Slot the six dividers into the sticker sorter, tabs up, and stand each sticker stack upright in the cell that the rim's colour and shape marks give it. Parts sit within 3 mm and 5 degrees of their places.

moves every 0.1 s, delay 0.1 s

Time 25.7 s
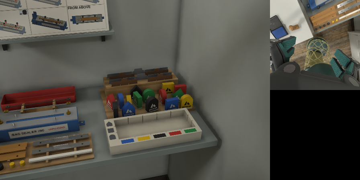C532 R360585385500600500589500454112e462477346

hold
B501500496
B502500485
B504500470
B506500457
B507500445
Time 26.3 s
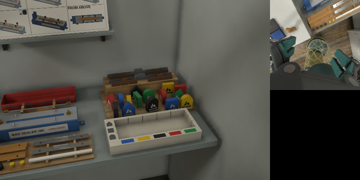C532 R367585386500600500586500449112e466477341

R501500500 B508499436
R501500499 B510499430
B510499428
B509499429
B509499433
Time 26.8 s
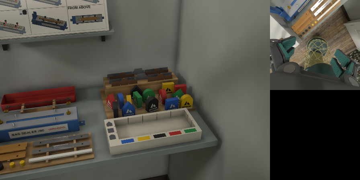C532 R398585383500600500570500429112e481477317

B508499441
B507500451
B505500464
B503500478
R498499501 B503500492
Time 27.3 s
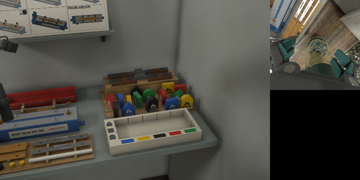C532 R419585376500600500556500417112e489478294

B510500499
B523500501
B537500501
B547500501
B554500501
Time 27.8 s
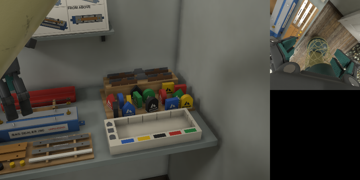C532 R430585383500600500555500417112e497477297

B558500502
B558500501
B553500501
B544500501
B533500500
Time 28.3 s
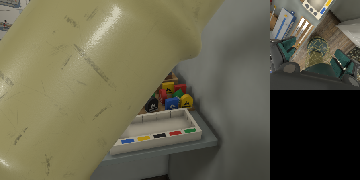C532 R455585400500600500556500417112e522477314

B519500500
B506500503
B501500510
B502500521
R500501502 B503500533
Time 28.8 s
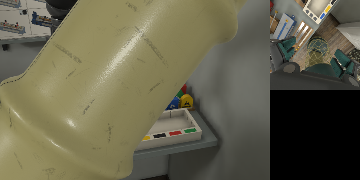C532 R457584404500600500558500418112e530478321

B503500544
B504500554
R497499499 B505501562
B506501569
B507501573
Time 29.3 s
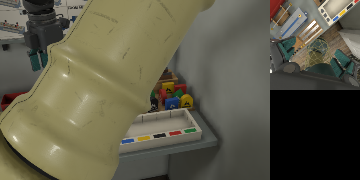C532 R440585415500600500572500431112e527477345

B507501576
R499500500 B507501577
B507501577
B507501575
B507501570
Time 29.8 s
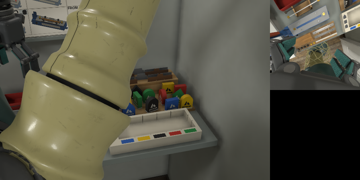C532 R410585424500600500589500455112e515477382

B506501564
B505501556
B504501547
B503500537
R501499500 B503500527
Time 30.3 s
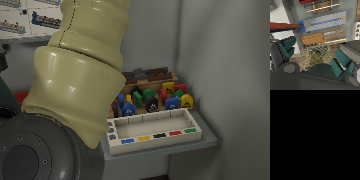C532 R388585425500600500597500475112e497477408

B502500515
R502500500
hold
hold
hold
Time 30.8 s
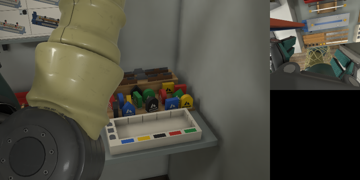C532 R384585425500600500598500479112e493477413

hold
R517505503500501500500
R535510506500502500500
R542511509500503500500
R541511510500503500500e534505491
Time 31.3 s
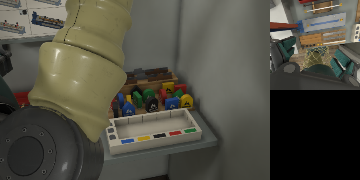C532 R394588427500600500597500476112e500479412

R538511510500503500500
R539511510500503499500
R541510510500503499500
R541510509500503500500
R540510508
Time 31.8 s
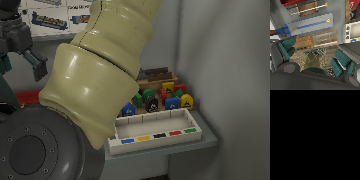C532 R416594432500600500596500471112e520484407

R539510508500502499500e531508485
R539511508500503499500
R539512508500503499500
R540512508501503499500
R540512509501503499500
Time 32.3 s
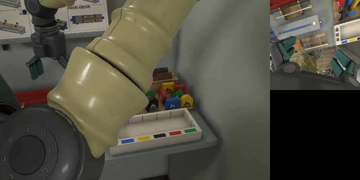C532 R438600436499600500594500466112e539490398

R540511509500503499500
R539510509500503499500
R539510510500503499500
R539510509500503499500
R539510509500503499500
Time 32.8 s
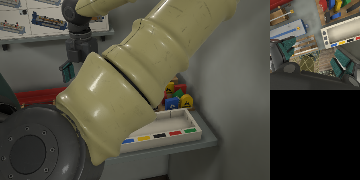C532 R460606441500600500592500461112e555499388

R539510508501503499500
R540510508501503499500
R540510508500503500500
R539511509500503500500
R500500500500500500500
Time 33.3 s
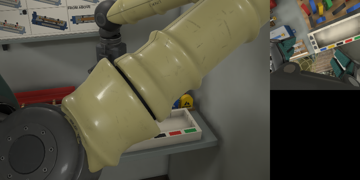C532 R479611444499600500590500457112e568508377

hold
hold
hold
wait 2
Re494490500
Re486477499
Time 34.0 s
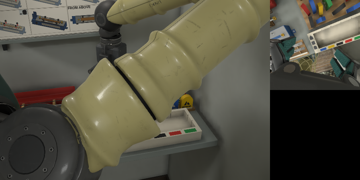C532 R480612444500600500590500457112e568508377

Re480470499
Re478469498
R498499500e476468499
Re475469499
R500499500e474470499
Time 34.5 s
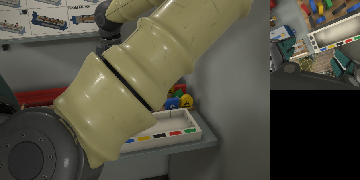C532 R479612444500600500590500457112e558493376

Re473471499
Re471472499
R500500500e478480499
hold
hold
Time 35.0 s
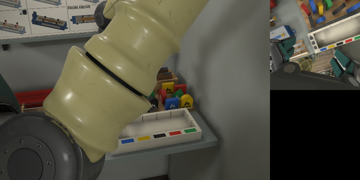C532 R479612444500600500590500457112e544478376

R505501508500507500500
R509503517500514500500
R511504521500517500500
R511505521500517500500e491498510
R511504521500517499500
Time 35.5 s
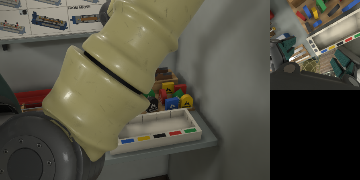C532 R483613450499600500582500442112e543479379

R510503520500517499500
R510504520500517500500
R511505520501517500500
R513504520501516500500
R512503519500517500500e492500509
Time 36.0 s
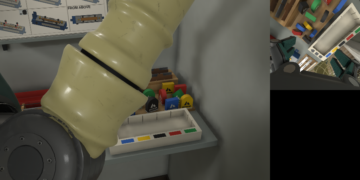C532 R489615461500600500559500419112e539479385

R511503519500517499500
R510504520500517499500
R510504520500516500500
R510504518501515500500
R506502511501510500500
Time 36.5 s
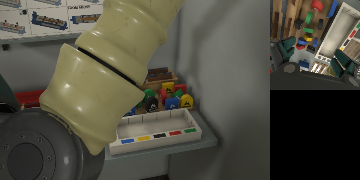C532 R496617472500600499530499405112e535480391

hold
hold
hold
hold
hold
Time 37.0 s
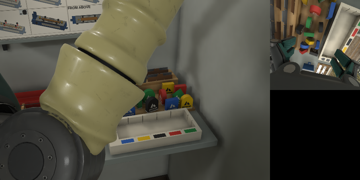C532 R498618475500600500521500402112e534481392

hold
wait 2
R503501514500500499486e496505509
R507503527500500499472
R509504532e500515517
R511504531500500500477
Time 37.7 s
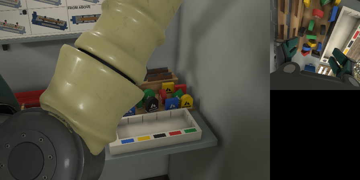C532 R499618480501600500521500402091e534483395

R511503529e500515515
R510505529500500500482
R507506528e498515516
R506507527501500500485
R503507523
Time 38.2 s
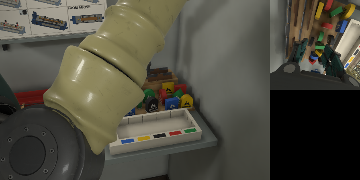C532 R505621497500600499522499402055e534493405

R500507520501499500487
R498508520e492511514
R498510519501499499487
R498510519
R497509518
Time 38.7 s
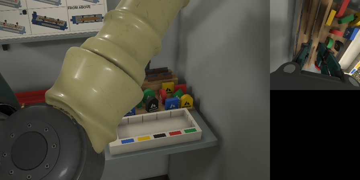C532 R506626508500600500523500403019e531500413

R498506512
hold
hold
hold
hold
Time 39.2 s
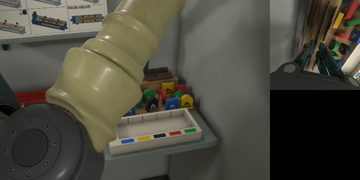C532 R505629513501600500523500403018e530504417

R500500500
hold
hold
hold
hold
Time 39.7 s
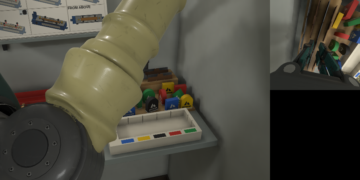C532 R505629513501600500523500403018e530504417

hold
R499499500
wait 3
R500506499500500501497
R499512498
R500515499
R500513499
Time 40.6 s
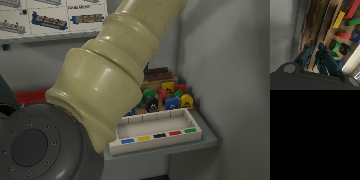C532 R505631513500600500523500403015e530505417

R500512499e497504505
R500511500
R499507500
R500503500500500500503
hold
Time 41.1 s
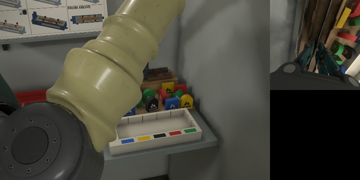C532 R505637513500600500523500403015e530508419

R499499500500500500497
R499500500500500500482
hold
hold
hold
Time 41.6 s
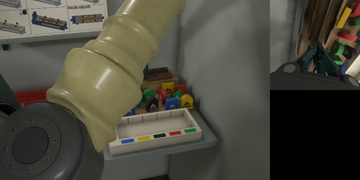C532 R505637513500600500523500403002e530508419

hold
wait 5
R499496500
R499492500
R500490500
R500490500
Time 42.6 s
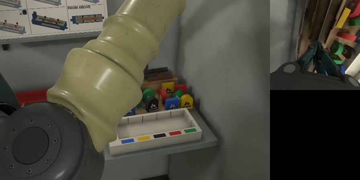C532 R505636513500600500523500403001e530507419

R500485500
R499478501
R499474499e498486492
R499475495
R501483482
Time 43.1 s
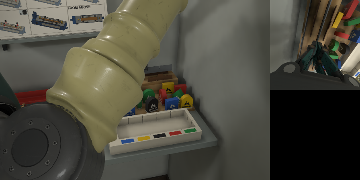C532 R505626513500600500523500403001e530503415

R505493467
R507500459e512481476
R507503458500501500500
R505505458
R506506458
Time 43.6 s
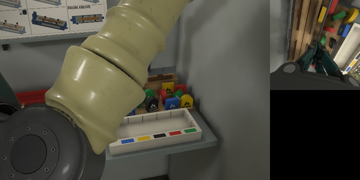C532 R507623496500600501522501403001e535493404

R508506458e509487478
R508505458
R507505458
R506506459499501499500e506488480
R505507463
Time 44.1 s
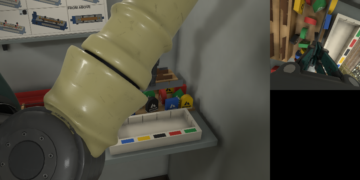C532 R511626473500600501522501403001e541486390

R503507468e502491487
R502508472
R502508475
R501510478e500497495
R502512481
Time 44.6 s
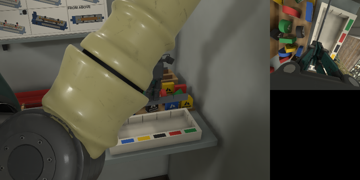C532 R512630457501600501521501402001e543481383

R501513488
R501513495e498503507
R500512499
R500511499
R500507499
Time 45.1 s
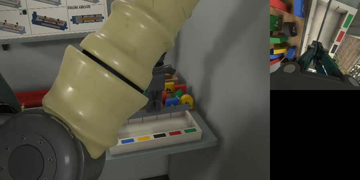C532 R513637450501600500522500402001e542482385

hold
hold
hold
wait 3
R500503501500500501500
R500507502499500501500
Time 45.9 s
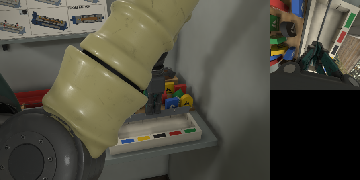C532 R513639450501600500521500402001e542483387

R500508501e500505506
R500506501
hold
hold
hold
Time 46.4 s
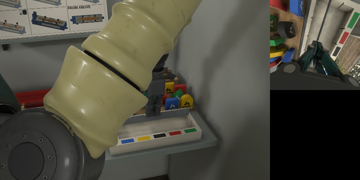C532 R513642450500600499521499402001e543486389

R500500500
hold
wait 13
R499500499
hold
R499500499
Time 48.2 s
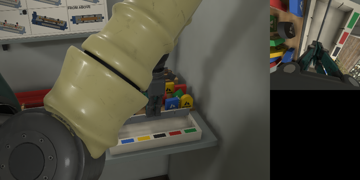C532 R513642450500600500521500402001e542485389

hold
hold
hold
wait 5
R499500500
R499501500
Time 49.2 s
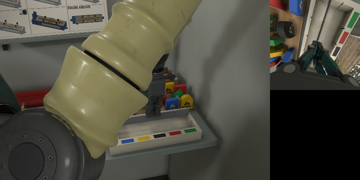C532 R513642450500600500521500402001e542485389

hold
R500502500
R499503499
R499504499
R500504500
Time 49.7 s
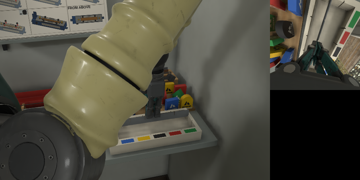C532 R513644450500600500522500402001e542486390

R500505500
R500506500
R500506500
R499505500e497501505
R499504500
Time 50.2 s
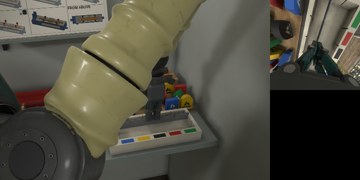C532 R513647450500600499522500402001e542487392

R500504500
R500505500
R500504500
R499503500
R499502500
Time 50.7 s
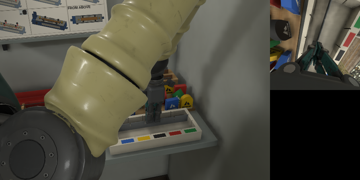C532 R513649450500600499521500402001e541489394

R500501500
R500501500
hold
hold
hold
hold
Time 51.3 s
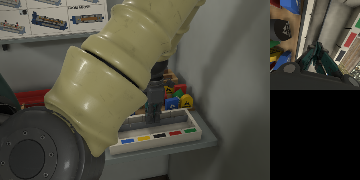C532 R513650450500600500522500402001e541489395

hold
hold
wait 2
R500500500500500500514
R500500500500500500508
hold
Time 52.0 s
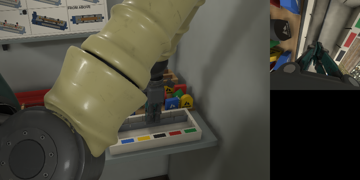C532 R513650450500600500522500402008e541489395

hold
hold
hold
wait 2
R500491500
R500482500
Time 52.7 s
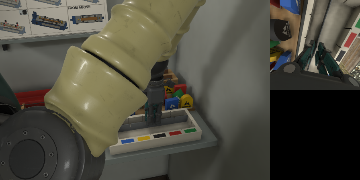C532 R513650450500600500522500402014e541489395

R500477500
R499477503
R497477513e501493490
R495476524
R494477534
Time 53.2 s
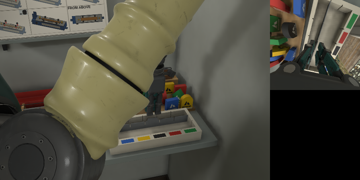C532 R513638452500600500521500402014e543485387

R493479541500499500500e495504511
R492482544
R491483546501499499500
R492487545
R493492544e490512522
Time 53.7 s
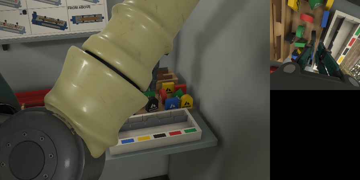C532 R510627474500600500523499403014e541487393

R493497543
R493498543e488515525
R492499543
R492499543e486517526
R492501544
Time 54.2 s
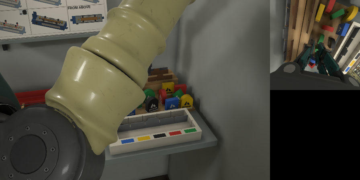C532 R506625498501600500523499403014e535496406

R492502545e484521527
R493502543
R493502540
R495506527e487517517
R497510513
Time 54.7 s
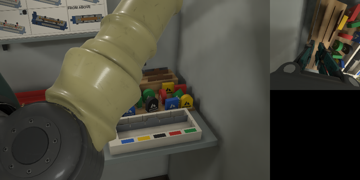C532 R503626522500600499523499403014e527508421

R500512504
R500511500
R500508499
hold
hold
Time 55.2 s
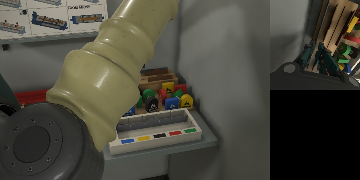C532 R502631526501600500523500403014e525512425

hold
hold
hold
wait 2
R499505500
R499510500
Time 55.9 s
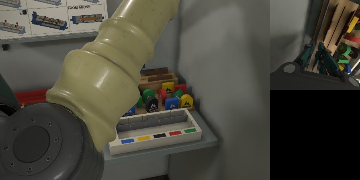C532 R502631526501600500523500403014e525512424

R499512500
R499511500500500501500e499505504
R499509499
R500507499
R500504499
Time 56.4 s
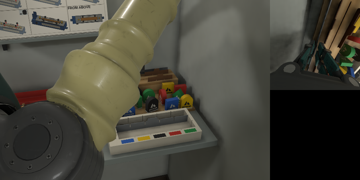C532 R502637526500600500523500403014e525515426

R500501500
hold
R499499500500500500486
hold
hold
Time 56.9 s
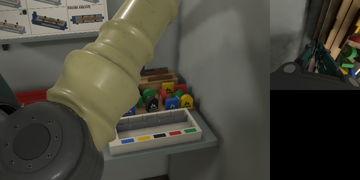C532 R502638525500600500523500403003e525516426

hold
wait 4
R500496500
R500493500
R499491500
R499490500
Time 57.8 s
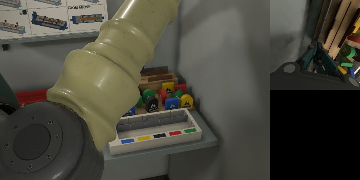C532 R502636526500600500523500403001e525515426

R500484500
R500477499
R500473497e499484492
R501474493
R503483479
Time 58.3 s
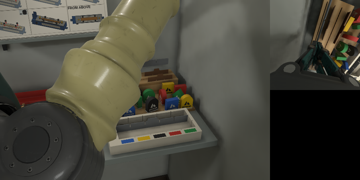C532 R502626525500600500523501403001e526509423

R506493465
R508499457499500500500e516478475
R508501455
R507503457
R506504458e512484476
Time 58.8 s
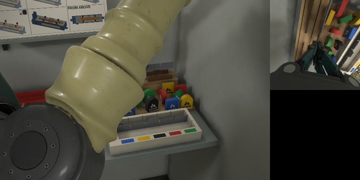C532 R505623505500600500523500403001e533498411

R507504458
R506503459
R507502459e511485476
R508503457499501500500
R508504457
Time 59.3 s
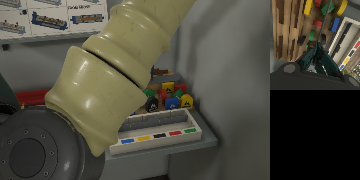C532 R509625482500600500523500403001e539490397

R507505457e509488476
R508505457
R507505458
R506507461e505490481
R506510464500501500500
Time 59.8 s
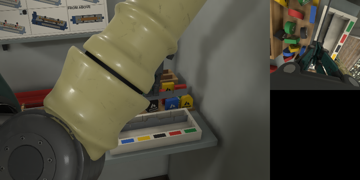C532 R512628458500600500522500402001e545483383

R505511469
R504510473
R504511477
R502513482e497499502
R501514490
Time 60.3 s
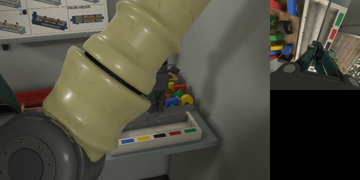C532 R515634443500600500521500402001e546480377

R500513496
R500511499
R499509500
R499507500
R499505501
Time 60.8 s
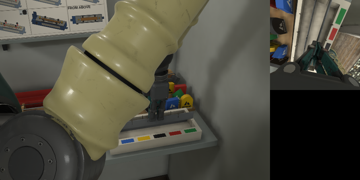C532 R515640441500600500521500402001e545482381

R500503500
R500501500
hold
hold
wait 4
R500502500
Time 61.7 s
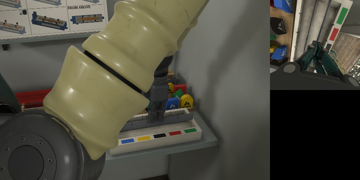C532 R515642441500600500521500402001e545483383

R500503500500499500500
hold
hold
R499500499
hold
hold
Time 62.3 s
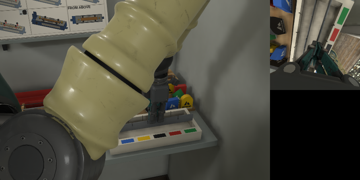C532 R515642441500600500522500402001e545483383

hold
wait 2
R500500501
R500501501
hold
R500500500
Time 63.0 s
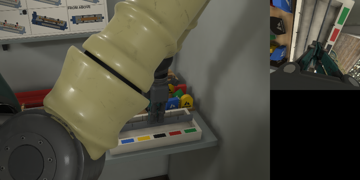C532 R515643441500600500522500402001e545484384

hold
hold
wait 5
R500500500
R500501499
hold
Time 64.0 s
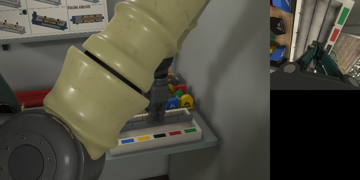C532 R515643441500600500522500402001e545484384

R499500499500501500500
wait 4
R500500500
hold
hold
hold
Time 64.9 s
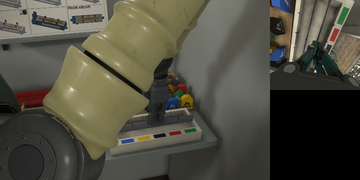C532 R515643441500600500521500402001e544483384

R500501500
hold
R499502500e497501504
R499503501
R499505500
R500505500
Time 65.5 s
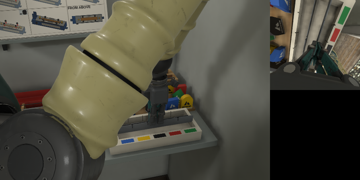C532 R515644441500600500521500402001e543484385

R500505500
R499505500
R499506500
R500506500
R500506500
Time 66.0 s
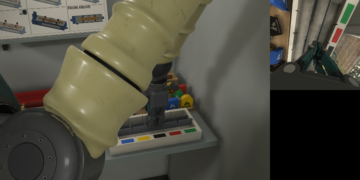C532 R515648441500600500521500402001e543485388

R499505500
R499504500e496501505
R500503500
R500503500
R499502500
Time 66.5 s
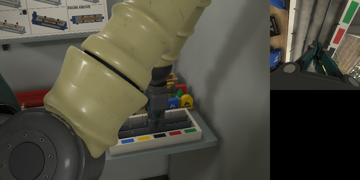C532 R515650441500600500521500402001e542487390

R500502499
R500500500
hold
hold
hold
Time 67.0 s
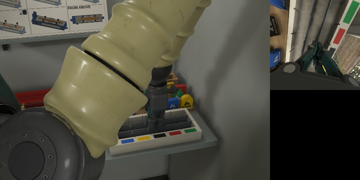C532 R515650441500600500521500402001e542487390

hold
hold
R499500500500500500514
R499500500500500500508
hold
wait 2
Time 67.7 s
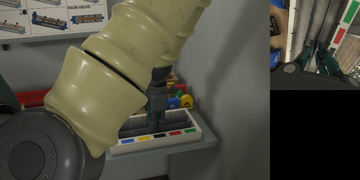C532 R515650441500600500521500402016e542487391

hold
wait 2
R500490500
R500480500
R500476500
R499477503
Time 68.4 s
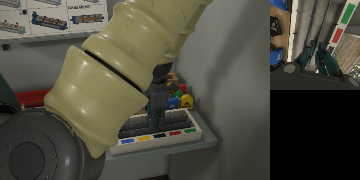C532 R515646441500600500521500402014e544485387

R501478514e504495488
R504479525
R506481536
R507484543500499499500e504510508
R508486547
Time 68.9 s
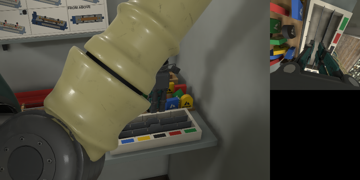C532 R517634451500600500521500402014e547484381

R507486548e500512516
R508489547
R509493546e497515521
R510496545
R510497544e496517522
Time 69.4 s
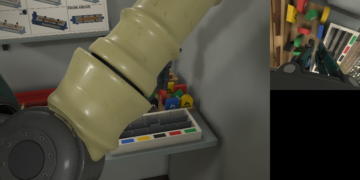C532 R522628477500600500522500402014e548492390

R509498544
R507499545e492519525
R508500545
R509500543e491520525
R508503534
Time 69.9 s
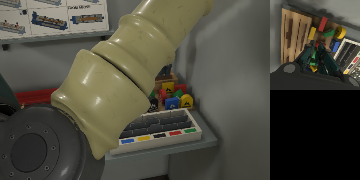C532 R527627501500600499522499402014e545502403

R504505523
R502508511
R501509504
R500507500
hold
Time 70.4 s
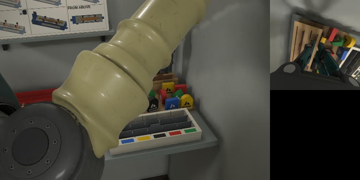C532 R530631512500600500522500402014e543510411

R500499499500499500500
hold
R499499500500500500500
hold
hold
hold
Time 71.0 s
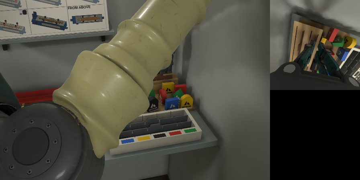C532 R530631512500600500523500403014e543510411

R500504500
R499509500
R499511500
R499510500e498503504
R499509499
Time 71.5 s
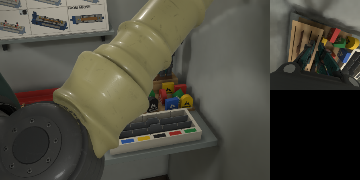C532 R530635512500600500523500403014e543512412

R498507499
hold
hold
R500499500501500500486
hold
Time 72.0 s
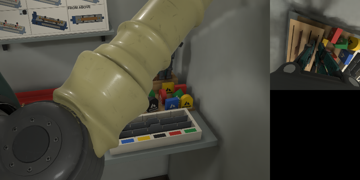C532 R530637512500600500523500403013e543513413

hold
hold
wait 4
R499496500
R499492500
R499490500
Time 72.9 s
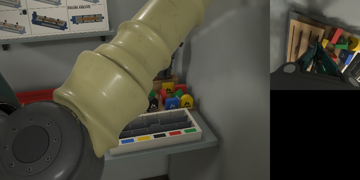C532 R530637512500600501523501403001e543512412

R500489499
R500485498
R500482496499502500500
R500485491499508500500e497486492
R501492486500514500500
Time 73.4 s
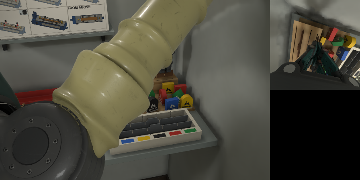C532 R530630511500600500522500402001e543509409

R502497482500517500500
R502499480500518500500
R503500479500518500500e496484491
R502500479499518500500
R501499479499518500500
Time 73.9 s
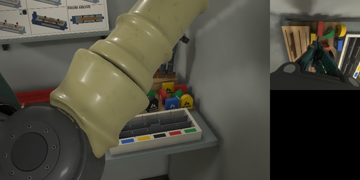C532 R531628502500600501491501400001e542500404

R502499479500518500500
R503499479500518500500
R502500479499519500500e493485492
R501500480499519500500
R501499480500518500500
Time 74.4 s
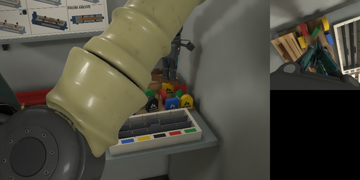C532 R532628490500600500457500410001e540492399

R502500478500518500500
R502500478500518500500e503491488
R502501479499518500500
R502500480499518500500
R501499479500518500500
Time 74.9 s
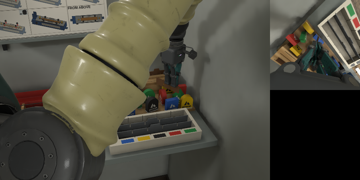C532 R533628479500600500429500430001e539486393

R501499479500518500500e499490489
R502499479500518500500e504494487
R503500480499518500500
R502501480499519500500e498492492
R500502480500518500500e504495490
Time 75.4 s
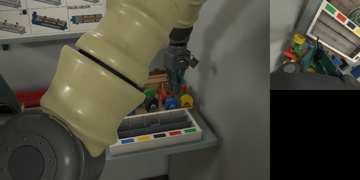C532 R534628467500600500409500458001e538480387

R501504478500513499500
R502505476500508500500
R501507476
R501509476499501500500
R501511476
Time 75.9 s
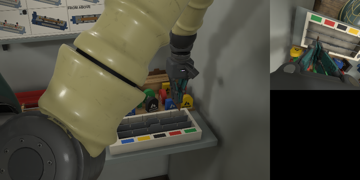C532 R535631455500600500402500479001e538477382

R502512478
R501512485
R500512494
R499511499
R499510500
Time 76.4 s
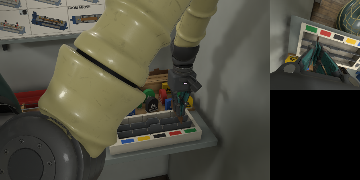C532 R535637446500600499402500479001e539478382

R500508500
R500505499
R499502500
hold
hold
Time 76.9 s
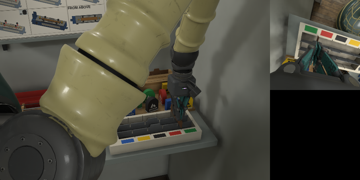C532 R535641446500600499402500479001e539480385

hold
hold
R500500500
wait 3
R500500500
R500501500
R500502500
R500502500
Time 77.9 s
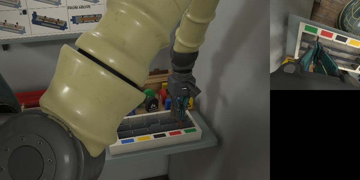C532 R536641446500600499402500479001e539480385

R500502500
hold
hold
hold
hold
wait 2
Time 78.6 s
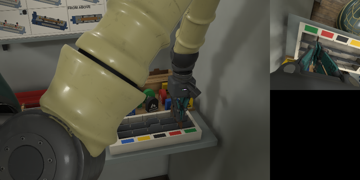C532 R536642446500600499402500479001e540481386

hold
hold
hold
R499500499500499500500
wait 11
R499500500
R499501500
hold
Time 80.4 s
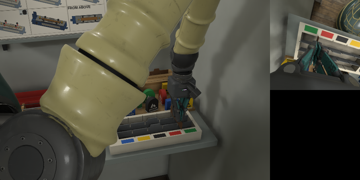C532 R536642446500600499402500478001e540481386

R499501500
R499501500
R499502500
R499503500
R499503500
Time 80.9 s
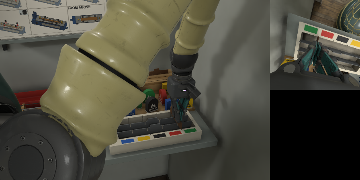C532 R535643446500600499402500478001e539481386

R499504499
R499504499
R499505500
R499506500
R499506500
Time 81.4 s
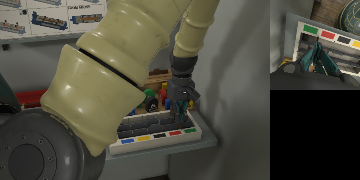C532 R535645446500600499402500478001e539482388

R499505500
R499505500
R499505499
R499504500
R499503500
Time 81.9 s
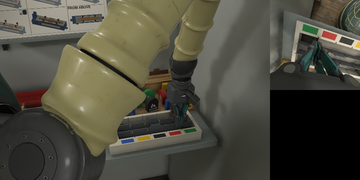C532 R535648446500600499402500478001e539484391

R499502500
R499501500
R499501500
R499501500
hold
R499502500
hold
R500500500
hold
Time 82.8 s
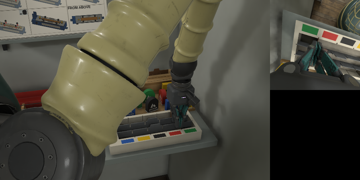C532 R535650446500600500402500478001e540485391

hold
hold
hold
hold
R499500500500500500514
R499500500500500500508
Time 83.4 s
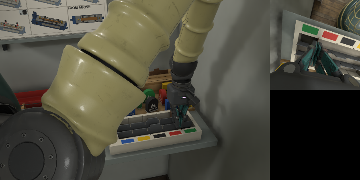C532 R536650446500600500402500478001e540485391

hold
hold
hold
hold
R500493500
R499486499
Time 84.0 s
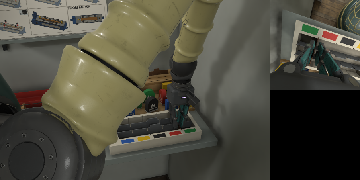C532 R535650446500600500402500478014e540485391

R499483499
R499483499
R499480500
R499478499e498487484
R500476499
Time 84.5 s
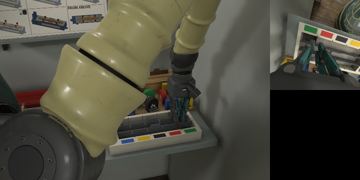C532 R535641446500600500402500478014e541480384

R500478500
R500486501
hold
hold
hold
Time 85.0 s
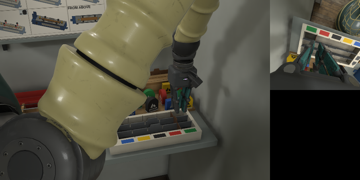C532 R535632445500600500402500478014e540476377

hold
R499500500
R498500501 B500500498
B500500496
R498499501 B500500495
R497499503500499500500 B500500494
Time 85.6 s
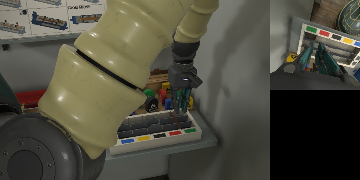C532 R536632445500600499402500479014e540476377

R495500505 B500500493
R494500505500499500500 B500500491
R493499506500498500500 B500500490
R492499507 B500500489
R491500508500498500500 B500500488
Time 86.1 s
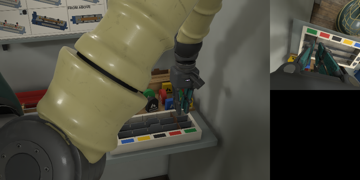C532 R537632444500600499402500479014e541476375

R490500509500498500500 B500500487
R489500510500498500500e492500511 B500500486
R488500511500497500500 B500500484
R487499513500497500500 B500500483
R486499514501497500500 B500500482
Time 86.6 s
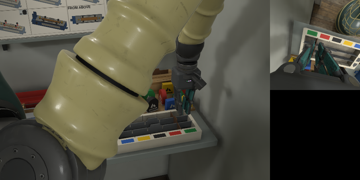C532 R538632442500600499402500480014e541477373

R485500514501497500500 B500500482
R483500515500496500500 B500500481
R482500517500496500500 B500500480
R483500517500496500500 B500500479
R483500517500496500500e491502514 B500500478
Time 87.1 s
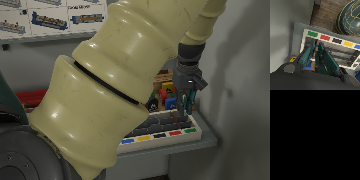C532 R539632442500600499402500481014e542478370

R481499517500496500500 B500500477
R480499518500496500500 B500500477
R479500520501496500500 B500500477
R479500521501496500500e491504516 B500500477
R479500521500495501500e490503516 B500500476
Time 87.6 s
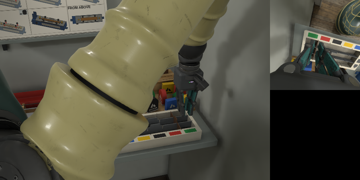C532 R540632441501600499402501482014e542480367

R479500520500495501500 B500500475
R479500521500495500500 B500500475
R478499521500495500500 B500500476
R477499522500495500500 B500500475
R477500522501495500500 B500500475
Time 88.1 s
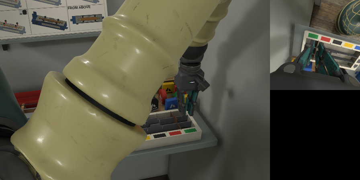C532 R540632441500600499402500482014e541482364

R478500521501495500500e489503517 B500500476
R478500522500495500500 B500500476
R478500522500495500500 B500500475
R478500521500495500500 B500500476
R478499521501496500500e490504516 B500500477
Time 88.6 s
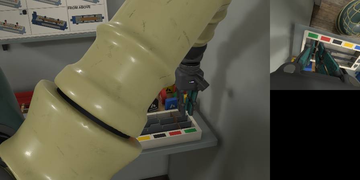C532 R540632441501600499402500482014e540484362

R478499521501496500500 B500500477
R478500521500495501500e490505516 B500500477
R480500520500495501500 B500500478
R480500520500495500500 B500500479
R480500519500496500500 B500500479
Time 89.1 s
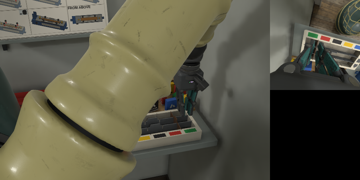C532 R540632441500600499402500482014e539487359

R480500519500496500500 B500500480
R481500518501496500500 B500500481
R482500517501496500500 B500500482
R482499517500496500500e491503514 B500500483
R484499516500496500500 B500500484
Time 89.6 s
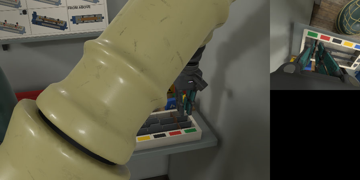C532 R539632442500600500402500481014e538489357

R484500516500497500500 B500500485
R485500514500497500500 B500500486
R486500513500497500500 B500500487
R487500512500497500500e493502510 B500500488
R488500511501497500500 B500500490
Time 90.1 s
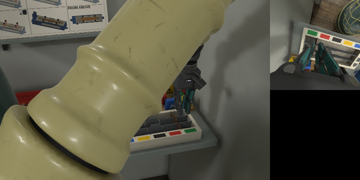C532 R538632443500600499402500480014e537491357

R489500511501498500500 B500500491
R490500509500498500500 B500500492
R492500508500498500500 B500500493
R493500507500498500500 B500500495
R493500506 B500500496
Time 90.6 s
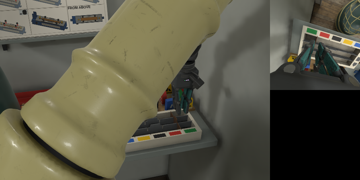C532 R536632444501600500402500479014e535492357

R494500505500499500500
R497500503
R501500501
R502500501e499500500 B498500500
R502500502 B496500500
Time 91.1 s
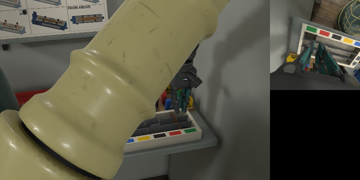C532 R535632445501600499402500478014e535493357

R502499503 B495500500
R504499504 B494500500
R506500505 B493500500
R507500506 B491500500
R508499506 B489500500
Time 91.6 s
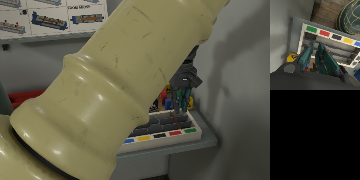C532 R535632446500600499402500478014e533495356

R509499507 B488500500
R509500508e502505503 B488500500
R510500509 B487500500
R511500509 B485500500
R512500509 B484500500
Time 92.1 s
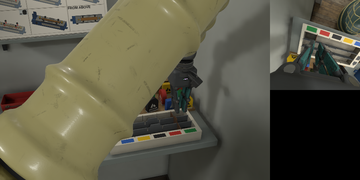C532 R536632446500600499402500478014e530498353

R512499509 B484500500
R512500510 B484500500
R512501510e502508505 B484500500
R512499510 B484500500
R513499510 B483500500
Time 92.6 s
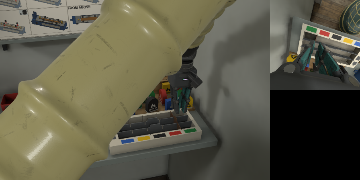C532 R535633445500600499402500478014e526503350

R512500510 B483500500
R512500510 B484500500
R512500510 B485500500
R511501509e501508505 B485500500
R510500509 B486500500
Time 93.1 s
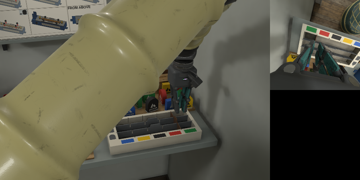C532 R535632445500600499402500478014e521508346

R509499509 B487500500
R509500508 B488500500
R508500506 B489500500
R507500506 B490500500
R506500505 B492500500
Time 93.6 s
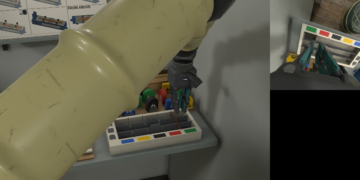C532 R535632445500600499402500478014e516513344

R505500505 B493500500
R505500504 B494500500
R503500502 B496500500
B498500500
R501500501
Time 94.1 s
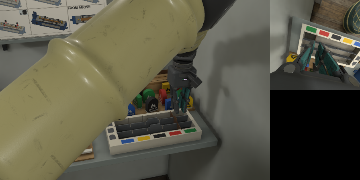C532 R535632445500600499402500478014e514515343

R502500500
B500500502
R502500499 B500500503
R501500499 B500500504
R503500497500501500500 B500500505
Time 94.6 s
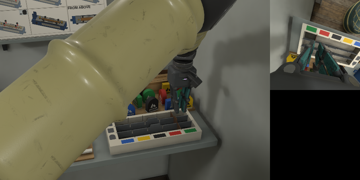C532 R535632446500600499402500478014e514516343

R504499496 B500500506
R505499495500501500500e500497497 B500500507
R505500494500501500500 B500500508
R506500493500501500500 B500500509
R508500491500502500500 B500500510
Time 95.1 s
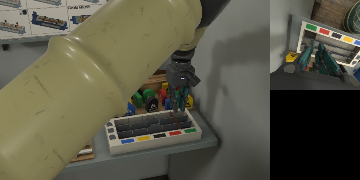C532 R534632447500600500403500477014e513515345

R510500490500502500500 B500500511
R511500490500502500500 B500500512
R511499489500502500500 B500500513
R512499488500502500500 B500500514
R514499486500503500500e506495491 B500500515
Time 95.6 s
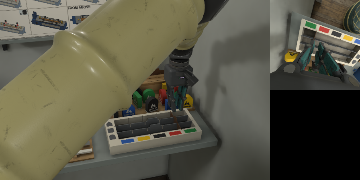C532 R532632448500600500403500476014e514513346

R514500485500503500500 B500500516
R515500485500503500500 B500500516
R517500484500503500500 B500500517
R518500482500503500500 B500500518
R518500482499503500500e508495488 B500500519
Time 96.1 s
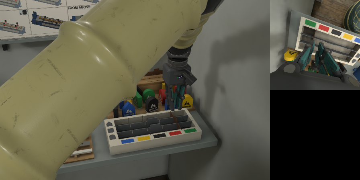C532 R531632449500600500403500476014e516511348

R518499482499503500500 B500500520
R519499481500504500500 B500500520
R521500479500504500500 B500500521
R522500478500504500500e509494485 B500500522
R522500479500504500500 B500500522
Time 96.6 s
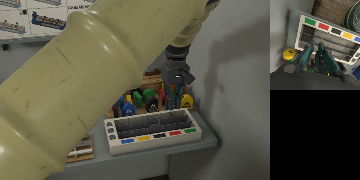C532 R530632450500600500403500475014e517508351

R523499479500504500500 B500500522
R524499477500505500500 B500500523
R524500475499505500500 B500500523
R524500476499504500500e510493484 B500500523
R524500476500504500500 B500500524
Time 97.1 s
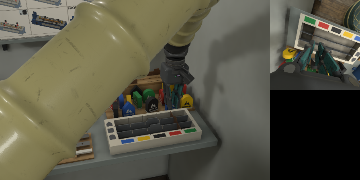C532 R530632451500600500403500475014e519506353

R525499476500505499500 B500500525
R525499476500505500500 B500500525
R526500475500505500500 B500500525
R527500474499505500500e512494481 B500500525
R526499474499505500500 B500500525
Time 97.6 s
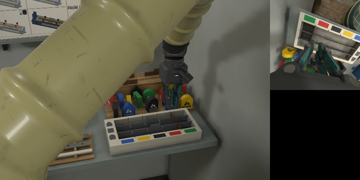C532 R529632452500600500403500475014e521503356

R527499474500505500500 B500500525
R527500474500505500500 B500500525
R528500474500505499500e511495480 B500500525
R526499474500505499500 B500500525
R525499474499505500500 B500500524
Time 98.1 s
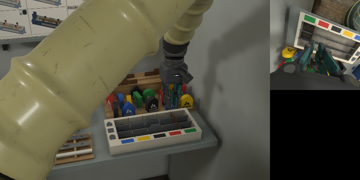C532 R529632452500600500403500474014e522500358

R527499474499505500500e513495480 B500500524
R527501474500504500500 B500500524
R526500476500504500500 B500500524
R525499475499505500500e511496481 B500500524
R525500474499505500500 B500500524
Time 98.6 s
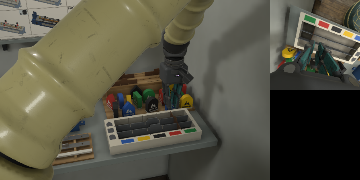C532 R529632452500600500403500474014e524498359

R525499476500505500500 B500500523
R525499476500505499500 B500500522
R525499476500504499500e510495481 B500500522
R524500476500504500500 B500500521
R523500477499505500500 B500500521
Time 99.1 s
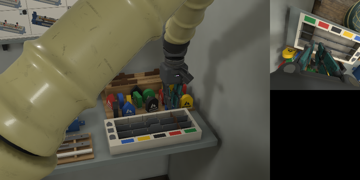C532 R529632451500600500403500474014e525495361

R522500478499504500500 B500500520
R522500479500504500500e508496483 B500500519
R521499479500504500500 B500500519
R520499479500504499500 B500500518
R520499480500504499500 B500500517
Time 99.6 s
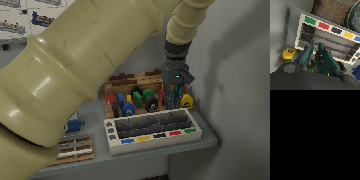C532 R530632451500600500403500475014e526494362

R519499481499504500500 B500500516
R518499482499503500500 B500500516
R517500483500503500500 B500500515
R516499484500503500500 B500500514
R516500484500503500500 B500500513
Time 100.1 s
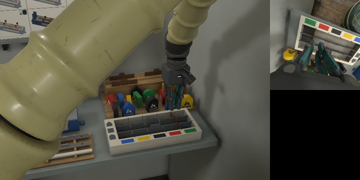C532 R531632450500600500403500475014e527493361

R514500485500503500500e504497490 B500500512
R513499486 B500500511
R512499488500502499500 B500500510
R512499488500503499500 B500500509
R510500489 B500500507
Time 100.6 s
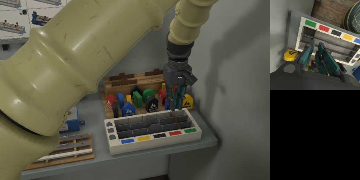C532 R532632449500600500403500476014e527492361

R509500490499502500500 B500500506
R508499492 B500500506
R506499493500501500500 B500500505
R505500493500501500500 B500500504
R505499495500501500500
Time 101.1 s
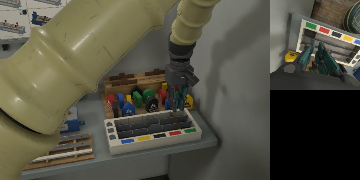C532 R533632448500600500403500477014e528492360

R504499496500501500500 B500500501
R503499496
hold
R502499498
R501500499
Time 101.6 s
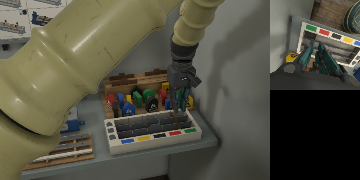C532 R535632446500600500403500478014e529492359

hold
hold
hold
hold
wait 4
R498499509500492500500
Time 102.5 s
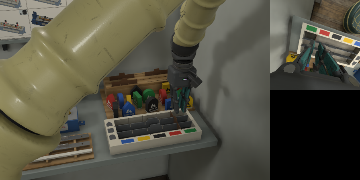C532 R535632446500600500403500478014e529492358

R497498519500484500500
R497498522500481500500
R497498522500481500500
R497498521500481500500e504513510
R496497521501481500500
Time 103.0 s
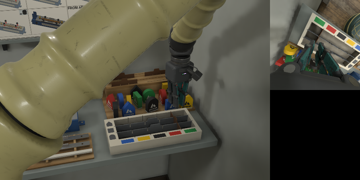C532 R534632455500600499412500453014e532498361

R497498522501481500500
R498499521500481500500
R498498522500481500500
R497498523501481500500e499511513
R496498522501481500500
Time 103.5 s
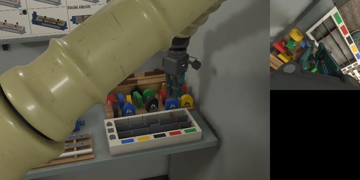C532 R533631467500600499435499424014e534506367

R496497522501481500500
R497497522501481500500
R498498521500481500500
R498498521500481500500
R497497521501481500500
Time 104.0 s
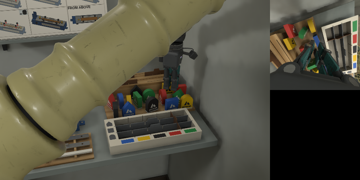C532 R532630479500600500466500406014e533512375

R497497521501481500500
R497497521500481499500e493508515
R497498522500481499500
R496498522501481500500
R497498522501483500500
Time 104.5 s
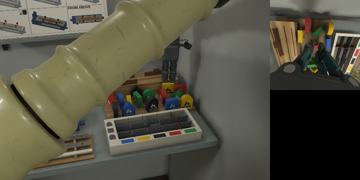C532 R531629491500600499502499400014e531518383

R497498524501486500500
R496498531500492500500e483511525
R495498538
R493498541
R493499540
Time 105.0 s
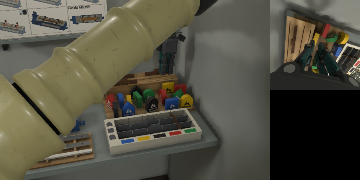C532 R530628507500600500523500403014e523526396

R494500537
R495501532
R497505519
R498508507
R500505501
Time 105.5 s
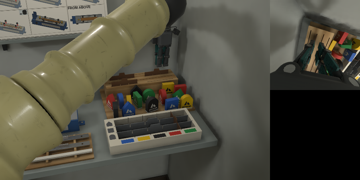C532 R528629525500600499522499403014e511537411

hold
hold
hold
hold
hold
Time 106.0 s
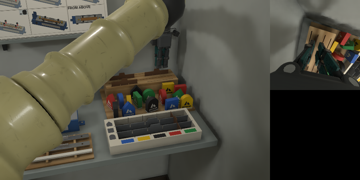C532 R528631525500600500522500403014e511538411

hold
R499504499500499500500
R499509498
R498511498e499501501
R498510499501500500500
R498508499
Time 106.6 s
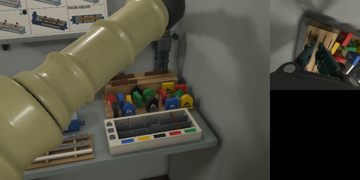C532 R527635525500600500523500403014e511539411

R499507498
R500504499
R500501500
hold
R499498500500500500486
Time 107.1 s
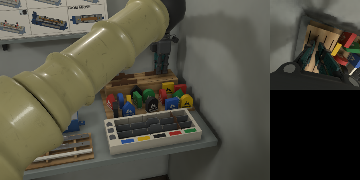C532 R527637524500600501523501403014e512540411

hold
hold
hold
hold
hold
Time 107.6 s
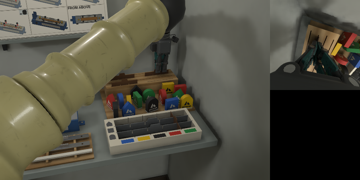C532 R527637524500600501523501403001e512540411

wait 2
R499496499
R499492499
R500489499
R500487499
R499483498
R499481496500501499500
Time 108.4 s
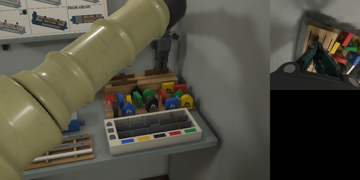C532 R527633524500600501523501403001e512538410

R499485488500507500500
R498492479499514500500
R498497474499518500500e511478482
R498499473500519500500
R498499473500519500500
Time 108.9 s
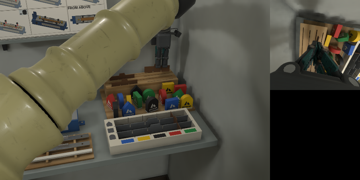C532 R527628516501600501505501400001e516528404

R499498473500518500500
R499499472499518501500e508482482
R498500472499519501500
R497500473499519500500
R497499473499518500500
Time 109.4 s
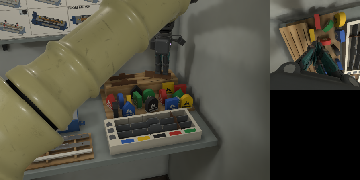C532 R526628501501600501470501405001e522518393

R498500473500518500500
R499500473500518500500
R498500473499518500500e501482485
R498499473499519500500
R498499474500519500500
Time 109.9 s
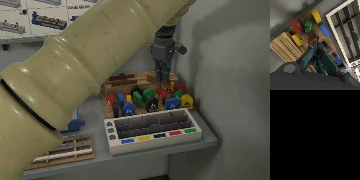C532 R525628487501600500439501421001e524508383

R498500473500518500500
R498500473499518500500e497483487
R498499474499518500500
R498499474499518500500
R498499472500519500500e495482488
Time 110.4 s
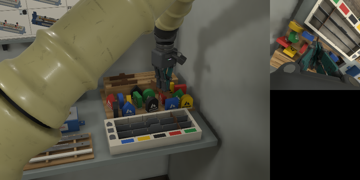C532 R524629472501600500415501447001e524499375

R499500472500519500500
R499501472499517500500
R498504472499512500500
R497505473500507500500e497488489
R498507473
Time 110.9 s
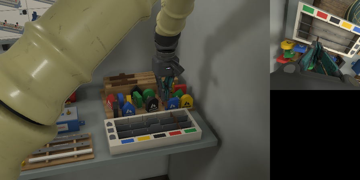C532 R523629457501600500403501476001e522490368

R498508473
R498510475
R498511480
R498512488e498500502
R499512495
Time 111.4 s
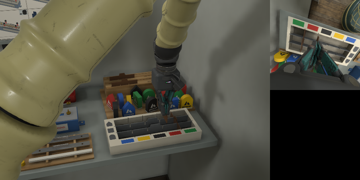C532 R522634444501600500402501478001e522487363

R499512498
R499510499
R500508500
R499505501
R499502500
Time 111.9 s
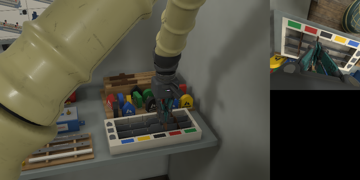C532 R522641442501600500402501478001e522490366

hold
hold
hold
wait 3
R499500501
R500501502
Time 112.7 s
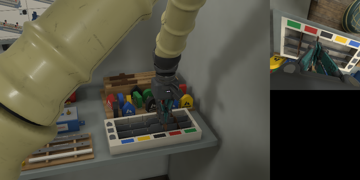C532 R522641442501600500402501478001e522490367

R500502502
hold
R499501501
hold
R500500500
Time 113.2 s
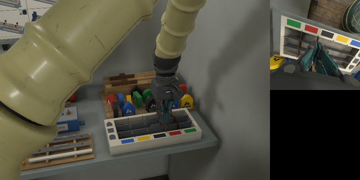C532 R522642443501600500402500478001e522491368

hold
R500500500
hold
R500501500
hold
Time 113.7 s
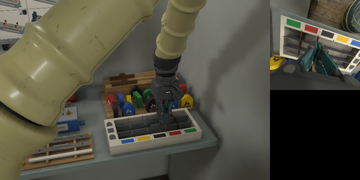C532 R522643443500600500402500478001e523491368

hold
R500501500
hold
R499499500
R500499500
hold
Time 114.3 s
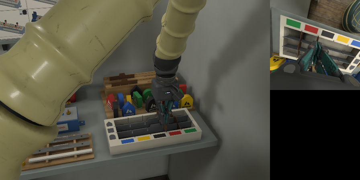C532 R522643443501600500402500478001e523491368

hold
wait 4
R499500500
R499501500
R499501499
R499501499
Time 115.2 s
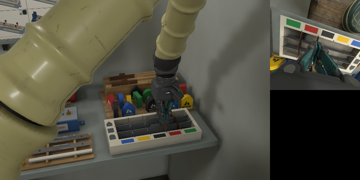C532 R522643443501600500402501478001e523491368

R499502499
R499503500
R499503500
R499504500
R500505500
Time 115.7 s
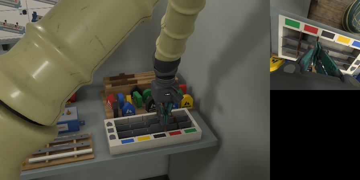C532 R522645443501600500402501478001e523492369

R500504500
R500503500
R499503499
R499504500
R499504500
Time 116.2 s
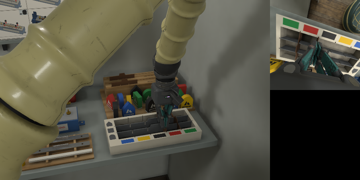C532 R522647443500600500402500478001e523494370

R500504500
R499503499
R499502499
R499502500
hold
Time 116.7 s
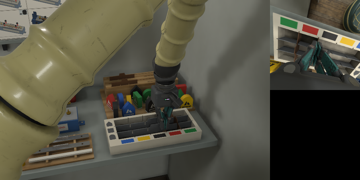C532 R522649443501600500402501478001e523495371

R500501500
hold
R499501500
R499501500
hold
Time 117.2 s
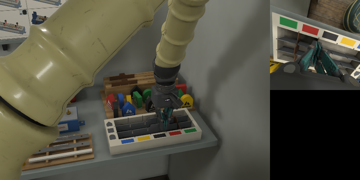C532 R522650443501600500402501478001e523495371

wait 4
R500500500
hold
hold
R499500500
R499500500500500500500
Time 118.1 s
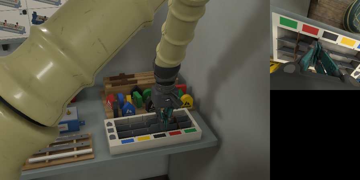C532 R522650443500600500402500478001e524495371

hold
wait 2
R500500500500500500514
R500500500500500500508
hold
R499499500
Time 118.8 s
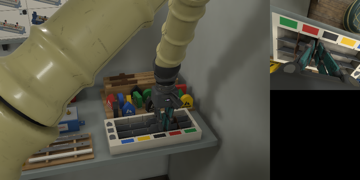C532 R522650443500600500402500478014e524495371

hold
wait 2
R499493500
R499486500
R499481500
R499478500
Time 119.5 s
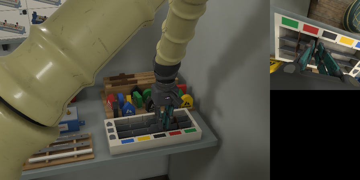C532 R522647443500600500402500478014e524494369

R498477502499498500500
R497479506499495500500
R494486511500489500500e500498498
R491492515500484500500
R490496517500481500500
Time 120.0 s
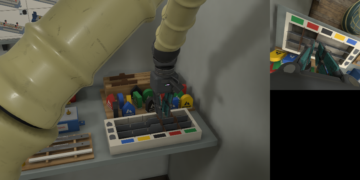C532 R520636446500600500405500469014e524490364

R490496517501481501500
R490496517501481501500
R490496517500481501500
R490496518500482501500
R491497519501482500500e502510508
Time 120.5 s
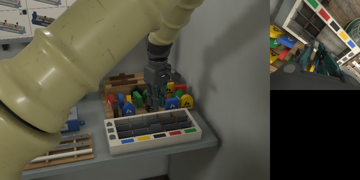C532 R515634455499600500422499438014e528496366

R490496518501481500500
R490496518500481501500
R489496518500482501500
R490497518501482501500e500509510
R489497518501481501500
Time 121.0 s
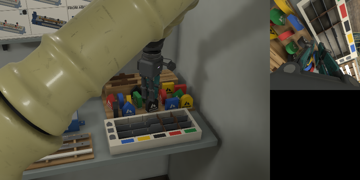C532 R511632465498600500448499414014e529502371

R489496518501481501500
R489496517501482501500
R490497517501482500500
R490496518500481500500
R490496518500481501500
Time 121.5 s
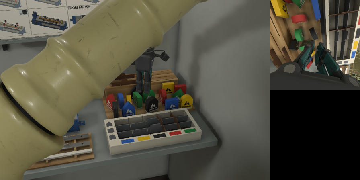C532 R505631475497600500481499402014e529507377

R490496518501482501500e496508512
R491497518501482501500
R489497520501483500500
R488497522501486500500
R485498528500492500500
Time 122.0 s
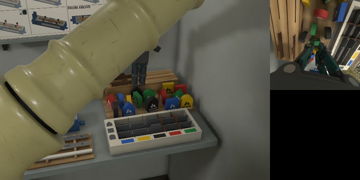C532 R500629486496600499516500401014e526513384

R482499532
R481500532
R484501527e480506522
R491504516
R497508506
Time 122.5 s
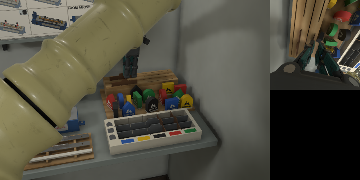C532 R492629502496600498523499403014e517517398

hold
hold
hold
hold
hold
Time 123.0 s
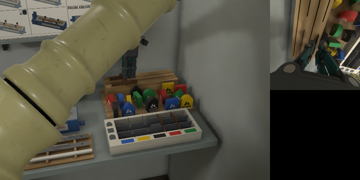C532 R491631503496600498523499403014e515518399

hold
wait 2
R499505499
R500510499501500501500
R500511499
R500509499
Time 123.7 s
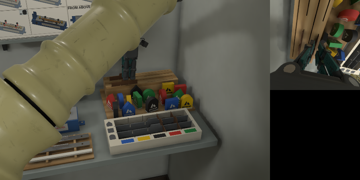C532 R491633503495600499523500403014e516520399

R499507499
R498506499
R499504499
hold
hold
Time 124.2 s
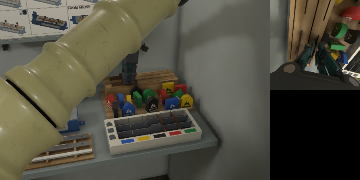C532 R491637503495600499523501403014e516522400

R499499500500500500486
hold
hold
hold
hold
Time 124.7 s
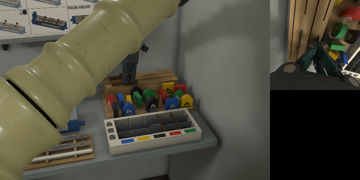C532 R491637503495600499523501403001e517522400

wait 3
R499496500
R499492500
R500490499
R501488499e498492497
R501484498500501500500
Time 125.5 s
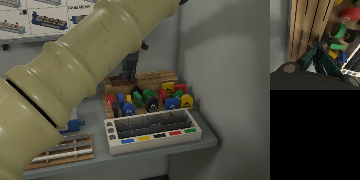C532 R491635503495600500523501403001e517521399

R500482495500503499500
R500487488499509500500
R500493484499515500500
R501498481500518500500
R501499479500519500500
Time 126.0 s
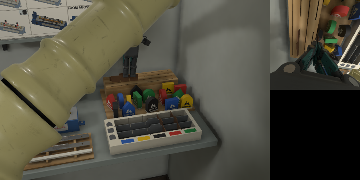C532 R492628498495600500510500400001e518514395

R500499478500518500500
R500499478500518500500e501484488
R501499479499518500500
R501499479499518500500
R501500478500519500500
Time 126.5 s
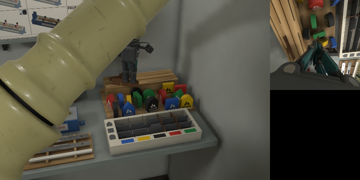C532 R492628487495600502475501403001e519506387

R500500478500519500500
R500500480499518500500e495483491
R500500480499518500500
R500500480500518500500
R500499480500518500500
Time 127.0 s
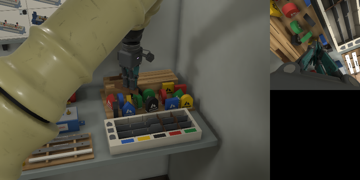C532 R493629475496600503443500418001e518497381

R501499479499518500500
R501499479499518500500e489482492
R500499480500518500500
R500499479500518499500
R501499478500518499500
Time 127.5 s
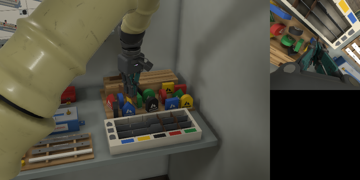C532 R493629464497600504418500442001e513488376

R501499479499518500500
R501500480499518500500
R502501480500517500500
R501503477500512500500e489487495
R501504475500506500500
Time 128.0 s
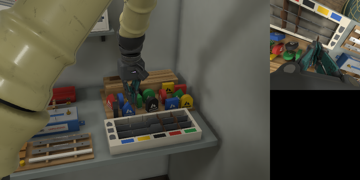C532 R494629453499600505404500473001e507480373

R502506475
R503509474
R503512476499500500500
R501512481
R500512488e495501507
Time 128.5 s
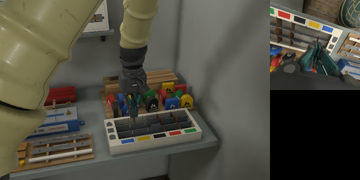C532 R495633439499600505402500479001e506476369

R499512495
R499512499
R499511500
R499508500
R499505500
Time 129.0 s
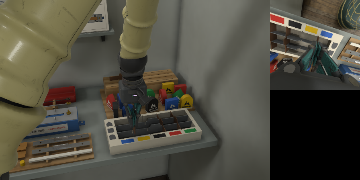C532 R495640436499600504402500479001e504478374

R499503500
hold
hold
hold
hold
hold
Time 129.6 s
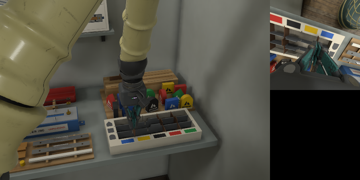C532 R495642436499600504402500479001e504479375

hold
hold
R499500501
R499501502
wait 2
R499500500
R499501500
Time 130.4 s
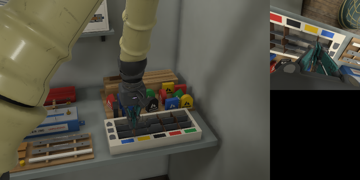C532 R495642437499600504402500479001e504479376

hold
hold
R500500500
hold
R500501500
hold
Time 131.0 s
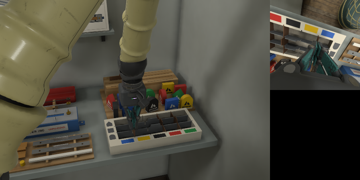C532 R495643437499600505402500479001e504480376

hold
R500501500
R500502500
R500503500
R500499500
R500498500
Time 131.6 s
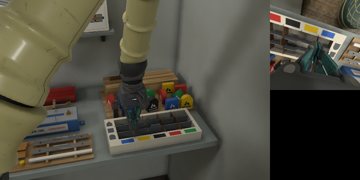C532 R495644437499600505402500478001e504480377

hold
hold
hold
hold
hold
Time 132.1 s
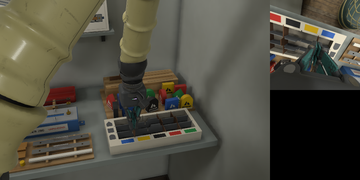C532 R495643437499600504402500479001e504480376

R499500500
hold
R499500499
R499501499
R499502499
R499502500
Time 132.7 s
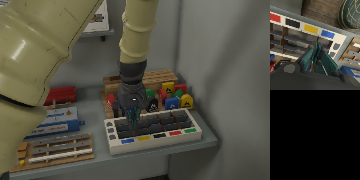C532 R495643437499600505402500479001e504480377

R499503500
R499504500
R499504500
R499504500
R499504500
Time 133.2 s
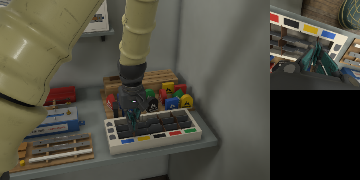C532 R494645437499600504402500478001e504481379

R500505499
R500505499
R500504500
R500504500
R499504500
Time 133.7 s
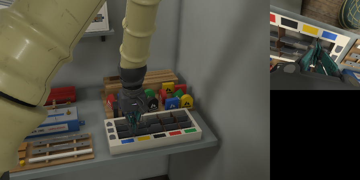C532 R495648436499600505402500479001e504483380

R499503500
hold
R499501500
R499502500
hold
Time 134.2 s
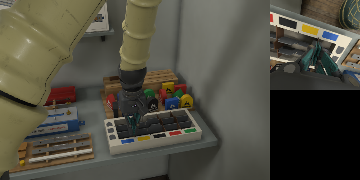C532 R495650436499600504402500479001e503484382

R499500500
hold
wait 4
R499500500500500500514
R499500500500500500508
hold
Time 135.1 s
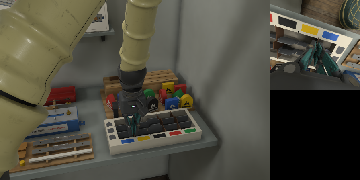C532 R494650437499600505402500478016e503484382

R500499500
hold
hold
R500492500
R500485500
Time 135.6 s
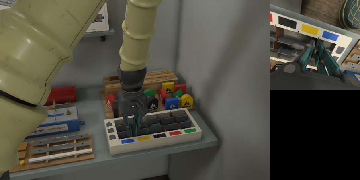C532 R494650437499600505402500479014e503484382

R500480499
R500479500
R500478503500498500500
R499480506500496500500
R500486512500490500500e510502491
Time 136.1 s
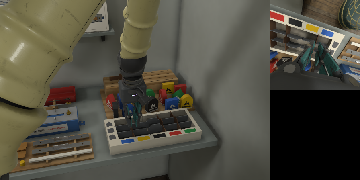C532 R495639437499600505403500476014e506479373

R500493518500485500500
R500497521500482500500
R501497521500482500500
R501495521500482500500
R500496521500482500500
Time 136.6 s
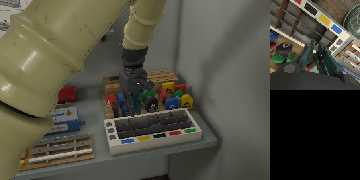C532 R495635447498600504414500449014e514484370

R500498521500482500500e513516504
R501498522500482500500
R501497522501482500500
R501497521501482500500
R500497521500482500500
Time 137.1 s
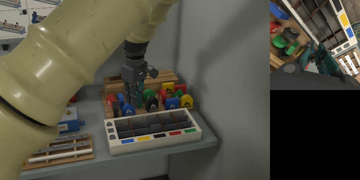C532 R496634459496600503436500423014e522493372

R499497522500482500500
R499498522500482500500e504514510
R500497522501482500500
R500497522501482500500
R501498521500482500500
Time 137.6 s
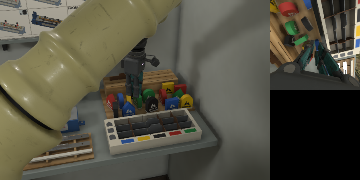C532 R496632471495600502467500406014e525502377

R501498521500482500500
R500498521501482500500
R499497521501482500500e497511512
R498497521500482500500
R498497522500482500500
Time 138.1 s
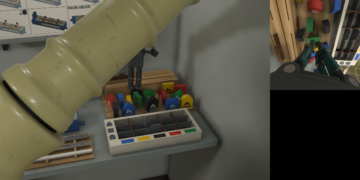C532 R497631483495600500501500400014e526510383

R498498522501483500500
R496499527501488500500
R493499532500494500500
R490500536
R490500536e477510527
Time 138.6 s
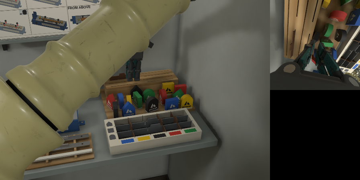C532 R495630498495600498523499403014e521517393

R490500531
R489500526
R491501518
R492501512
R493500510501500500500
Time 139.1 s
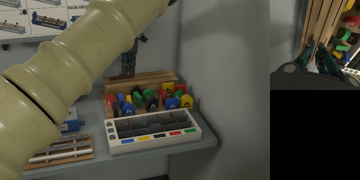C532 R491631513495600498523499403014e511523405

R493500509
R495500505
R498500502
R500499500
hold
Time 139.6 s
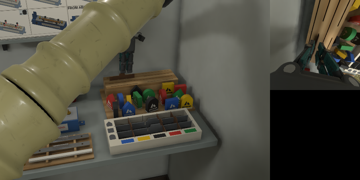C532 R488631516495600499523500403014e508524408

hold
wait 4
R500499499
hold
hold
hold
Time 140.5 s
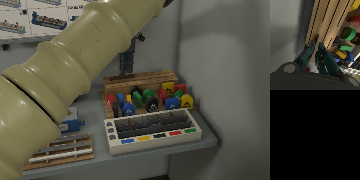C532 R488631516495600499523500403014e509524408

R500505500
R500509500
R500510500
R500509500
R499507499
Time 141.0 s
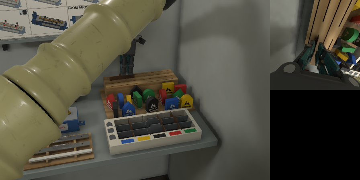C532 R489635516495600499523500403014e509526408

R499505499
R500503500
R500501500
hold
R499499499500500500486
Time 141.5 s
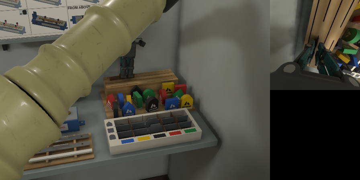C532 R489637516495600499523500403014e509527409

hold
hold
hold
hold
hold
hold
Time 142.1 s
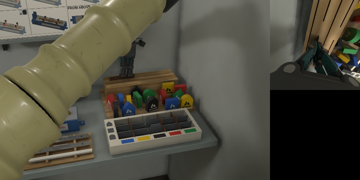C532 R489637516495600499523500403001e509527409

hold
R500496500
R500492500
R499489500e498492498
R500489498
R504489492
R510490485
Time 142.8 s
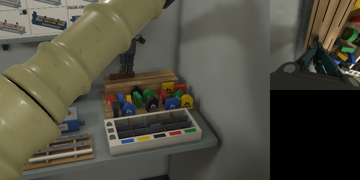C532 R489633515495600499523500403001e509525408

R515491478
R517492474500501500500
R515494474500505500500
R511495476499510500500e512486481
R507497478499514500500
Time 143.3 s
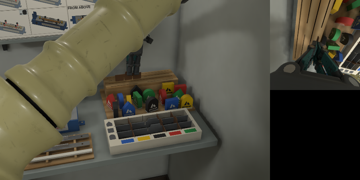C532 R496629504495600500520501402001e518519397

R505498480499517500500
R504499480500519500500
R504499480500519500500
R503499479499519500500
R503499480499519500500e500485488
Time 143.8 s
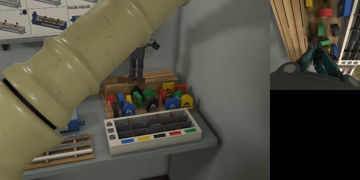C532 R499628492495600501488501401001e522512388

R503499481500518499500
R504499481500518499500
R504499479499519500500
R504499479499519500500
R504500479500519500500
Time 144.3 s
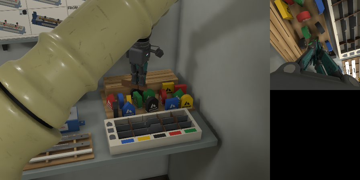C532 R501628481496600503454501411001e523504381

R504499479500519500500e497484488
R504499479500518500500
R504499480499518500500
R504500480499519500500
R504499480500519500500
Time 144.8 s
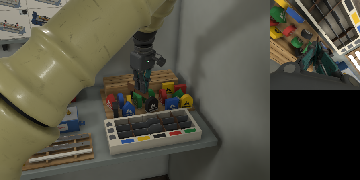C532 R504628470497600504425500433001e522496375

R503499480500519500500e489481493
R502499480499518500500
R502499480499518499500
R504501479500518499500
R504502477500514500500
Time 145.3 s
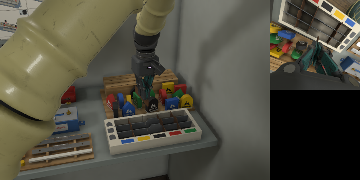C532 R506628459498600505407500464001e517487371

R503504475499509500500
R504506475
R505509475500501500500
R504511475e501496493
R503511479
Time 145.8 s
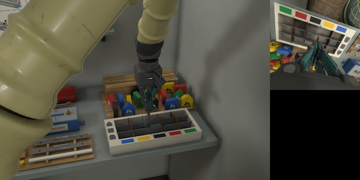C532 R508631446499600505402500478001e516482365

R501512487
R500512494
R500512499
R500511500
R499509500
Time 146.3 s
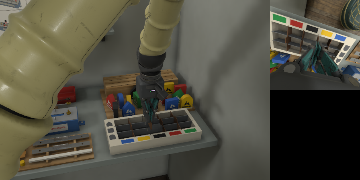C532 R509638440499600505402500478001e516483366

R499506500
hold
hold
hold
hold
hold
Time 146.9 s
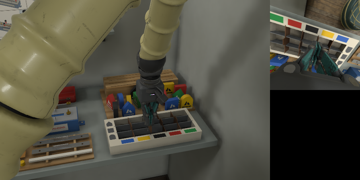C532 R509641440499600505402500478001e516485368

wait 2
R499500500
R499501500
R499501500
R499501500
R499501499
hold
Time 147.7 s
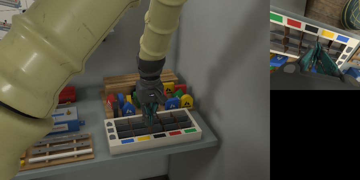C532 R508642440499600505402500478001e516485369

hold
R500501500
hold
R499500500
hold
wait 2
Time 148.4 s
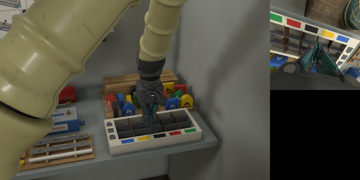C532 R508642440499600505402500478001e516485369

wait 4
R500500499
hold
R499500498
R499500499
R499501500
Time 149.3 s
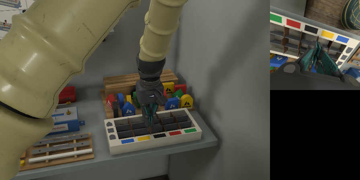C532 R508642439499600505402500478001e516485369

hold
R500501500
R500501500
R499501500
R499502500
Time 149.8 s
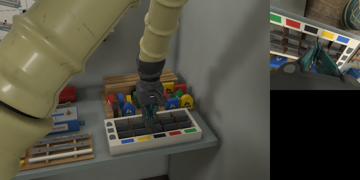C532 R508643439499600505402500478001e516485370

R499503500
R500504500
R500505500
R499505500
R499505500
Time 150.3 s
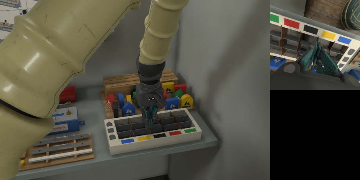C532 R508645439499600505402500478001e516487371

R499505499
R500505499
R500505500
R500505500
R499504500
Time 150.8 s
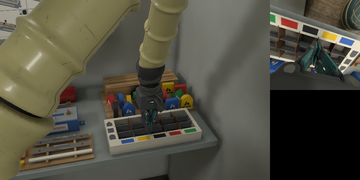C532 R508648439499600505402500478001e516488373

R499502500
R499501500
hold
R500501500
hold
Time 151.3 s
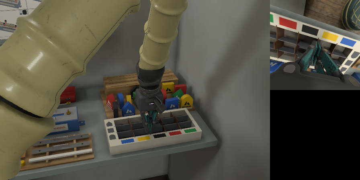C532 R508650439499600505402500478001e516489374

R499501500
hold
hold
hold
hold
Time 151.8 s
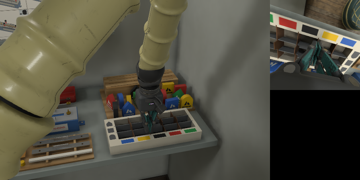C532 R508650439499600505402500478001e516489374

hold
hold
R500501500500500500514
R500501500500500500508
hold
hold
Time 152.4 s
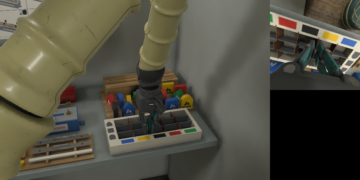C532 R508650439499600505402500478014e516489374

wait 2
R499493499
R499485499
R500480499
R500478500e499489487
R500477502
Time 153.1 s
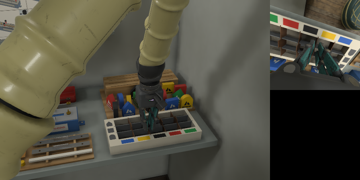C532 R508645439499600505402500478014e517486370

R501476505499500500507
R506480516495501499500
R512487529491501498513
R515494538489501498500e495518530
R516498540488501497507
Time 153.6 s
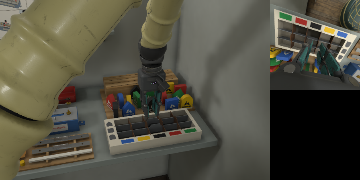C532 R511634446500600499402500479029e517485368

R515497539489501497500
R514497539490501497507
R514497539490501498500
R514498540489501498506e482529541
R515498540490501497500
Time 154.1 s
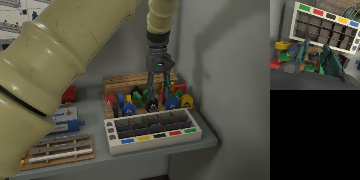C532 R521632467504597477402499481043e512499389

R515499540490501497507e490542537
R517499539490501497500
R518500538490501497500
R512502533494500498500e488543528
R507504526e498537516
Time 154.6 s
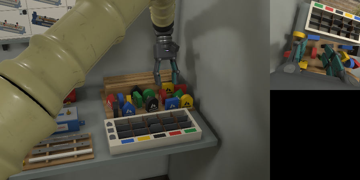C532 R530631489506590458401499484057e504521410

R508504522
R508505522
R504508518
R501510510
R501509502
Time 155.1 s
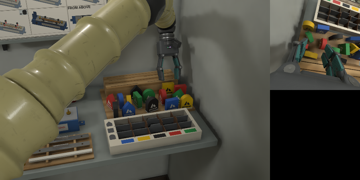C532 R534635502507590456401499483057e500539419

R501508500
R500505500
hold
hold
hold
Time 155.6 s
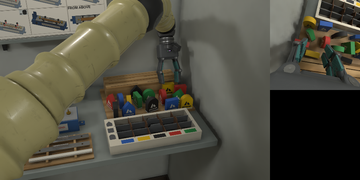C532 R534639503507590456401500483057e500543420

hold
hold
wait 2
R500500500
R500502500
R500504500
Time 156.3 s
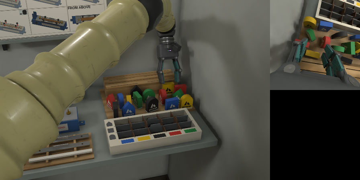C532 R535639503507590456401500483057e500543420

R500505499
R499504499
R499503499
R499503500
R500503500
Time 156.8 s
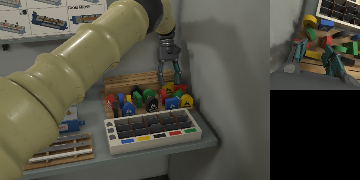C532 R535641502507590456401500483057e500544420

R500503500
R499502499
R499501499
R499500500
hold
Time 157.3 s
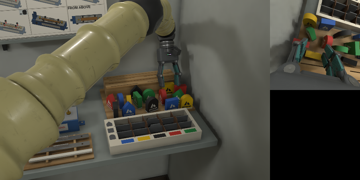C532 R535643502507590456401500483057e500545420

hold
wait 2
R500499500500500500486
hold
hold
R499500499
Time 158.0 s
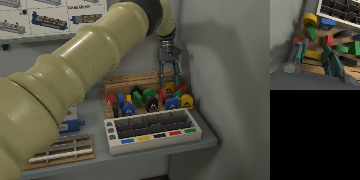C532 R535643503507590456401500483049e500546420

hold
R499500499500500500493
R499500499500500500504
hold
hold
hold
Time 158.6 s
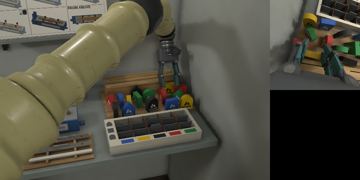C532 R535643503508590457401500483049e500545420

hold
R500496500
R500492500
R499484500
R498478500
R499474500
R500473499
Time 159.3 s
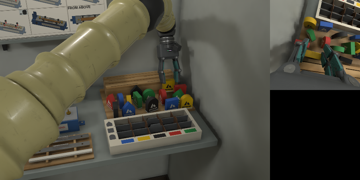C532 R535637503508590457401500483049e500542419

R499473498
R497474496e500479495
R491482483
R484491470
R481497462
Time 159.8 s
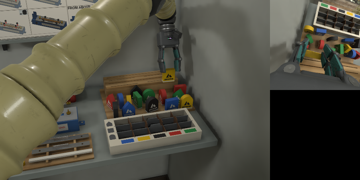C532 R533624500508590457401500483049e502529415

R480497461500499500500
R479498461e510467475
R479498461
R480498460499500501500
R481498460499499501500
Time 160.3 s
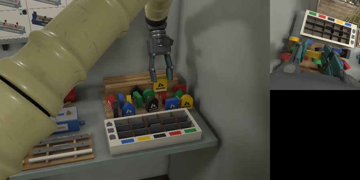C532 R522624479509590457402501482049e509510400

R482499461e506477478
R481498461
R480498461499499500500
R480499461
R479500461
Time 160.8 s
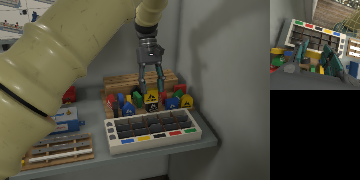C532 R512623457509590457402501480049e513498387

R479501462
R482504469500499500500e500488488
R487508479
R493513490
R498515497
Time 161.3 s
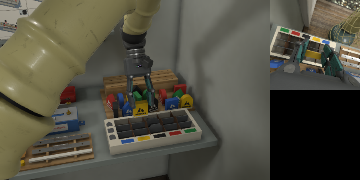C532 R502625440510590457402501479049e514491379

R500512500
R500508500
hold
R499500500
hold
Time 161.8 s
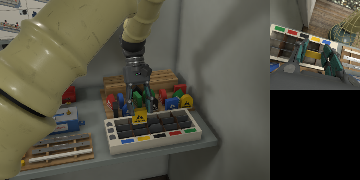C532 R501631439510590457402501479049e514493382

hold
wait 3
R500501500
R499503500
R499504500
R499505500
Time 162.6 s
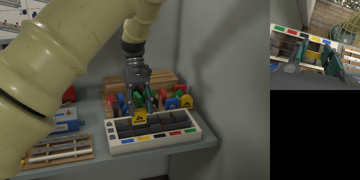C532 R501632439510590457402501479049e514494382

R499506500
R499506500
R500505500
R500505500
R500505499
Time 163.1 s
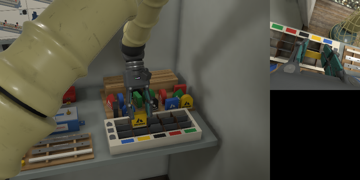C532 R501635439510590457402501479049e514495384

R499505499
R499505499
R499504500
R499504500
R499505500
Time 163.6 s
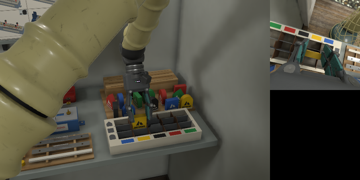C532 R501638439510590457402501479049e514497385

R499505499
R499505499
R499505500
R500505500
R500504500
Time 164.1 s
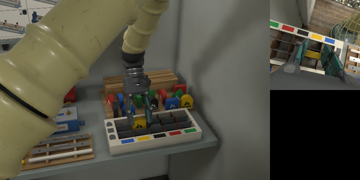C532 R501641439510590457402501479049e514499387

R500502500
R499501500e498500502
R499501500
hold
hold
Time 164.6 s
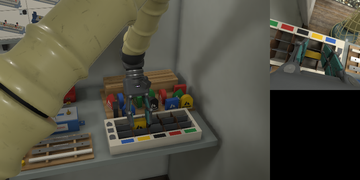C532 R501642439510590457402501479049e514500388

hold
hold
hold
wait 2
R500500500500500500514
R500500500500500500508
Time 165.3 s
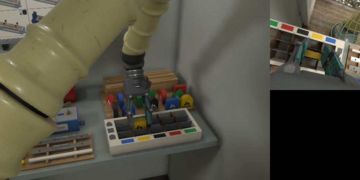C532 R501643439510590457402501479050e514500388

hold
R499499499
hold
R499499500
hold
hold
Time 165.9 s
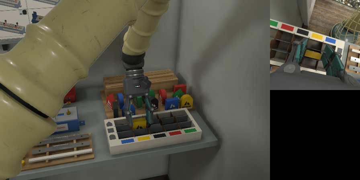C532 R501642439510590457402501479057e514500388

hold
R500496500
R500491500
R499486500
R499484499500499500503
R500484501500497501503
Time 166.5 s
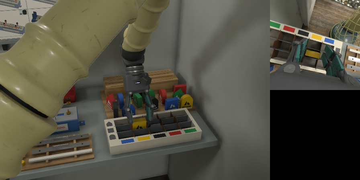C532 R501638439510590457402501479057e514498386

R501487504500494502495
R503493509501489503500
R504498512502484504500
R504500513502482505500
R504500513502482505495
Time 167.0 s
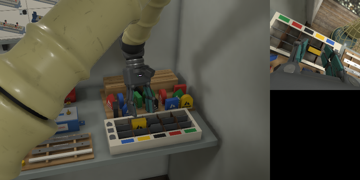C532 R503634443513591461409496460054e516497383

R504500512502482505500
R504500512503482505500
R504500512503482504500e506503497
R504500512502481504496
R503500513502481505500
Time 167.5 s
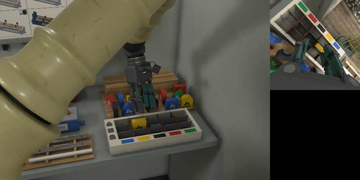C532 R505634450517594470429491431046e521500381

R504501513502482505500
R504501512503482505500
R503501512503482505495
R504501512502482504500
R505500512502482504500
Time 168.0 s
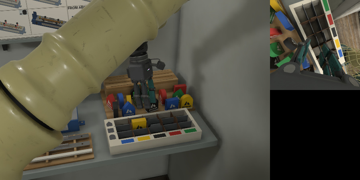C532 R508635457516597480458488410040e526505378

R505500512503482505500
R504500512503482505496
R503500512502482505500
R503500512502482505500
R504501512502482505497e508510495
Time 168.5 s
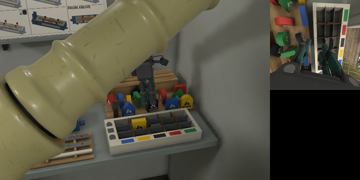C532 R510635464513599489492490401036e532510375

R505501512502482505495
R504500513503482505500
R504500513503483504500
R504501512502483504500
R503501512502482505496
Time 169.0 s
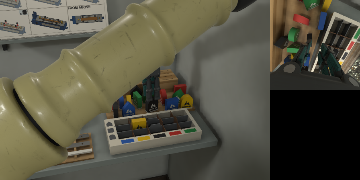C532 R513636471506600496527495404031e537517373

R503503511502484505500
R502506508502487504500
R501510505502492502500
R499512502
R498513500
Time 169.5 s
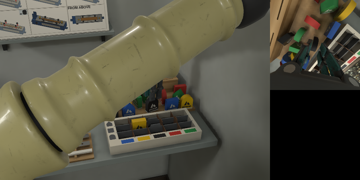C532 R515640475500600500548500412027e540524373

R498512499
R499509499
R500506500
R499503501
hold
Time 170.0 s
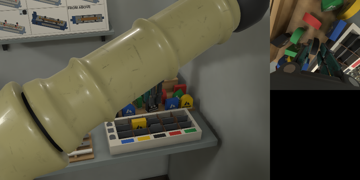C532 R515645475500600500548500412027e540526374

hold
R500499499500500500484
hold
hold
R499499500
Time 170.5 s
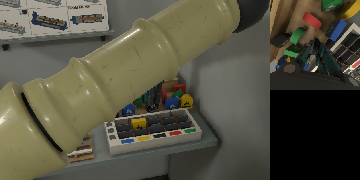C532 R515645475500600500548500412018e540526375

hold
R499499500500500500493
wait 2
R499495500
R500491500
R500485500
R500481499
R500477499e499489494
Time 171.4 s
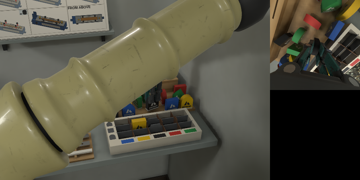C532 R515642476500600500548500412018e540525373

R499474500
R499473501
R499475498
R501482485500503500500
R502489470500506500500
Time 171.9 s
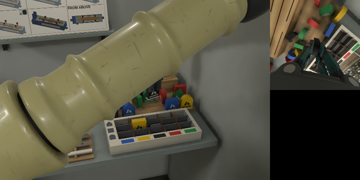C532 R515628475500600500548500412018e540520369

R502495462500508500500
R501499459499509500500
R500501458499509500500
R501500458499509500500
R502498458499509500500e515507462
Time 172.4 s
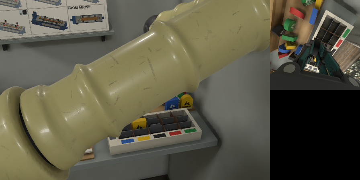C532 R515626456500600501535501406018e549521350

R502500497500500500500 B500500499
hold
B500500500
R499499498
hold
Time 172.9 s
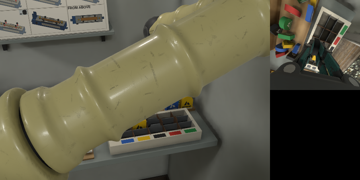C532 R515626454500600500534500406018e550521349

R501500499500500500500
Re495491505
Re492486505
Re492487504
hold
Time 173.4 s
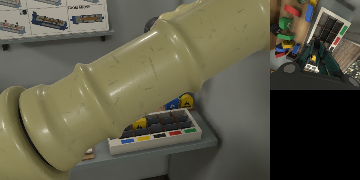C532 R516626454500600501534501406018e548518349

R498497500
hold
hold
hold
Re491486505
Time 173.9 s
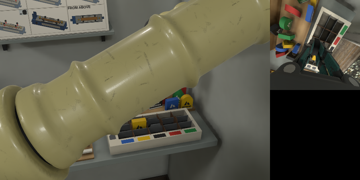C532 R515626454500600501534501406018e547516350

Re483473509
Re480470511
Re478471512
Re477472512
Re477474512
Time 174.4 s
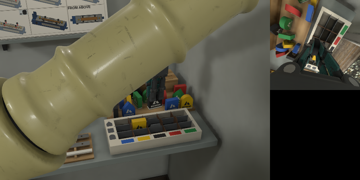C532 R515626454500600501534501406018e539504355

Re476475513
Re475477513
Re475478513
Re475480513
Re475481514
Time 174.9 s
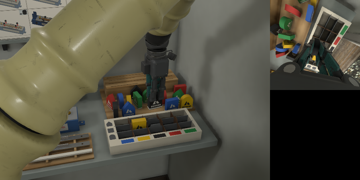C532 R515626454500600501534501406018e526491362

Re474483514
Re477486512
hold
hold
hold
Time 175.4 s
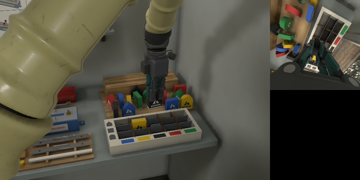C532 R515626454500600501534501406018e515483368

hold
hold
hold
hold
hold
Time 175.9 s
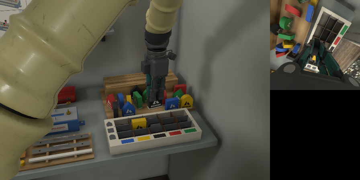C532 R515626454500600501534501406018e515483368

R500502486500503500500
R501504472500506500500e498490488
R502504466500507500500
R502505467499507500500
R502509475499505500500e498494494
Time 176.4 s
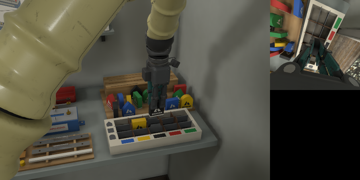C532 R516628443500600501526501403018e515480364

R502512483499503500500
R500513491499502500500
R499513497
R499511500
R500508501
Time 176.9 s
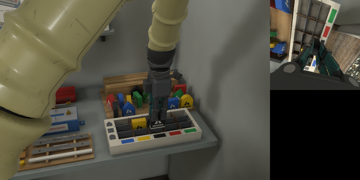C532 R516635436500600500522500402018e515480364

hold
R499500500
hold
hold
hold
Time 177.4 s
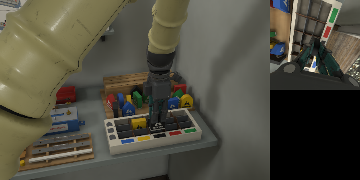C532 R516636436500600500522500402018e515482365

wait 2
R500501500
R500503500500499501500
R499504500
R499505499e498501504
R499505499
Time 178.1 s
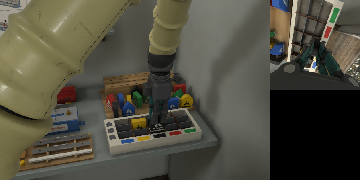C532 R516638437499600500522500403018e516483365

R499504500
R500504500
R500505500
R499505500
R499504500
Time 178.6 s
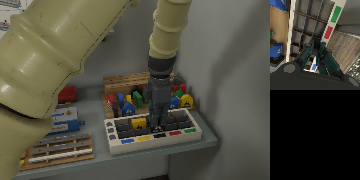C532 R516641436499600500522500403018e516484368

R499504499
R499505500501500500500
R500505500
R500505500
R500504500
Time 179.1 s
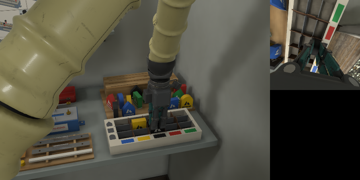C532 R516644437499600501522501403018e516486369

R499502500
R499501500
R499501499
R499499500
hold
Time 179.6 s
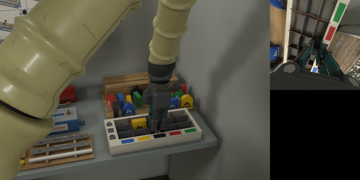C532 R516645437499600501523501403018e517487370

R500500500
hold
hold
hold
R499499499500500500514
R499499499500500500505
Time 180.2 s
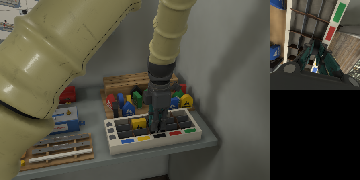C532 R516645437499600501522501403017e517487370

hold
R500500500
hold
hold
R499499500
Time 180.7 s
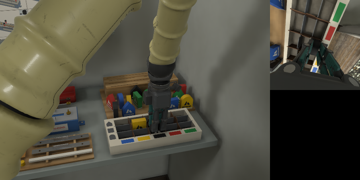C532 R516645436499600501522501403023e517487370

R499495500
R499491500
R499487500
R499484501
R496483505500500499500
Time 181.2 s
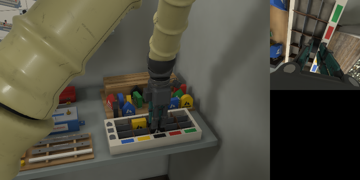C532 R516641437499600501522501403023e517485368

R490485511500500498504e487491504
R481490522500500498500e477493519
R473495531500500497500
R470499534500500496500
R470499534501500496500
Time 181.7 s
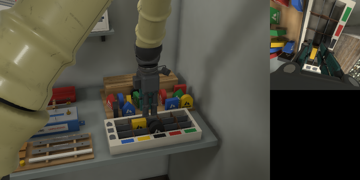C532 R507635448503600500522500403027e508481374

R471498533502500496500e467500530
R472498533502500497503
R474502529501500497503e471504526
R479506523501500498496
R488510513501500499500
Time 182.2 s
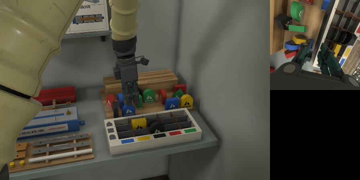C532 R493636465510599502522499403030e491482390

R496513505e492507512
R501514500
R501513499
R500510499
R500508499
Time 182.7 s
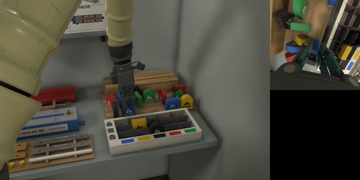C532 R491643467510599502522500403025e487486397

hold
R500501500
R500499500500500500486
hold
hold
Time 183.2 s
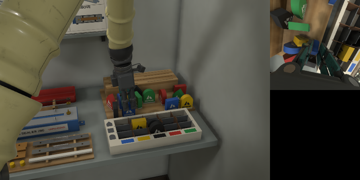C532 R491645467510599502522500403018e487488398

hold
hold
R499500500500500500493
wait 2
R500496499
R500491499
R500484500
R499478500e499488489
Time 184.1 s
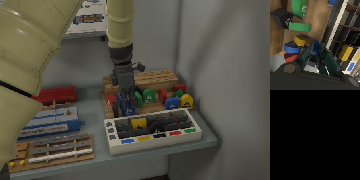C532 R491643467510599503522500403017e488487397

R499474499
R499472499
R499472497
R498474493e498483483
R492483479
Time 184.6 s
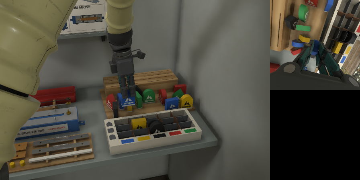C532 R491629466510599503522500403017e489479388

R487493465
R487500459500501499500e486482485
R489504462
R492510478e491496499
R497516492
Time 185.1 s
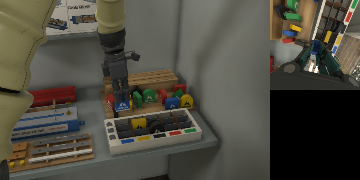C532 R485626450511599503522501402017e483469380

R500519499e497509514
R500518500
R499512500
R498508500
hold
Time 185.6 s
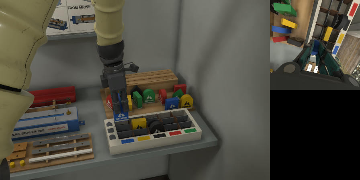C532 R485635448511599502521500402017e481473386

R500501500
hold
hold
hold
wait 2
R500500501
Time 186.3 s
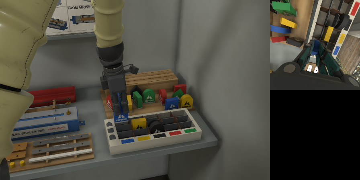C532 R484636448511599502521500402017e481474387

R501502502500500501500
R501504501e503503503
R501505500
R499505501
R499505501
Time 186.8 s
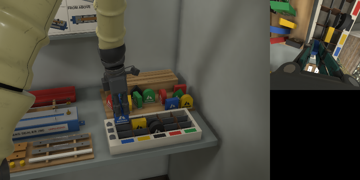C532 R485638448510599502521500402017e482475388

R500505500
R500505500
R500504500
R499504500
R499505499
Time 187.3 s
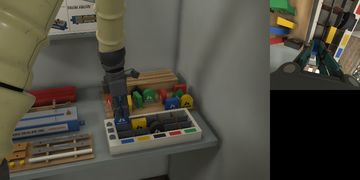C532 R485640449510599502522500402017e482477390

R500506499
R500505500
R500505500
R500504499
R500502499
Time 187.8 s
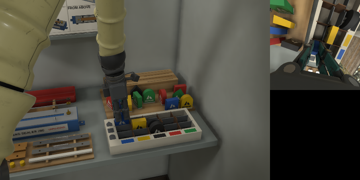C532 R485644448510599502521500402017e481479393

R499501500
R500502500
hold
R500501500
R500500500
hold
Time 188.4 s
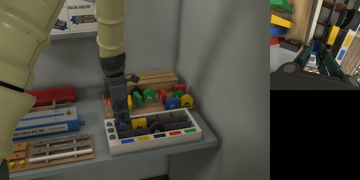C532 R485645448510599502521500402017e481479394

hold
hold
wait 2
R499500500500500500514
R499500500500500500507
hold
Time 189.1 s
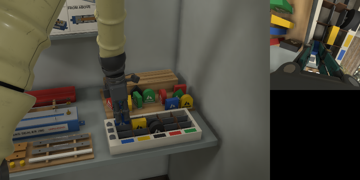C532 R485645449510599502521500402022e481479394

hold
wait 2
R500496500
R500492500
R500488499
R499485499
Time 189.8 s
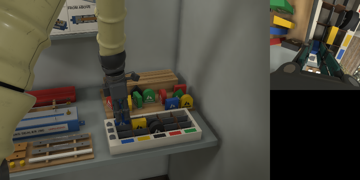C532 R485642448510599502521500402025e482478392

R499482500
R499481500
R500480500e502489486
R500482499
R500489500
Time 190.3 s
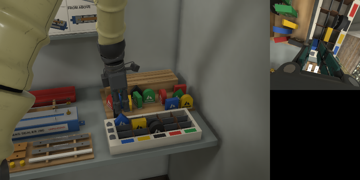C532 R485633448510599503521500402024e484473385

hold
hold
R500500500
hold
R498499500
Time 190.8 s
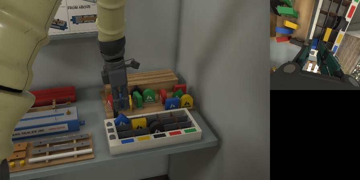C532 R485631448510599502521500402025e484472383

B500500499
R498500501 B500500497
B500500496
R498499501 B500500495
R496500503500499500500 B500500494
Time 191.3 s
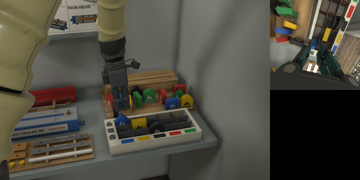C532 R486631448510599502521500402025e484472382

R494500504 B500500493
R493500504500499500500 B500500492
R492499504500498500500 B500500491
R491500505500498500500 B500500490
R490500507500498500500 B500500489
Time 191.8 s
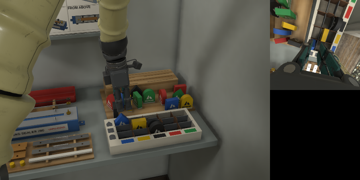C532 R487631447510599502520500402024e486472381

R489500508500498500500e492501505 B500500488
R488499508500498500500 B500500488
R487499508500498500500 B500500487
R486499509501498500500 B500500485
R486500509501497500500 B500500484
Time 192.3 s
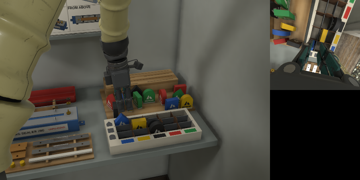C532 R488631446510599502519500402025e486473379

R484500510500497500500e492502508 B500500484
R483500511500497500500 B500500483
R482500512500496500500 B500500482
R481499512500496500500e492502509 B500500482
R481499513500497501500 B500500481
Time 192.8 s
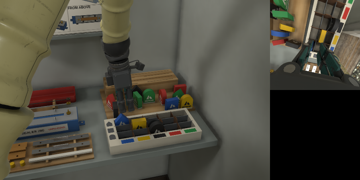C532 R489631445511599502519500402024e488474376

R480500514500497501500e490503510 B500500480
R479501514500496500500 B500500480
R478500514500496500500 B500500479
R478499515500496500500 B500500478
R478499515501496500500 B500500478
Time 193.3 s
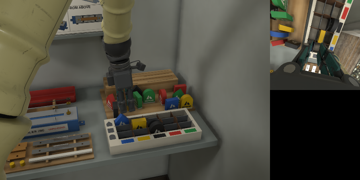C532 R490631445510599502518500402024e488476374

R476500515501496500500e487503511 B500500477
R475500516500495500500 B500500477
R475499517500495500500e488504512 B500500477
R475500517500495500500 B500500476
R475500517500495501500e488504512 B500500475
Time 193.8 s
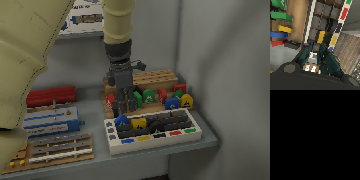C532 R490631445511599502518500402024e489478371

R475500517500496501500 B500500476
R473499518501496500500 B500500476
R473500518501495500500 B500500475
R473500518500495500500 B500500475
R474500518500495500500e486505513 B500500475
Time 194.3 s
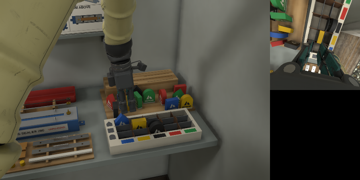C532 R491631444510599502517500402024e489480367

R473500519500495500500 B500500475
R472499519500495500500 B500500475
R472500518500495500500e487504513 B500500475
R473500518500495501500 B500500475
R473499519501495501500e487504512 B500500475
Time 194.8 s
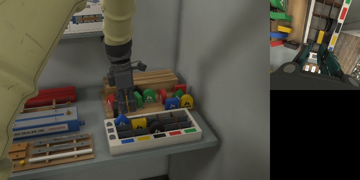C532 R491631444510599501518500402025e489483364

R473500518501495500500 B500500475
R473500518500495500500 B500500476
R473500518500495500500e488506512 B500500476
R474500518500495500500 B500500476
R474499518500495500500e486505512 B500500476
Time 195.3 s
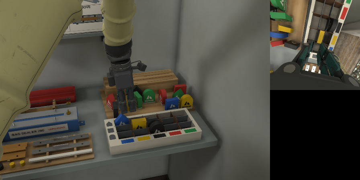C532 R490631444510599502518500402025e489486361

R474499517501495500500 B500500477
R474500517501495500500 B500500478
R475500518500495500500e488505512 B500500478
R475501517500495500500 B500500478
R475500516500496500500 B500500479
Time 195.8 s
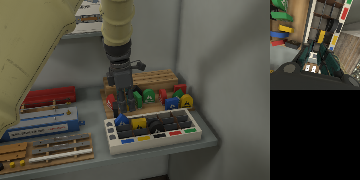C532 R490631445510599502518500402025e488488359

R477500515500496500500e489504511 B500500480
R477500515500495501500 B500500481
R478500516500496500500e489504510 B500500481
R479500514500496500500 B500500482
R479500514501496500500 B500500482
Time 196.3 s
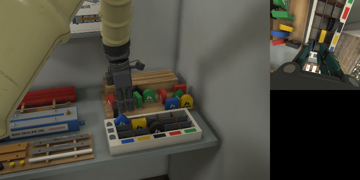C532 R489631446510599502519500402025e487491357

R480500513501497500500e489503509 B500500483
R481500512500497500500 B500500484
R481499513500496500500 B500500485
R482500512500496500500e491504508 B500500486
R484500511500497500500 B500500487
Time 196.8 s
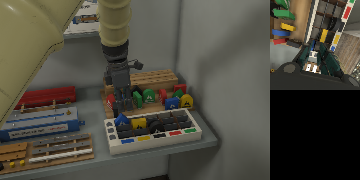C532 R488631446510599502520500402025e486494355

R484499510500497500500 B500500488
R485499510e492502506 B500500488
R487500509501498500500 B500500489
R488500508500497500500 B500500491
R488500508 B500500492
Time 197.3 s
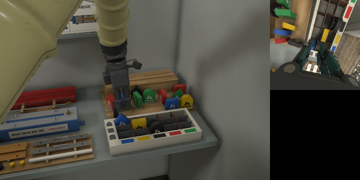C532 R487631447510599502520500402024e484495354

R489500507500498500500e493502505 B500500492
R490500506 B500500493
R491500505501498500500 B500500495
R493500505 B500500496
R494500504500499501500 B500500497
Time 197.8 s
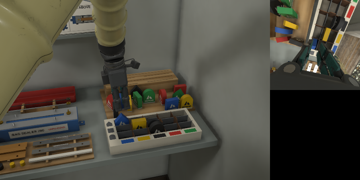C532 R485631448510599503521500402025e483497354

R495500503 B500500498
R496500502500499500500
R502500499500500500500
R505500499e499499500 B498500500
R505500501 B496500500
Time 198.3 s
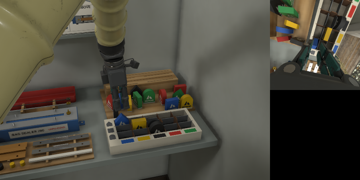C532 R485631448510599503521500402025e484498354

R503499503 B495500500
R504499505 B493500500
R507500506 B492500500
R508499506 B490500500
R509499507 B488500500
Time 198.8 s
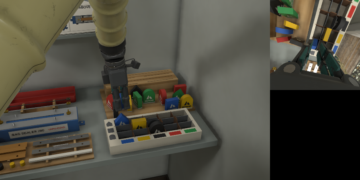C532 R485631449510600502521500402024e482499352

R509500508 B487500500
R510500508 B487500500
R512500509 B486500500
R513499510 B484500500
R512500509e501508505 B484500500
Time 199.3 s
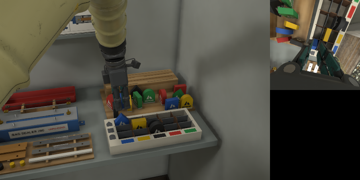C532 R486631449509600502521500402025e480503349

R511500509 B484500500
R512500511 B484500500
R513500510 B484500500
R513500509 B484500500
R511499509 B484500500
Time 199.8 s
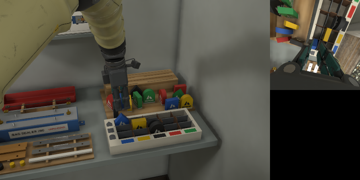C532 R486631449509600502521500402025e475509346

R510500508 B485500500
R510500508 B487500500
R511500508 B488500500
R509500507e499505504 B489500499
R507500505 B490500499
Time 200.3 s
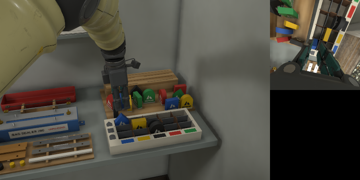C532 R486631448509600502521500402025e471514343

R505500505500500499500 B492500500
R505500504 B494500500
R504500503 B495500500
R503500501
B499500500
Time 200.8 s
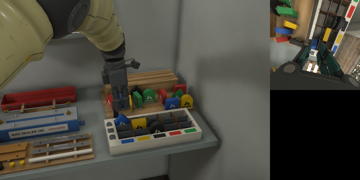C532 R485631448510599502521500402025e468516341

R502500500 B499500501
R500500500
R500499499 B500500502
R501500499 B500500503
R503501499 B500500504
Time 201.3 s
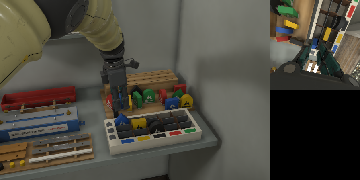C532 R485631448510599502522500402025e467516341

R503500498500501500500 B501500505
R504499496 B501500506
R505500496500501500500 B500500507
R507500495500501500500 B500500508
R507499494500501500500 B500500508
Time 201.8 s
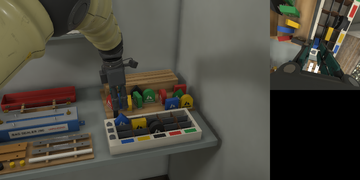C532 R483631450510599503522500402025e467516343

R509500493500501500500 B500500509
R510500492500502500500 B500500510
R511499492500502500500e503496495 B500500511
R511499492500502500500 B500500512
R512499491500502500500 B500500512
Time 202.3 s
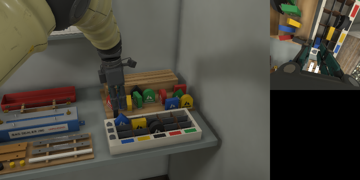C532 R482631450510599503523500403024e468515344

R514500490500502500500 B500500513
R515501489500503500500 B500500514
R515500489500503500500 B500500514
R516499488500502500500e507495493 B500500515
R517500487499503500500 B500500516
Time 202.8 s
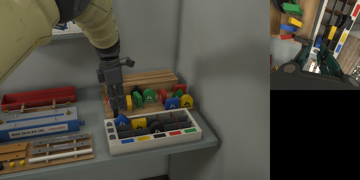C532 R481631451510599503523501403025e469513346

R518500487499503500500 B500500517
R519499487500503500500 B500500517
R520499486500503500500 B500500518
R521499484500503500500e510493490 B500500519
R521500484500504500500 B500500519
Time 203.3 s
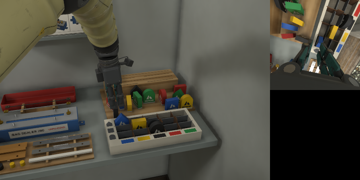C532 R480631452510599503525500403025e470510348

R522500485500504500500 B500500520
R523500484500504500500 B500500520
R524500483500504500500e511493489 B500500521
R524500482500504500500 B500500521
R524499483500504500500 B500500522
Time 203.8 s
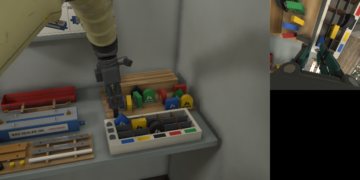C532 R479631453510599503524501403025e471507351

R526499482499504500500 B500500522
R527500481499504500500e511493488 B500500522
R527500481500504499500 B500500523
R526499481500504499500 B500500524
R527499481500505500500 B500500524
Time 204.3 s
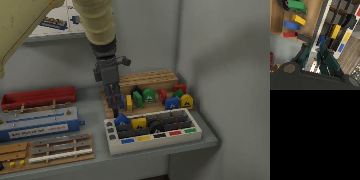C532 R478631453510599503526500403025e471503354

R529500480500505500500e515494486 B500500524
R529500479500505500500 B500500524
R528499479499505500500e514494486 B500500524
R529500479499505500500 B500500525
R530500480500505500500 B500500525
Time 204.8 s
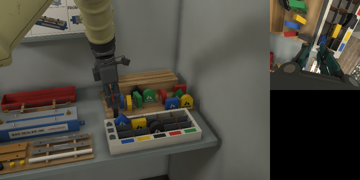C532 R477631454510599503525500403024e473500357

R530500479500505500500e515493485 B500500525
R530499479500504500500 B500500525
R529499479500504500500 B500500525
R530500478500505500500e514494485 B500500525
R531500478499505499500 B500500525
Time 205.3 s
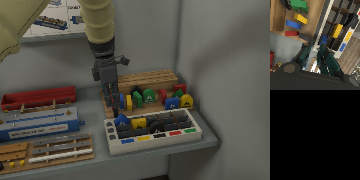C532 R477631454509599503526501403025e474497359

R530499479499505499500 B500500525
R530499479500505500500e516495484 B500500525
R531500478500505500500 B500500525
R531500479500505500500 B500500525
R530500479500505500500e515495485 B500500525
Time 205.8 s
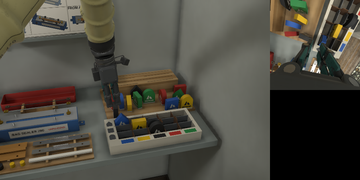C532 R477631454510599503526501404024e474494362

R530499479500505500500 B500500525
R529499479499505500500 B500500525
R529500478499505500500e514495486 B500500524
R530500479500505499500 B500500524
R530499480500505499500 B500500524
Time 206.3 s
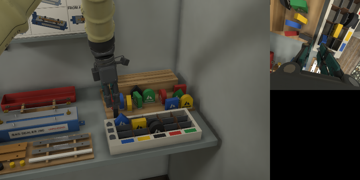C532 R477631454510599503526500403025e475491365

R529500479500505500500e515497485 B500500523
R529499480500505500500 B500500523
R529499480499505500500 B500500523
R527500481499504500500e513497486 B500500522
R527500481500504500500 B500500522
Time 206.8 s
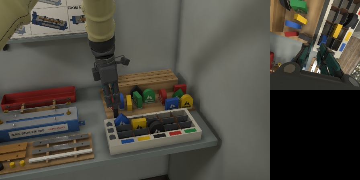C532 R477631454509600503526500403025e476489367

R527499481500505499500 B500500521
R526499481500505499500 B500500521
R526499482500504500500 B500500520
R525500482500504500500e512497487 B500500520
R524500482500504500500 B500500519
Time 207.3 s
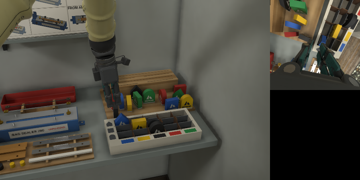C532 R478631454510599503525501403025e476487368

R523499483499504499500 B500500519
R523499483499504500500 B500500518
R523500484500503500500e510497488 B500500517
R522500484500503500500 B500500517
R520499485500504499500 B500500516
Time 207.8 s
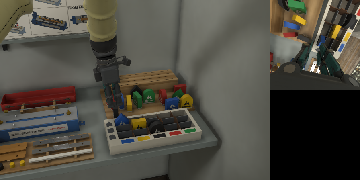C532 R478631453510600503526501403025e476486369

R519499486500504499500 B500500515
R519500486500503500500 B500500515
R519500487500503500500 B500500514
R518499488500503500500e506497491 B500500513
R516499488499503500500 B500500512
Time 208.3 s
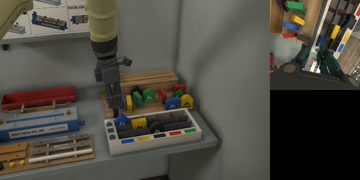C532 R479631453510599503525501403025e477484370

R515499488 B500500512
R515500488500502499500 B500500511
R514500490500503499500 B500500510
R513499491500503500500 B500500509
R512499491500502500500 B500500508
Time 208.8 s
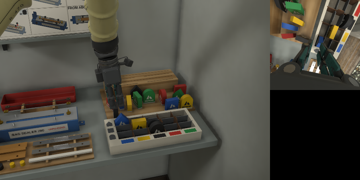C532 R480631452510599503524500403025e476483371

R511499491500501500500 B500500507
R509500492500502500500 B500500507
R508500493 B500500506
R507499495e500498498 B500500505
R507499495500501500500 B500500504
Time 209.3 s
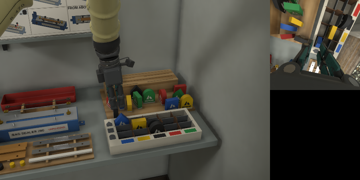C532 R481631451510599503524501403024e477483370

R506499495 B500500503
R505500496500501500500
R504500497 B500500501
R502499498
R501499498500501499500
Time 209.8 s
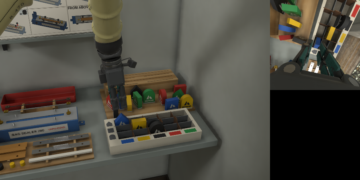C532 R483631450509600503523501403024e477483370

hold
R501499499
hold
hold
hold
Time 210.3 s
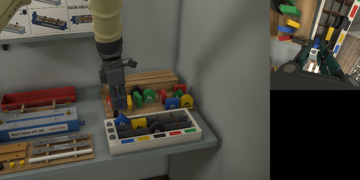C532 R483631450510599503522500403024e477482370

hold
hold
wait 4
R499500502500508500500
R498501505501516501500
R497502506501518501500
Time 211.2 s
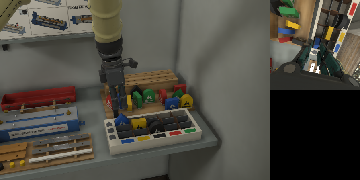C532 R483631451510599502514501401025e476482370

R497502505501518501504e488500511
R498501506501519501500
R497501507501519501500
R497502506500518501497e500505506
R497502506500518501500e504506503
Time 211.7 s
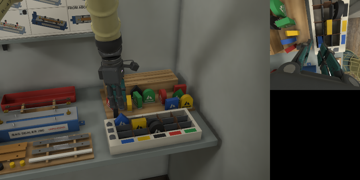C532 R482632454509600500479502402028e471483376

R498502506501519501500e508507501
R498501506501519501500
R498501506501518501500e503505503
R497501506501518501500e507507500
R497501506501518501500e508507500
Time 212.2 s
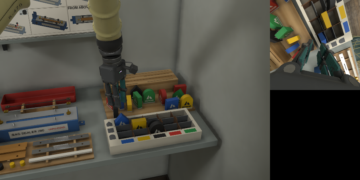C532 R481633458507600499446502416025e473486378

R498502506501518501503e509507500
R498502506501519501500
R497502506501519501500e504505502
R497500506501518501500e507506500
R498501505501518501500
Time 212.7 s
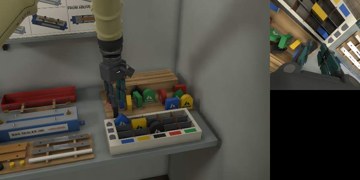C532 R480634461504600498420502440028e476490379

R498501506501518501500e505506501
R497501507501518501500e508508500
R497501506501519502500e510509499
R498501506501519501505e506507501
R498503506501516501500
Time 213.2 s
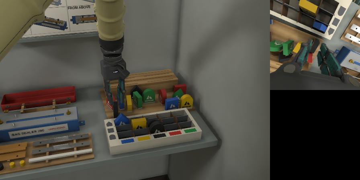C532 R479635465501600499404501472029e480493379

R498505505501513501500e503506504
R499509502501508500497e509510502
R500512500500503500500
R500513499
R499512500
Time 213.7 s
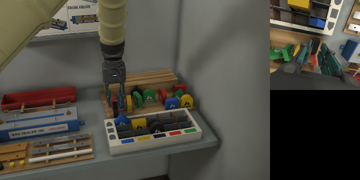C532 R479640466500600499401500488030e482498381

R499509500
R499506499
R499504499
hold
hold
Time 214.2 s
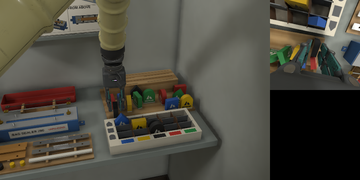C532 R479644466500600499401500488030e483500383

R500499499500500500481
R500499499
hold
hold
hold
R499499500501500500493
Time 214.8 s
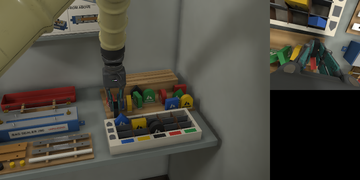C532 R479644466500600499401500488018e483500383

hold
R499499499500500500500
hold
hold
R500496500
R499491500
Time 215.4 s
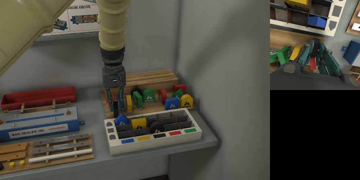C532 R479644466500600500401500488017e483500382

R499484500
R499478499
R499473499
R500472498e497485488
R501471498
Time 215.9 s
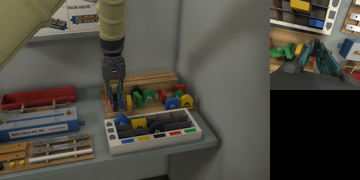C532 R479634466500600500401500488017e483496378

R502473498500498500500
R506483496500491500500
R510494494499485500500
R513500493499482500500
R514500492500481500500
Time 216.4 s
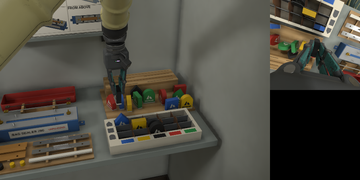C532 R482625464500600500404500472017e487492370

R513499492500481500500e516506487
R513499491500481499500
R513499492500482499500
R514499492500482500500
R515499492500481500500
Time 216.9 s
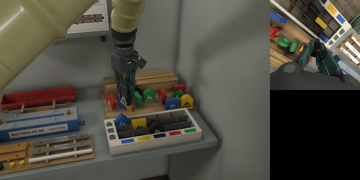C532 R490625459500600500420500440017e496496363

R514499492500481500500
R512499493500481500500
R512499493500481499500e512508488
R513499492500482499500
R513499492500482500500
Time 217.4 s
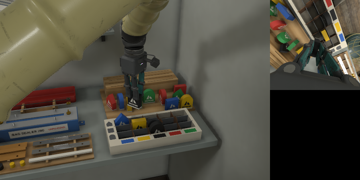C532 R498625455501600500447501415017e505502354

R514500492500481500500
R514500492500481500500
R513500492500482500500
R512500492499482500500e507506490
R512499492500481499500e498494496
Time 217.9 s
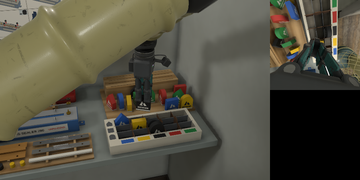C532 R506625451500600501479501402017e513509346

R512498493500481499500e492486500
R511497492500482499500e490483502
R510498491500482499500e490485503
R508502493500485500500e492491505
R505507495500489500500e495498507
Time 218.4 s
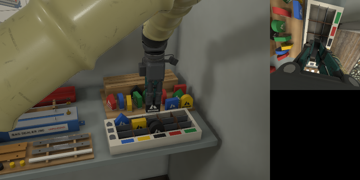C532 R513625447500600501511501401017e509502345

R503512497
R501514498500498499500
R500513499
R501510500e503509505
R501506500
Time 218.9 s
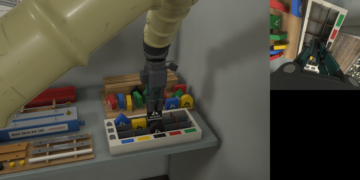C532 R514632446501600500522500402017e508502348

hold
hold
hold
hold
hold
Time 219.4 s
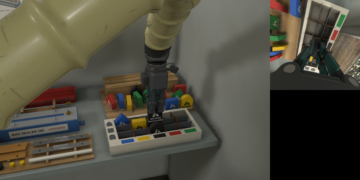C532 R515633446500600500522500402017e509504349

hold
R498498500500500500500
hold
R498499499
R497500499
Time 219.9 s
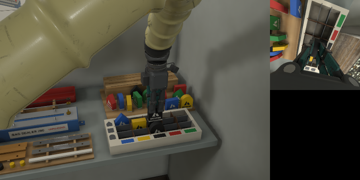C532 R515633446500600500522500402017e508503349

R497501499
R498502499500499501500
R499504500
R499505500500500500500
R500506500
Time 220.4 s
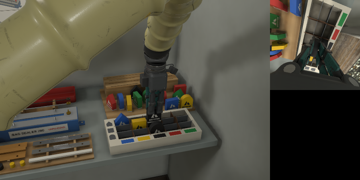C532 R514634446499600500522500403017e509504349

R500506500
R501505500
R501504500
R500504500
R498504499
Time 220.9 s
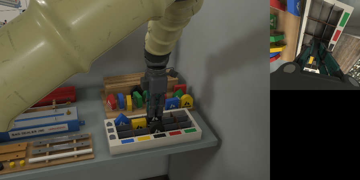C532 R514637446500600500522500403017e510507350

R498504499
R498504500
R498503500e499501504
R498503500
R498504499
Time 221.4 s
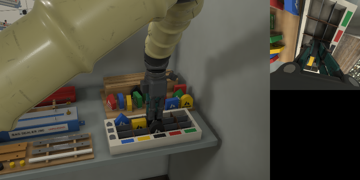C532 R514640446500600500522500403017e510507351

R498505499
R499504499
R500505500
R500504500
R500503500
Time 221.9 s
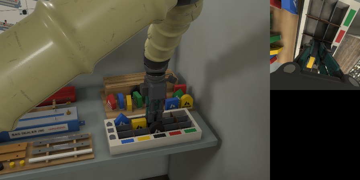C532 R514643446500600500522500402017e510508353

hold
R499501500
R499501500
hold
R499500500
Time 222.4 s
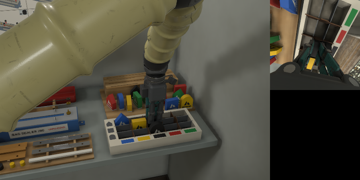C532 R514644446500600500522500403017e510510353

hold
hold
R500501499
hold
R500499500
hold
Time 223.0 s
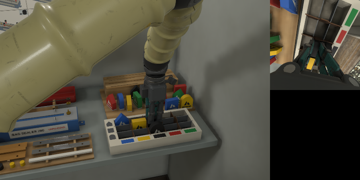C532 R514644446500600501522501403017e511510353

hold
hold
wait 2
R499500499500500500515
R499500499500500500505
hold
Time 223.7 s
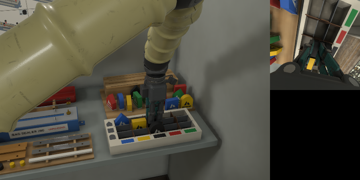C532 R514644446500600500522500403019e510510353

R499499500
hold
hold
R499495500
R499491500
R499486500
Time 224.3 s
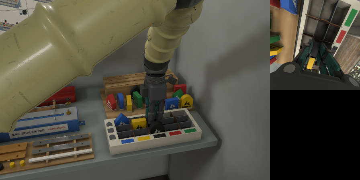C532 R514643446500600500522500403023e511510353

R499484500
R496484502500502500500
R492485504500505500500
R485491510500510500500e489492511
R479497515500515501500
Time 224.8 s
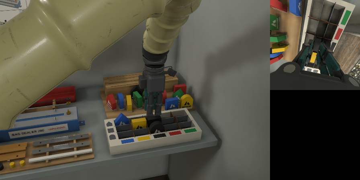C532 R512636448499600501517501401023e509506351

R476499519500518501500
R476498519501518502504e485497522
R477498519501518502500
R477499519501518502500
R478500519501517501497
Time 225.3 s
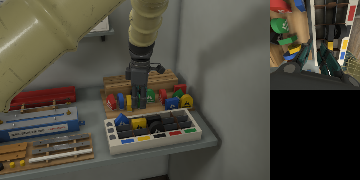C532 R500635458497600502483501401027e500502363

R479500519501517501500
R479500519501518502500
R478500519501518502500
R476499519501517502500e488500515
R476499519501517501500e489502514
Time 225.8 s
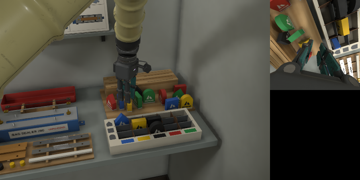C532 R488636469496600504452501412024e491501374

R476499519501518501500e489502514
R477499519501518502500e492505512
R477498520501517502500
R478498519501517501500e489503513
R479499516501515501500e494505510
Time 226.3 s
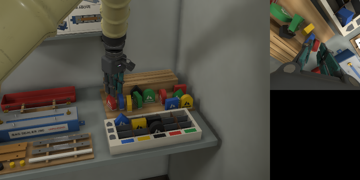C532 R476635480495600506426500433024e484502382

R484501513501513501500
R491505507501508501500
R496506503
R500504499
R501501499
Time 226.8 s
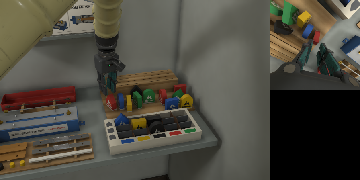C532 R470638485495600508416500446024e481504387

hold
hold
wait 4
R500501500
R501502501
R501504501501500500500
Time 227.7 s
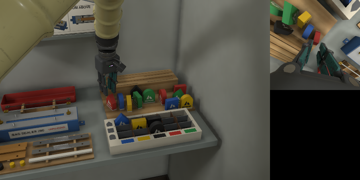C532 R470638485495600508416500446024e481505387

R500504500
R499504499
R499503499
R499504500
R499504500
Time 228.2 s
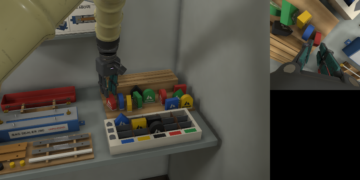C532 R471641485495599509416500446024e481506388

R500504500
R500504499
R500504499
R499504500
R499505500
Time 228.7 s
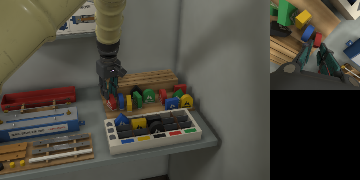C532 R471643485495599509416500446024e482508389

hold
R500501499
hold
hold
R499499500
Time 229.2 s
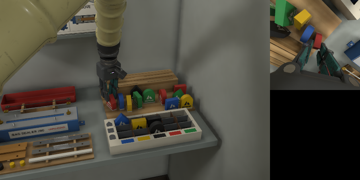C532 R471645485495599509416500446024e482509389

hold
hold
hold
R499499500500500500487
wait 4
R500499499500500500493
R500499499500500500504
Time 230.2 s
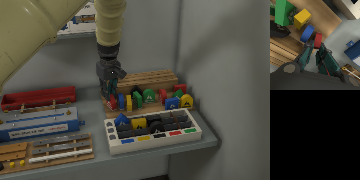C532 R471645485495599509416500446017e482509389

hold
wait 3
R499496499
R499492499
R499486499
R499482498
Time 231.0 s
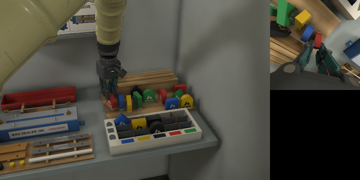C532 R471643485494599509416500446017e482508389

R501478492e500485489
R503476486
R503475480
R504476478499499500500
R510481480499495500500
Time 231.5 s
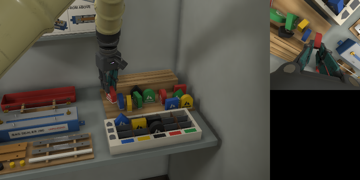C532 R472631478494599510416501446017e484499380

R517487483499490500500
R523493487499486500500e522505480
R525496490500483500500
R525499491500481499500
R526500490500481499500
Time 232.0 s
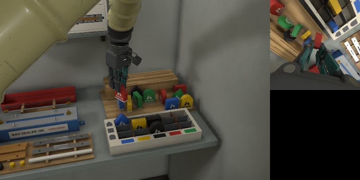C532 R483625471492599508432500427017e495499368

R526500491500481500500
R525499491500481500500e519515485
R525499491500482499500
R524498491499482499500
R524498491499481500500
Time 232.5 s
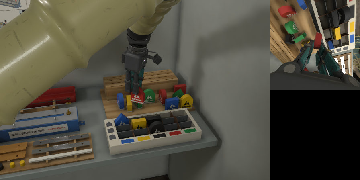C532 R497626465490599505462501408017e507508358

R525498491500481500500
R526499489500482499500
R526499488500482499500
R525499490500481500500e512513489
R524500491500481500500
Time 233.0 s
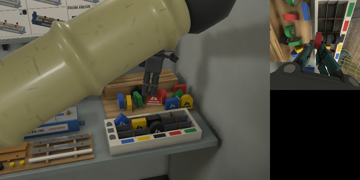C532 R512625460489599501496501400017e516518350

R523501492500483499500
R519504493499485499500
R511508496499491499500
R502513498
R496515498
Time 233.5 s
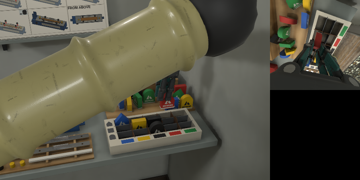C532 R523629457489599498522500402017e520524346

R494514498
R495510499
R495506500
R495502499501500500500
hold
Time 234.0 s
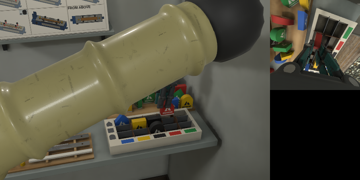C532 R523636457490599498521500402017e520525347

hold
hold
hold
hold
hold
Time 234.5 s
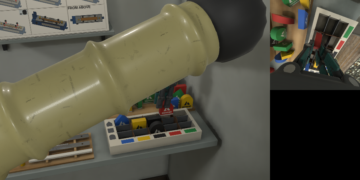C532 R522636456490599498521501402017e520525347

hold
hold
hold
hold
R499502500
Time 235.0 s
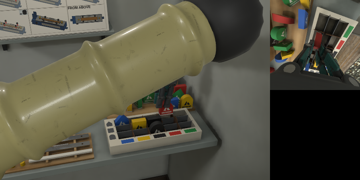C532 R522635456490599498521501402017e520525347

hold
hold
hold
hold
R499502500
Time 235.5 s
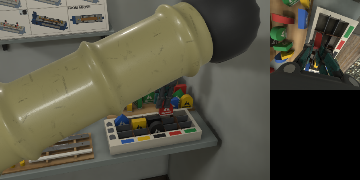C532 R522636456490599498521501402017e520526347

R499505500
R499506500
R499505500
R499505499e500508507
R499506499
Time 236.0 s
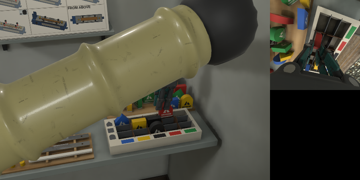C532 R522638457489599498521501402017e521528348

R499505499500500499500
R499505499
R498505499
R498505499
R498505499
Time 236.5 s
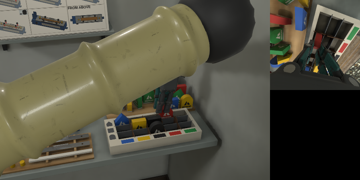C532 R522642457490600498521500402017e520527350

R499505499
R499505499
R498505499
R498504499
R499502500
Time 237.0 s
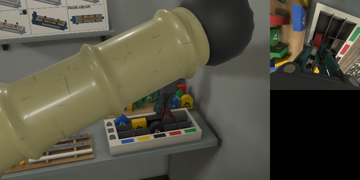C532 R522645457490600498521500402017e520529350

R499500498
R499500499
hold
hold
hold
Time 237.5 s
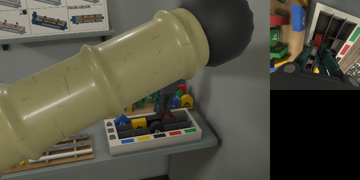C532 R522645456490600498521500402017e520529350

hold
R498500499500500500514
R498500500500500500505
hold
hold
hold
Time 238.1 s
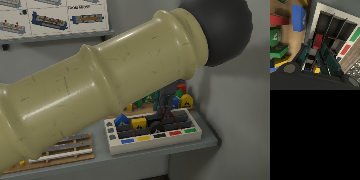C532 R522645457490599498521500402022e520529350

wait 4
R498499499
hold
R498499499
hold
hold
R498496499
R498492499
R498487499
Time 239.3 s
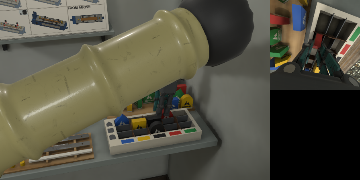C532 R522644457490599498521500402022e520529350

R497484499
R496483500
R494485501499503500500
R490491506499509500500
R485496511500515500500
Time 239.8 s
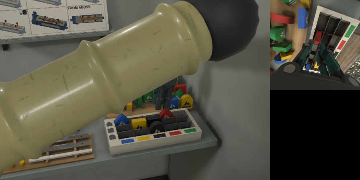C532 R521636457490599498520500402022e520525348

R482499513500518500500e492499517
R481499513500519500500
R481499513501519500500
R480500512501518500500
R481499512500518500500
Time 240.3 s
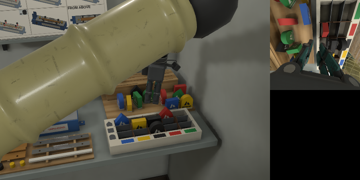C532 R512635464490599501487500401022e514519356

R482499513500519500504e489499517
R482500514501519500500
R482501513501518501500
R483501513500518501497
R484502512500518500500e486496518
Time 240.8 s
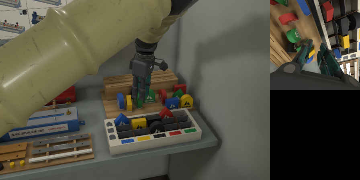C532 R502634471491599505453500412026e506514365

R485503513500518500500
R486502513500518501500
R486503512501519501500
R486502513501519500500e479490517
R483500514500518500500
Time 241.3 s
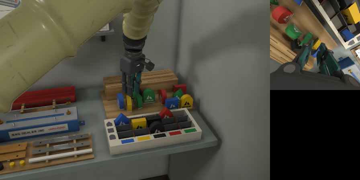C532 R493635479493599507426500433023e498511374

R479497514500518500504
R479497512501518500500
R481497511501518500500e488498512
R485501509500515500497
R490504507500511500500
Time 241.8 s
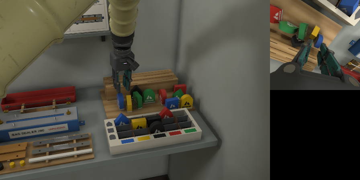C532 R483635486496599510407500463027e486506383

R496508504500506500500
R499508501
R499503500
R499499499
hold
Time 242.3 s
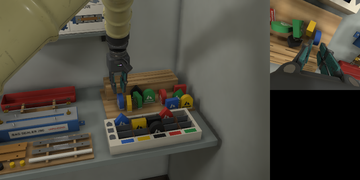C532 R481638488497599510404500473024e483507387

hold
hold
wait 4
R500499500
hold
hold
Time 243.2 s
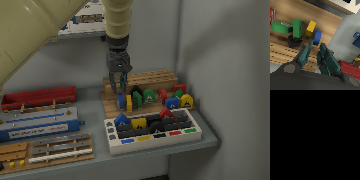C532 R481638488497599510404500473024e483507387

hold
R500500500
R501501499
R501502499
R500504499
R499505500
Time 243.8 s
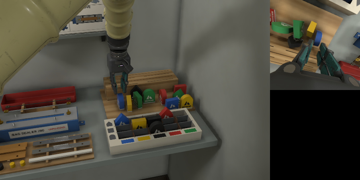C532 R481639488497599510404500473024e484507387

R499505500
R499504500
R499504500
R499504500
R499505500
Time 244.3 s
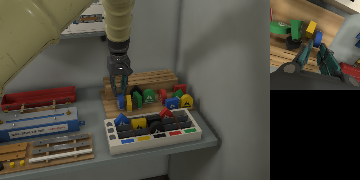C532 R481642488497599510404500473024e484509388

R499503499
R499501499
hold
hold
R499499500500501500487
hold
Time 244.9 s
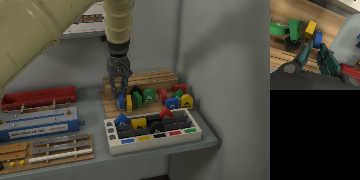C532 R481643488497599510404500473024e484510389

hold
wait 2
R500499499500500500493
hold
R499499500500500499504
R499499500
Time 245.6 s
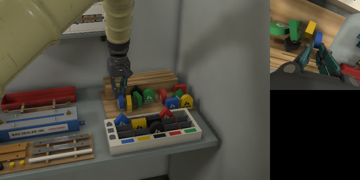C532 R481643488497599510404500473017e484510389

hold
hold
hold
hold
hold
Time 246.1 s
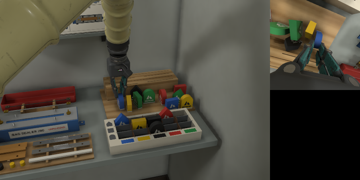C532 R481643488498599510404500473017e483510389

R499496500
R500491500
R500485499
R500481497
R498478491
R496476484
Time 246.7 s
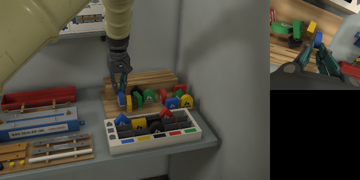C532 R481638488498599510404500473017e484507387

R494474479e502477479
R494476476500499500500
R495481476500495500500e506482478
R498487477499491500500
R501494478499487500500
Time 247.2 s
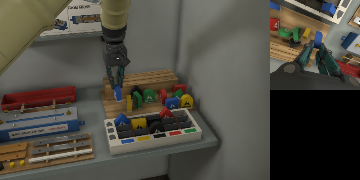C532 R479626477497599511404501470017e486496375

R502499480499483500500
R502500480500481500500e519506481
R502500480500481500500
R501499479499481500500
R502498479499481500500e518506481
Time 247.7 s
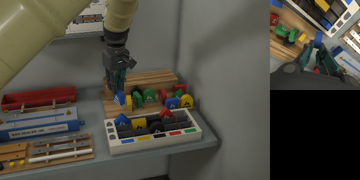C532 R480625466494599509418501443017e496497363

R502498480500481500500
R501498480500481500500
R502499479499481500500
R502499479499481500500e515508481
R502498480500481500500
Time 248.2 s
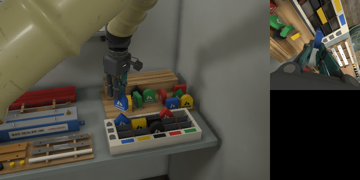C532 R481624454491599506444500417017e505501352

R502499479499481500500
R502499480499481500500e508502485
R502500480499481500500e497489491
R501499480500481500500e489480495
R501499479500481499500e487478496
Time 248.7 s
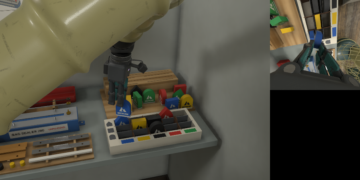C532 R482624443489599503478500403017e510501343

R501498479500481499500e488480495
R502498480500482500500e488482496
R502501481499482500500e488483498
R503504483499484500500e489486501
R502510490499490500500
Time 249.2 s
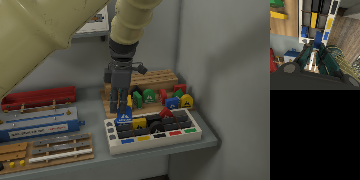C532 R483624432489599499513501401017e503491341

R500514496e500503507
R500517498
R500516499
R499513500
R499508500
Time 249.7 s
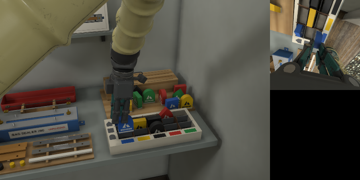C532 R484632429489599497522499402017e503492344

R499503500
hold
hold
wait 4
R500501500
R499503499501501500500
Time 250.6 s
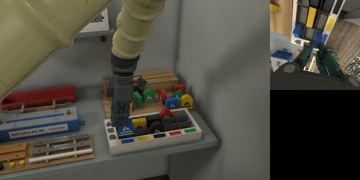C532 R484634429490599497522500402017e503493345

R499504499
R499504500e497499505
R499505500
R499505500
R499504500
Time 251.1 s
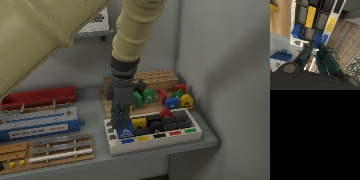C532 R484637429489599498521500402017e503494347

R500504500
R499505500
R499505499
R499504499
R499504500
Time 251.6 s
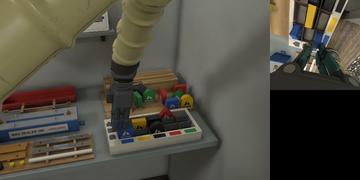C532 R484640430489599498521500402017e503495349

R500505501
R500505500
R499504499
R499502499
R499501500
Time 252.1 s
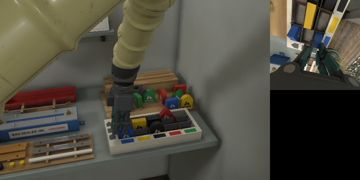C532 R484643430489599498521500402017e504497350

hold
R500501500
hold
R499499500
hold
hold
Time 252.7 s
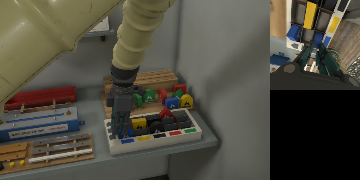C532 R484643430490599498521501402017e504497350

hold
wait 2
R500500499500500500515
R500499499500500500509
hold
hold
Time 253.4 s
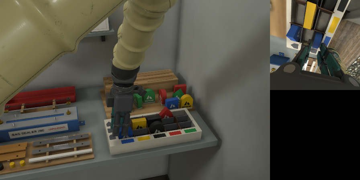C532 R484643430489599498521501402026e504497350

R499500500
hold
hold
hold
R499495500
R499491500
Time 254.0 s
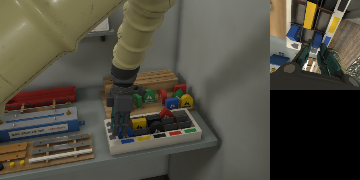C532 R484643430489599498521500402026e504497350

R500486499
R500483500500501499500
R500485504500504499500
R500490508500509499500
R502495513499514499500e489494511
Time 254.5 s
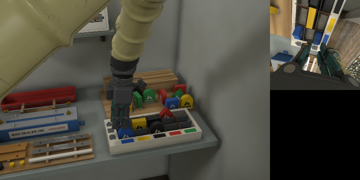C532 R484636431490600499516501401026e503494347

R503498517499517499500
R502499519499519499500
R502499518499519499500e486495519
R502499518500519499500
R501499518500518499500
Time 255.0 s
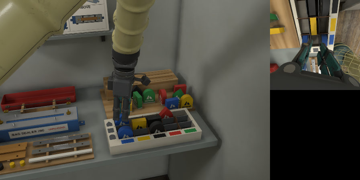C532 R486635440492600500483498401026e496491356

R502499518500518499500e484497519
R503499519499519499500
R503499519499519498500
R502499518500519498500e490502514
R502499517500519499500e497506510
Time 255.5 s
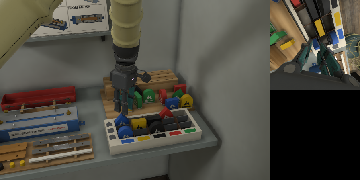C532 R487635451495600500449498414026e488490366

R503500517500518499500e501509509
R502501518500518499500e500509509
R501500518499519499500e500510509
R501499517499519498500e500509509
R502499517500518498500e501509509
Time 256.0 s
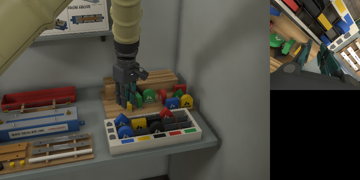C532 R489635461497600501422498437026e488495372

R502500518500518499500e500509510
R503500518500519499500
R503500519499519499500e497509511
R502499519499518498500e500512510
R503500516500517499500e500511509
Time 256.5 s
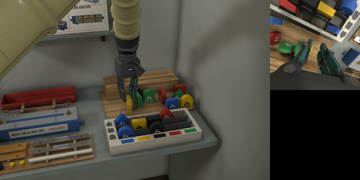C532 R491636471499600499405499468026e487499378

R502502514500515499500e501510507
R501504508500509499500
R500506503
R499504500
R499501499
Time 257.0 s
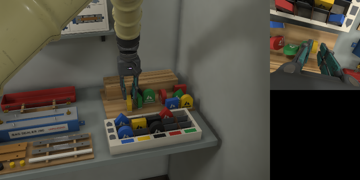C532 R492638476500600499401500486026e487505382

hold
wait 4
R499500499
R499501499
R499503500501500500500
R499504500
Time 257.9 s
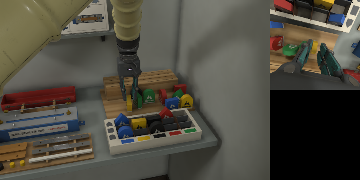C532 R492639475500600499401500485026e487505382

R499505500
R499505500
R499505499
R499504499
R500504499
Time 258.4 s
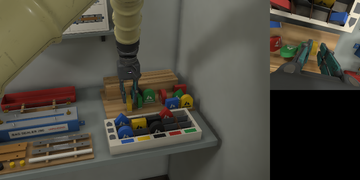C532 R492642475500600500401500485026e487506383

R500505500
R499505500
R499505500
R499504500
hold
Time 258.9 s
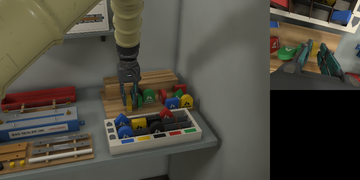C532 R492645475500600500401500485026e487508384

hold
hold
R499499499500500500485
hold
hold
hold
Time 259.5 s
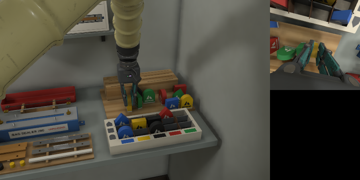C532 R492645475500600500401500485017e488509384

hold
R499499500500500500493
R499499500500500500504
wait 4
R500495499
R499490499
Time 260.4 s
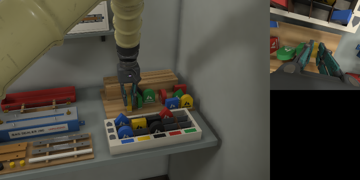C532 R492645475500600500401500485017e488509384

R499483499
R499477500
R499473500e497486492
R500472499
R501473498500499500500
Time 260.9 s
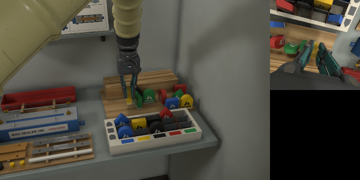C532 R491634475500600500401500485017e487504381

R501477497500496500500
R502486494499490500500
R503494492499484500500
R503499491500481500500e511502489
R504499490500480500500
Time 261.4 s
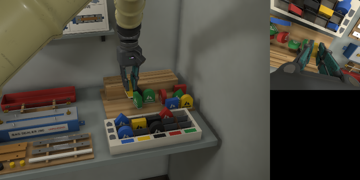C532 R493626473500600500405500468017e491500374

R504499490500481499500
R503499491500481500500
R503499491500481500500
R504500490500481500500
R504499490500481500500e512504488
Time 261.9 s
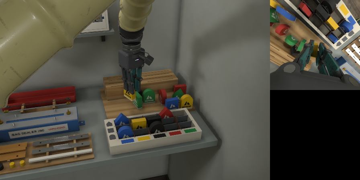C532 R495626468500600500424500436017e498503367

R504499490500481500500
R504498491500481500500
R504500490499481500500
R504499491500481500500
R504499491500482500500
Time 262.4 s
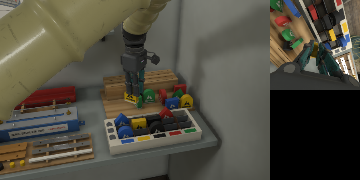C532 R498626462500600500452500412017e505506360

R504499490500482500500e509505488
R503499489500481500500
R503499490500481499500
R503499490500481499500
R503499490499481500500
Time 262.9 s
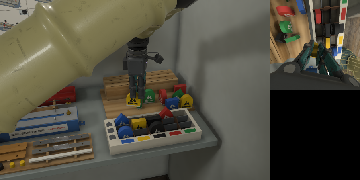C532 R500626457500600501486501401017e511510353

R504499491499481500500
R503500492500481500500
R502502492500482500500
R502507494500489500500e505506496
R501514496500496500500
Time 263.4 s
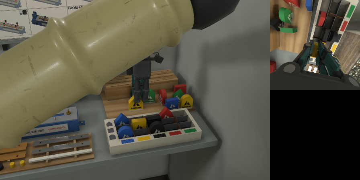C532 R502627452500600500520500402017e516515346

R500517498
R499517499
R499513500
R499508500
R499503500
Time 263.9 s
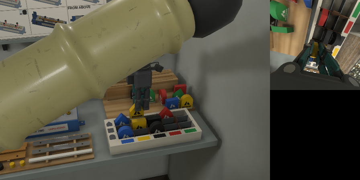C532 R502635452500600500522500402017e517518348

hold
hold
R498499499
hold
hold
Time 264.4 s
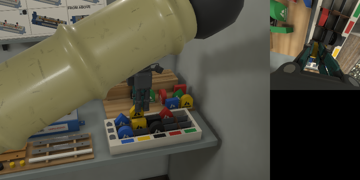C532 R502636452500600500522500402017e517519348

hold
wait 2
R500501500
R500504500500501500500
R499505499
R499505499
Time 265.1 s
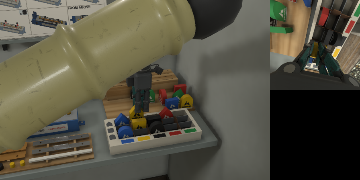C532 R502637452500600500521500402017e517519348

R500505499
R500505500
R500505500
R500505500
R499504500
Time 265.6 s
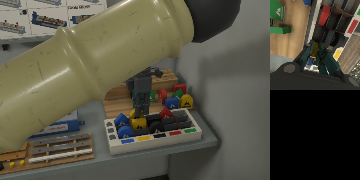C532 R502640452500600500521500402017e518521349

R499503499
R499504499
R499505500
R499505500
R499504500
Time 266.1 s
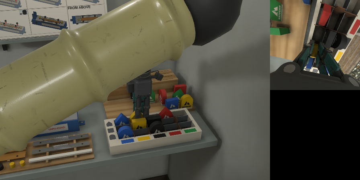C532 R503643452500600500521500402017e518522350

hold
R498500499
R498500499
R498500499
R498500499
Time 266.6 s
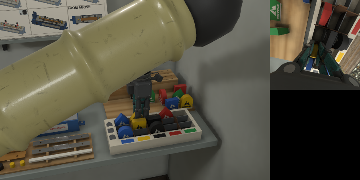C532 R503645452500600500521500402017e518523351

hold
R499500500
R500501500
hold
R499500500
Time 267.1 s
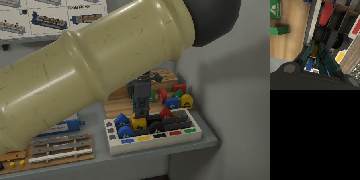C532 R502645452500600500521500402017e518523351

hold
R500500500
hold
hold
hold
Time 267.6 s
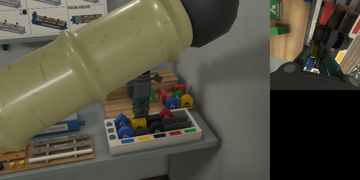C532 R502645452500600500521500402017e518523351

R500500499500500500515
R499500499500500500505
hold
R499499500
hold
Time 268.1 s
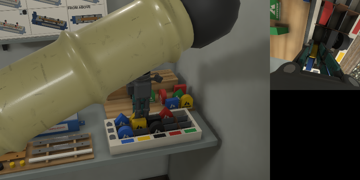C532 R502645452500600500521500402022e518524351

hold
hold
hold
hold
R499496500
R499491500
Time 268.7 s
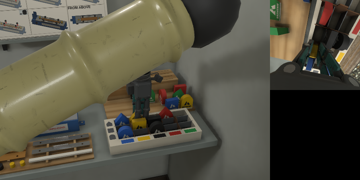C532 R502645452500600500521500402022e518523351

R499486499
R499484500
R499484501500501499500
R498485504500504499500
R497490508500510500500
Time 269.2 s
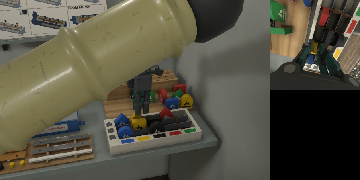C532 R502638453500600500519500402022e518520349

R497495512500516500500
R498499514500518500500
R498499516500518500500
R499500515500518500500e488496518
R500500515500518500504
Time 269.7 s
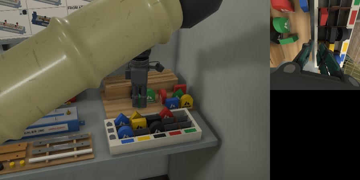C532 R501636460500600500489500401022e513517355

R499500514500518500500
R499499514501518500500
R500499514501519500497
R499499514500518500500
R498499515500518500500
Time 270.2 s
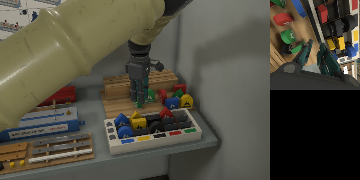C532 R502636468500600500455500411023e507516364

R497500515501518499500e486495517
R497499514501518499500
R497498513500518500500
R498499514500518500500
R499499515501518500505
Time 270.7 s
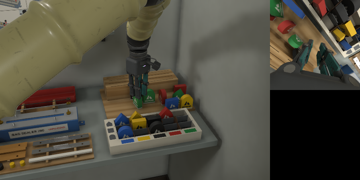C532 R501636476500600500428500431023e501514373

R499500515501518500500e486498515
R499500514500518500500
R498501512500515500500
R498503508500511500497
R499505504501506499500
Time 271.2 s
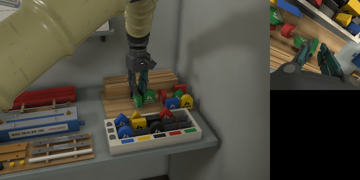C532 R501637483500600499410500457028e494515382

R500507501
R499504500500500500500
hold
hold
R499499499
hold
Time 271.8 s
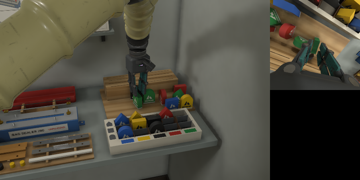C532 R500639484500600500408500460025e493516384

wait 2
R499500500
R499501499
R499502499
R499504500
R499505500
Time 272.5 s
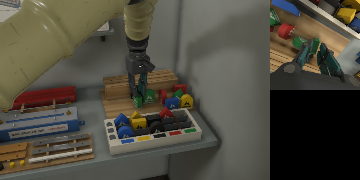C532 R500640484500600500408500460025e493516384

R500505500
R500505500
R499505500
R499504500
R499504499
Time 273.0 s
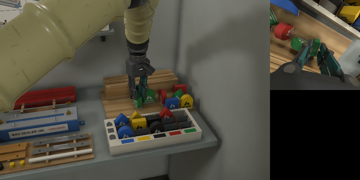C532 R500643484500600500408500460025e493518385

R499503499
R499502499
hold
hold
hold
R500499500501500500486
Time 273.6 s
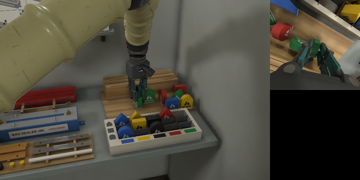C532 R500645484500600500408500460025e493519385

hold
R499499499
hold
hold
R499499500500500500493
hold
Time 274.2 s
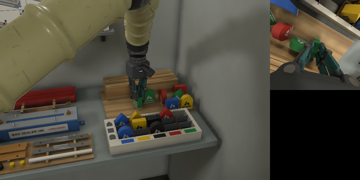C532 R500645484500600500408500460018e493519385

hold
R500495499
R500490499e498494499
R499483500
R497477500
R498474499
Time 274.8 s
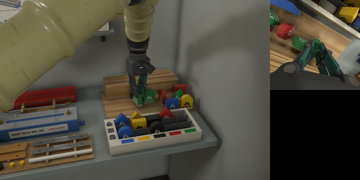C532 R500640484500600501408500460017e493516384

R499472499
R500472499499499500500
R502475497499497500500e500488492
R508484492500491500500
R515492488500485500500
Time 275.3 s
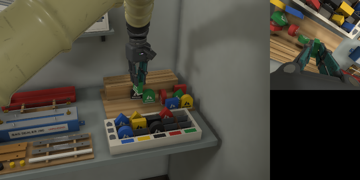C532 R501626483500600500410500456017e493510379

R520498485500482500500
R521500484500481500500
R519500484500481500500
R519498484499481499500
R518498484499481499500e515507483
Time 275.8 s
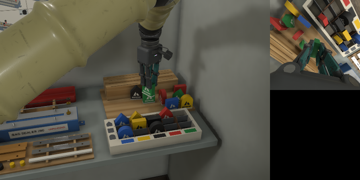C532 R512626475500600501430500428017e504513368

R517498484500481500500
R517498484500481500500
R518498483500482500500
R518498484500482500500e514511483
R518498484500481499500
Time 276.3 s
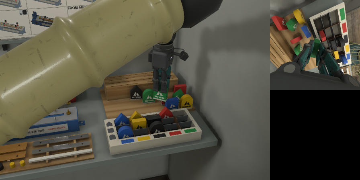C532 R523626466499600501460500408017e513517357

R518498484499481499500
R518497484499481499500
R518498483500481500500
R517498484500482500500
R517499483500482499500
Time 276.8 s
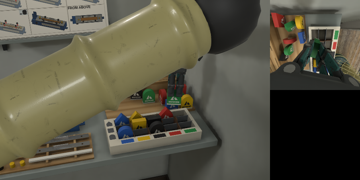C532 R534625458499600501495501400017e520522345

R516500485500482499500e506508491
R511505487499486499500e500500501
R506507492499490499500e497499509
R500512496e496502514
R497513498e496506517
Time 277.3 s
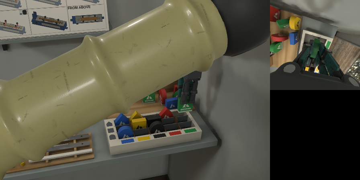C532 R543629452499600500521500402017e520520341

R495510500e498511516
R495507501e501515513
hold
hold
hold
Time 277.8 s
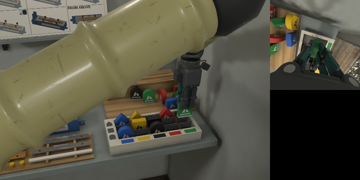C532 R542633451500600500521500402017e516514346

hold
hold
R498501500
hold
hold
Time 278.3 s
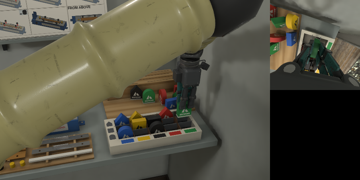C532 R542633451500600500521500402017e517515346

hold
hold
hold
R498501500
hold
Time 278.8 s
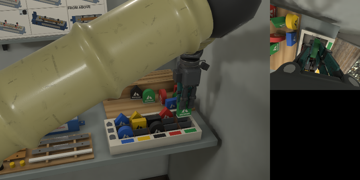C532 R542633451500600500521500402017e517516346

hold
hold
R499500501500499500500
R499500502
R499501501
R498502501
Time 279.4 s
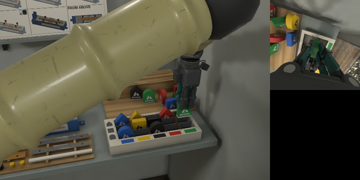C532 R542634452500600500522500402017e517517347

R498503500501499500500
R498504500
R498505500
R498505500
R498505500
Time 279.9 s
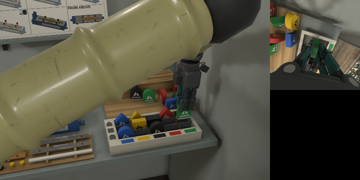C532 R542636452500600501523501403017e518518347

R498505499
R498506499
R498506499
R497505500
R497504500e504518507
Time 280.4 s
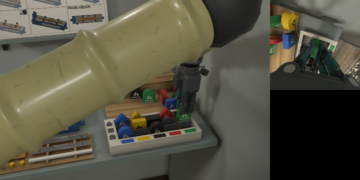C532 R542640452500600500523501403017e518520347

R497504500
R497504500
R498505499
R498505499
R498505499
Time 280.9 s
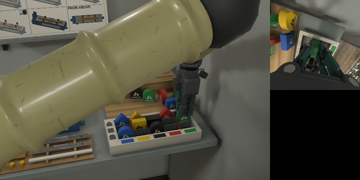C532 R542642452500600501523501403017e518520348

R498505499
R498504499
R497502500
R497501501
R498501501
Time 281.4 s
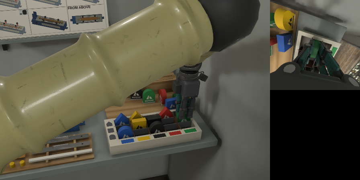C532 R542645452500600501523501403017e518522349

hold
R499499497
R498499498
hold
hold
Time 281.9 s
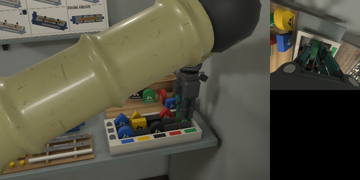C532 R542645452500600501523501403017e518522348

hold
R498500500
R498500500500500500514
R497500501500500500507
hold
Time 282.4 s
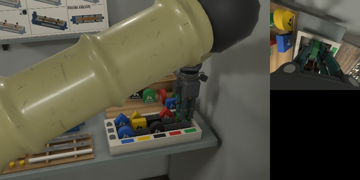C532 R542645452500600500522501403022e518522349

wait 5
R497499500
hold
hold
hold
R498496500
R498492500
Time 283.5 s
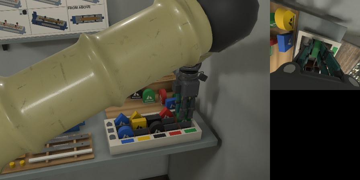C532 R542645452500600501522501403025e518522349

R498487500
R498484500
R497484502500503500500
R496486505500506500500
R493492509499511500500
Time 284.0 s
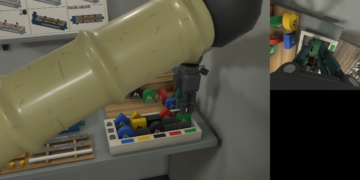C532 R542638453499600501521501402025e518519347

R491498513499516500500
R491500516500518500500e494512524
R492500516500519499500
R491499516500519500500
R491499515500518500500
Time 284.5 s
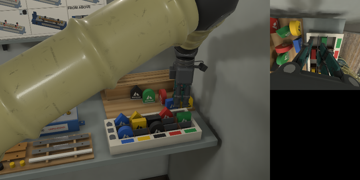C532 R539636460500600500491500400025e512516356

R492499515501518500500
R492500516501519500500
R492501515500519500500
R492502514500519500500e490513524
R492501515500518500500
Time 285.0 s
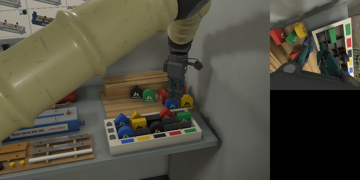C532 R535636468500600500457500410025e507516366

R491500515500518500500
R492500516501519500500
R493502515501519500500e497518517
R494502516500518500500e500521514
R494502515500518500500
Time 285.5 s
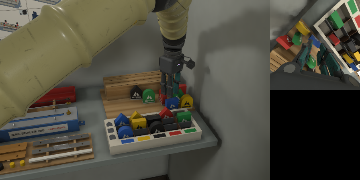C532 R531636477500600500428500431025e500516376

R494502515500519500500e500520512
R494501516500519500500
R495501515500519500500
R494501516501518500500e495513512
R495503513501515500500e501516507
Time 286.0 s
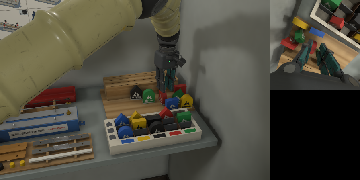C532 R527636486500600499408500461025e497522383

R498505509500512500500
R499507505
R499508502
R499504500501500500500
hold
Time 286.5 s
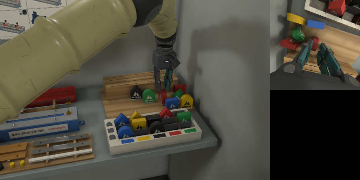C532 R526639491500600499403499477025e496528387

hold
hold
hold
hold
hold
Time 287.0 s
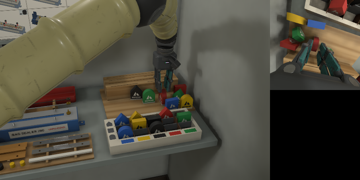C532 R526639491499600500403499477025e496527387

hold
hold
R498498499
hold
hold
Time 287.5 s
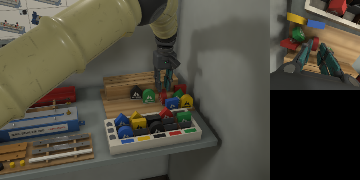C532 R526639491500600500403500477025e496526386

hold
R499500499
hold
R500501499
R501502498
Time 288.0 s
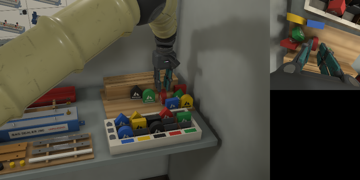C532 R526638490500600500403500477025e496526386

R501504498500500499500
R501504499
R501505500
R501505500
R501505499
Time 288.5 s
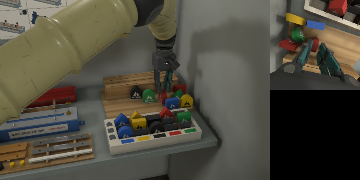C532 R526640490501600500403501477025e496528387

R500505499
R500505499
R500504500
R500504500
R499504500
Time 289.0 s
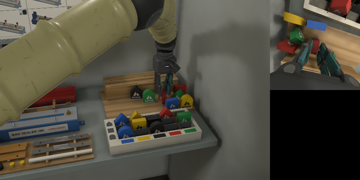C532 R527643490500600500403500477025e496530388

hold
hold
R498499499
hold
hold
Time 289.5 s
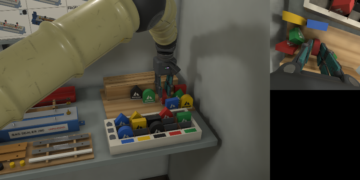C532 R527645490500600500403500477025e496530388

hold
R498498499500500500486
hold
hold
hold
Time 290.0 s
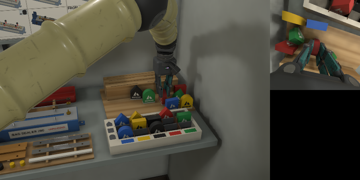C532 R527645490500600500403500477018e496529388

hold
R499499500500500500493
hold
hold
hold
hold
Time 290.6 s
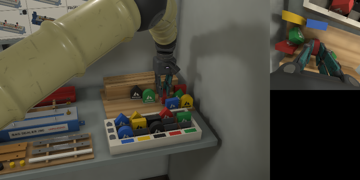C532 R527645490500600500403500477017e496529388

hold
R501501499
hold
hold
hold
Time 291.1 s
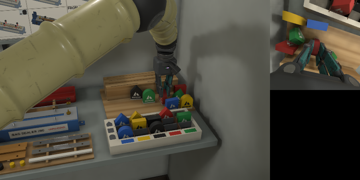C532 R527645490500600500403500477017e496530388

R499496499
R499491499
R499484499
R500479499
R499474499
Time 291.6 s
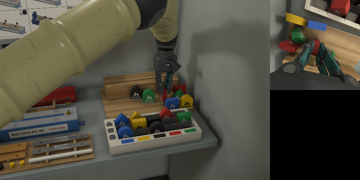C532 R527640490500600500403500477017e496528387

R499471499e499489496
R499471498
R498473497500498500500
R498482490500492500500
R499493483499485499500
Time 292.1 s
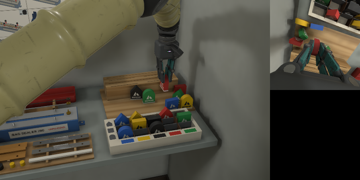C532 R527627489500600500403500475017e497521382

R500499479500482500500
R501500479500481500500
R502500478500481500500e515502482
R502501479499481500500
R501500479499481500500
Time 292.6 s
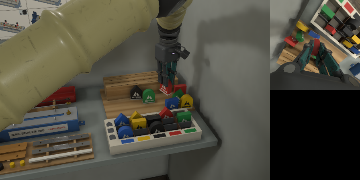C532 R528626478501600501418501443017e504518371

R501499478499482500500
R501498478500482500500
R501499478500481500500
R500500478499481500500
R500500478499482500500e513505480
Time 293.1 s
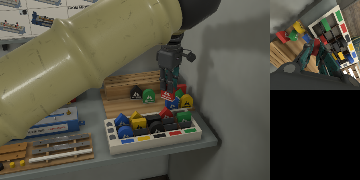C532 R529626466501600501443501418017e512518358

R499499479500482500500
R499498479500481500500
R498498478499481500500
R498498478499481500500e506500486
R498498479499482500500e498487492
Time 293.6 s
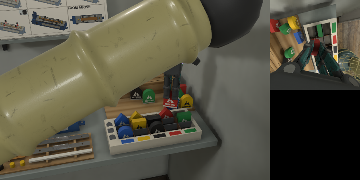C532 R530626455500600501475501403017e519519344

R497498479500482499500e494483496
R497498478500481499500e493484497
R497497477500481500500e494488497
R497498480499483500500e499496497
R497502483499485500500e501502501
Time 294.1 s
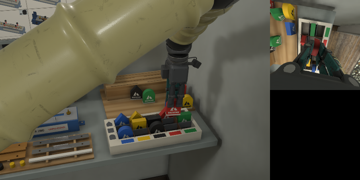C532 R530626443500600501511501401017e513504340

R499509491500491500500e500506509
R499515497e500511517
R500519500e501514520
R501519500
R502515499500500500500
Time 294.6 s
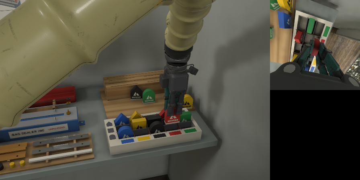C532 R529632440500600500521500402017e508498345

R503511499
hold
hold
R502503501
hold
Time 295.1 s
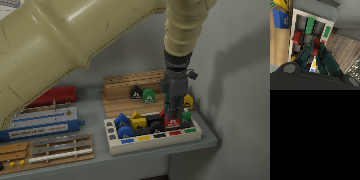C532 R530636439500600500521500402017e510503346

hold
hold
hold
hold
hold
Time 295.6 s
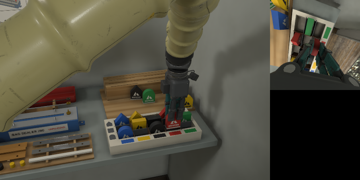C532 R530637440500600500521500402017e511505347

hold
R497497499
hold
R496496499
R494496499
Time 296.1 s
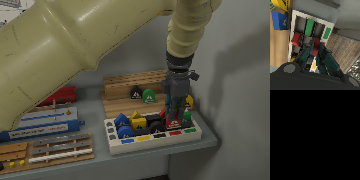C532 R531637440500600500521500402017e510503346

R494496499
hold
hold
hold
hold
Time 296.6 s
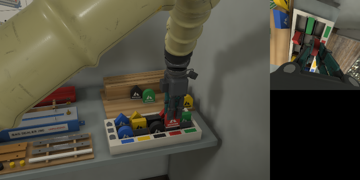C532 R529636440500600500521500402017e508501346

R499502500
R500504500500499500500
R501505500
R501506500
R501507500
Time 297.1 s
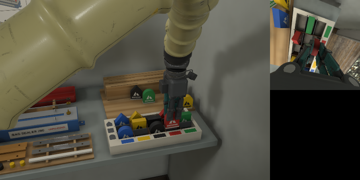C532 R529637440500600500522500402017e509502346

R501507500
R501501500
hold
hold
hold
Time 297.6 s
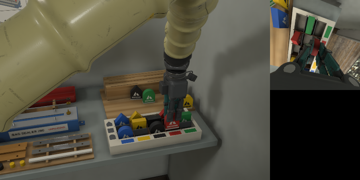C532 R529638440500600500522500402017e511505347

hold
hold
hold
hold
hold
hold
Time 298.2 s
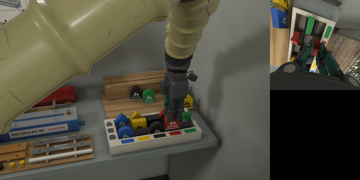C532 R530638440499600500522500403017e512506346

hold
hold
R500500500
hold
R501499501
hold
R501499500
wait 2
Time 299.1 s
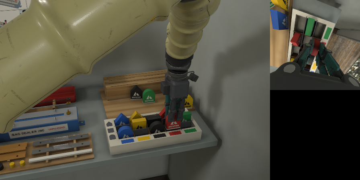C532 R531638440500600500522500402017e511506347

hold
hold
hold
hold
R497498500
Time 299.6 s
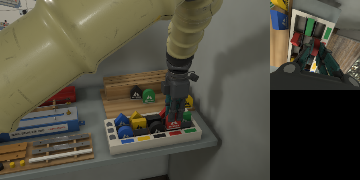C532 R531638440499600500522500402017e511505346

R496499499
R496500499
R496501499
R497503500
R498504500
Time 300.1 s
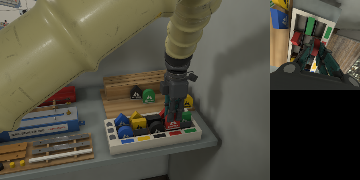C532 R530638440500600500522500403017e510504347

R499504500
R499505500
R499506499
R499506499
R500505500
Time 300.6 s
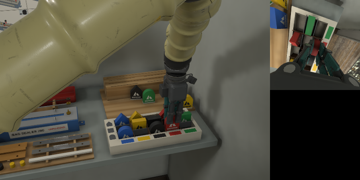C532 R529641440500600500522500402017e511505348

R500505500
R500505500
R499504500
R499503500
R499502499
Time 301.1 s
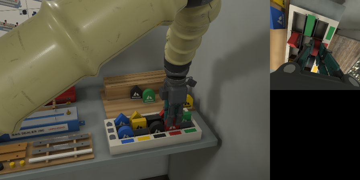C532 R530643440500600500522500402017e511507348

R499502499
R499501500
R499501500
hold
hold
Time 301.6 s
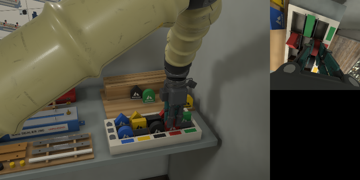C532 R530645440500600500522500402017e512508349

R498500499
hold
hold
hold
hold
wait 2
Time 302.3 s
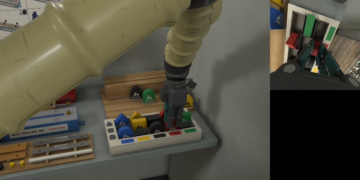C532 R530645440500600500522500402017e511508349

hold
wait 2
R499501500
R500502500
R502503500
hold
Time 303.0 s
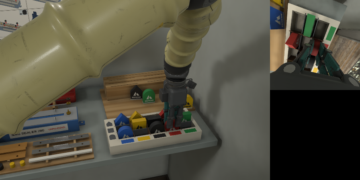C532 R530645440500600500522500402017e512508349

R499500499
hold
hold
R500501500
hold
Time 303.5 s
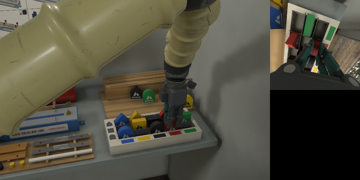C532 R530645440500600500522500403017e512509349

hold
R500500500500500500514
R500500500500500500505
hold
R499500499
hold
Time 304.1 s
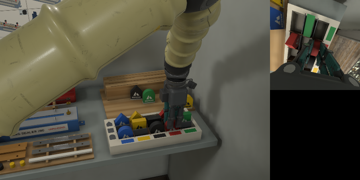C532 R530645440500600500522500402023e512510349

hold
hold
hold
hold
hold
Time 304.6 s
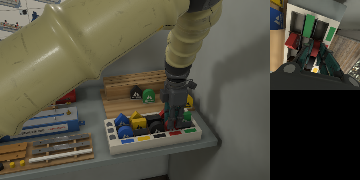C532 R530645440500600500522500402023e512509349

R497498499
R496497499
R497498500
hold
hold
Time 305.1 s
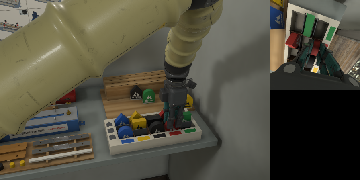C532 R530645440500600500522500402023e511508349

R498495499
R499491499
R499487500
R499486500
R498485503
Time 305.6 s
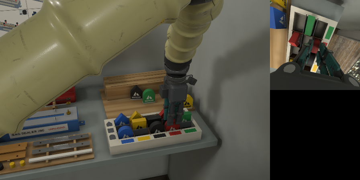C532 R529640440500600500522500402023e511506347

R496485508500500500505
R492491521e499510515
R488498534500501500500
R487502540
R487502540e495521532
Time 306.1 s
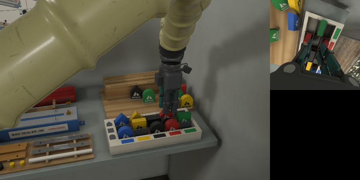C532 R526635451500600500521500402028e509506352

R488501538
R488501540501501500500
R488502540501501500503e486517533
R487501540501501500500
R485500539
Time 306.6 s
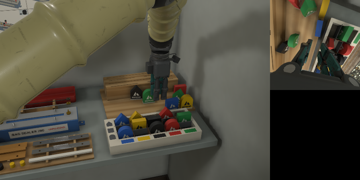C532 R519636473500600500520500402031e503514370

R486500537501501500500
R488503532e483514528
R491507526
R495510516
R500513505501500500503
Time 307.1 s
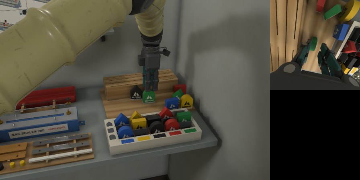C532 R513637490500600500519500402031e494521386

R501513500501500500503
R499510499501500500495
R498507499
R499505500
R499502500
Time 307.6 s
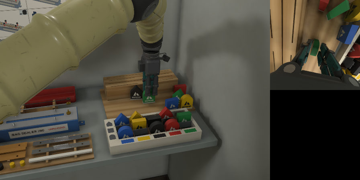C532 R513644491500600500519500402029e494525388

hold
R498499499500500500482
R499499499
hold
hold
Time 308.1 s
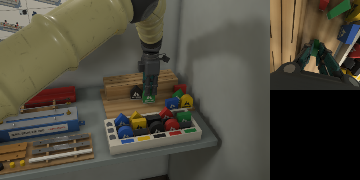C532 R513645491500600500519500402017e494526389

R500500500500500500493
hold
hold
hold
R499499499
hold
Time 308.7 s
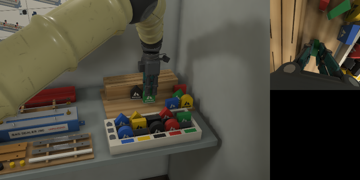C532 R513645491500600500519500402017e494527389

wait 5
R500500500
R501500500
hold
hold
hold
R499496499
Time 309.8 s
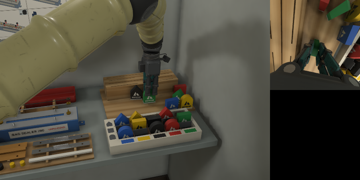C532 R514645491500600500519501402017e494527389

R500491499e497493500
R500483500
R499476500
R498472499
R498470498
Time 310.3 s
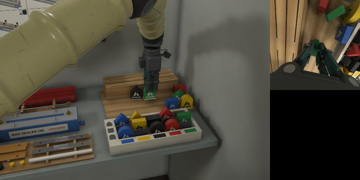C532 R514639491500600501519501402017e493523387

R499471498
R501473496e500487493
R510483484
R519492470
R525498463
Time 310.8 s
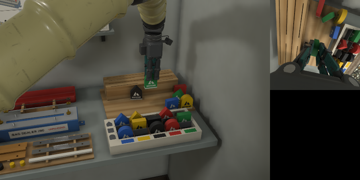C532 R515625488500600500519500402017e495515381

R526499463e520493469
R525500464499499500500
R524499464
R523497462e517497469
R521495461
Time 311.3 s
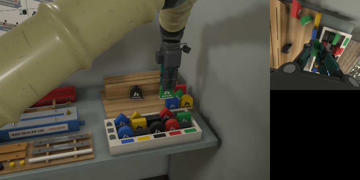C532 R528626470499600501520501402017e507512362

R521495462499499499500
R521496462e514500472
R519499464e509499480
R515503470e503497491
R507508482
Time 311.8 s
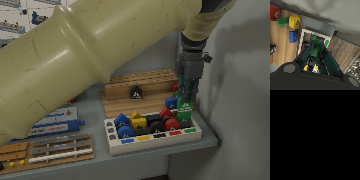C532 R543626448499600501521501402017e513507345

R499512494e506517507
R496515499
R496514500
R497511500
R498508500
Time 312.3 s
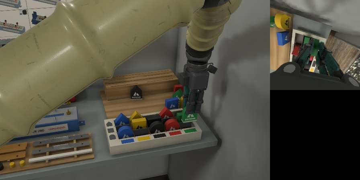C532 R546633443500600500521500402017e511505345

R498504501
hold
hold
hold
hold
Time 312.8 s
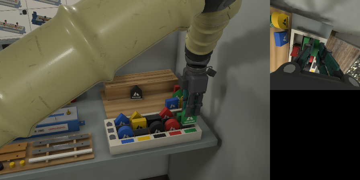C532 R546635443500600500521500402017e512507346

hold
hold
hold
hold
R498501500
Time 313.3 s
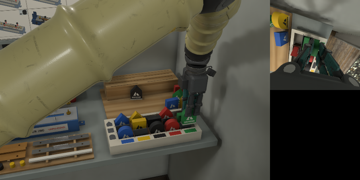C532 R545635443500600500521500402017e512507346

hold
hold
hold
R498502500500499500500
R497503500
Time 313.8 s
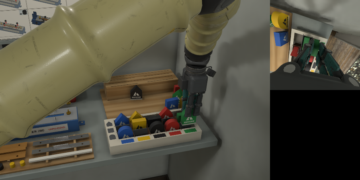C532 R545636443500600500521500402017e513508346

R497503500501499500500
R497502499
hold
hold
R498500500
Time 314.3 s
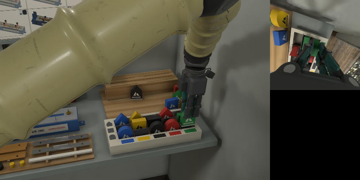C532 R545637443500600501522501403017e513509346

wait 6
R498499500
hold
hold
hold
R498501500
R497503500499500500500
R498504500
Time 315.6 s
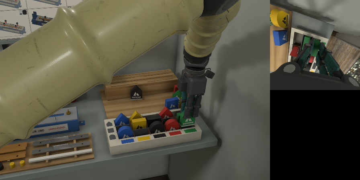C532 R544637443500600500522501403017e513508346

R498505500
R498506499e507518506
R499506499
R499505500
R498505500
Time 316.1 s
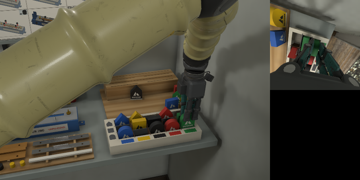C532 R544640443500600500522500402017e513510348

R498505500
R498505500
R498505500
R499505500
R499504500
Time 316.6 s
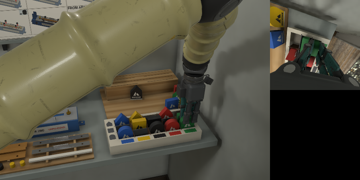C532 R544643443499600500522500403017e514512349

R498503500
hold
R498501499
hold
hold
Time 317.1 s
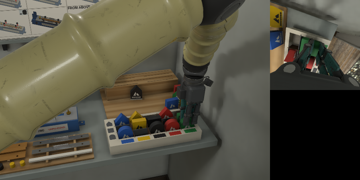C532 R544645443499600500522500402017e514512349

hold
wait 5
R498500500500500500515
R498500500500500500504
hold
hold
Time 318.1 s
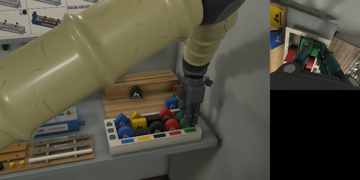C532 R544645443499600500522500402024e514512349

hold
hold
R498496500
R498492500
R499487500
R499484501
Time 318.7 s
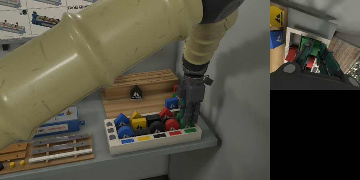C532 R544643443499600500522500402022e514512348

R495483505
R489486511500501499504
R482492521500502499500e498514519
R476498529500503500500
R472499534500503500497e495520531
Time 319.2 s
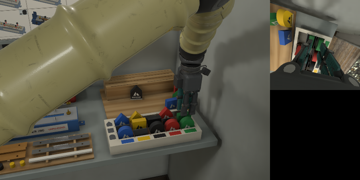C532 R541636448500600500521500402026e511508351

R471499535500503500500
R471499534501503500500e491519533
R472501534501504500500
R471500535501504500500
R471501535501503500500e487519533
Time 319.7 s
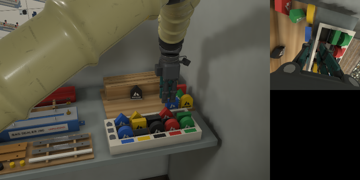C532 R526635467500600500514500401023e503510367

R472501535501503500500
R472501534501503500503
R474503534501504501500e483519530
R476504534501504501500
R479505532500503500500e489523523
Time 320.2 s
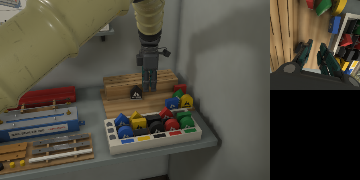C532 R510635487501600500508500400026e492515384

R483505527501502500500
R494508516
R500509506
R500504500
hold
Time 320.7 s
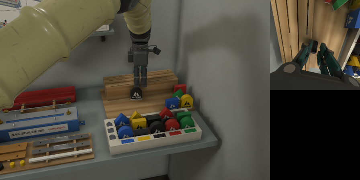C532 R503639498500600500504500400026e487523394

hold
hold
hold
hold
hold
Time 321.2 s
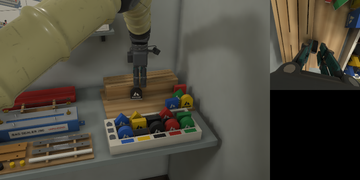C532 R503638498500600501504501400026e487522393

hold
hold
hold
hold
R499497499
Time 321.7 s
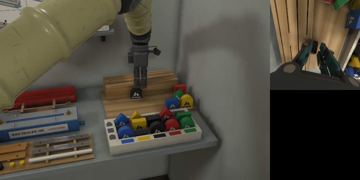C532 R503639498500600501504500400026e487523393

hold
hold
hold
hold
R498500499499501500500
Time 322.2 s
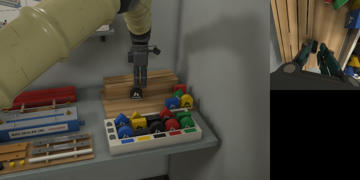C532 R503638498500600501504501400026e487523393

R498501499
R498502499
R499502499
R500502499
R499501500
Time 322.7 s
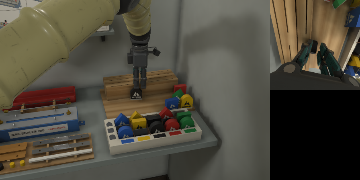C532 R503640498500600500503500400026e487523394

R499501500
R499499499
hold
R500499500
hold
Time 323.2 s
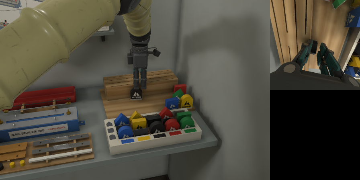C532 R503640498500600500503500400026e487524394

R499499500
hold
hold
R499500500
R499501500
hold
R499502500
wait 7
R499502500500500500486
R499501500
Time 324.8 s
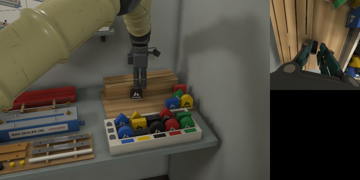C532 R503640498500600500503500400025e487524394

hold
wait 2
R499501499500500500493
R499501499500500500504
hold
R499501499499500500500
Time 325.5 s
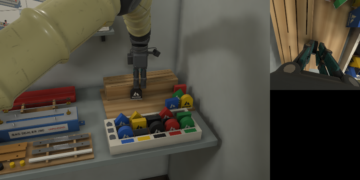C532 R503640498500600501503501400017e487524394

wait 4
R499500499
R499499499
R499498498
R500497498
R500496498
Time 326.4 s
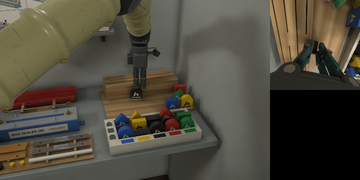C532 R503640498500600500503500400017e487524394

R499496498
R499497499
hold
hold
hold
hold
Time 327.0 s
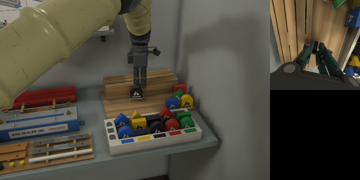C532 R503639497500600500503500400017e488523393

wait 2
R501498496500498500500
R503498492500497500500
R504498489501497501500
R505498487500497501500
R505498484500497500500
R505499483500497500500
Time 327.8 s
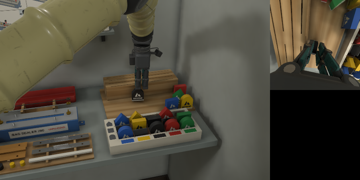C532 R505639493499600500508500400017e491522389

R506497482500496500500e509492487
R507497481499496500500
R507499481499497500500
R507500481500497500500
R507499481500497500500
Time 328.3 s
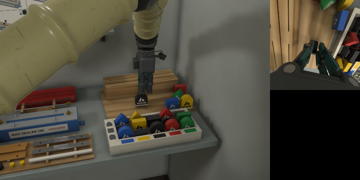C532 R508638483499600500515500401017e497518381

R506499481499497500500
R505499482499497500500e508495486
R504498483500497500500
R503498486
R502497490
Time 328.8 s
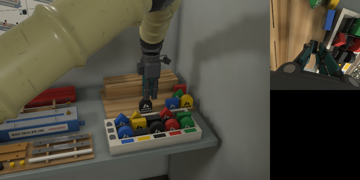C532 R512639474499600500520500402017e503516372

R500498495
hold
hold
hold
hold
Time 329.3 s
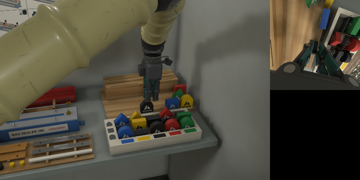C532 R513638471499600500521500402017e504515370

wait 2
R499494498
R500489497500499499500
R500487497
R499488496e499494496
R499489495
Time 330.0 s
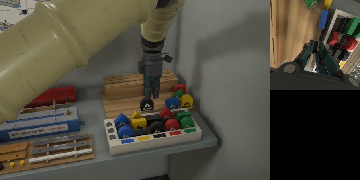C532 R513634470500600500522500402017e504513368

R500489494
R502493490
R503497487
R503500486
R504500486e504495490
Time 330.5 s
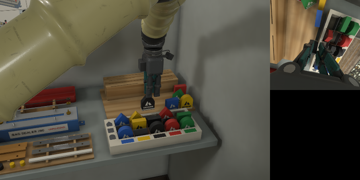C532 R513630466500600500522500402017e505510363

R503500485
R503499484
R502498485
R501499487
R500500491
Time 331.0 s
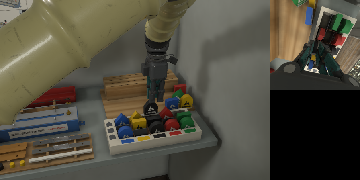C532 R516631458500600500522500402017e508508356

R499501495
hold
hold
hold
hold
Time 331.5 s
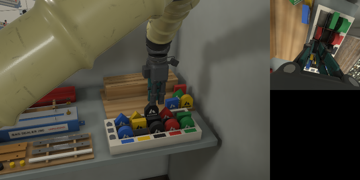C532 R516631455500600500522500402017e508507355

hold
R499500499
hold
hold
hold
hold
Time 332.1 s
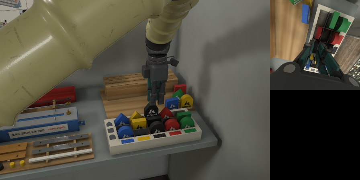C532 R516631455500600500522500402017e508507355

hold
R501501500
hold
hold
hold
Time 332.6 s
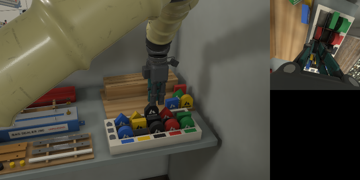C532 R516632455500600500521500402017e509508355

hold
R499501499
R499503499
R499504500
R499504500
R499504500
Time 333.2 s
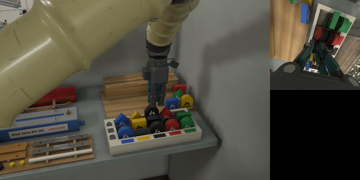C532 R516633455500600500521500402017e509509355

R499504499
R499504499e499501502
R499504500
R498503500
R498503500
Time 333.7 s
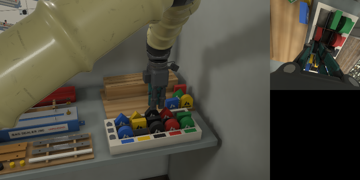C532 R516636455500600500521500402017e509510356

R498503499
R498503499
R498503499
R498504500
R498503500
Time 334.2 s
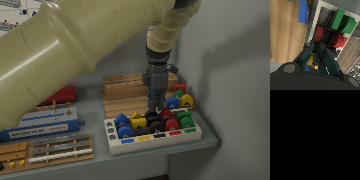C532 R516639455500600500522500402017e509510357

R499502500
hold
R499501499
R499501499
hold
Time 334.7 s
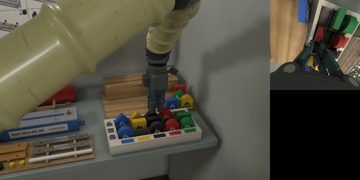C532 R516640455500600500522500402017e509511358

hold
hold
hold
hold
hold
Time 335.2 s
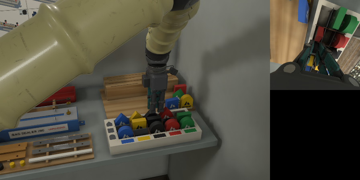C532 R516640455500600500521500402017e509512358

hold
R500500500500500500514
R500500500500500500508
hold
hold
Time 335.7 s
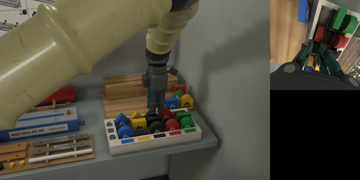C532 R516640455500600500521500402025e510512358

hold
hold
hold
R498498499
R498497499
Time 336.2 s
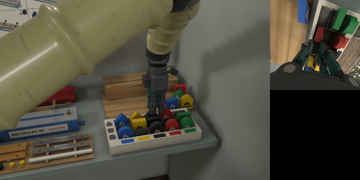C532 R516641456500600500521500402025e510512358

R497497499
hold
hold
hold
R499495500
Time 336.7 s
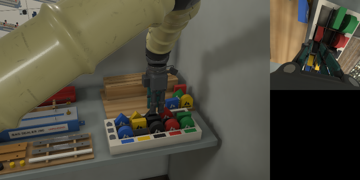C532 R516640455500600500522500402025e509511358

R501492501
R506489505500500499500
R513489510501500498500
R522493518501499496500
R531497523501499495500e497513517
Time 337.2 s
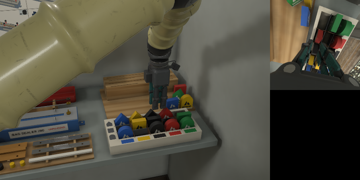C532 R519636458501600501522500402025e509511357

R534499527501499495500
R535499528502499494500
R536499527502499494500e493514522
R535500526502499494500
R529503523502500494500
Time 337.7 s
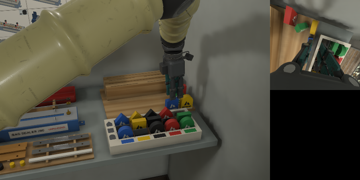C532 R537634471510599502523500403025e507518368

R521505517502500495500
R510505509
R502504502
R497501499
hold
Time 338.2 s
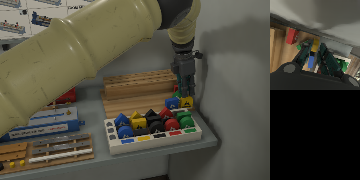C532 R548638479516599504524500403025e505524375

hold
hold
hold
hold
hold
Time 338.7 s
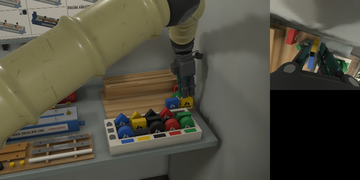C532 R548638479516599504524500403025e504521374

hold
hold
hold
hold
hold
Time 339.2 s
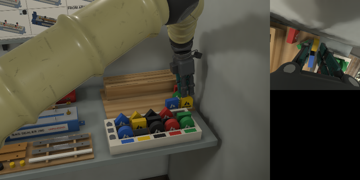C532 R547637479517598504524500403025e504520373

R499502499
R499503499
R499503500
hold
hold
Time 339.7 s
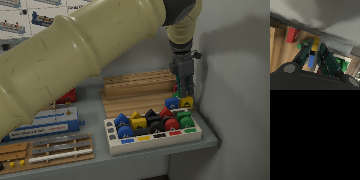C532 R547638479517598504524500403025e504521374

hold
hold
R499502499
R499504499
R499505499
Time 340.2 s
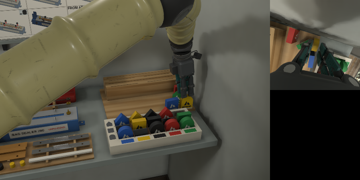C532 R547638479517599504524500403025e504522374

R499504499
R499504498
R498504498
R498504499
R498504500
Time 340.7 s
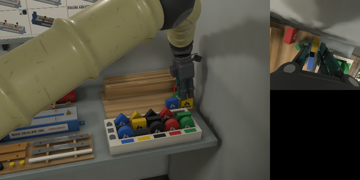C532 R547641479517599504524500403025e505524374

R498504499
R498503499
hold
R498500500
hold
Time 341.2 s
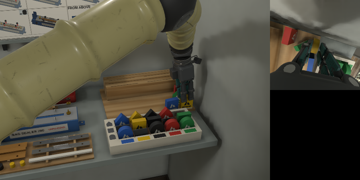C532 R548643479517599504524500403025e505525375

hold
hold
hold
R498499499
R497498498
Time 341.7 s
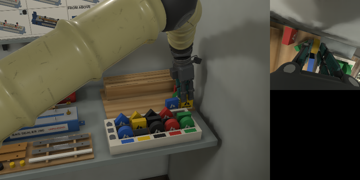C532 R548643479517599504524500403025e505524375

hold
hold
hold
R498500500500499500486
hold
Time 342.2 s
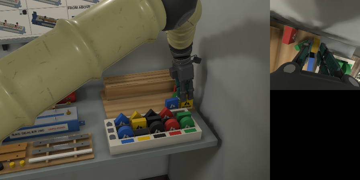C532 R547642479517599504524500403025e505524375

R499500499
hold
hold
R498500499500500500493
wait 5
R499501500
hold
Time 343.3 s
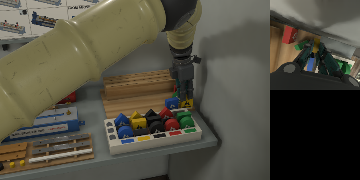C532 R547642479516599504525500403017e505524374

hold
R499497499e500508504
R499492499
R498487498
R498483496
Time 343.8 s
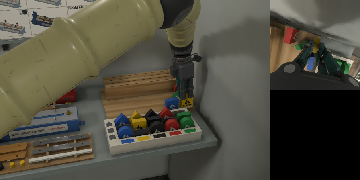C532 R547640479516599505525500403017e504523375

R498478496
R498476495
R498475496
R495475495
R487480489e501493492
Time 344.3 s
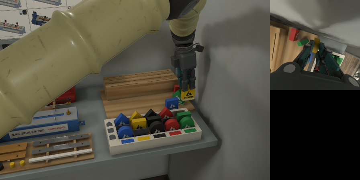C532 R547628477516599505525501403017e505517369

R479487481500501499500
R471492474
R466495470
R464498469e504490485
R464499470
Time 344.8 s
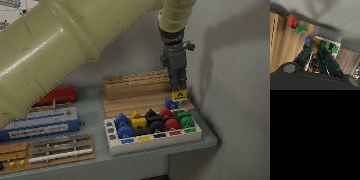C532 R537624466517598505524501403017e504504359

R464500470499501501500
R464500469e500491488
R466500469
R468501470e495489491
R470502469499501500500e484481498
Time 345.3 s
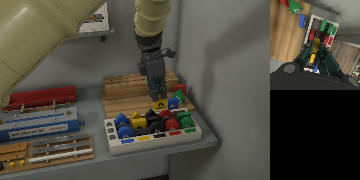C532 R515623448517598505523501403017e499490351

R471501470e479478501
R473503472e475478505
R478507475e477483507
R490514486
R499519496e499506511
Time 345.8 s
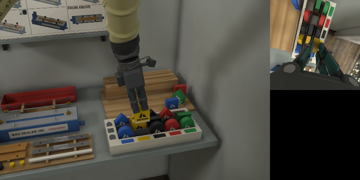C532 R500624433518598504522500402017e484476352

R501519500
R498515500
R497510499
R498506499
R499503499
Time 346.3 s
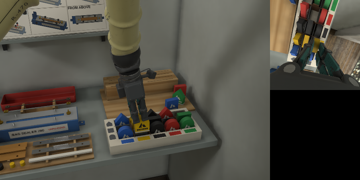C532 R500633433517598504522500402017e484480358

hold
hold
hold
hold
hold
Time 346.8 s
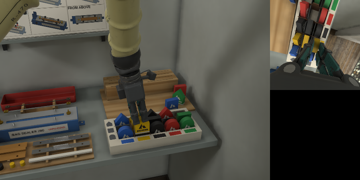C532 R500634433517598504522500402017e485480358

hold
hold
hold
R499499500
R500498500
Re499500501
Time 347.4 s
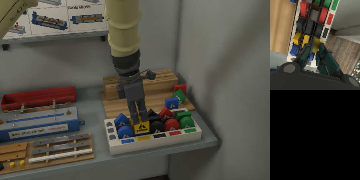C532 R500634433517598504522500402017e485480358

R500499500
hold
hold
hold
R499502500500501500500
R499504501
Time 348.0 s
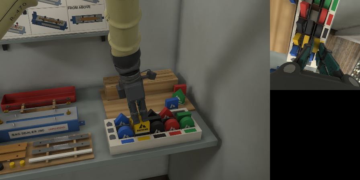C532 R500634433517598504522500402017e485480359

R499505501
R499505500
R499505499
R499504499
R500504499
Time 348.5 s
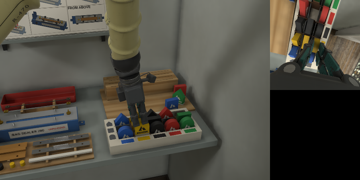C532 R500637433517598504521500402017e485482361

R500505500
R500505500e498502505
R499504500
R499504500
R499504499
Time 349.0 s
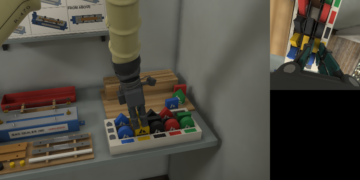C532 R500640433517598504521500402017e484483363

R500504499
R499504499
R499503499
R499501500
R499500500
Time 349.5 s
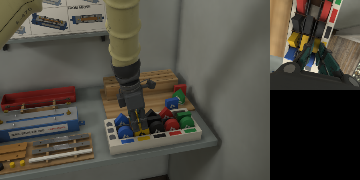C532 R500642433517598504521500402017e484484365

R499501500
hold
R500500500
hold
hold
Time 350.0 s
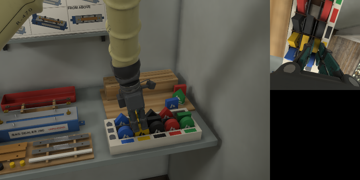C532 R500642433517598504521500402017e484485365

R499499500
hold
hold
hold
R500500499500500500514
R500500500500500500504
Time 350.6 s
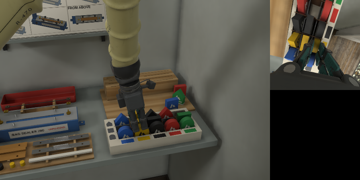C532 R500642433517598504521500402017e484485365

hold
hold
R499499499
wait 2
R500496500
R499491500
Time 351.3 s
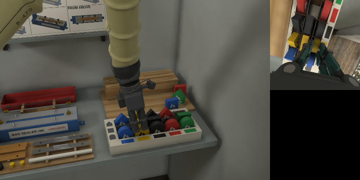C532 R500642433517598504521500402022e484485365

R499486500
R500484501500500500504
R507487509500499501500
R515491519499499502503
R522498528499498503500e525524496
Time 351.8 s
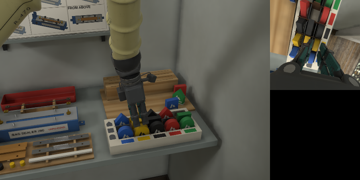C532 R501636435517599504522500402026e487483360

R525501534499497504500
R526501535499497504500e526533504
R526500535499497504503
R527500534499497503500
R528501534499497503504e514534511
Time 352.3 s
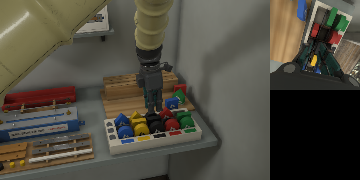C532 R515636452509600502527500404025e501500360

R528500535500497503500
R527501534500497503500
R525501533500497503500e503531521
R522503530500498503500
R511507519
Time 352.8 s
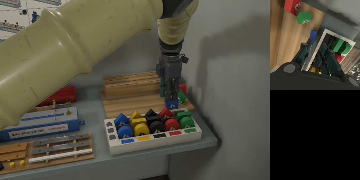C532 R531637471502600500532499405029e507519369

R501511506501499500504
R496509500
R495507498
R494506498500500499497
R493504498
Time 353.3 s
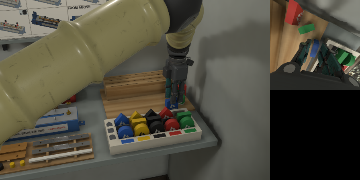C532 R536643476500600500533500406033e506524373

R494500499
hold
hold
R496499499
hold
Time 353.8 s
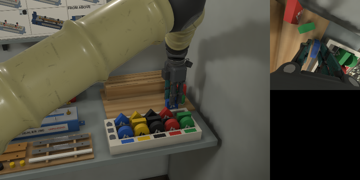C532 R535644476500600500533500406030e506523373

R498501499500500500481
hold
hold
R499501500
hold
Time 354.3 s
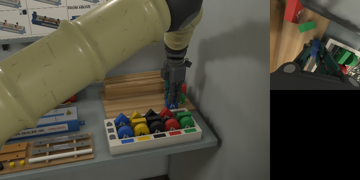C532 R534644475500600500533500406018e506523373

R500501500500500500493
R500501499
hold
hold
hold
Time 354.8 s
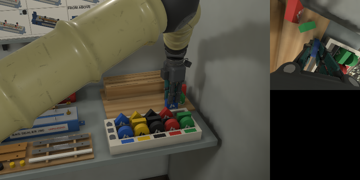C532 R534644476500600500533500406017e506525373

hold
hold
R499502499
hold
hold
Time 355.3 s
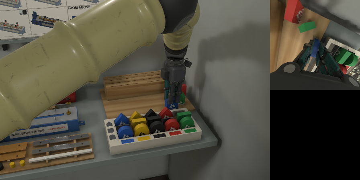C532 R534644475500600500533500406017e506525373

R500499499e500505503
R500495499
R500487500
R500481499
R499475499
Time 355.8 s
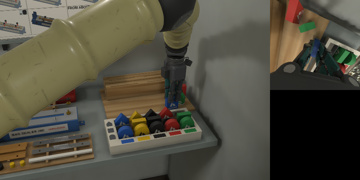C532 R534642475500600500533500406017e506524373

R497473499e499493495
R496472499
R495473497
R484480488500501500500
R472489479500502500500e503487486
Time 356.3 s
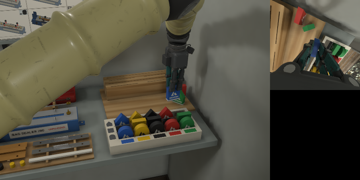C532 R535628475500600500533500406017e506517368

R465495474500502499500
R462498474499502500500
R461499474499503500500e501492489
R463498474499503500500
R463498474500502500500e500491489
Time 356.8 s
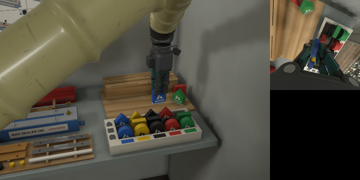C532 R518626462501600500529500404017e504503359

R464499473500502501500
R466500473499503501500e500492491
R469502473499503501500
R470502474499502501500
R472504475500502501500e495490493
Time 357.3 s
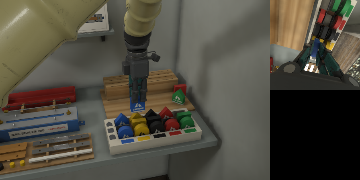C532 R498624448501600500524500403017e499491352

R481508481500502501500
R490513488
R495516494
R496514499
R496510500
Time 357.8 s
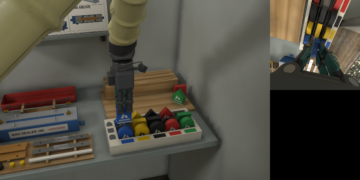C532 R488629439500600500522500402017e497489352

R497507500
hold
hold
hold
hold
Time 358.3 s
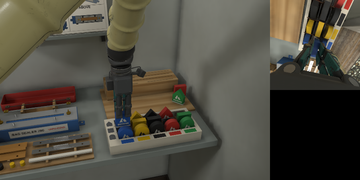C532 R487633439500600500522500402017e497491354

hold
hold
hold
hold
hold
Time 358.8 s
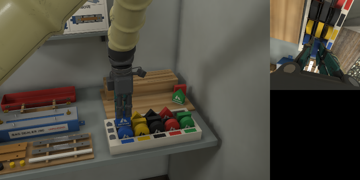C532 R487633439500600500522500402017e497491354

R500499500
R500498500
hold
hold
hold
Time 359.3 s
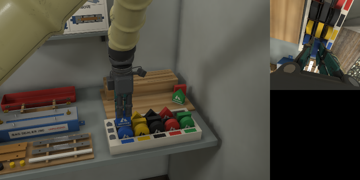C532 R487633439500600500522500402017e497491354

R499500500
R499502501
R500503501
R500504500
R499505500
R498505500
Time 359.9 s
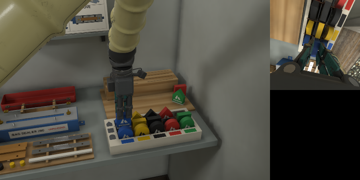C532 R487635440500600500522500402017e498492355

R499504500e496499506
R499505500
R499505500
R499505500
R500505500
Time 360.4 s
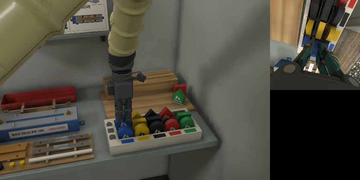C532 R487638440500600500522500402017e497492357

R499505500
R499504500
R499504500
R500504499
R500504499
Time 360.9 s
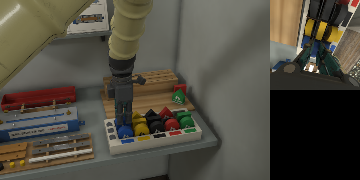C532 R487641440500600500522500402017e497494359

R499504499
R499505500
R499504500
R499503500
hold
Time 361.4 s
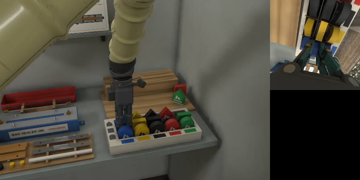C532 R487643440500600500522500402017e498496360

R499501499
hold
R499499500
R500499500
hold
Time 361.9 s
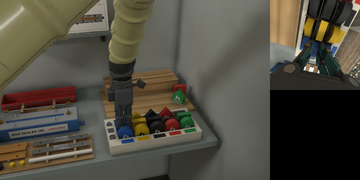C532 R487644440500600500522500402017e498496361

hold
hold
hold
R499500499
R499501498
hold
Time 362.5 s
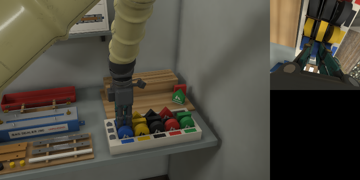C532 R487644440500600501522501402017e498496361

hold
hold
R500499500500500500500
hold
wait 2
R499500500500500500515
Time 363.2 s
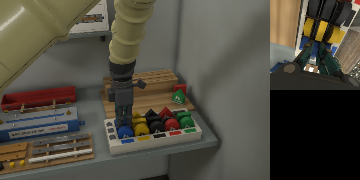C532 R487644440500600501522501402017e498496360

R499500500500500500504
hold
hold
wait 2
R499496499
R500492499
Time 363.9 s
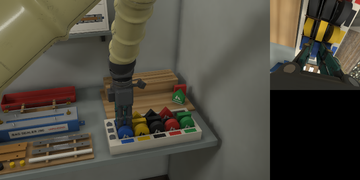C532 R487644440500600501522501402022e498496360

R500488500499500499500
R500485501499501499500
R503484504500502499500
R510486509500504498500
R520491517499509495500e487496514
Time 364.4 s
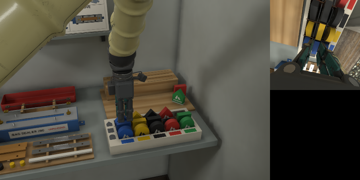C532 R489637441501600500519500402022e497493358

R528497525498512493500
R531499528498513492500e483504528
R533498528499513492505
R532497527499513492500e483507528
R531497527499513492500
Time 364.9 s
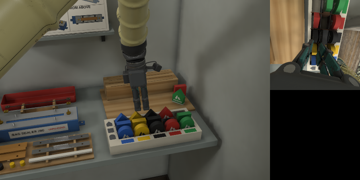C532 R505635454513599495497496400026e490494369

R531497527499513492497e482511529
R531498527499514492500
R530498527499513492500
R530498527499513492500
R531499527499513491500e485524530
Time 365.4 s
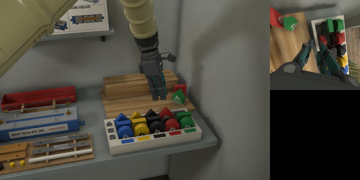C532 R522634469524596487471494405024e483502385

R531499528500513491500
R531498528499513492505e486533530
R531498527499513492500
R527500525500512492500
R523502520500510493497e501540516
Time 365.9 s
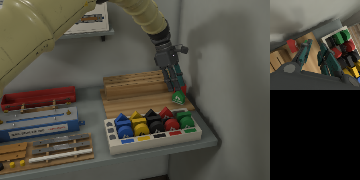C532 R540634484533591477447498415029e476520401

R514505511500505496500
R506507503
R500503500
R498499499500500499500
hold
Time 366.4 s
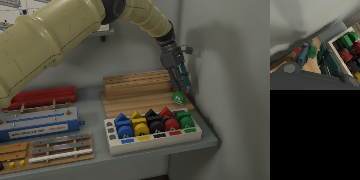C532 R545637488536590474441500419026e476532405

hold
hold
hold
hold
hold
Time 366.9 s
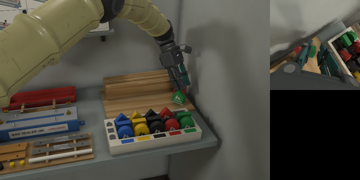C532 R545636488536589474441500419026e476531406

hold
hold
R501500500
hold
R499498499
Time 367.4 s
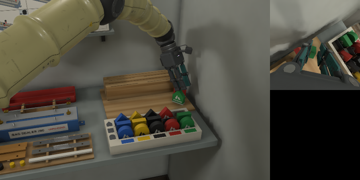C532 R545637488536590474441500419026e476532406

R499499499
R500501500
R500503500
R501504500501500501500
R501504500
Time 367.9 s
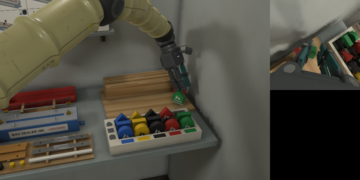C532 R545638488536590474441500419026e476533406

R501505499500500500500
R500505499
R499504499
R498503499
R498503499
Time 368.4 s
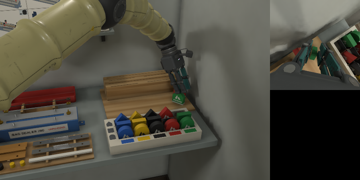C532 R546641488535590474441500419026e477535406

R499504499
R499505500
R500504500
R500503500
hold
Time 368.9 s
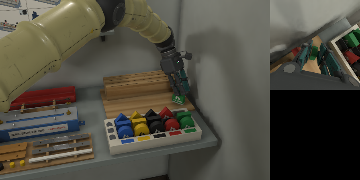C532 R546643488536590474441500419026e477537407

hold
hold
hold
hold
hold
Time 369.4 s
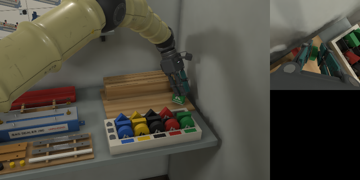C532 R546643488536590474441500419026e477537407

R499499499
hold
hold
R499498500500500500485
hold
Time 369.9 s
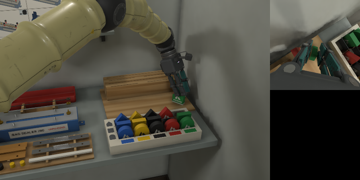C532 R546643488535590474441500419026e477537407

R499499499
hold
hold
R499499499500500500493
R499499500500500500504
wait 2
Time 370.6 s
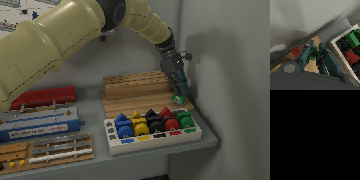C532 R545643488535590474441500419017e477537406

hold
R500499499
hold
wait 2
R499495500
R499490499
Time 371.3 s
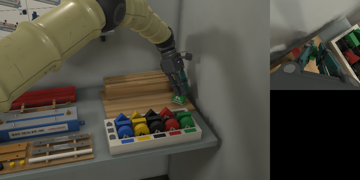C532 R546643488535590474441500419017e477537406

R497485497
R496482495
R495481492500498500500
R494483490500495500500e500473490
R495488488500489500500
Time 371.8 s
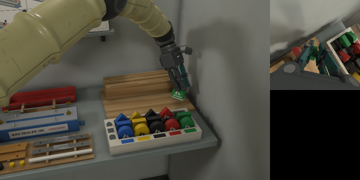C532 R544636486536590475443500418017e478529403

R496494488500483500500
R497498486500481500500
R498499486500481500500
R498500486500481500500
R498499487500482500500e506480482
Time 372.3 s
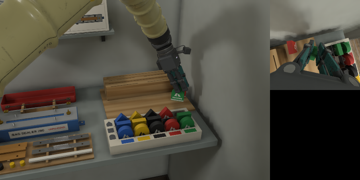C532 R543634479542590488473500404017e481515394

R496497487500482500500
R495497487499481500500
R496497486499481500500
R497498485500482500500
R499499483500485500500e509486480
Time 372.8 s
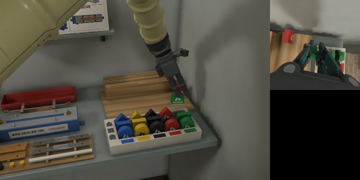C532 R541633472544590504508500400017e486505384

R500500482500490501500
R502499481500495500500
R503499479
R502500485e499494495
R500503492
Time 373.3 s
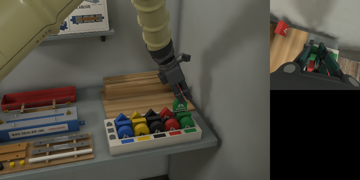C532 R542634462543590510521500402017e489498374

hold
hold
hold
hold
hold
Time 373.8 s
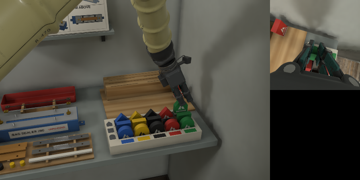C532 R542635461543590509521500402017e489498374

hold
hold
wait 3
R499500499
R499502500500501500500
R499504500
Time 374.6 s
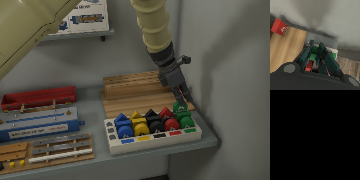C532 R542635461543590509521500402017e489498374

R499504500500501499500
R499504500
R498504499
R498505499
R499504499
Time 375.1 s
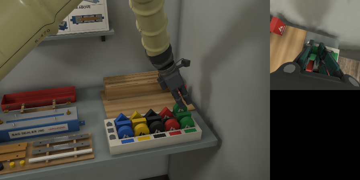C532 R542638461544589508520500402017e488499377

R500504500
R499504500
R499504500
R499503500
R499503500
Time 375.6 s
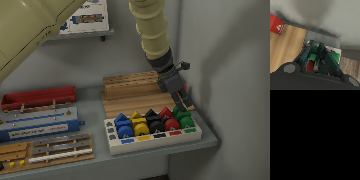C532 R542641461544589509520500402017e488501378

R499504500
R500504499
R499502499
R499501499e498500503
R499500500
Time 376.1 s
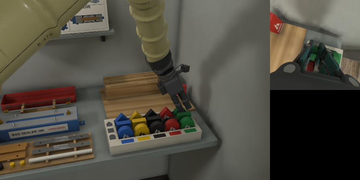C532 R542643461544590509520500402017e488502379

R499500500
hold
hold
hold
R499499500
hold
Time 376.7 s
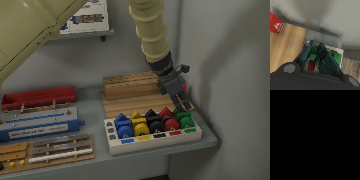C532 R542643461544590509520500402017e488502380

hold
hold
R499499499500500500515
R499499499500500500505
hold
hold
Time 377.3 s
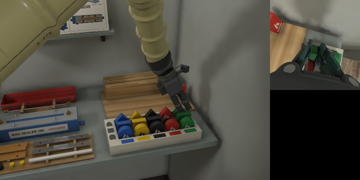C532 R542643461544590508520500402022e488502380

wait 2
R500496500
R500492499
R500487499
R499484500
R499482501
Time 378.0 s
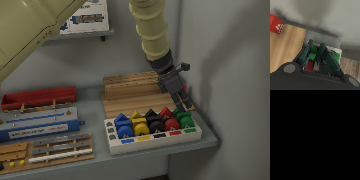C532 R542640461544590509520500402022e488501378

R500483503500500500504
R501488516500500502500
R502495530500500503500e509519506
R503500538499501504500
R502500541499501504500
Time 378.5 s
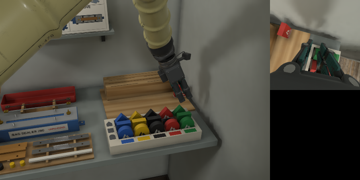C532 R542633468541591509520500402026e491502376

R502499541500501504500e503530519
R503499540500501504500
R502498541500500504504
R501499540500500503500
R500501532500500503500e491530523
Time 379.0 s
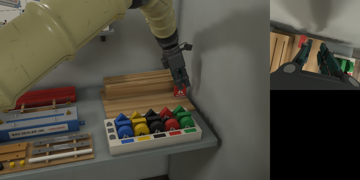C532 R545634490533594506518500402030e493520387

R499503524501500502500
R499504513
R498505503
R497502499501500500503
hold
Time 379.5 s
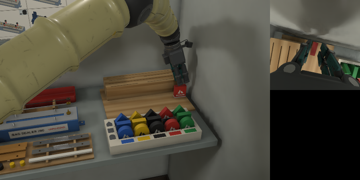C532 R546637501530595505517500401030e489530395

R497498499500500499495
hold
hold
hold
hold
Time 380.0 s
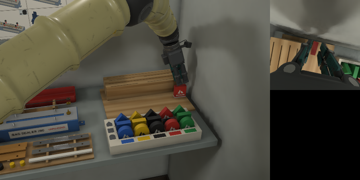C532 R546637501531595506517500401028e489529395

hold
hold
hold
hold
hold
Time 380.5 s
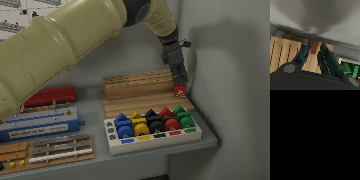C532 R545636501531595506517500401028e489530395

R501503500
R502504500
R503503499
hold
hold
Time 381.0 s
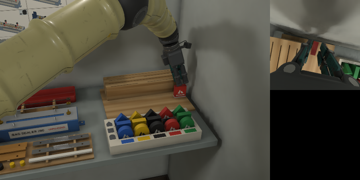C532 R546638501531595505517500401028e490532395

hold
hold
R497498499
R497500498
R497501499
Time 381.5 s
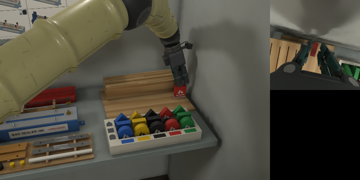C532 R547638501531595506517500401028e489531395

R497503499
R498504499
R498504499
R498504499
R499505499
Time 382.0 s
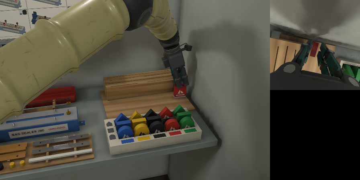C532 R546640501531595506517500401028e489532396

R499505499
R499505499
R500506499
R500506499
R500504499
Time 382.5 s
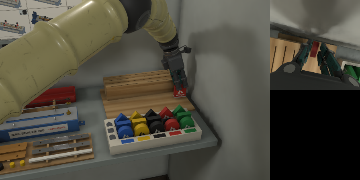C532 R546643501531595506517500401028e489534396

R500501499501500501500
hold
R500500500500500500500
R500500500
hold
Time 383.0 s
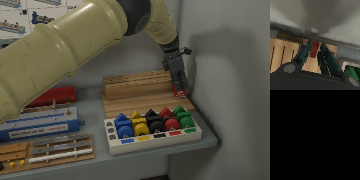C532 R546644501530595506517501401028e490536396

hold
hold
R499498500
R498497500
R497496499
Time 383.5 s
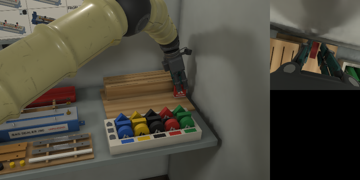C532 R546644501530595506517501401028e490536396

hold
hold
hold
R498499499500500500483
hold
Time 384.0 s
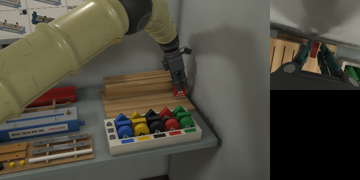C532 R546644501530595506517501401028e490534396

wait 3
R499499499500500500493
hold
hold
R499496500
R499492499
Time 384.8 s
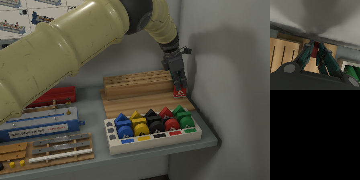C532 R546643501530595506517501401017e490534396

R497487495
R495483490e503487492
R494478487
R492475486
R492475486
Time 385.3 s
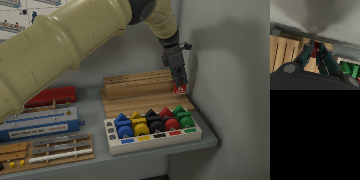C532 R545637498530595506517501402017e491526392

R493477485
R491479481e506483485
R489483476
R487489468500499500500
R486496462e510481474
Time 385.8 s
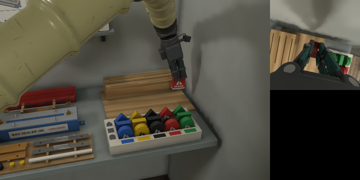C532 R541625488530595506517501402017e493512381

R487499459499499500500
R488500460
R489500459499499500500e507483475
R489500458499499501500
R489501458499499501500e503482476
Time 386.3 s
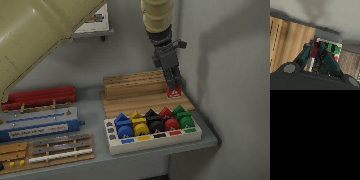C532 R533623467531595507520501402017e496498366

R490503461499499500500
R492506469499499500500
R494510479
R496514489
R498515497
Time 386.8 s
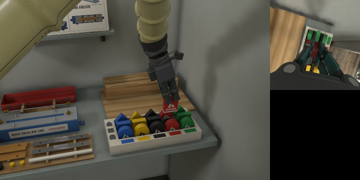C532 R528626449530595508522501402017e496490356

R499512499
R499507499e498502505
hold
hold
hold
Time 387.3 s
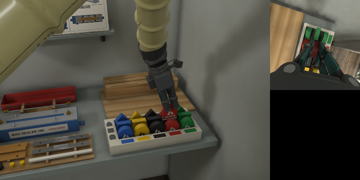C532 R528632448530595507521501402017e496492359

R499499500
hold
hold
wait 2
R499500501500499500500
R500502502
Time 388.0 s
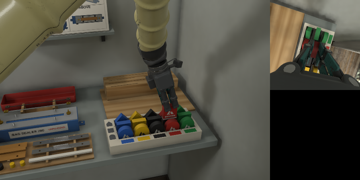C532 R527632448530595507521501402017e496492359

R500504502
R499504501
R499504500
R498504499
R499504499
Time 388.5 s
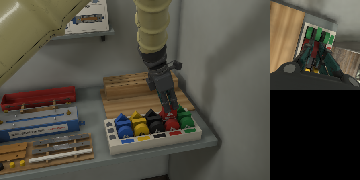C532 R528634449530595507522500403017e496494360

R499505500
R499505500
R499504500
hold
hold
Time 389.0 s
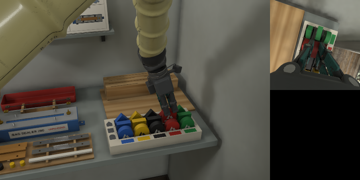C532 R527637449530595507522501402017e497495362

R499499499
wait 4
R499500500
R500502500
R500503500499501500500
R500504499
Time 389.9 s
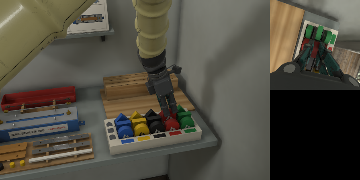C532 R527638448530595507522501403017e497496362

R500504499500500500500
R500504499
R499504500
R499504500
R499504500
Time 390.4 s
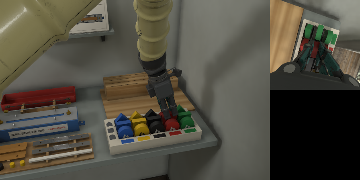C532 R527641448530595507522500402017e497498363

R499504499e497500505
R499503499
R499502500
R499501500
R500500499
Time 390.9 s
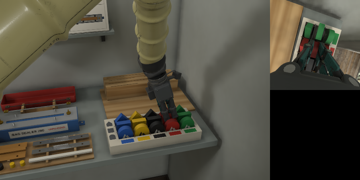C532 R527643448530595506522500402017e497498365

R500500499
hold
R499500500
R499500500
hold
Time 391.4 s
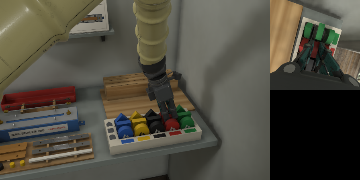C532 R528644448530595506522500402017e497499365

R500501500
hold
R499499500
hold
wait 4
R500499499500500500514
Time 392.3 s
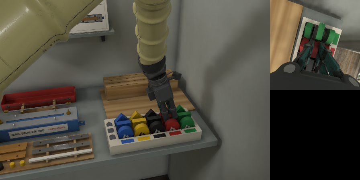C532 R527644448530595507522500402017e497499365

R500499499500500500504
hold
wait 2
R499500500
hold
hold
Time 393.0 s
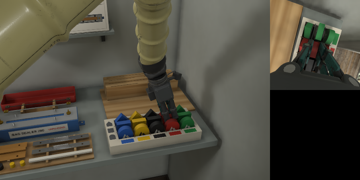C532 R528644448530595507522500402022e497499365

hold
R499495499
R499491499
R499486499
R499483500500500500505
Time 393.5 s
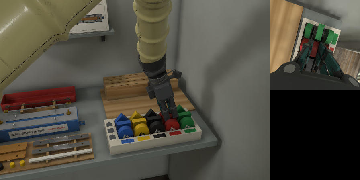C532 R528641448530595507522500402022e497498364

R500481500
R499481500499500500516
R497476502499500503500e504493486
R495470503499500506517
R494466504498500507500
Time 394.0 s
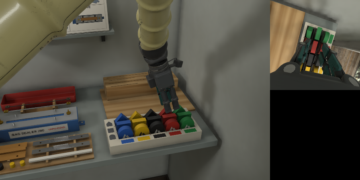C532 R527630449527596506522500402042e498494358

R494466504498500507519
R494467505498500507500
R494469505498500507500e506499487
R496480503
hold
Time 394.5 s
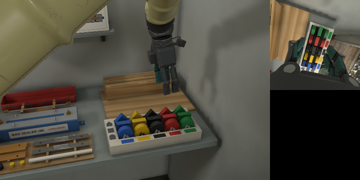C532 R524612451514599503522500402070e503493348

hold
hold
hold
hold
hold
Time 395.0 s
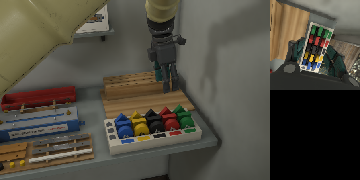C532 R524612451514599503522500402070e503493347

hold
hold
R499499500
hold
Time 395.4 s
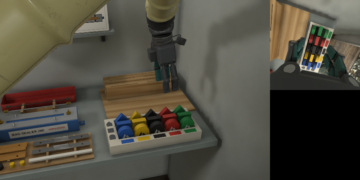C532 R524612451514599503522500402070e503493347

hold
hold
hold
hold
hold
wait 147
done
